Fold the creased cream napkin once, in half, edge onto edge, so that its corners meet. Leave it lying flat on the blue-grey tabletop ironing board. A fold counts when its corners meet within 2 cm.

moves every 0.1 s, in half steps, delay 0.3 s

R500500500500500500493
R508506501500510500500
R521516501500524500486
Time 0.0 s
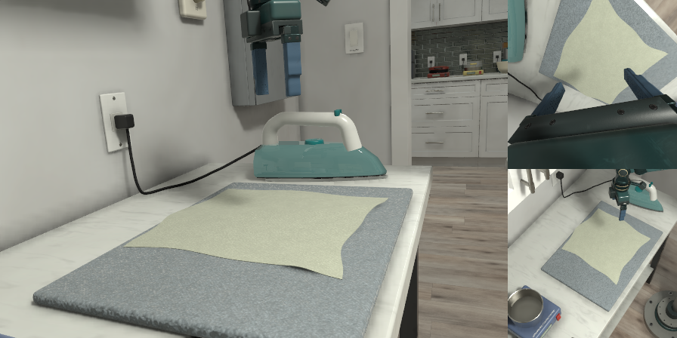C512 R510510430500600500536500407110

R531524502497534501500
R533526503497538501479
R533526503497538501500
R534526501500538500493
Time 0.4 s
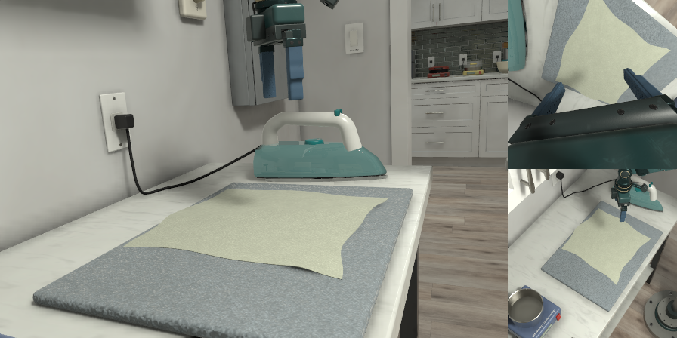C512 R513512430500600500526500403098

R534526501500536500500
R534526501498536499493
R533526503497538501500
R535526503497538501493
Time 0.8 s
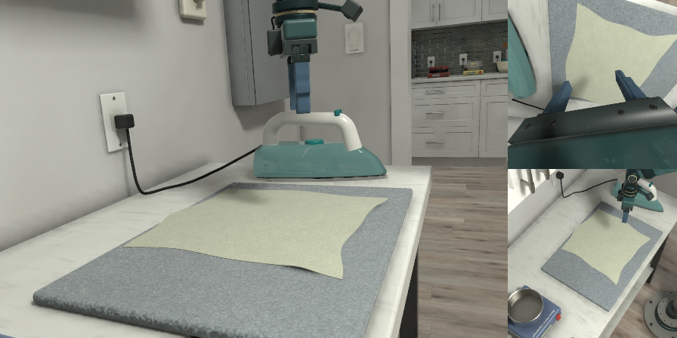C512 R520518431499600499498499400081

R535526503499538502500
R533526503500538500493
R534524501498538499500
R534526501498536499493
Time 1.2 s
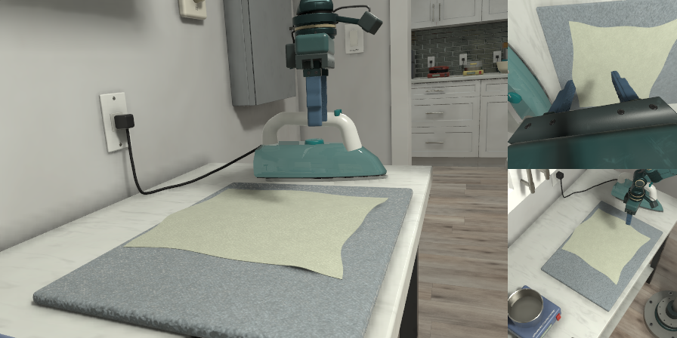C512 R527523431498600498472497404067

R533526503497536501500
R533526503499538502492
R533526503500538500500
R534526501498538499493
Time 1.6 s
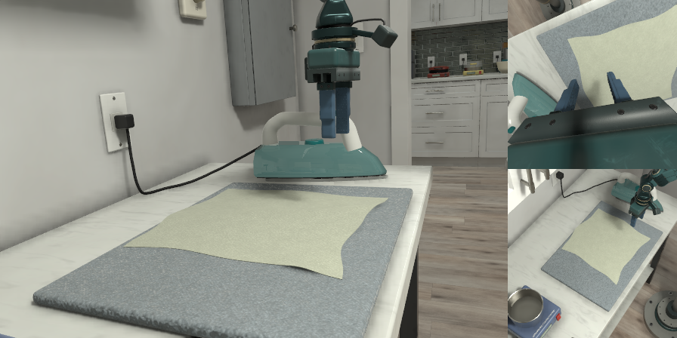C512 R534529431497600498448497415053

R533526503497536501500
R535526503497536501493
R535526503500538500500
R534524501500538500493
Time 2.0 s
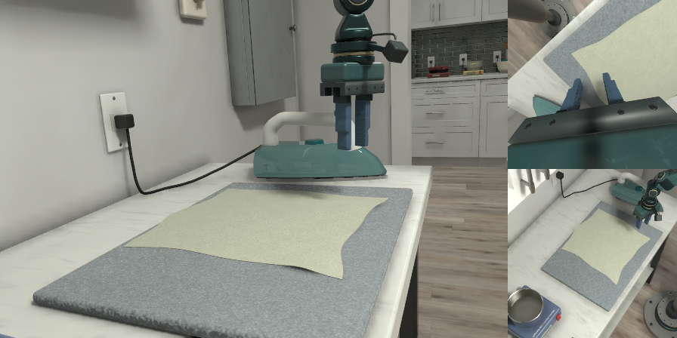C512 R540534432496600497426495433038

R534524501498536499500
R534526501497536501500
R525520502499528502500
R513510500500514500500
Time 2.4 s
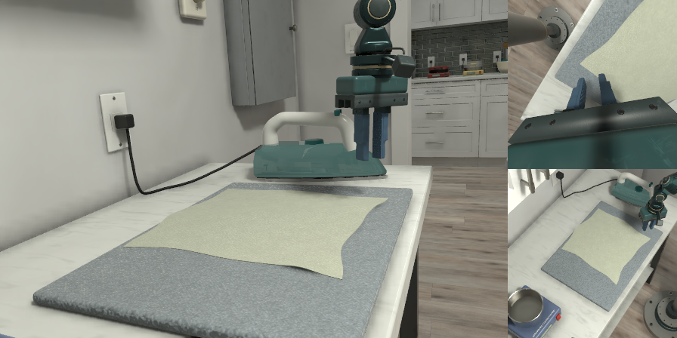C512 R547540432495600498411495455024

hold
R500500500
hold
R500506500
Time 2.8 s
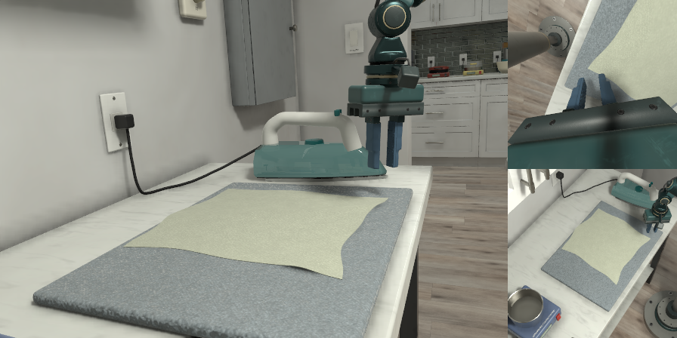C512 R552543433494600498405494470024

R501526498
R503548497500502500500
R506558496
R506556496500502500500
R501544496
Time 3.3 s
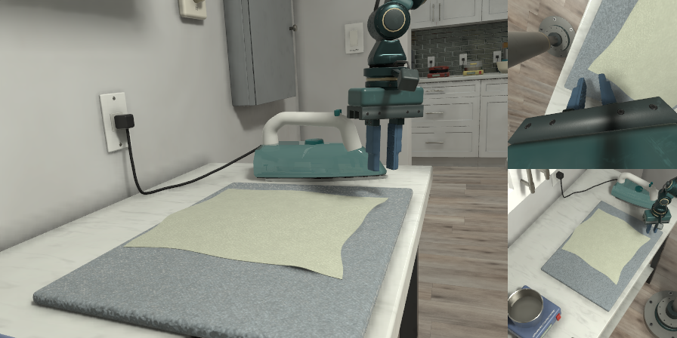C512 R552545433494600498405494469024

R496528499
R498514499
hold
hold
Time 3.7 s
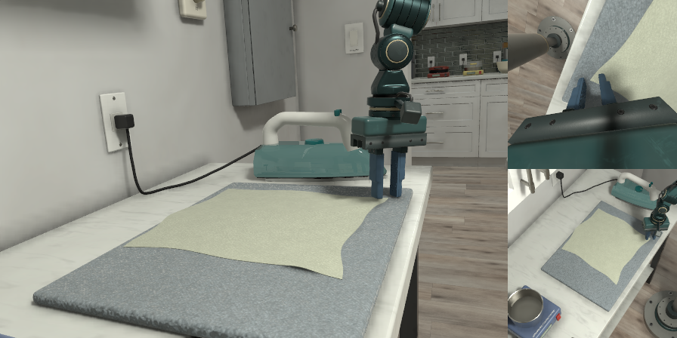C512 R552556432494600498405494471025

R498508499
R496502499
hold
R494502498
R485502495
R475502492
R472494490
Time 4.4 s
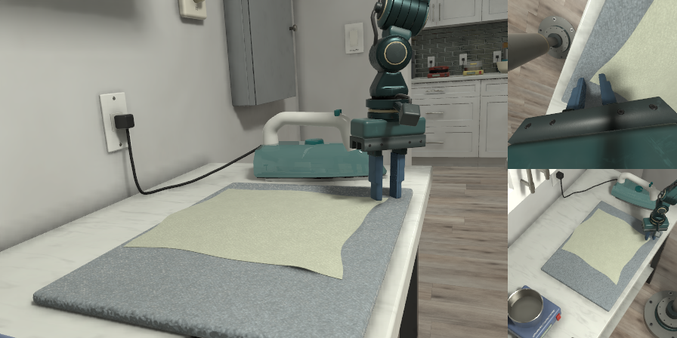C512 R552556432495600499405495471025

R477486492
R489482496
R492486497
R498502499
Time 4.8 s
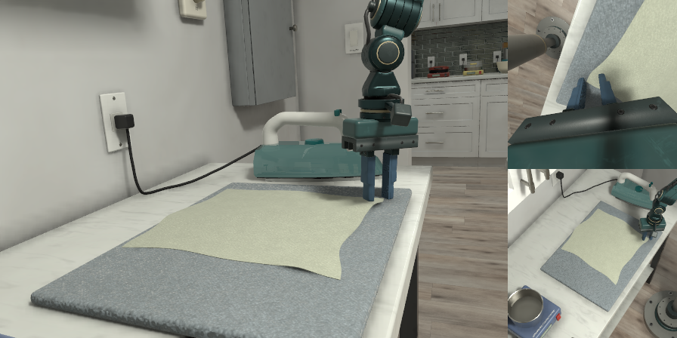C512 R548555430495600498405495471024

R504516501
R506516502
hold
hold
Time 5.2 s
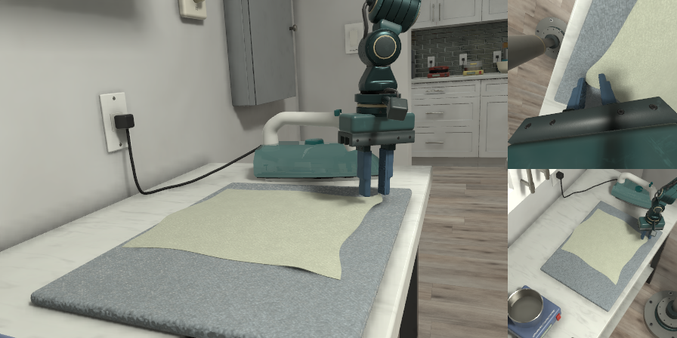C512 R547554430494600498405494471024

R500500500500500500476
hold
hold
hold
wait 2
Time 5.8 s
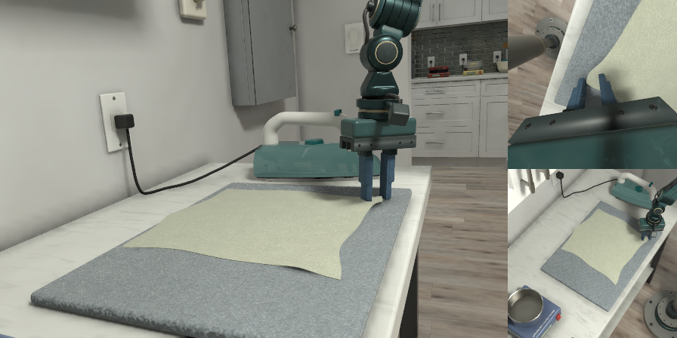C512 R548555430494600498405494471024

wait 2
R495472490500486500500
R491444478502470501500
R485430470502462501500
R483434464501462498500
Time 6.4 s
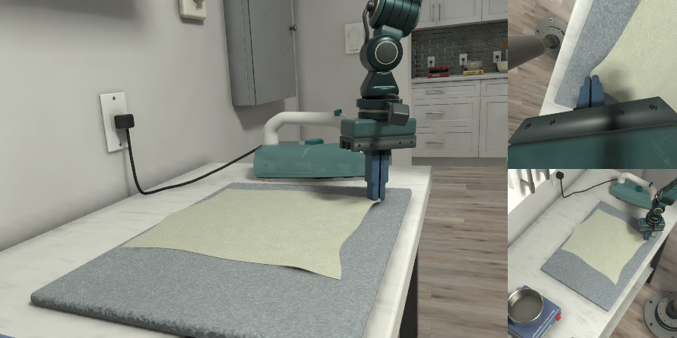C512 R548555430495600498405494470002

R480436459501462498500
R478442452501462498500
R477450450501462498500
R474456445501462498500
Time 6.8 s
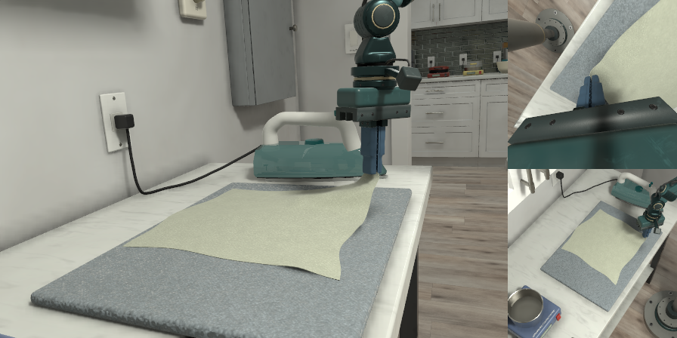C512 R545541423495600498416495446002

R473462442502462501500
R470470439502462501500
R471478437501462498500
R469486437501464498500
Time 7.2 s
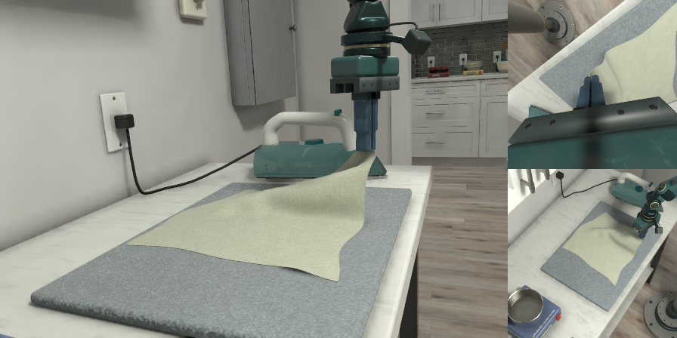C512 R540531413497600498433496425002

R469494435500464500500
R469504435500462500500
R471512437500462500500
R470520439500462500500
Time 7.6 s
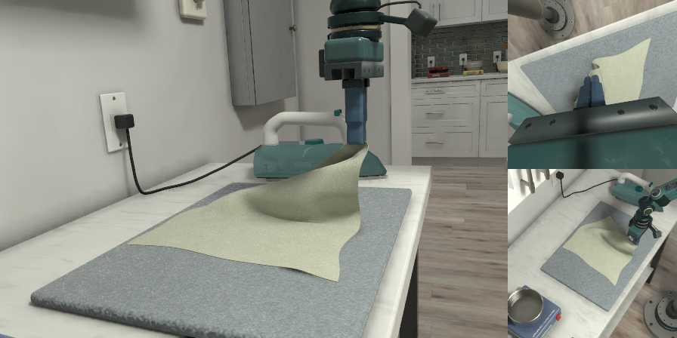C512 R534527400498600498455497411002

R472528440502462501500
R474536445503462499500
R478542448501462498500
R478548452500462500500
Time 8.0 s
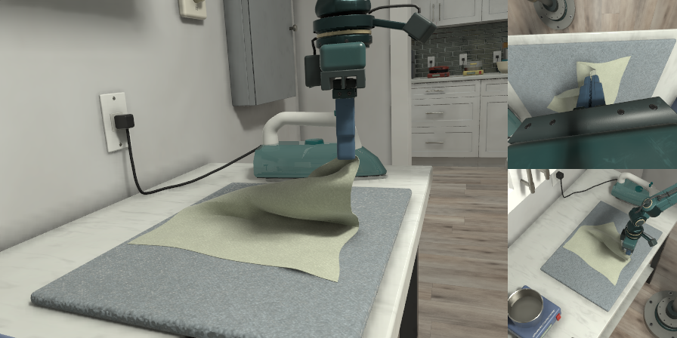C512 R528530387499600498481498402002

R481552457500464500500
R483554464502464501500
R485556470500464500500
R488554475500466500500
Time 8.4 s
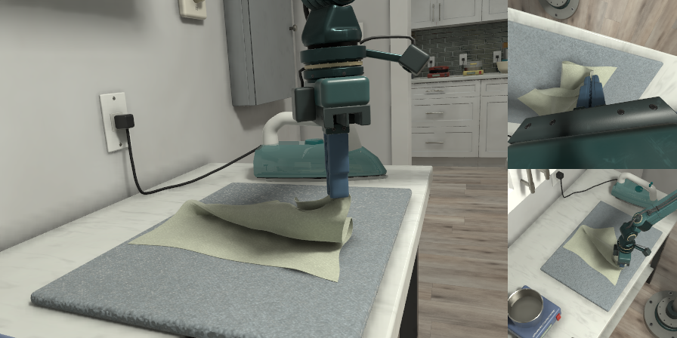C512 R523539376500600499509499400002

R493534485500478500500
hold
hold
hold
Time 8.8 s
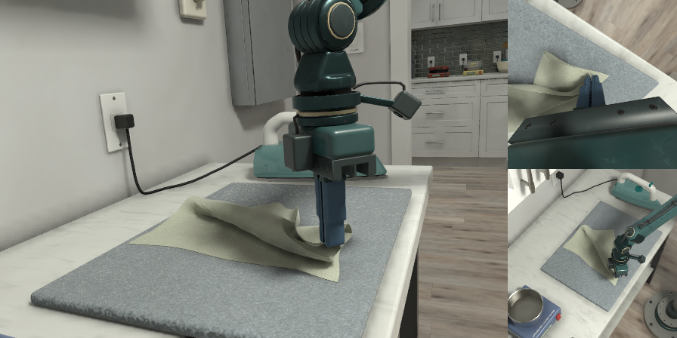C512 R520550370500600500532500405002

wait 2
R499506489
R498512480
R498516474
R496514475500500500522
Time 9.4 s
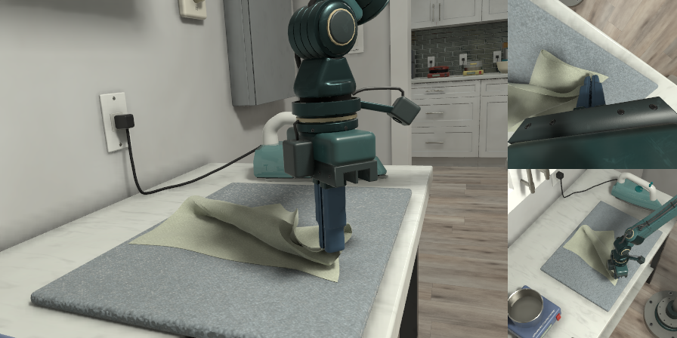C512 R520550370500600500534500406002

R499510483
hold
R500500500
hold
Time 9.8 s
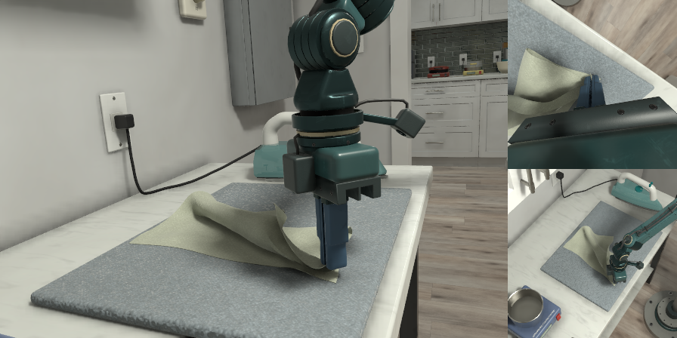C512 R519553365500600500534500406002

hold
R501500496
R508502475
R515500456500498500500
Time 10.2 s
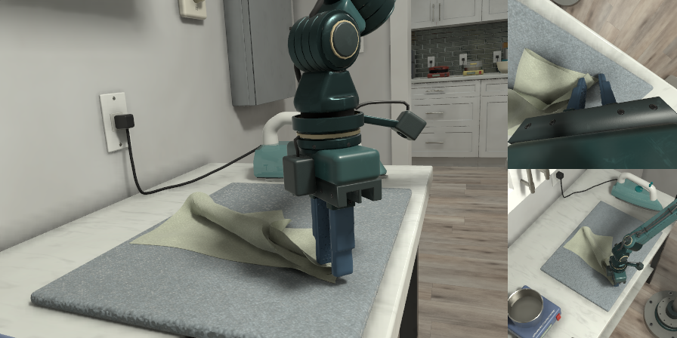C512 R520553365500600500534500406024

R512478464500486500500
R504452489501472503500
R497442509501464503500
R497448522500462500500
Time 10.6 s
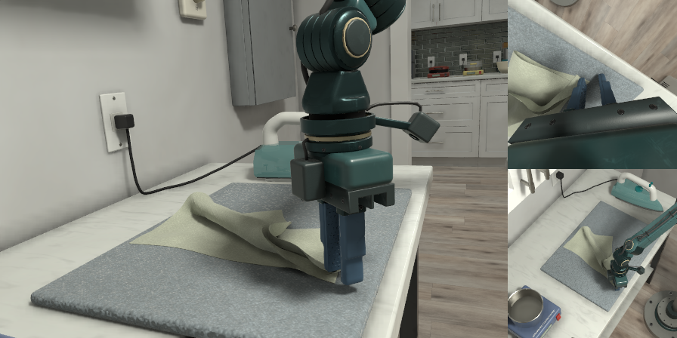C512 R522553359500600500535500406024

R493460533500462500500
R491470544501462503500
R489480556501464503500
R487486563502464501500
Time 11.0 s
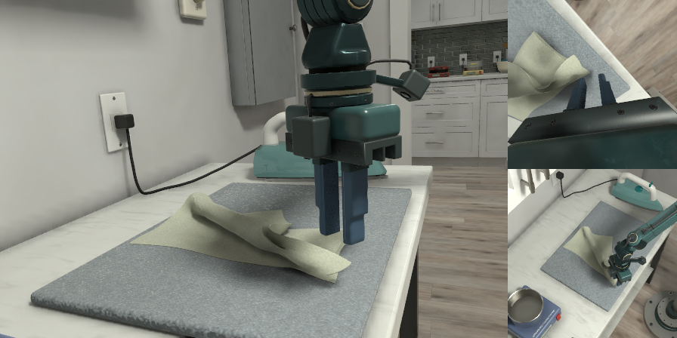C512 R521542362499600500557501418024

R486490567502464501500
R486492567502462501500
R486494567501462503500
R486498567501464503500
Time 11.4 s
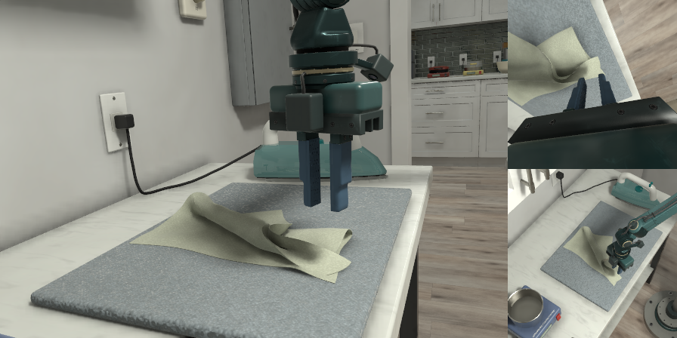C512 R519538373498600501577502436024

R486500567501464503500
R487502568502462501500
R487504568502462501500
R485506569502464501500
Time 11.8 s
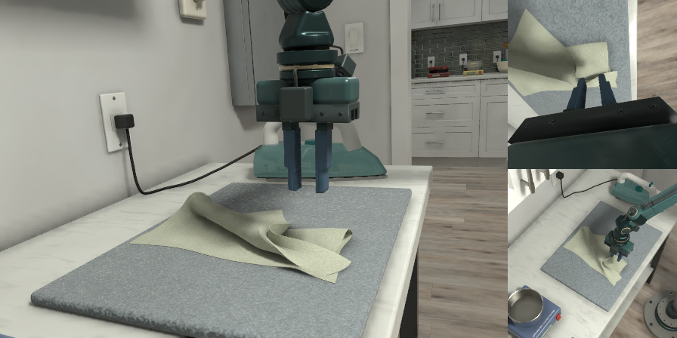C512 R516537387496600500591504458024

R486508567501464503500
R486510567501462503500
R486512567502462501500
R486514567502464501500
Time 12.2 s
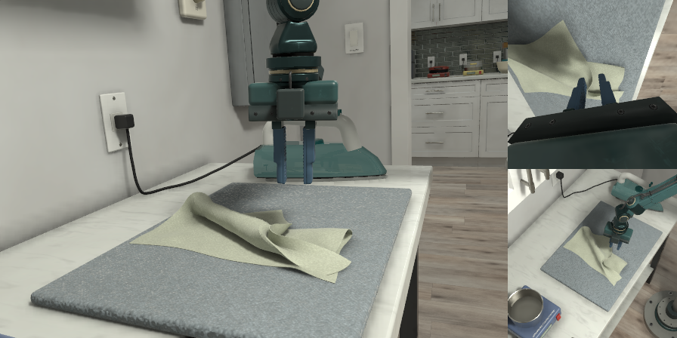C512 R513538401496600500599504484024

R486514567501464503500
R487512563499466502500
R493508540500478500500
R497504514
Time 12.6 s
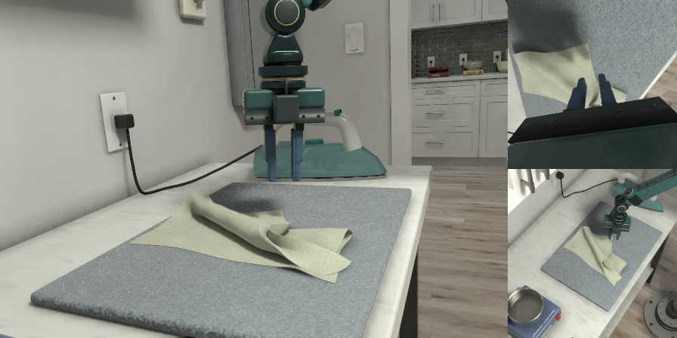C512 R510541415495600499599505510024

R500500500502498501500
R500500500
hold
R499512502500504500500
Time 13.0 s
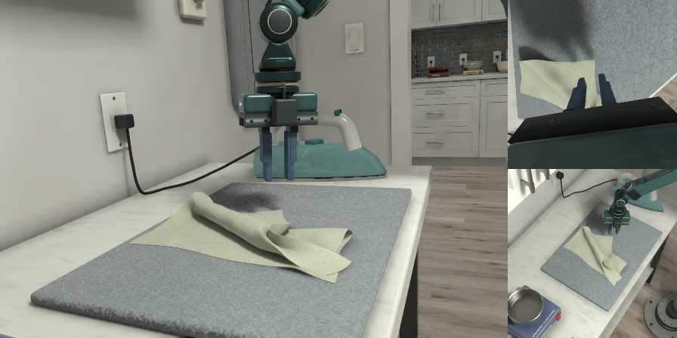C512 R508542422494600498597506524024

R500536506500514500500
R501554511500520500500
R500560513500522500500
R499550510500518500500
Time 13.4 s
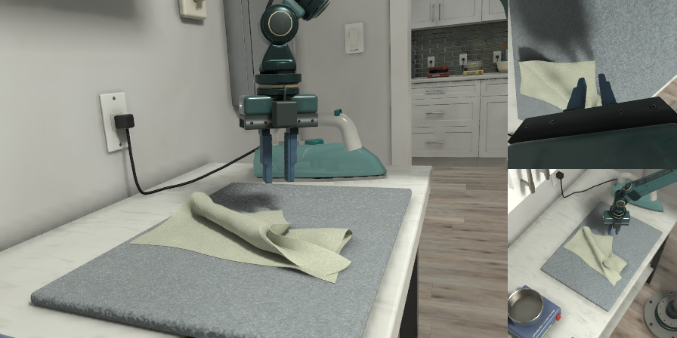C512 R508544422494600499597506522024

R496534505
R489516501
R479506499
R472498497
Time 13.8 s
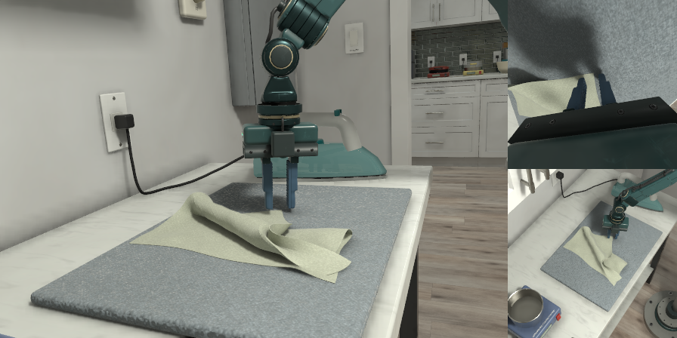C512 R508555424494600500599506509024

R475488498
R484480499
R487478500
R490490499
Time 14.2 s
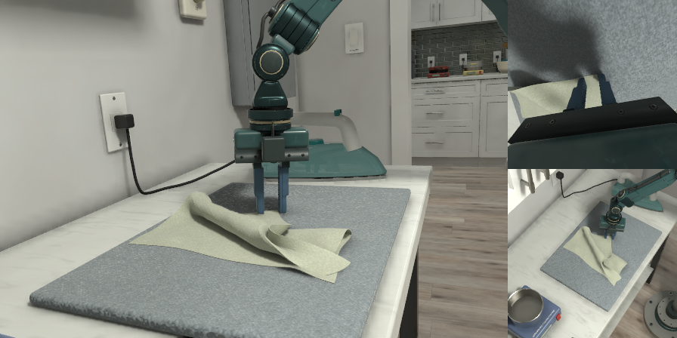C512 R504555424494600500599506508024

R494510498
R498520499
R502514501
hold
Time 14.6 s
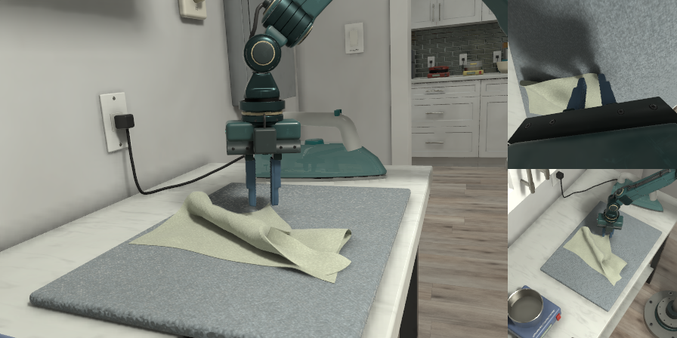C512 R502552424494600500599506508024

R500500500
R498500499500500500476
hold
hold
hold
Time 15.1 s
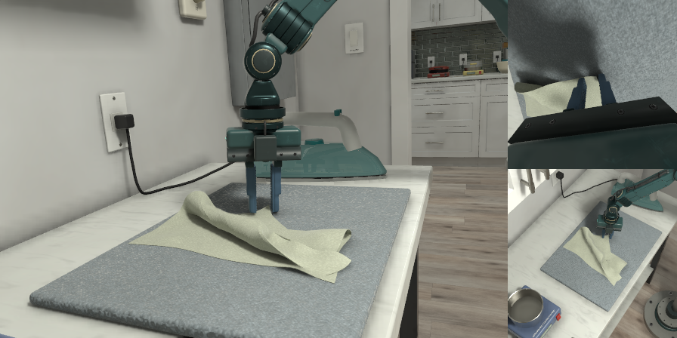C512 R502555424494600500599506508024

hold
hold
hold
hold
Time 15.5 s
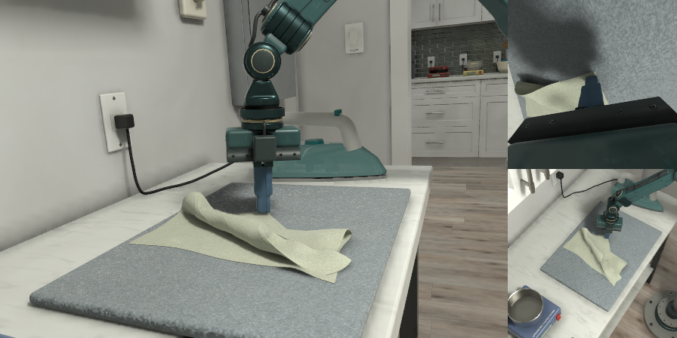C512 R502555424494600500599506508000

R501486503500490500510
R503472503500478500511
R502474505500468500500
R502488505500464500513
R501496504500460500500
R501496503500460500500
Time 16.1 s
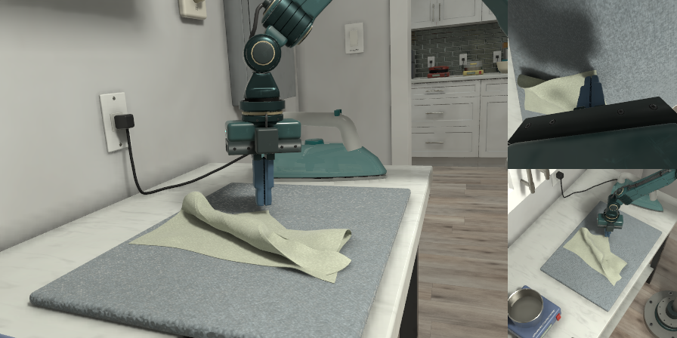C512 R502551424494600499598506518011

R501494503500462500500
R503494503500462500505
R502496505500462500500
R502496505500462500503
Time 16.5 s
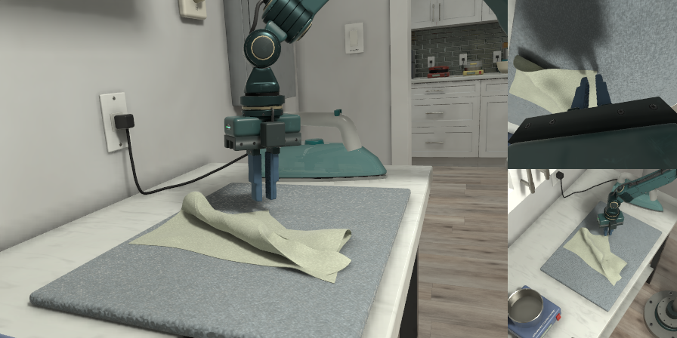C512 R502550425495600498589506545014

R503496503500462500500
R503496503500460500500
R502496505500460500500
R501496504500464500500
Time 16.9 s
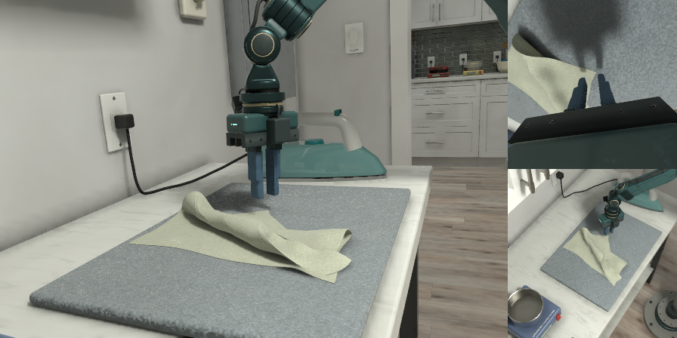C512 R503549426495600496574506567022

R501498503500478500500
R500500500500492500503
R500500500
hold
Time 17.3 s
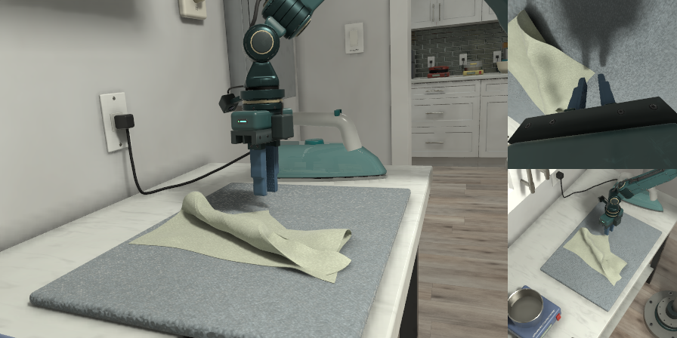C512 R503548426496600495553506585022

hold
hold
hold
hold
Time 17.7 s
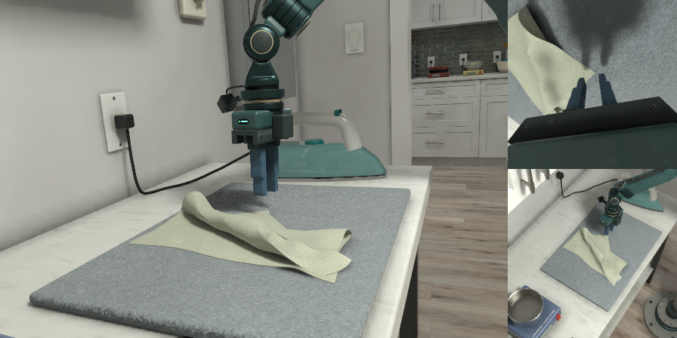C512 R503548426496600495552506585025

R501524498
R499546497498500499500
R498544495
R496524494
R492508487
R491502484
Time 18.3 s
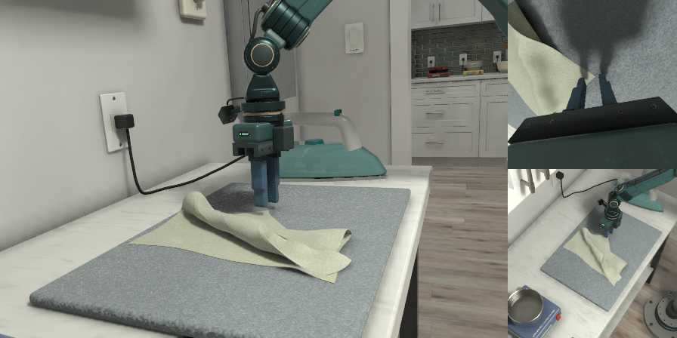C512 R503554426497600494552506585025

R491502484
hold
hold
hold
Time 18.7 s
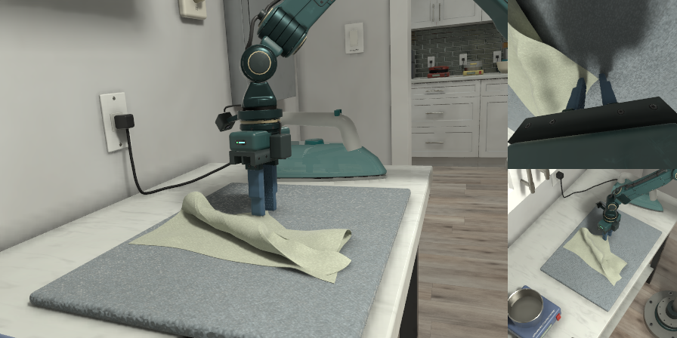C512 R502556424497600495552506585025

R499502497499500502491
hold
hold
hold
hold
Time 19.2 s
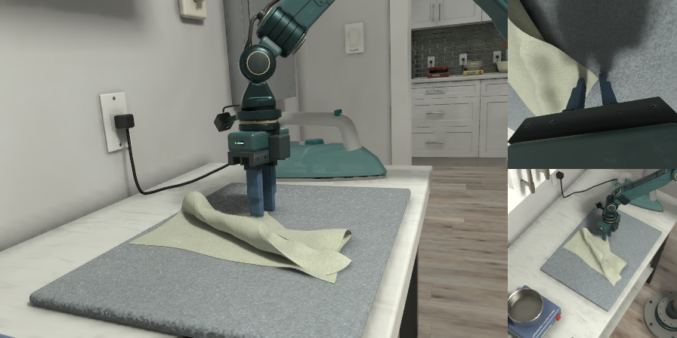C512 R501556423497600495552506585026

R500502500
R500502500498500499497
hold
hold
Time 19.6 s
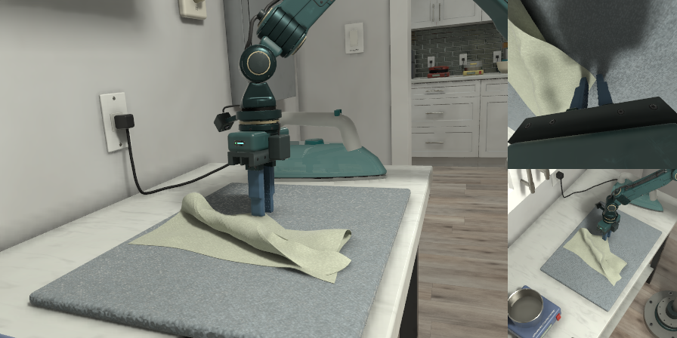C512 R501556423496600495552506585017

hold
R498494495
R493486489
R492480487500500500503
R495482490
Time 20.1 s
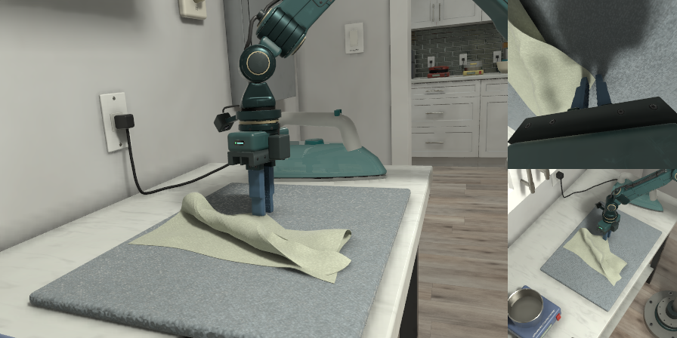C512 R501556423497600494552507585014

R496488494
hold
R500500500
hold
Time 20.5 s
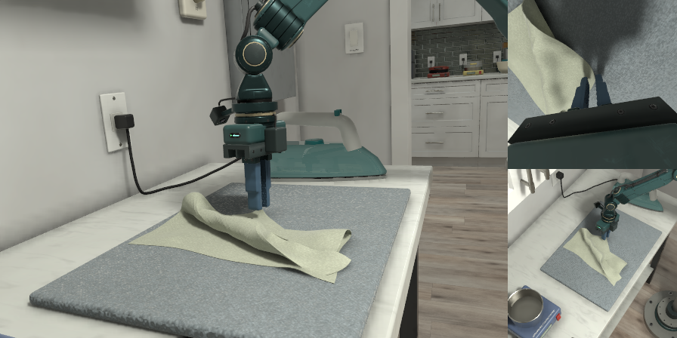C512 R500552421497600494552507585014

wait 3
R501512503
R501522503500500500483
R501520503
hold
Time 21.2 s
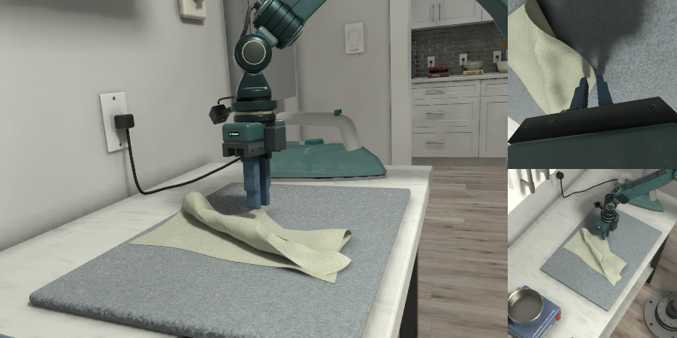C512 R500552421497600494552507585017

hold
hold
hold
hold
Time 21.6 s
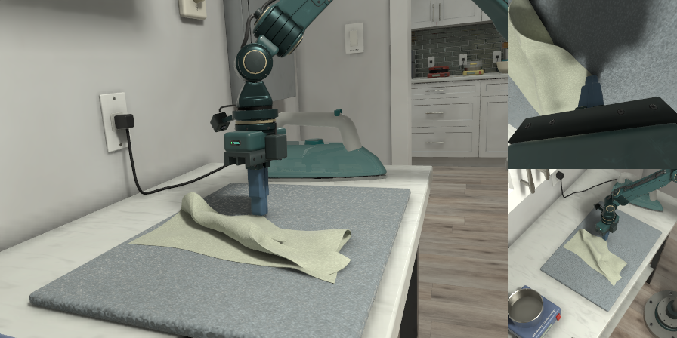C512 R500555421497600494552507585000

hold
R492480491508500496530
R487464483513500494500
R489470483510500495500
R498490495
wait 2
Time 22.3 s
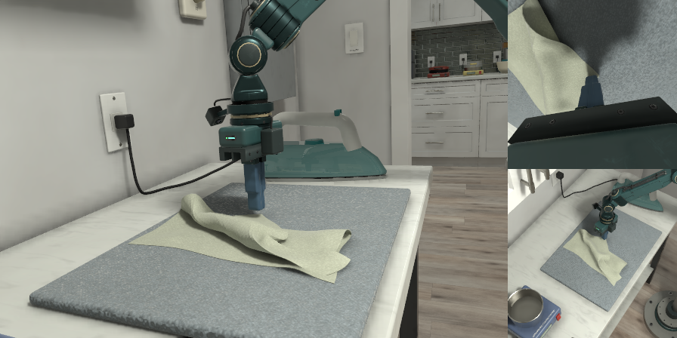C512 R499552420499600499552502585000

hold
hold
hold
R500516500
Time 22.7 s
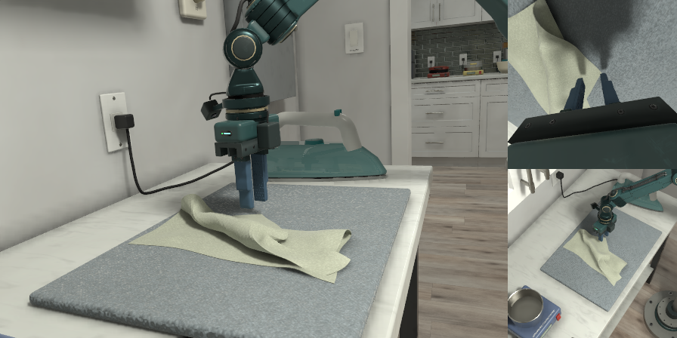C512 R498550419500600500552500585030

R500532500
R500534500
R500522500
hold
R500504500
hold
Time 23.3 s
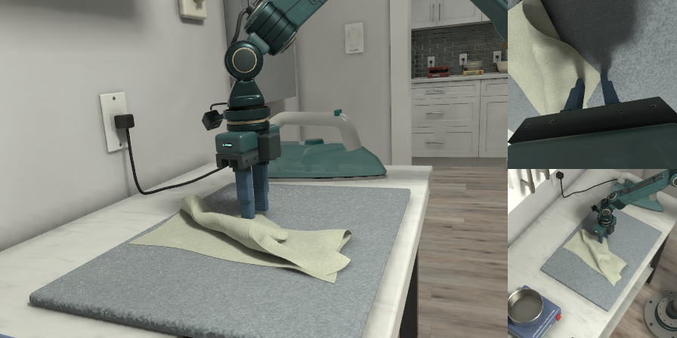C512 R498555419500600500552500585030

R500504500500500500493
hold
hold
R499504502501500498504
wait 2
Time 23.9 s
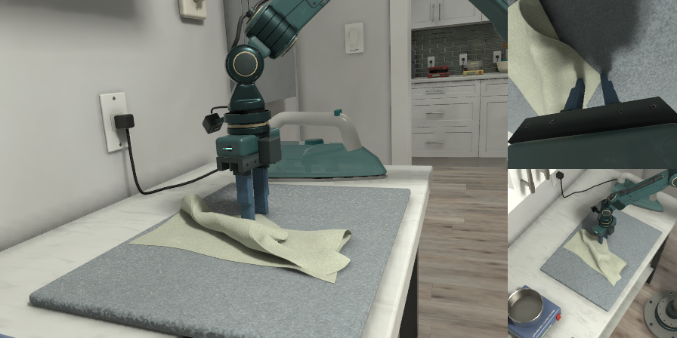C512 R498556419500600500552500585030

hold
R502504501502500501494
hold
hold
R499504502
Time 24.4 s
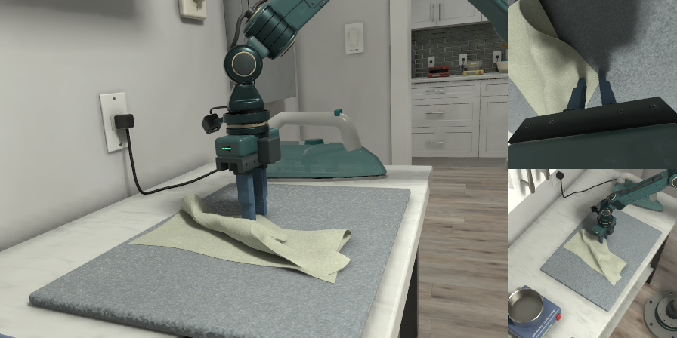C512 R498556419500600500552500585024

R501504503500500500493
hold
hold
R501504503501500498500
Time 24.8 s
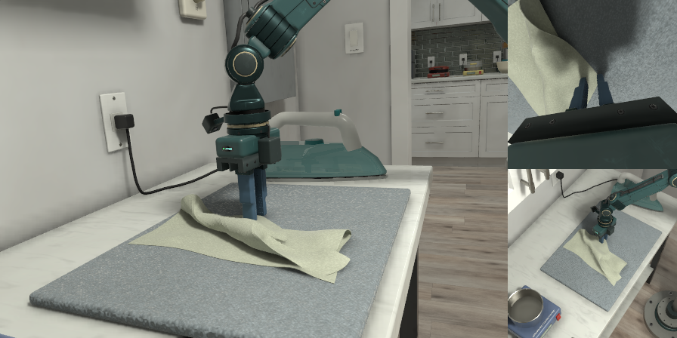C512 R498556419500600500552500585018

R501504503501500498496
hold
hold
hold
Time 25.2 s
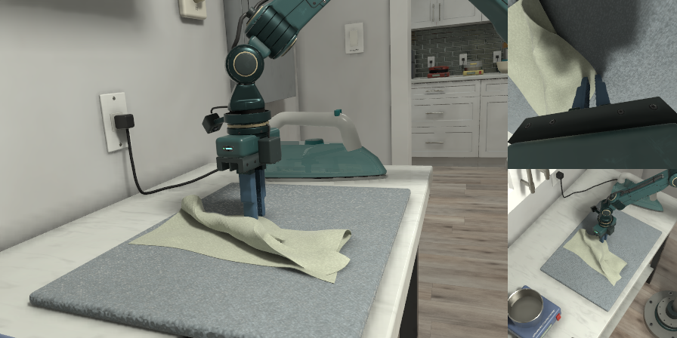C512 R498556419500600500552500585012

R502504501500500500495
hold
hold
hold
hold
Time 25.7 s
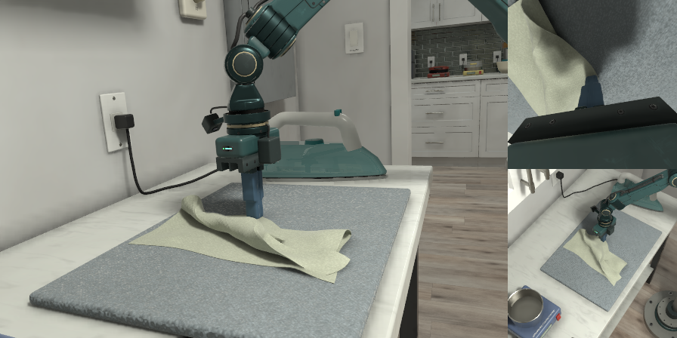C512 R498556419500600500552500586000

hold
R502490501500512500510
R502478501500524500511
R500476500499532502500
R500486500499536502514
R500494500499538502500
R500494500499538502503
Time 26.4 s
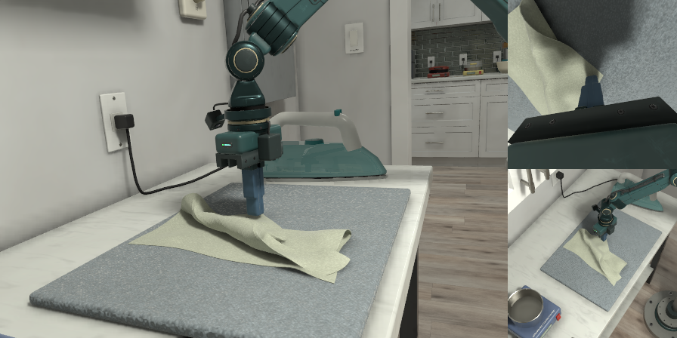C512 R499554419500600500559500581000

R500494500499538502500
R500494500497538501503
R500496500497538501500
R502494501499540502503
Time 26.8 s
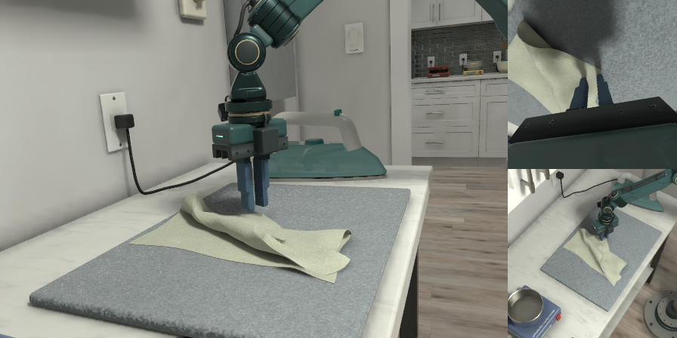C512 R499552419498600500578502563017

R503494499499540502500
R501494498499538502503
R500496500499538502500
R500494500499536502500
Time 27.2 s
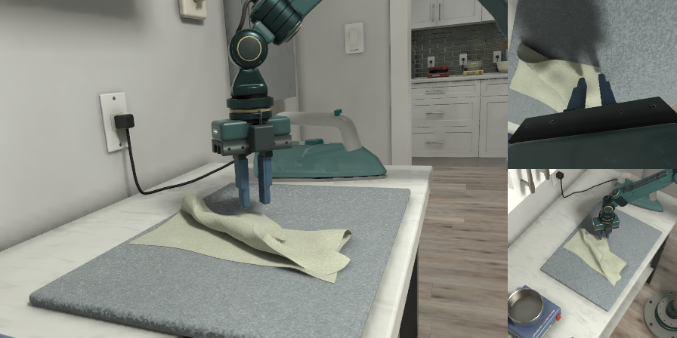C512 R499550419497600499592503539023

R500496500499522502500
hold
hold
R504522506500484500500
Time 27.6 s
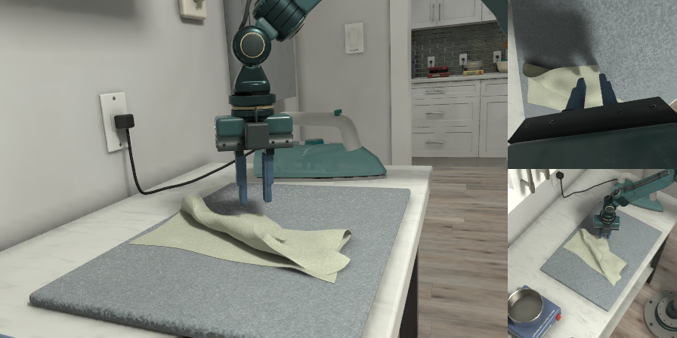C512 R499549419495600500599505513026

R505540510500472500500
R505540510500476500500
R499522504
R494508500
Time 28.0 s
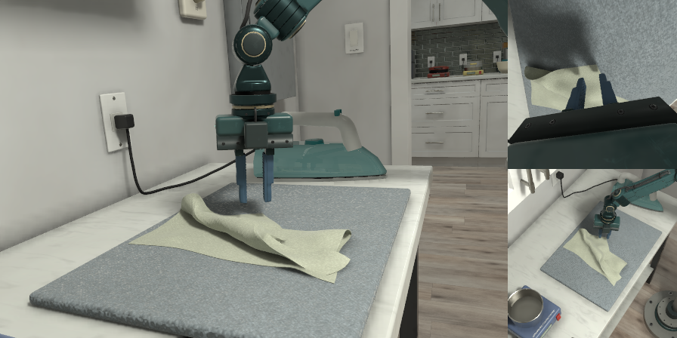C512 R499550419494600500599506513026

R491502497
R491502497
R494502498500500500500
hold
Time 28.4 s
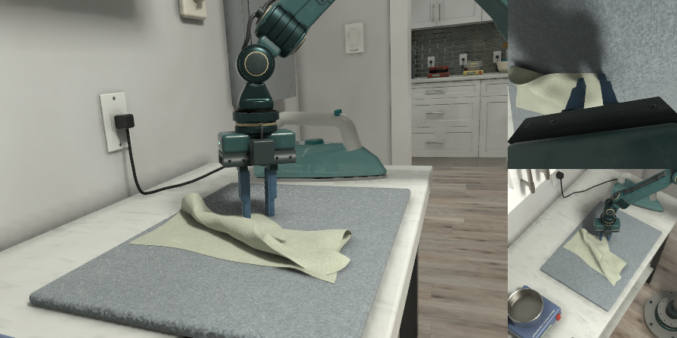C512 R499556421495600499597505523027

R500502500500500500494
hold
R500502500500500500493
R500502500500502500504
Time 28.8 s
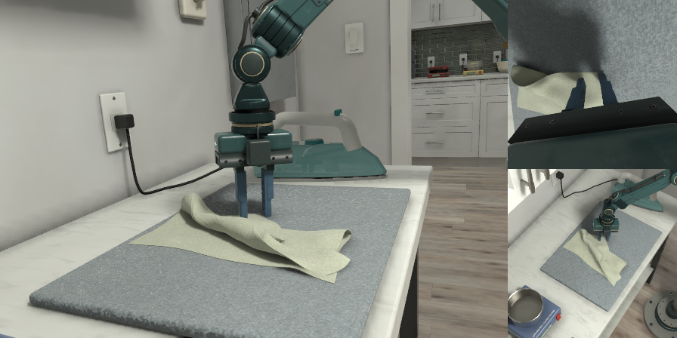C512 R498556420495600499597505523026

hold
hold
hold
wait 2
R500502500500500500497
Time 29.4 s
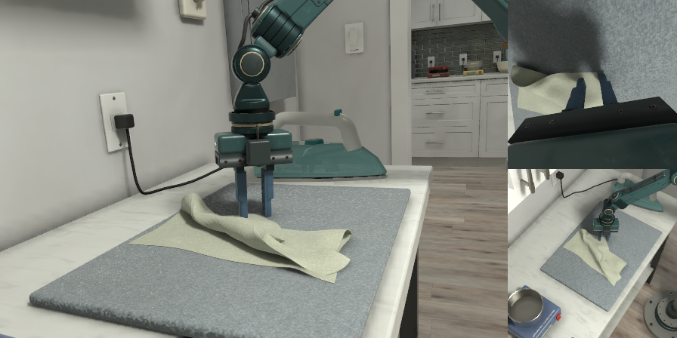C512 R498556420495600499597505523026

R498500499499500502500
R494494498496500511496
R491486497494500523509
R490482499494500530500
R490480499493500533500
R490484499493500533500
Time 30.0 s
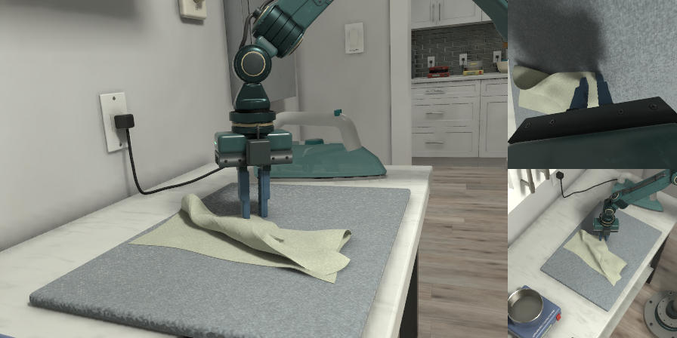C512 R498555420492600498597508523017

R491486497493500533500
R492490497491498533500
R494494498492498531500
R494502500495500520500
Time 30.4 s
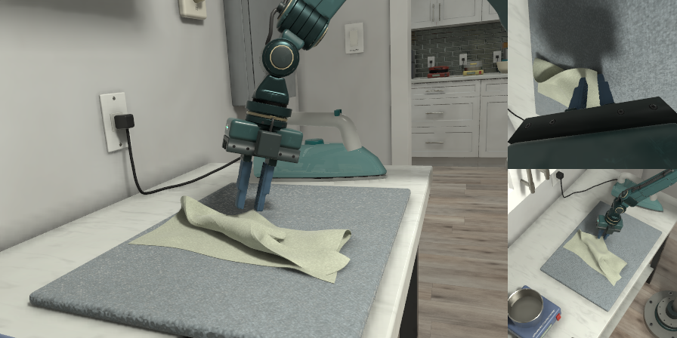C512 R496552420470595493593530522020

R491510497
R490514499
R491514497
R494508498
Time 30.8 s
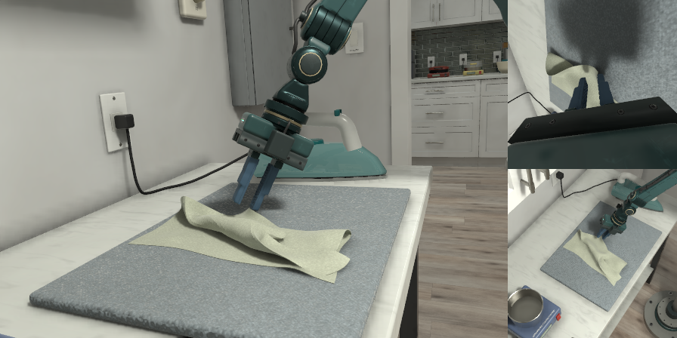C512 R494551419452587489585549520020

hold
hold
hold
R497500501497500514500
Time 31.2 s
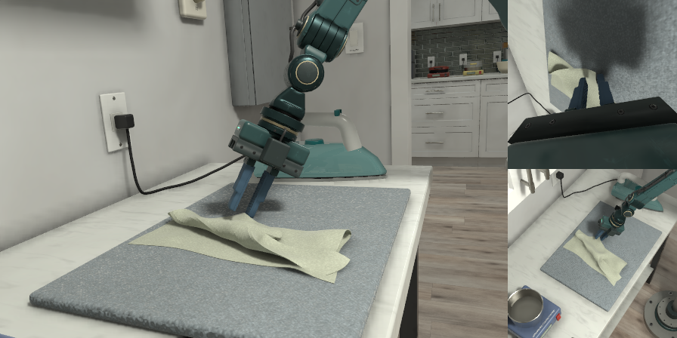C512 R492553419452587489584550520020

R496498501493500527500
R496496499493500533500
R496496499493500532500
R494498498495500520500
R494500500497500508500
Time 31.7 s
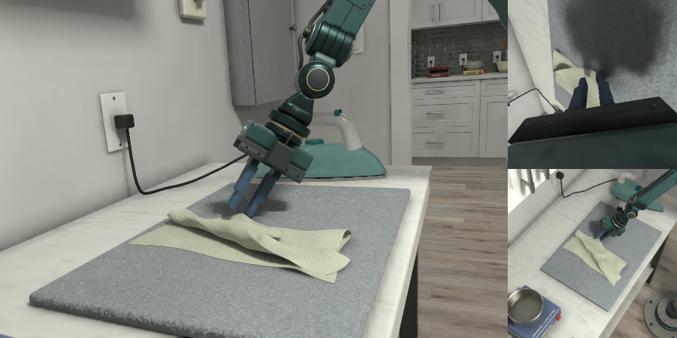C512 R492553419442580486578560519020

R494500498
hold
hold
hold
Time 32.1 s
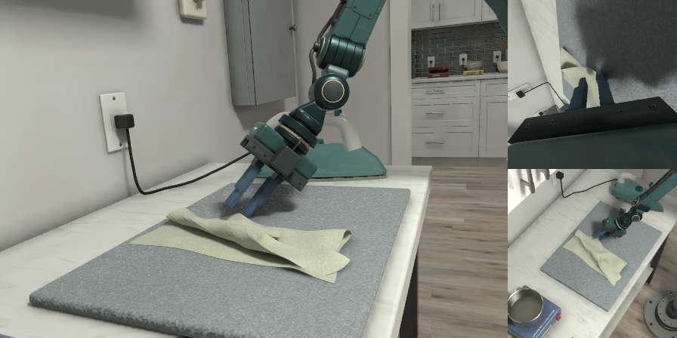C512 R491553418433572484570569517020

R500500500500500500480
hold
hold
hold
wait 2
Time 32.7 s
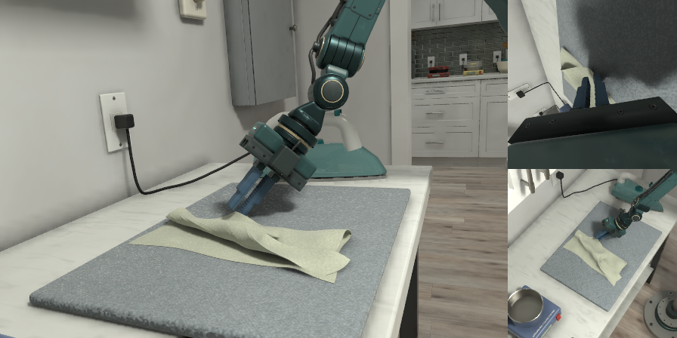C512 R491552418433572484570569517002

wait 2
R500464500506490494500
R503428499513480486500
R503408497519474481500
R502410494519472481500
R496416488517472481500
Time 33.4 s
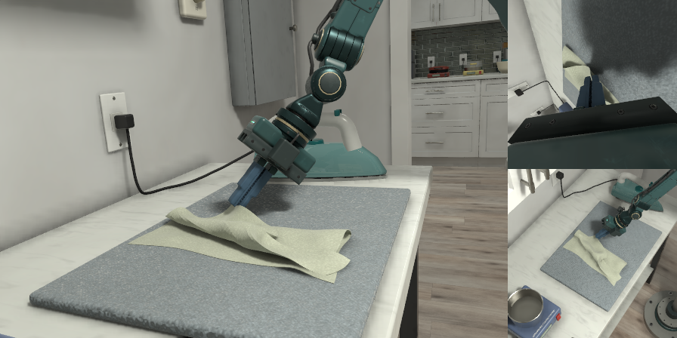C512 R491548418435574483571567522002

R487422481517474481500
R468444464519474481500
R449470451519474481500
R435502450517472481500
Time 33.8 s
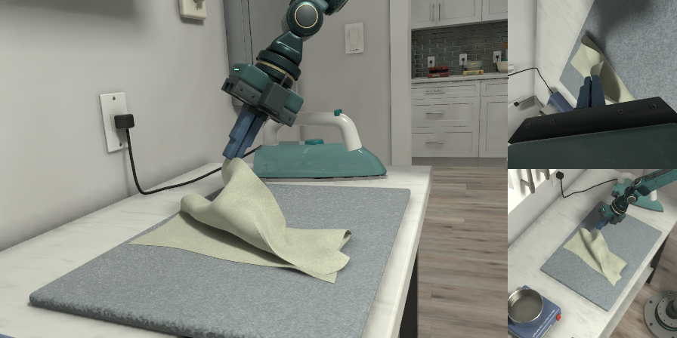C512 R490530417450585482573553544002

R431526462517474482500
R433546475517474482500
R436558484517474482500
R444566491517474482500
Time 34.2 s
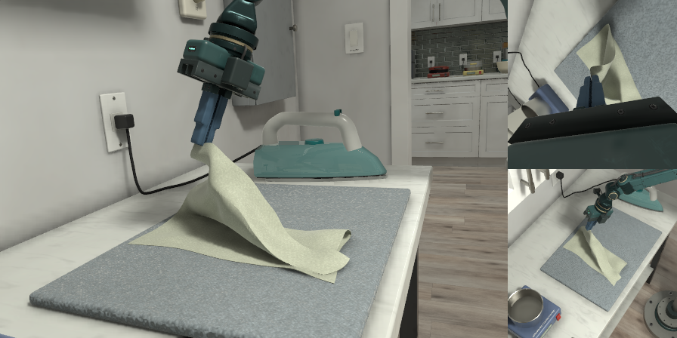C512 R480525408465593486569536563002

R453566496516476484500
R462562500515478486500
R472552501512484489500
R483534501506490494500
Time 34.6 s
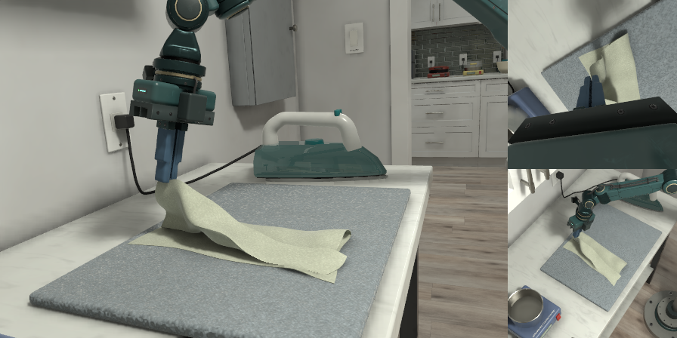C512 R467537405479598492559519579002

hold
hold
hold
hold
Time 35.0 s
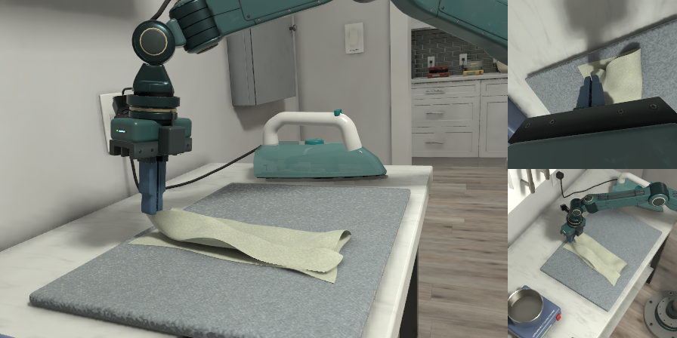C512 R462546405487599497551509585002

hold
R486492480501500503500
R471486461500500506500
R466494450497498508500
R470508458497498508500
R479522468498500506500
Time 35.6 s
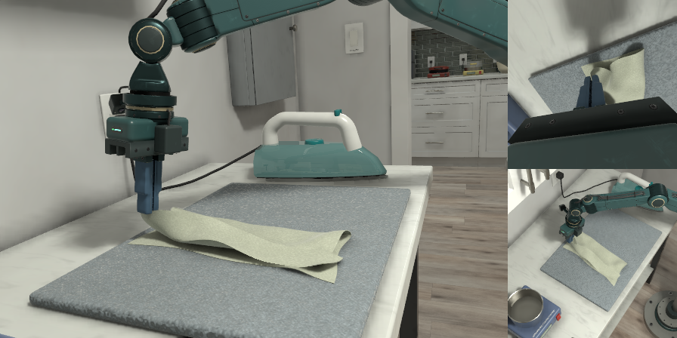C512 R460545402485599498551510585002

R489528482498500506500
R496522494
hold
hold
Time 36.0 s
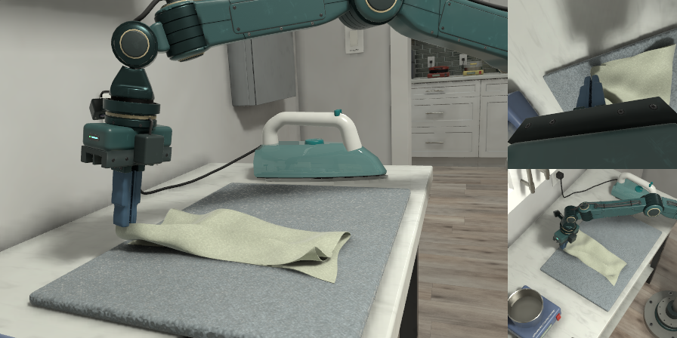C512 R455548394481598496551513585002

hold
hold
hold
R500500500500500500528
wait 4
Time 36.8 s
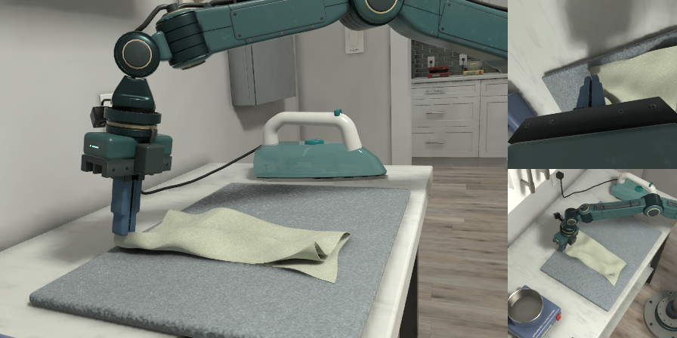C512 R455550394480598495550514585002

hold
hold
R498508499499500502500
R499520497498502506500
R494522487499502510500
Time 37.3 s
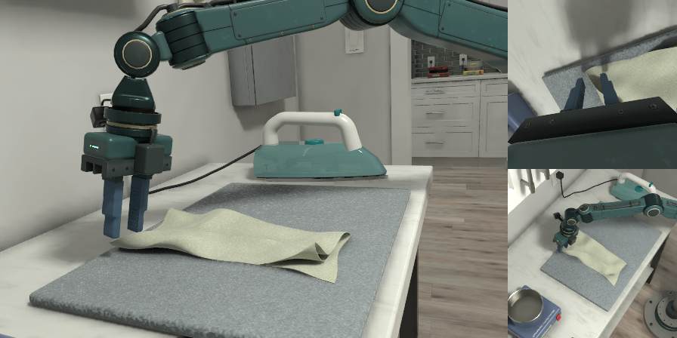C512 R455550394480598495550514585030

R486510472499500510500
R481502462
R481500464499500504500
R490492480
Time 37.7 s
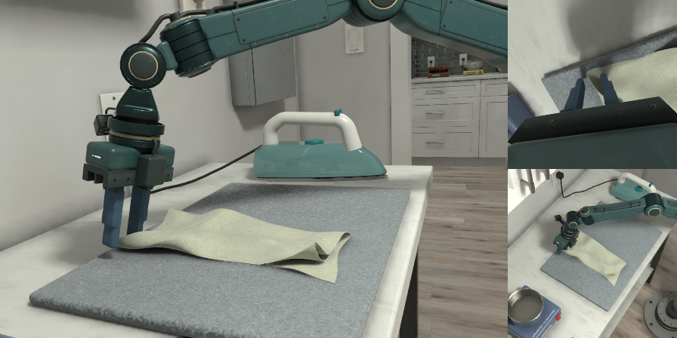C512 R454553392475597495550517585030

R499476497
R510462520
R520458541
R519468538
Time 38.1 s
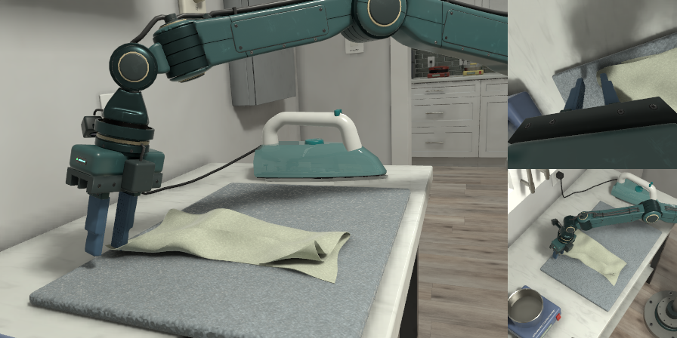C512 R451552387473596494549519585030

R511486518
hold
hold
hold
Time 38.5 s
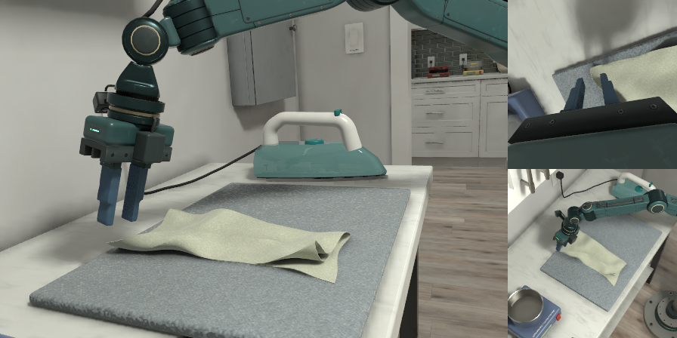C512 R454545393473596494549519585030

R520498498499514496503
R539494496498528493507
R548492495496536492500
R550494496496536492509
R550496496496536492500
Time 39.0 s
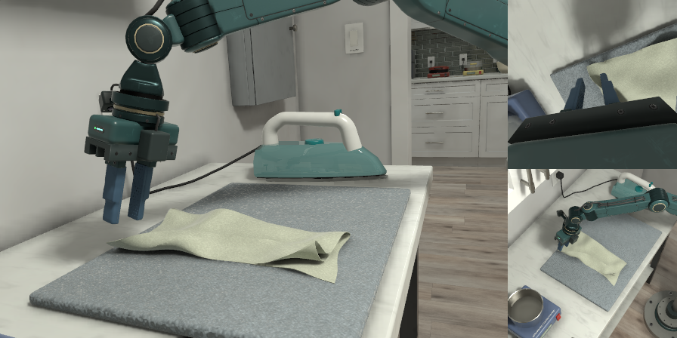C512 R457544393474597495555519581030

R550494496496536492503
R550496496496536492500
R550498496496536492503
R550500496497536490500
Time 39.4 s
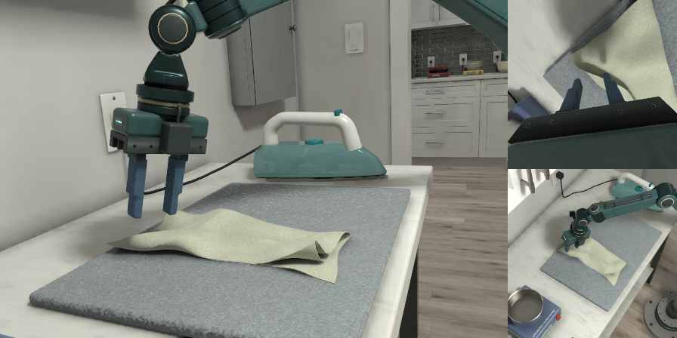C512 R467543392478598499575517564043

R550500496497536490503
R550500496496534492500
R550502496496534492504
R550502496496536492500
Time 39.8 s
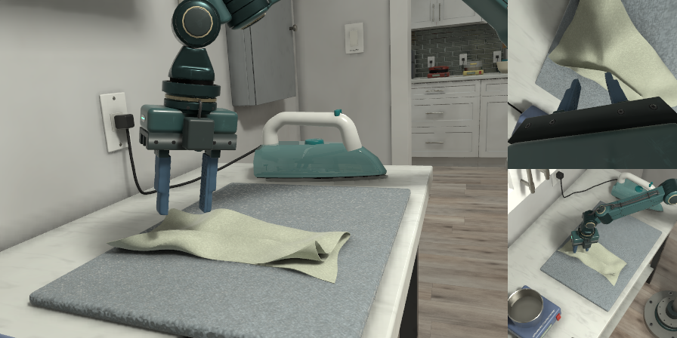C512 R478543391484599501590514542049

R550502496497536490503
R550504496497536490500
R550504496497536490503
R550506496496534492500
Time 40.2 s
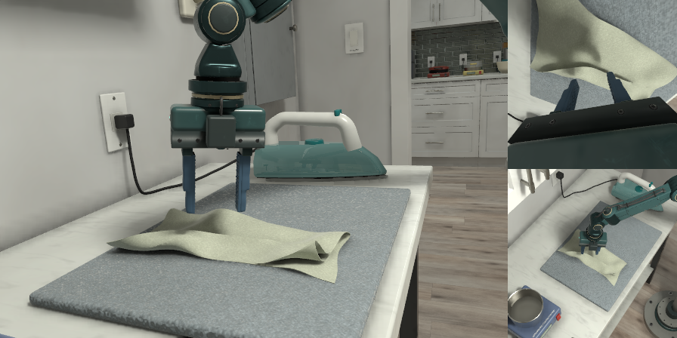C512 R488543390489599502598510517056

R550506496496534492503
R550506496496536492500
R547506497496534492500
R528504499498520495500
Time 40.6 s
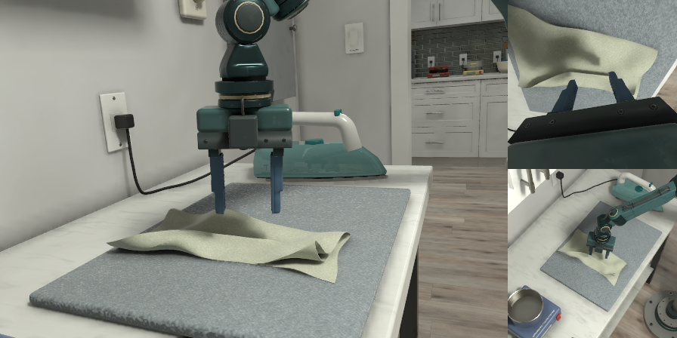C512 R498544390496600501600505492062

R511502499499508497500
hold
hold
R498528499500510500500
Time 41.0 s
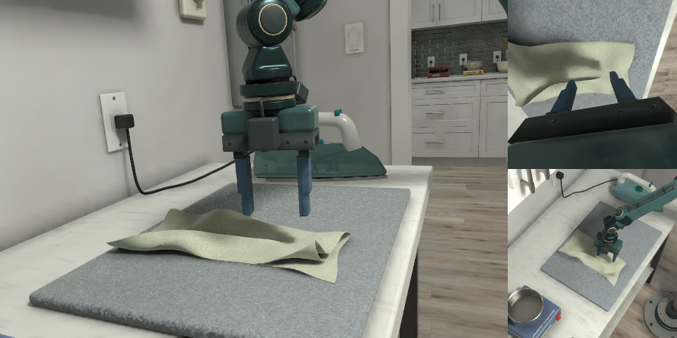C512 R506545389500600500596500473062

R499552497500518500500
R501552498501514498500
R499534496500506500500
R494516485
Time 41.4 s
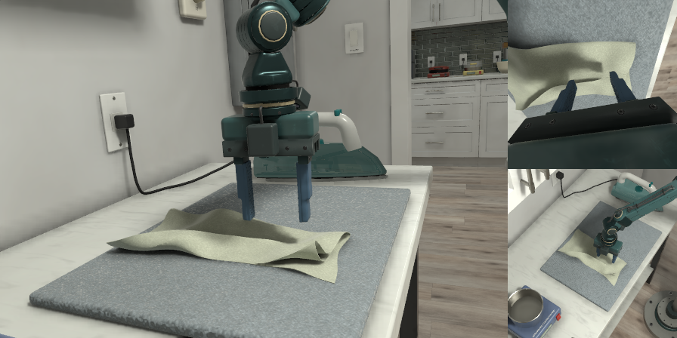C512 R506549389500600500595500468062

R493506477
R490496467
R489490464
R490484461
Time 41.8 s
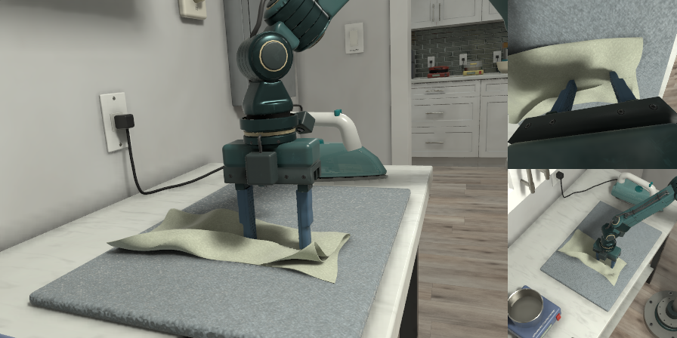C512 R505555387500600500593500464062

R488482460
R487484458
R488490460
R489498458
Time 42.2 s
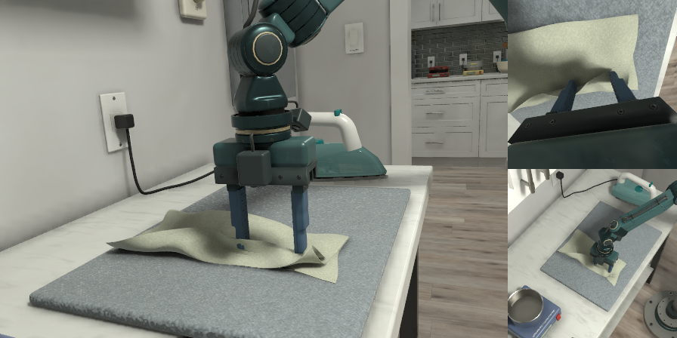C512 R503552379500600500593500464062

R488504460
R488510460
R490512461
R489502464
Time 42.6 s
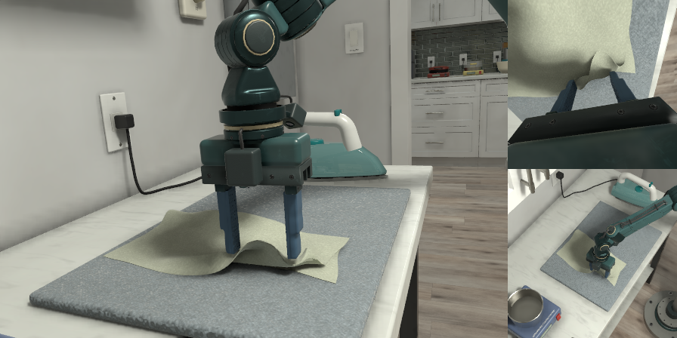C512 R501551371500600500593500464062

R490486467500500500500
R493470477
R496462486
R498472495
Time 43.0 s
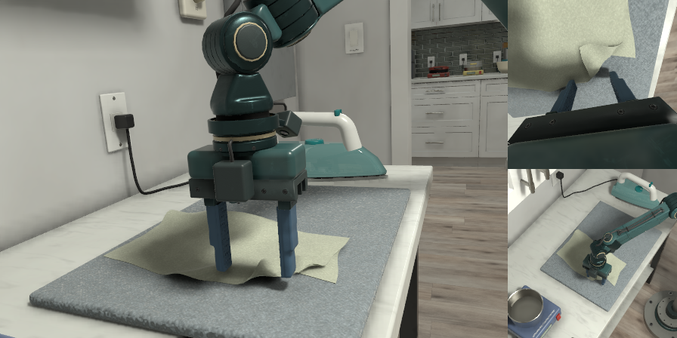C512 R498552363500600500593500464062

R499488497
hold
hold
hold
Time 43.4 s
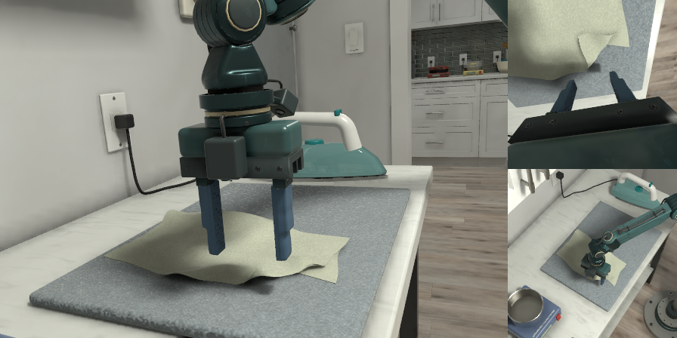C512 R498546360500600500593500464062

R504502520500484500487
R506500538500468500474
R507498549500462500500
R507500549500460500472
R507502549500460500500
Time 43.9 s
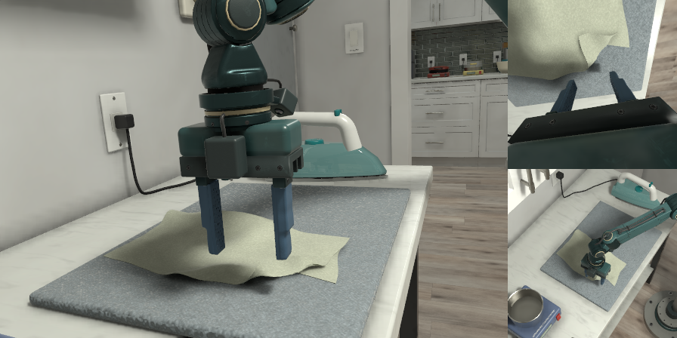C512 R498546362500600500595500468062

R507502547500460500491
R507508541500462500500
R507516536500462500500
R506528525500460500500
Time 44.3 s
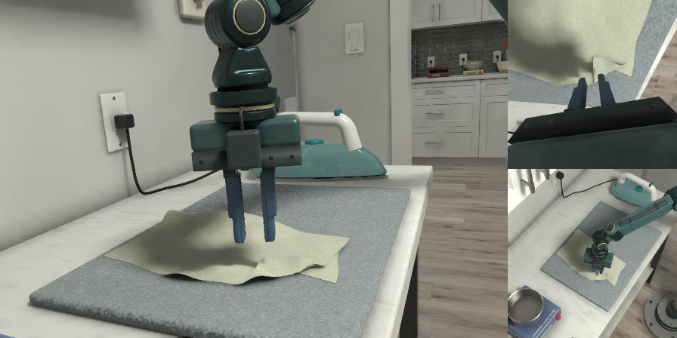C512 R499546372500600500600500496022

R505534516502462501500
R504534508502476501500
R503528499
R505516487
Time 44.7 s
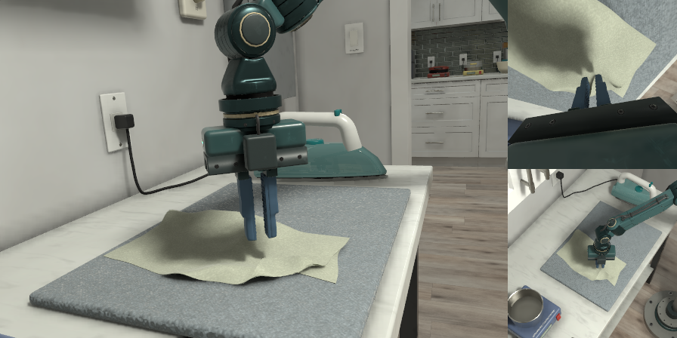C512 R501549379500600500597500524013

R508504475
R512494466
R512488464
R514482460
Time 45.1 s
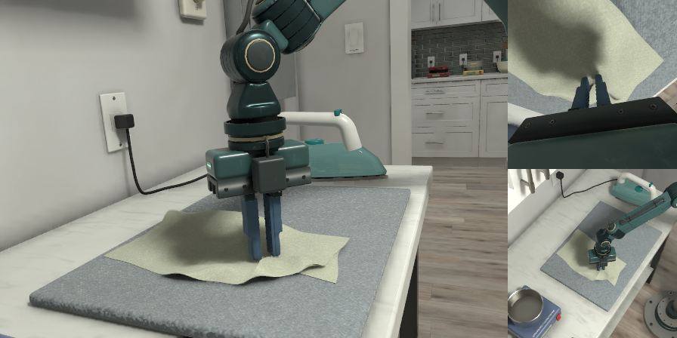C512 R501555379500600500594500534013

R514480460
R514482458
R514488460
R514496458
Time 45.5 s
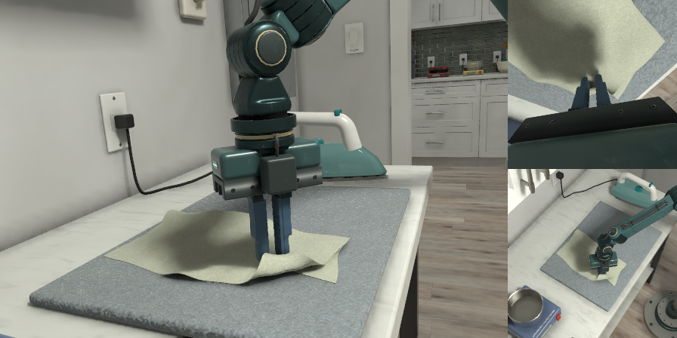C512 R504553372500600501594500534013

R514500460498502499514
R502488463498514499500
R487474470496528499528
R473472480496534501500
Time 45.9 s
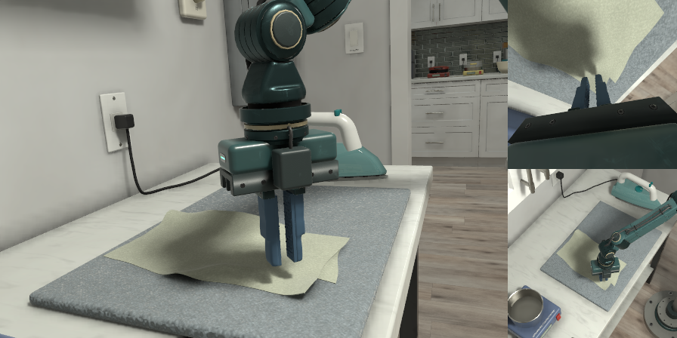C512 R507550363500600501594500534013

R466482495496536501514
R459492507496536501500
R452496515496536501513
R449498520496534501500
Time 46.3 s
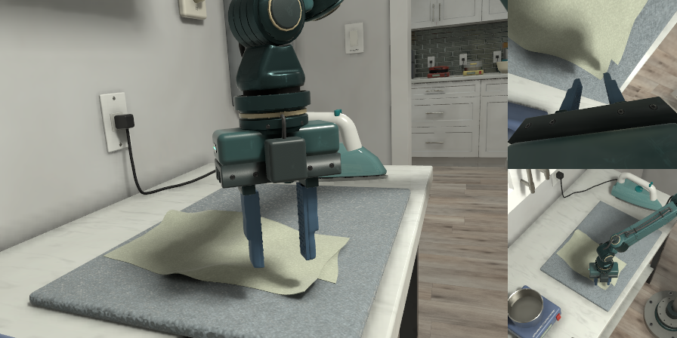C512 R505546357500600498598501518041

R449500520496534501514
R448500522496536501500
R451502519496536501514
R449502519496534501500
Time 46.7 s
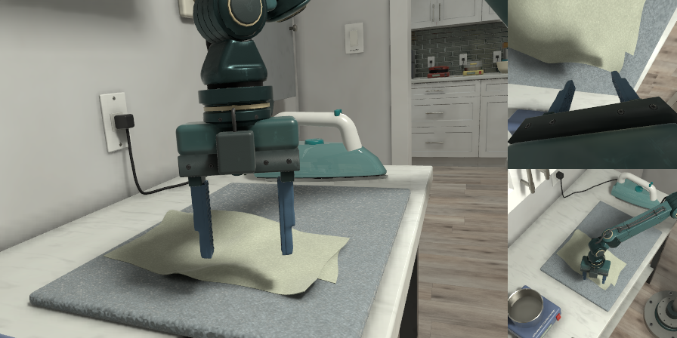C512 R496545359499600496600501493068

R449500520496534501514
R449500520496536501500
R453500520496534501500
R470500513497520501500
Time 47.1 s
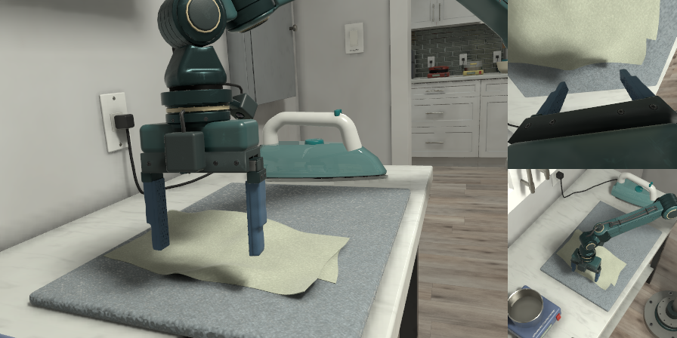C512 R485545363497600493595501468096

hold
hold
hold
hold
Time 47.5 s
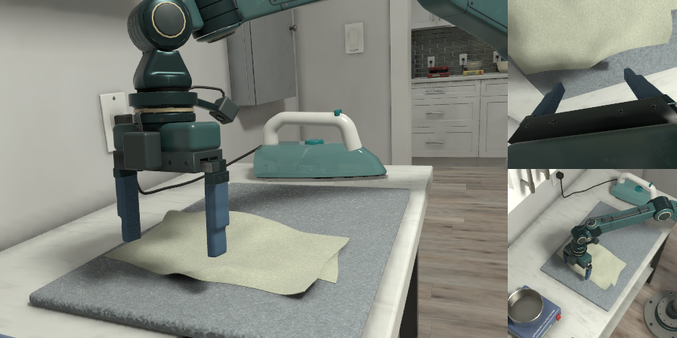C512 R476545367495600491585500448110

R497536503500494500500
R493566508500490500500
R497564509
R500532506
R508512509
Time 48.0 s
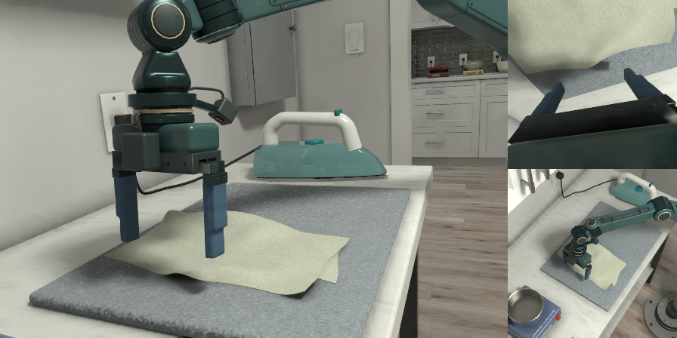C512 R476547367495599491586500449110

R514504515
R518502521
R519502524
R519502524
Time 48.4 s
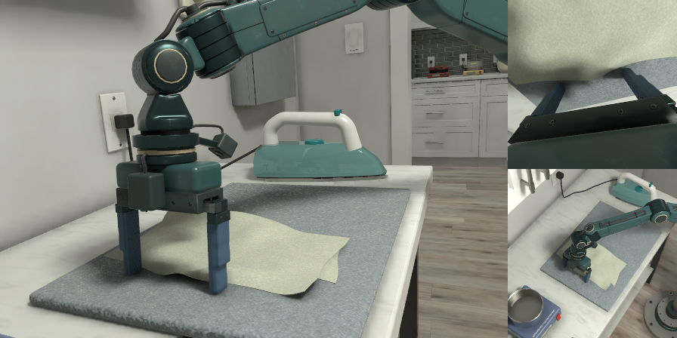C512 R476556369495599491588500452110

R519502524
R519502525
R519502524
R516502520
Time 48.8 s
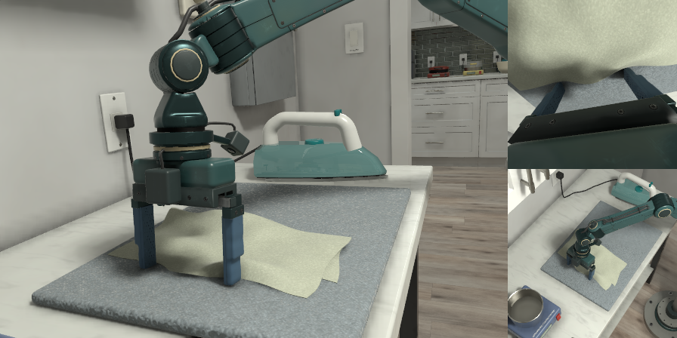C512 R479556373495599491588500452110

R513502517
R506496508
R500484500
R492456491
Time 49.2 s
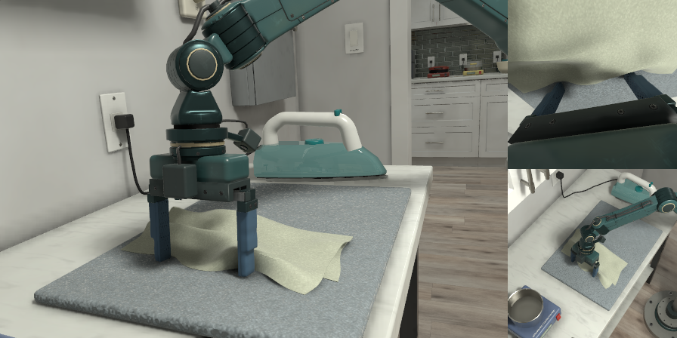C512 R483556378495599491588500452110

R491438489
R494454492
hold
hold
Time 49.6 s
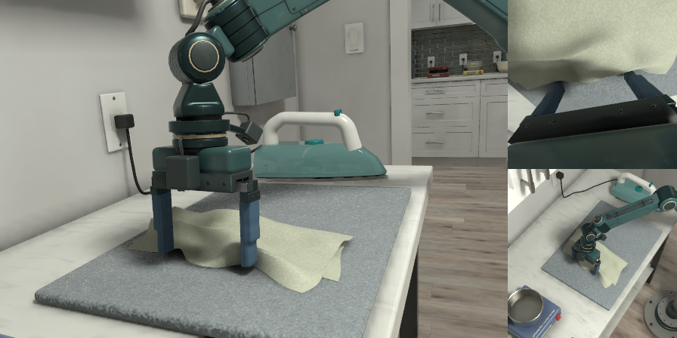C512 R483552378495599491588500452110

hold
R528498518503500499500
R557496538508500496500
R572494550508502496500
R572496548508502494500
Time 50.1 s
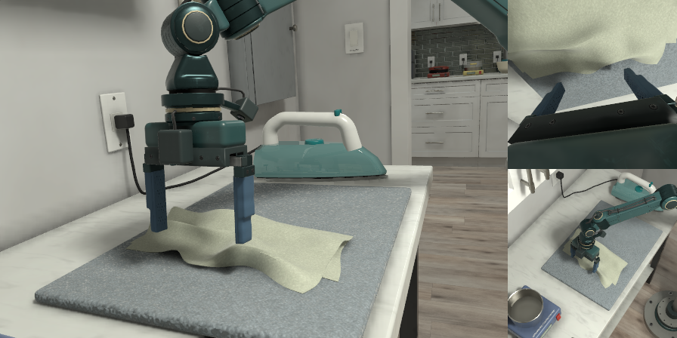C512 R483546377495599491588500452110

R572496548508502494500
R567496544510500495500
R543498529
R517500512
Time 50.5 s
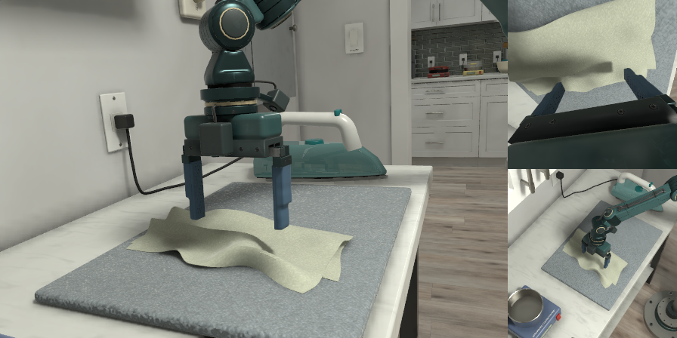C512 R496545386498600496587500451110

R501500503
hold
hold
R499532497
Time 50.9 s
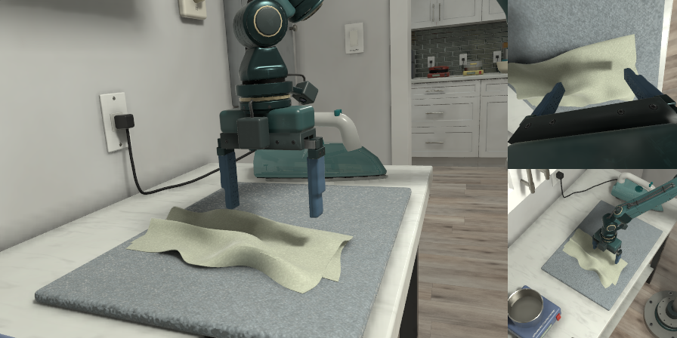C512 R505545392500600500587500451110

R497560497
R499556497
R502532501
R508512509
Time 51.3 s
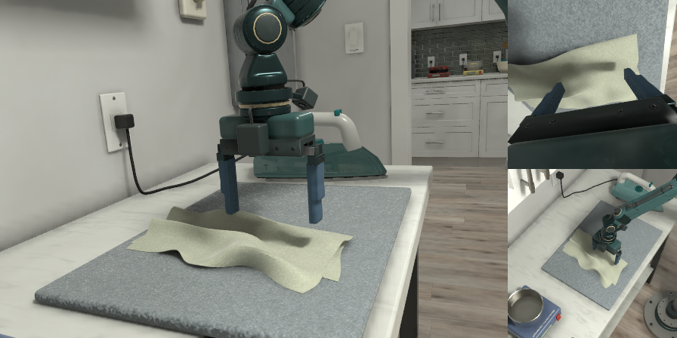C512 R505549392500600500587500451110

R513504517
R514498520
R514500520
R510500514
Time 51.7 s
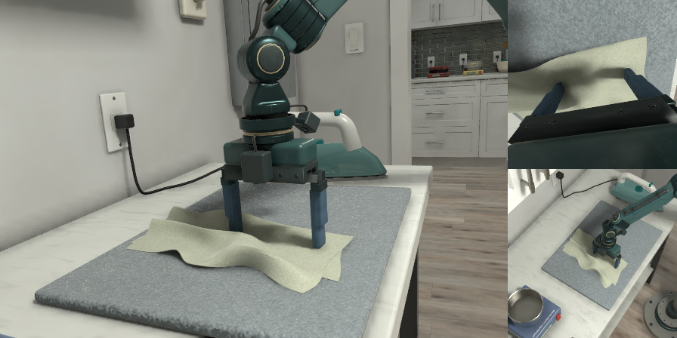C512 R505555393500600500587500451110

hold
hold
hold
R500486500
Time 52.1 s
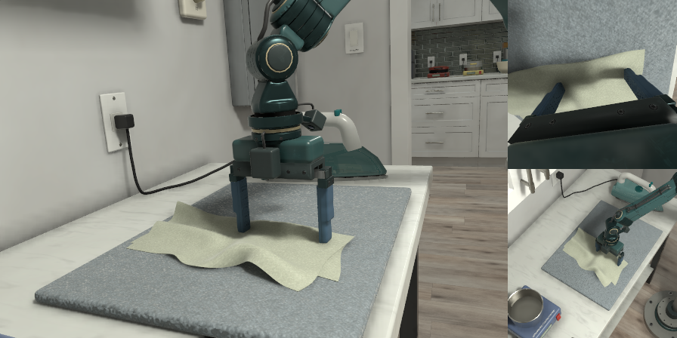C512 R508555396500600500587500451110

R501474498500500500490
R503476486500500500490
R508486475500500500460
R512494466500500500460
R513498462500500500460
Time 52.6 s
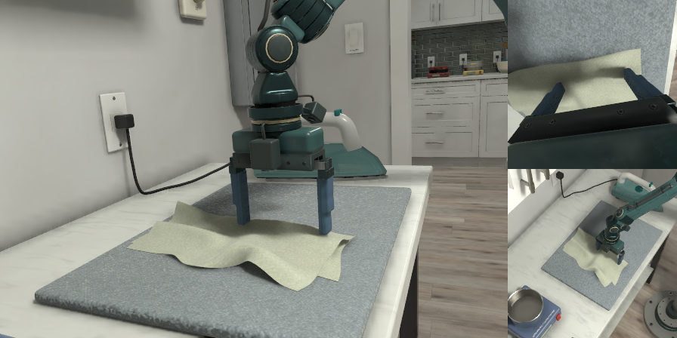C512 R508552396500600500587500451110

R513504462500500500468
R511510468
R506516481
R503520492
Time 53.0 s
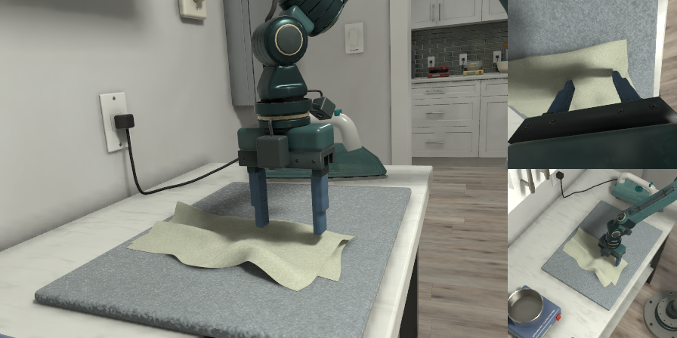C512 R510551389500600500587500451070

R500518500
R501516503
R506510508
R509504516
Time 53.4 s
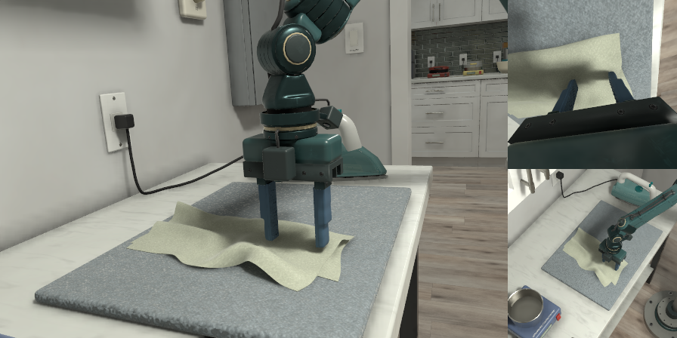C512 R512554386500600500587500451058

R514502522
R512500521
R508500513
hold
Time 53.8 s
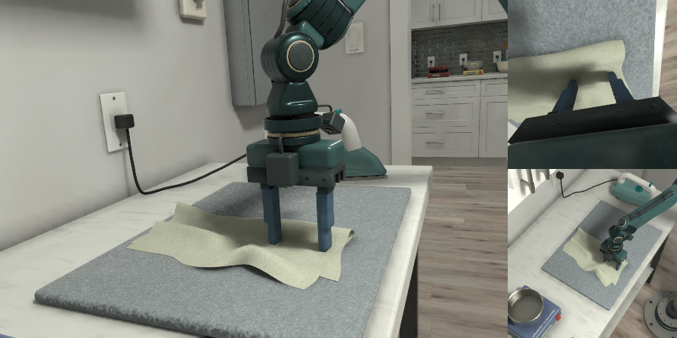C512 R513555388500600500587500451058

hold
hold
R510502508
R518502517
R523500520
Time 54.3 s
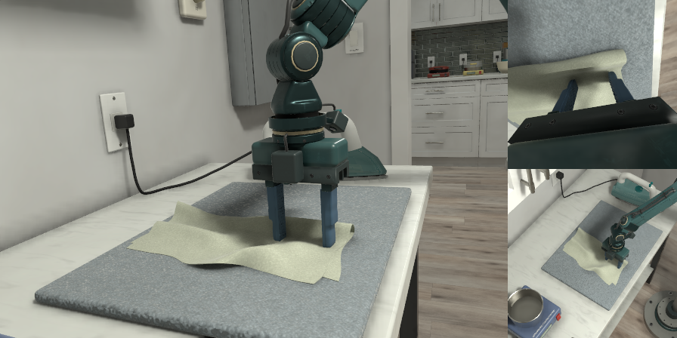C512 R514555390500600500587500451058

R519500517
R513500513
hold
hold
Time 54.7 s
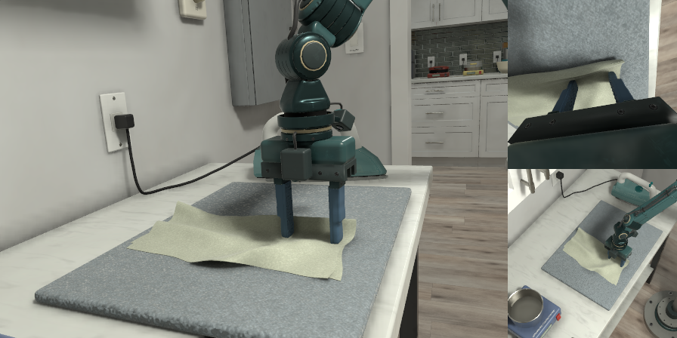C512 R517555393500600500587500451058

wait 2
R490464503
R476432509
R444440521500498500500
R419474532
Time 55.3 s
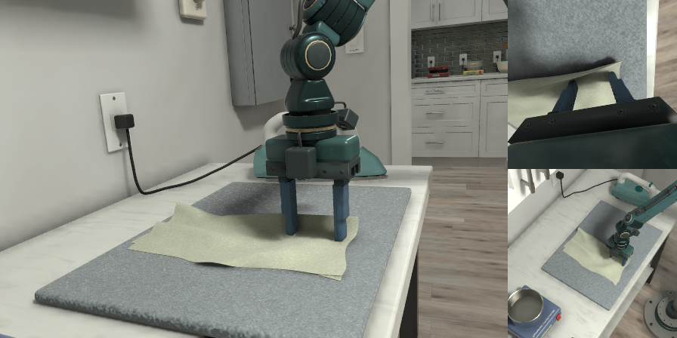C512 R518555394500600500587500451058

R405496537
R402502538500498500500
R402504540
R402502538
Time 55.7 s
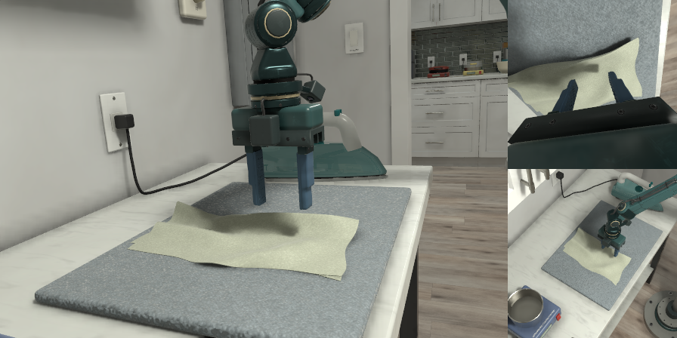C512 R506545399500600500588500452058

R402502538
R410502535500498500500
R444502523
R476502509
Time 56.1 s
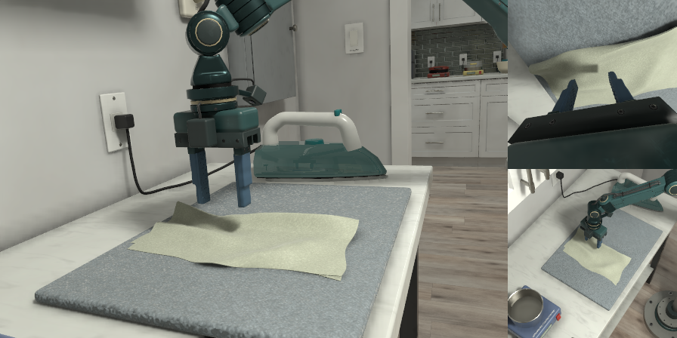C512 R485545407500600500588500453058

hold
R500500500
hold
hold
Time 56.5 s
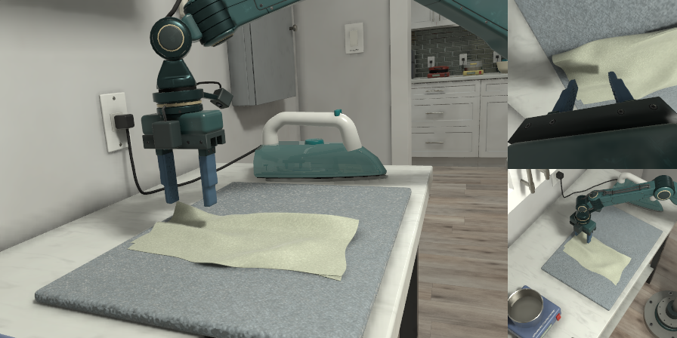C512 R476546411501600500588499453058

R498530495
R496556492
R498556495
R500530500
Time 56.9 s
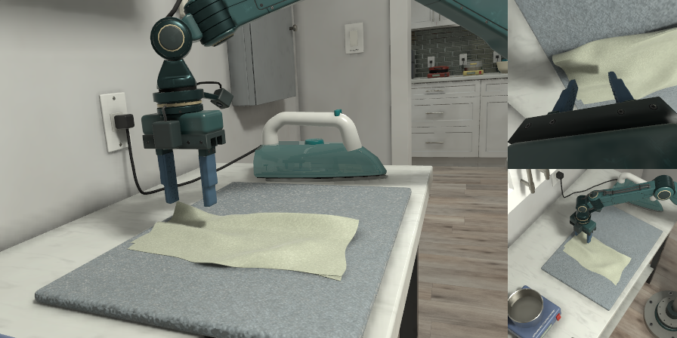C512 R476546411500600500588500453058

R501512511
R501504522
R499500529
R499500527
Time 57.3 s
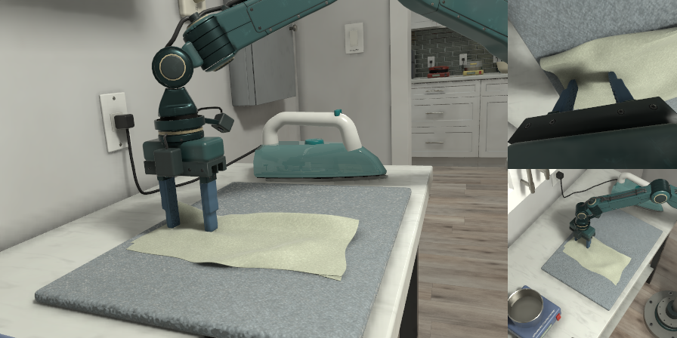C512 R475555410501600500588500453058

R501500517
hold
hold
hold
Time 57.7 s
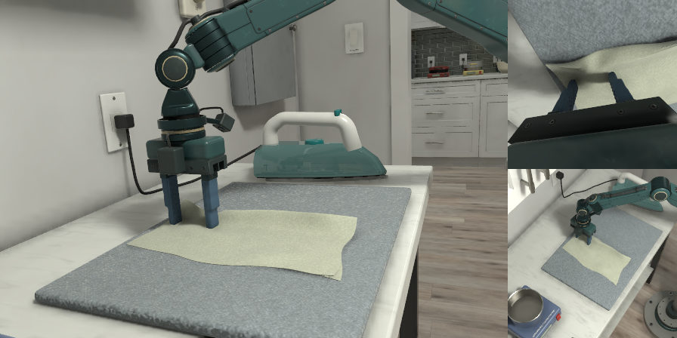C512 R475555415500600500588500453058

hold
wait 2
R506500506
R511498510
R509490510
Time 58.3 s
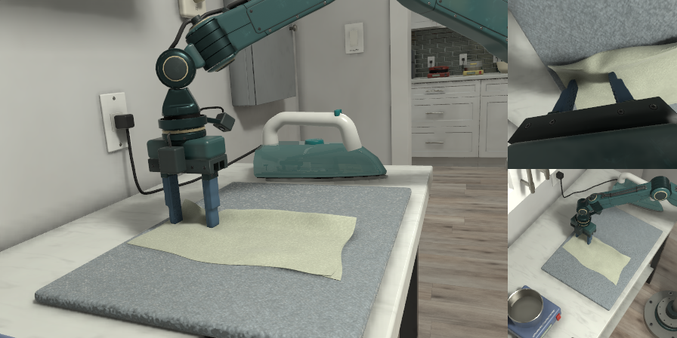C512 R475555415500600500588500453058

R506474502
R508446494
R518424485
R540432469
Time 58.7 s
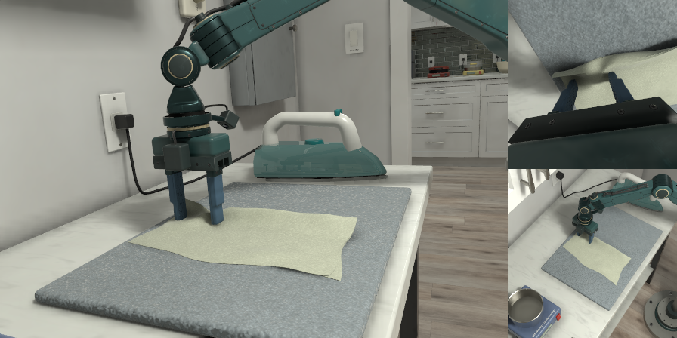C512 R477554417500600500588500453058

R562452456
R574468445
R574472443
R574474443
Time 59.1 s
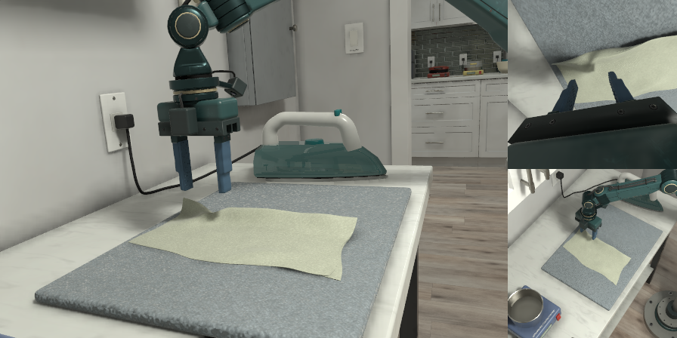C512 R483541412500600500588500453058

R577474442
R577476442
R576476444
R576474444
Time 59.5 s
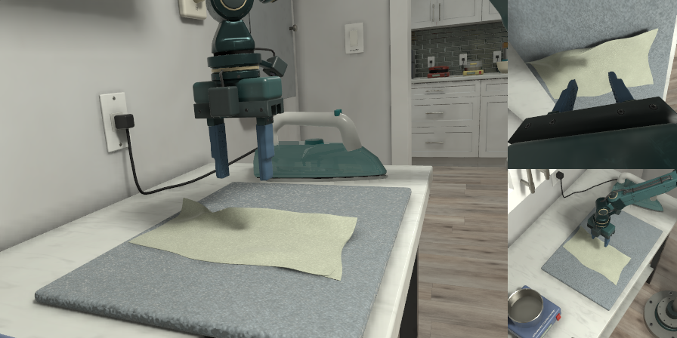C512 R498535401500600500588500453058

R571476446
R545484467
R517494487
hold
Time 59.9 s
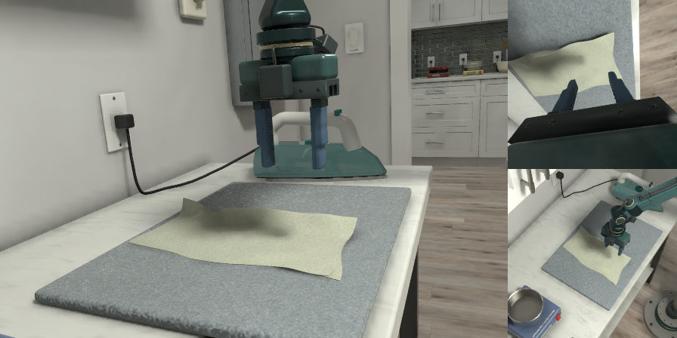C512 R514530389500600500588500453058

hold
hold
R499500502500500500540
R499500502500500500540
R500500500500500500540
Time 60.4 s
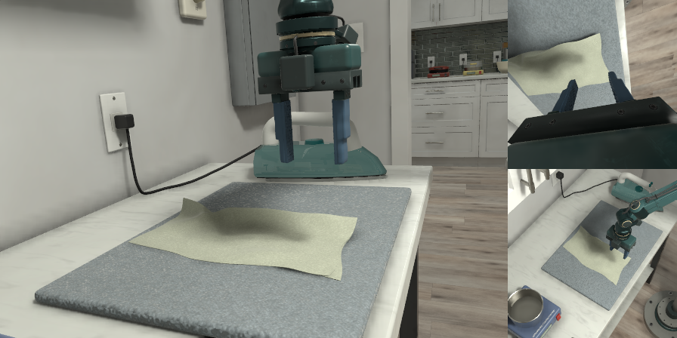C512 R518529386500600500588500453058

R500500500500500500540
R500500500500500500536
hold
hold
hold
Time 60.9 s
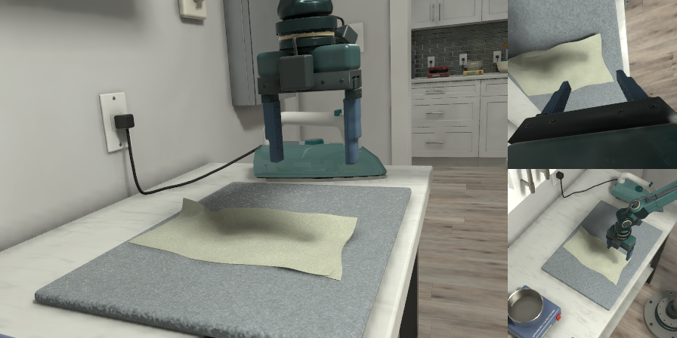C512 R518529386500600500588500453095

hold
hold
hold
hold
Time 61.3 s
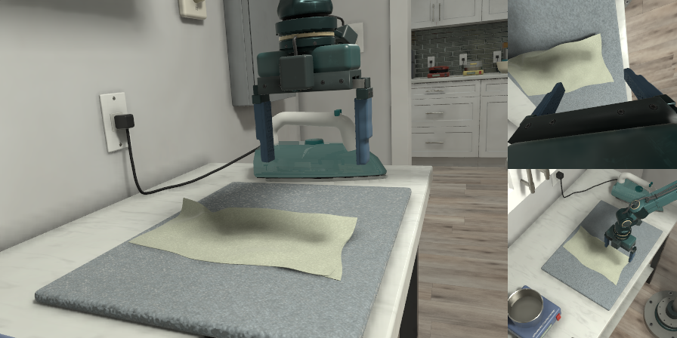C512 R518529386500600500588500453110

R467512523500502500482
R433524547500504500464
R415530562500504500500
R415530562499504502460
R415530562499504502460
R418528561500504500460
R418528561502504501466
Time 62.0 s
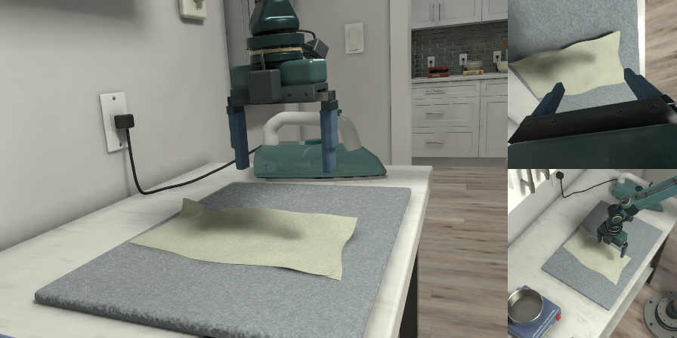C512 R507532394501600500587500452110

R418530561502504501467
R419534559500504500500
R423542558499504502500
R441552550499504502500
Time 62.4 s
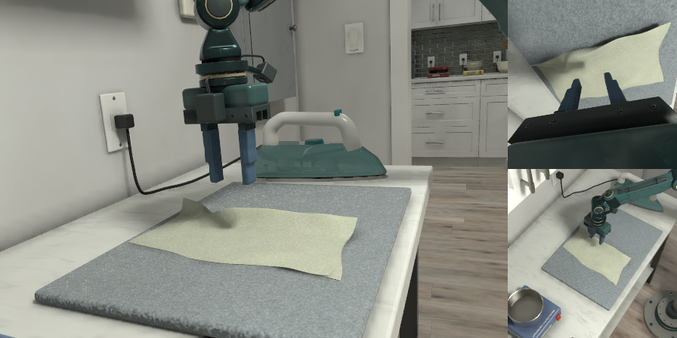C512 R490538407501600500586500449038

R462556538
R486540529
R505518527
R514506522
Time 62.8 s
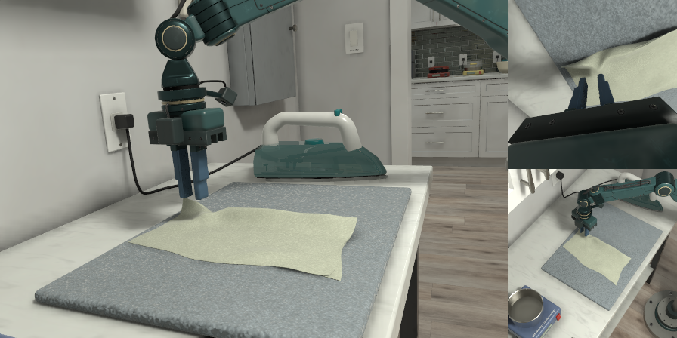C512 R475547418501600500585499447020

R513506517
R510508514
R508508513
R505508510
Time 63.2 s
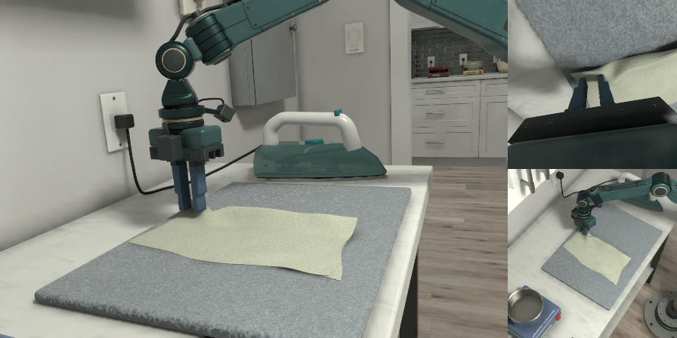C512 R474552424500600500584500446020

R504506508
R503496503
R504478501500500500519
R513444494
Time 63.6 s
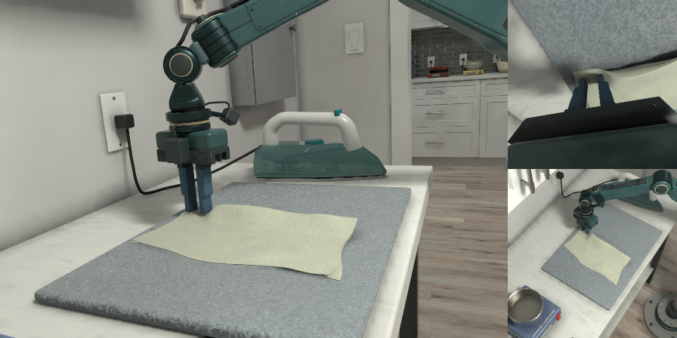C512 R476554427500600500584500446020

R525420483500500500537
R545422462
R560440447501500498540
R570454437501500498538
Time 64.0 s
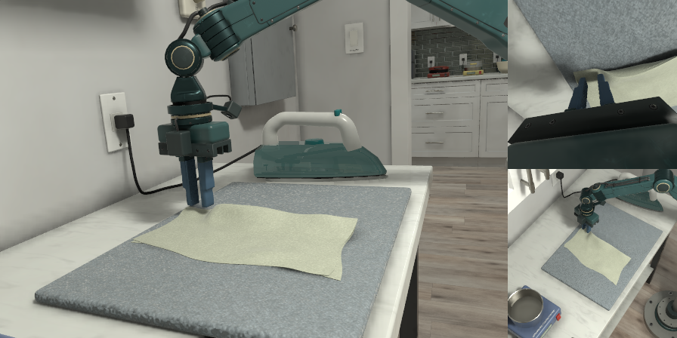C512 R477549427500600500584500446020

R572460432500500500534
R574462432
R574462432500500500518
R574462432
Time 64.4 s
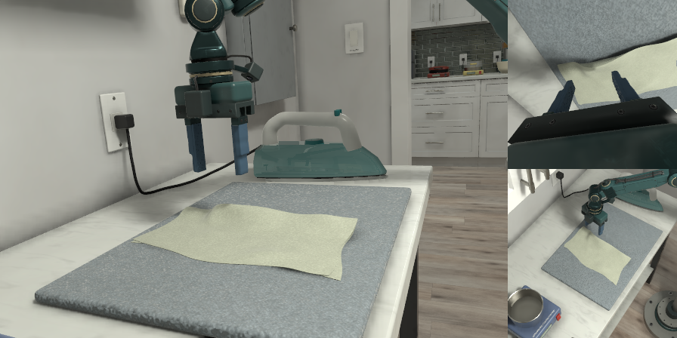C512 R488536417500600500584500446075

R571466435
R545478460
R518492485
hold
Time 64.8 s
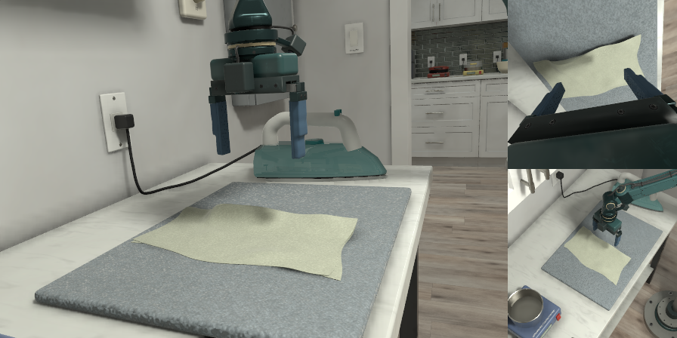C512 R504528403499600500584501446110

hold
hold
hold
R483520518500496500483
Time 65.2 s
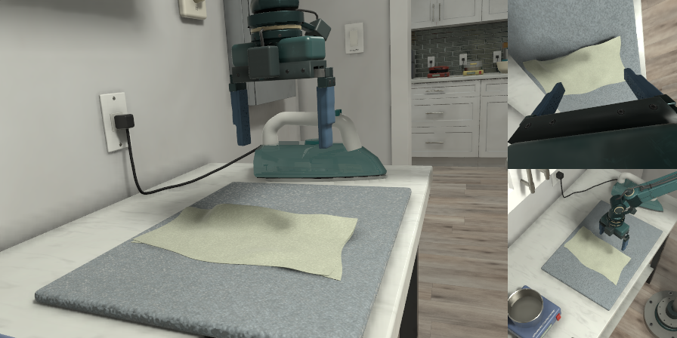C512 R510525398500600500584501446110

R467540535500492500467
R459552545500492500500
R460552543500492500460
R462554542500492500474
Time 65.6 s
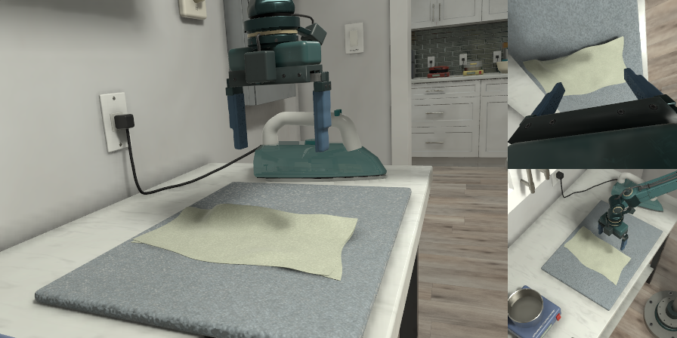C512 R508528400500600500585500448110

R466558539500492500500
R477562530
R488564521
R500550513
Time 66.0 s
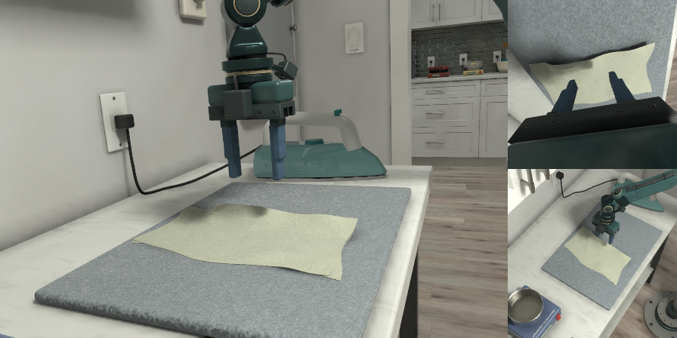C512 R500539409500600500588500453059

R502534511
R505524510
R506522508
R504516506
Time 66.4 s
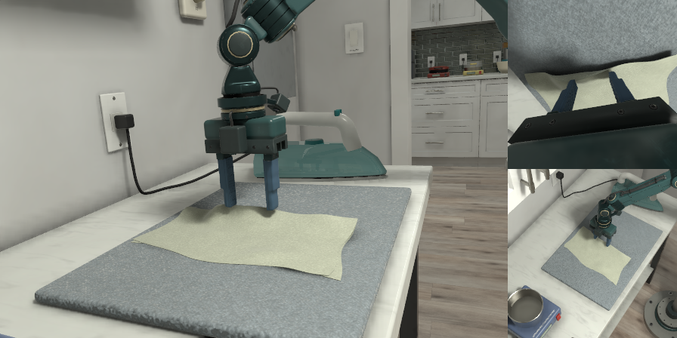C512 R497550413500600500589500454059

R502512505
R501498503
R502480501500500500517
R503442497
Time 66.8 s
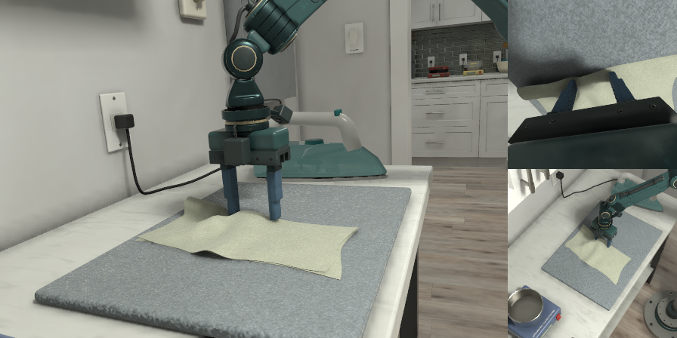C512 R498554414500600500589500454059

R508412490500500500534
R521404475
R534410463500500500540
R543414454500498500535
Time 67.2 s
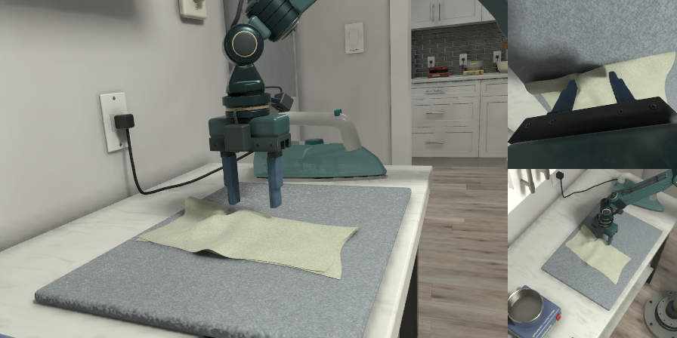C512 R499547414500600500589500454059

R543422454
R529450470501500498500
hold
R501500498
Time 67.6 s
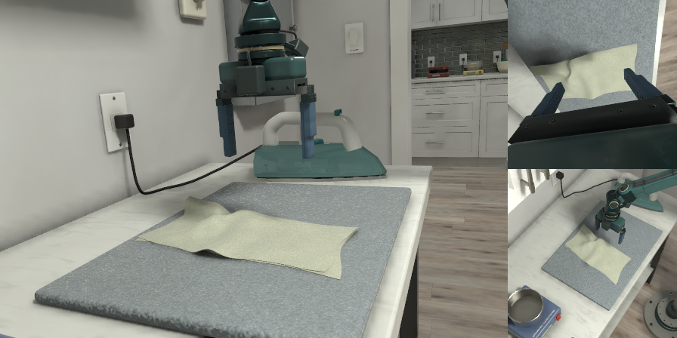C512 R506528407499600500589501455110

hold
hold
R472522520500502500495
R445546543500502500490
R433560553500502500500
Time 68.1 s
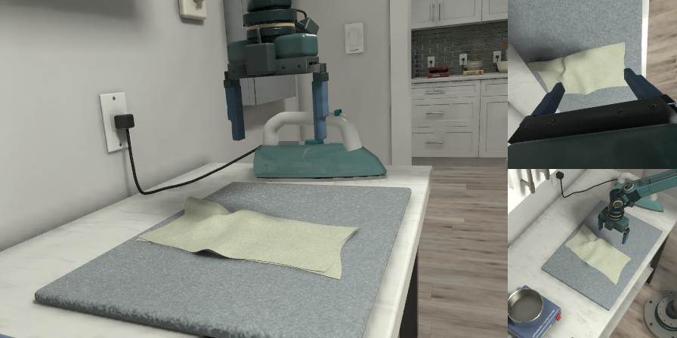C512 R509524404500600500589500455110

R431558553500502500485
R432556551500502500500
R435552548499502502500
R460532531499502502500
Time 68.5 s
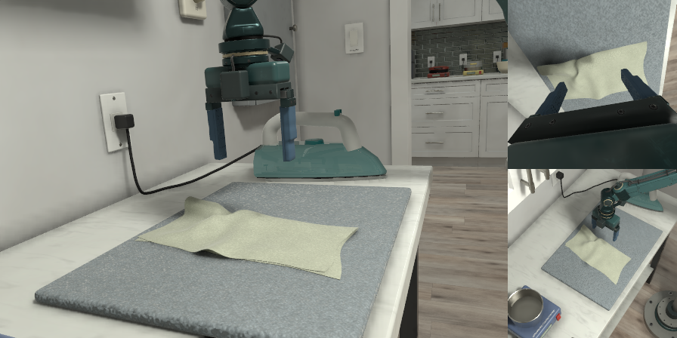C512 R498533412500600500588500453095

hold
R497502501
R500500500
hold
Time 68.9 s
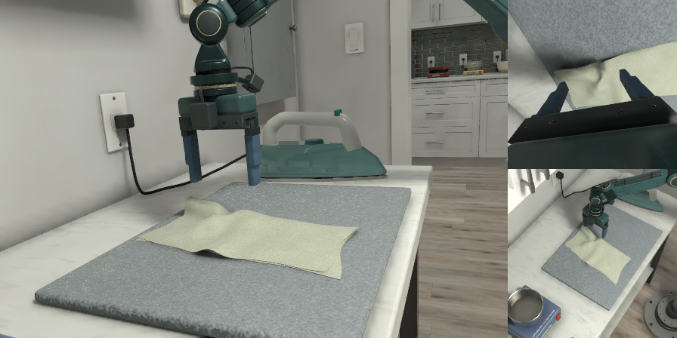C512 R487541420500600500588500452095

R501510498500498500503
R500532494500494500500
R499544491
R499540496500500500500
R502530501500506500500
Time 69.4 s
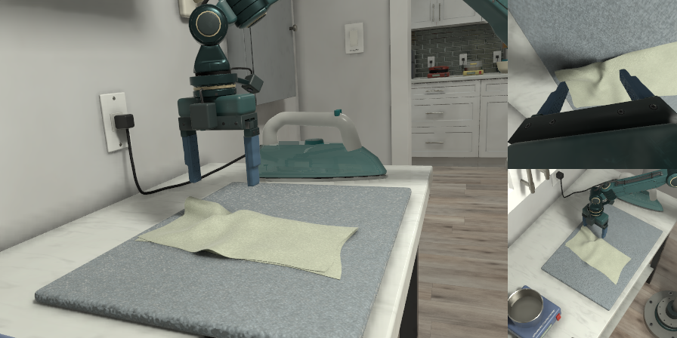C512 R487542420500600500588500452095

R504522506500514500500
R504518508500518500500
R504518508500516500500
R502518505500512500500
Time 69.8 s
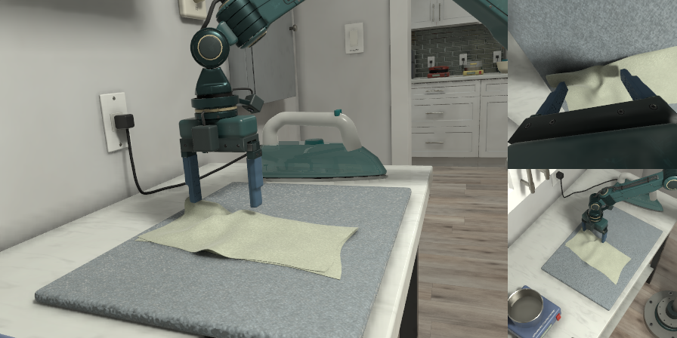C512 R487550419500600500588500453098

R503518503500508500500
R501512503500504500506
R499506502
hold
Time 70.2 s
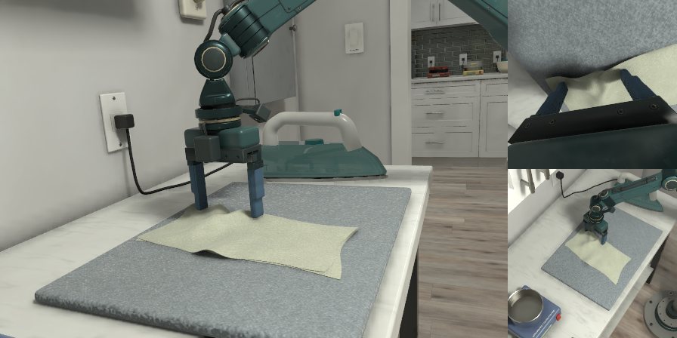C512 R488554420500600500583500444098

hold
hold
hold
R500500500500500500505
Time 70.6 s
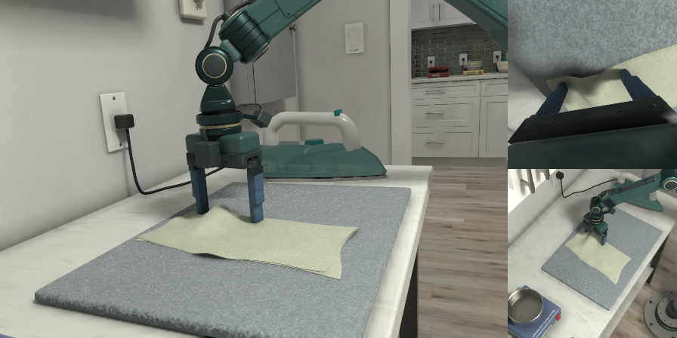C512 R488555421500600500581500442098

R499500502
hold
hold
hold
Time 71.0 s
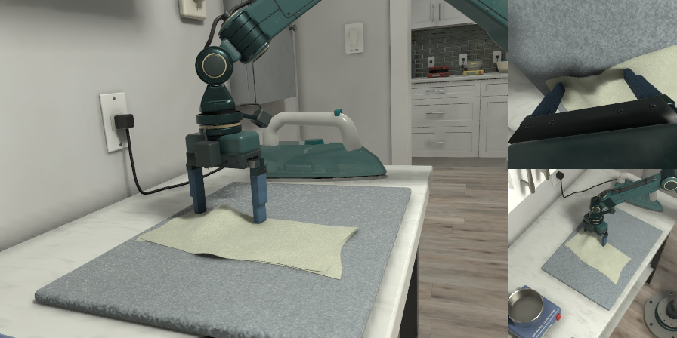C512 R488555421500600500582500442109

R498500499
R498496499
R500488500
R500464500
R500430500
R500426500
R500456500
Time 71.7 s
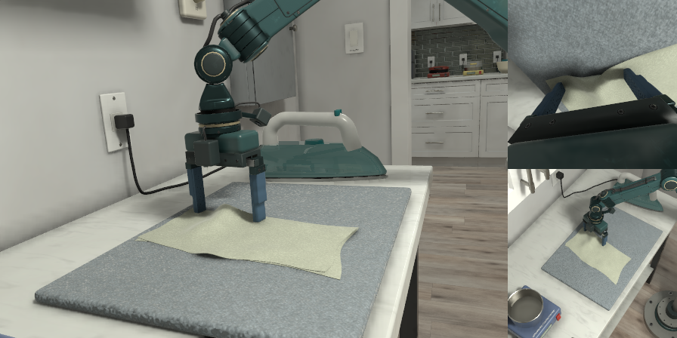C512 R488554421500600500582500442109

hold
hold
R522502461500498500477
R544504422500494500460
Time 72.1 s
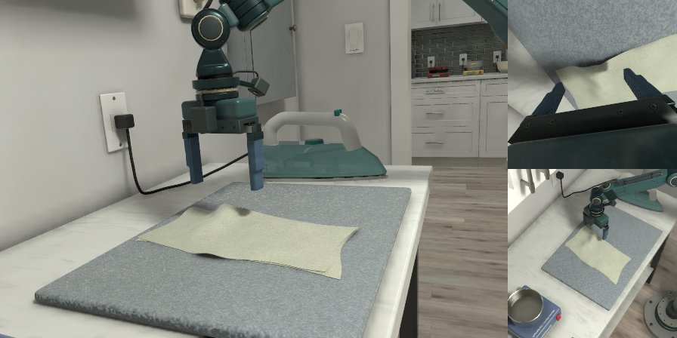C512 R488542421500600500582500442109

R557504401500492500460
R556502405500494500460
R556502403500494500460
R556504403500492500460
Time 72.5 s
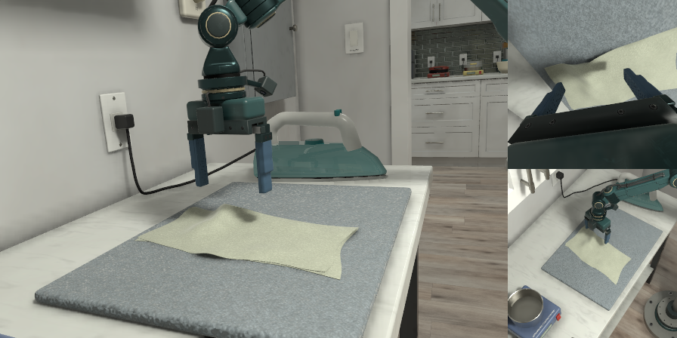C512 R492543413500600500583500444109

R556514403500492500460
R552524410500492500460
R545542424498496499469
R536556443
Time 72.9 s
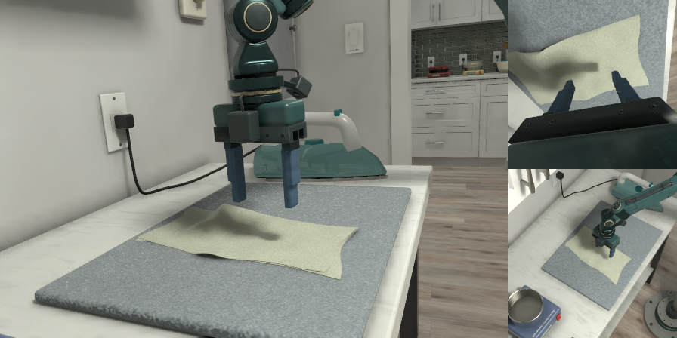C512 R504543393500600500585500448066

R521550469
R508532488
R504514495500500500500
R508504490
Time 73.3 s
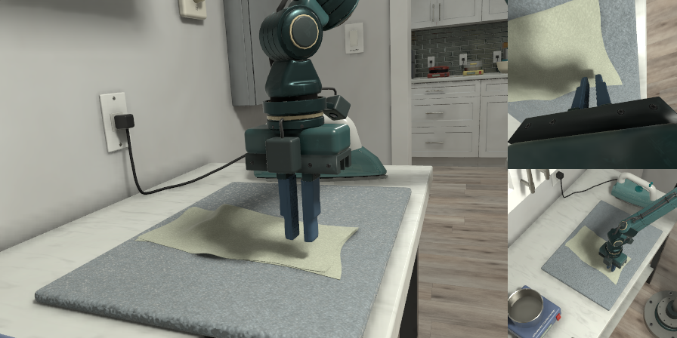C512 R513551377500600500587500450013

R511502487
R511500487
R508492490
R503478497500498500525
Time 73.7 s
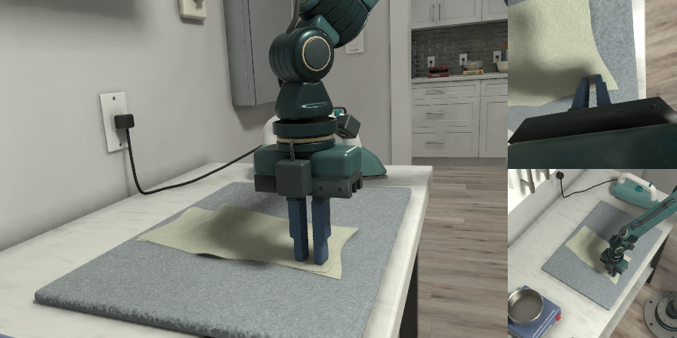C512 R515555375500600500587500450013

R497446503
R494420511500500500540
R492414531500502500540
R486424552500500500540
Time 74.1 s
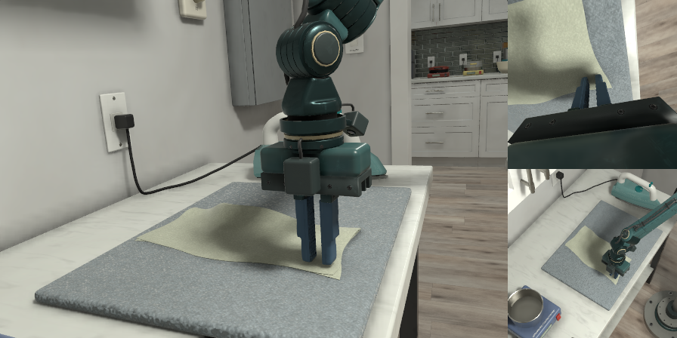C512 R517554373500600500587500451013

R481432569500500500540
R479440575501500498540
R480442578501500498540
R482448570500500500534
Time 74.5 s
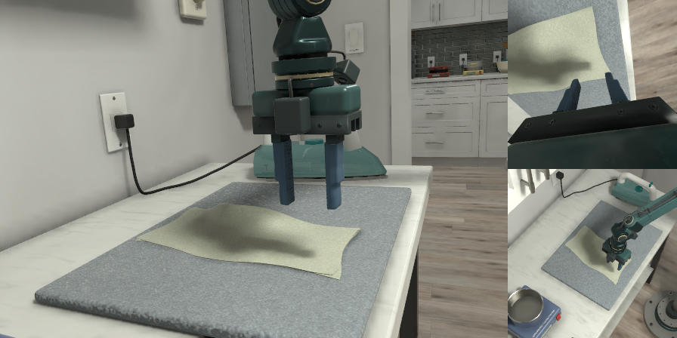C512 R515537379500600500587500451053

R488466547
hold
R499500502
hold
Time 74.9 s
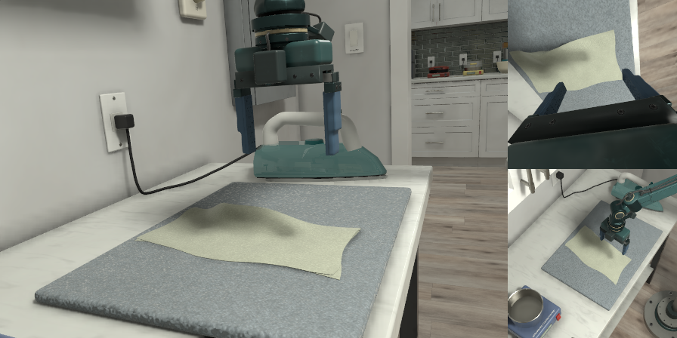C512 R511525394500600500587500451110

hold
hold
hold
hold
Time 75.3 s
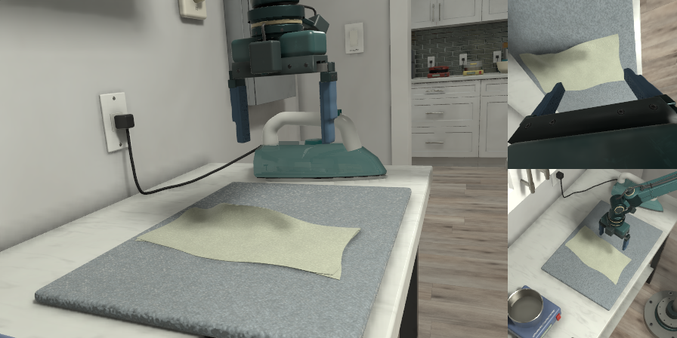C512 R510524397500600500587500451110

hold
hold
hold
hold
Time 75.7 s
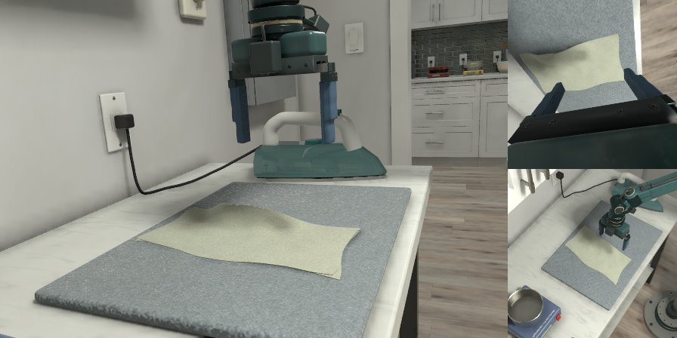C512 R510524397500600500587500451110

hold
hold
hold
hold
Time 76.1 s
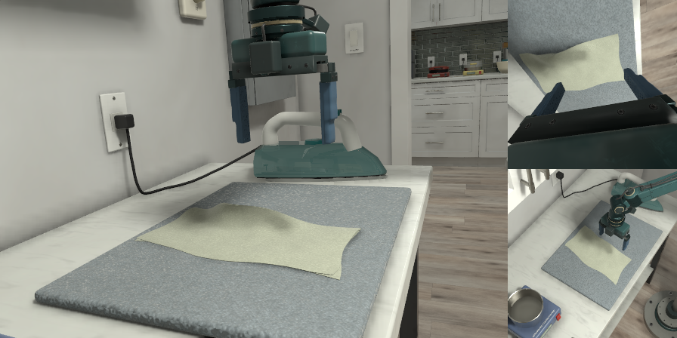C512 R510524397500600500587500451110

done
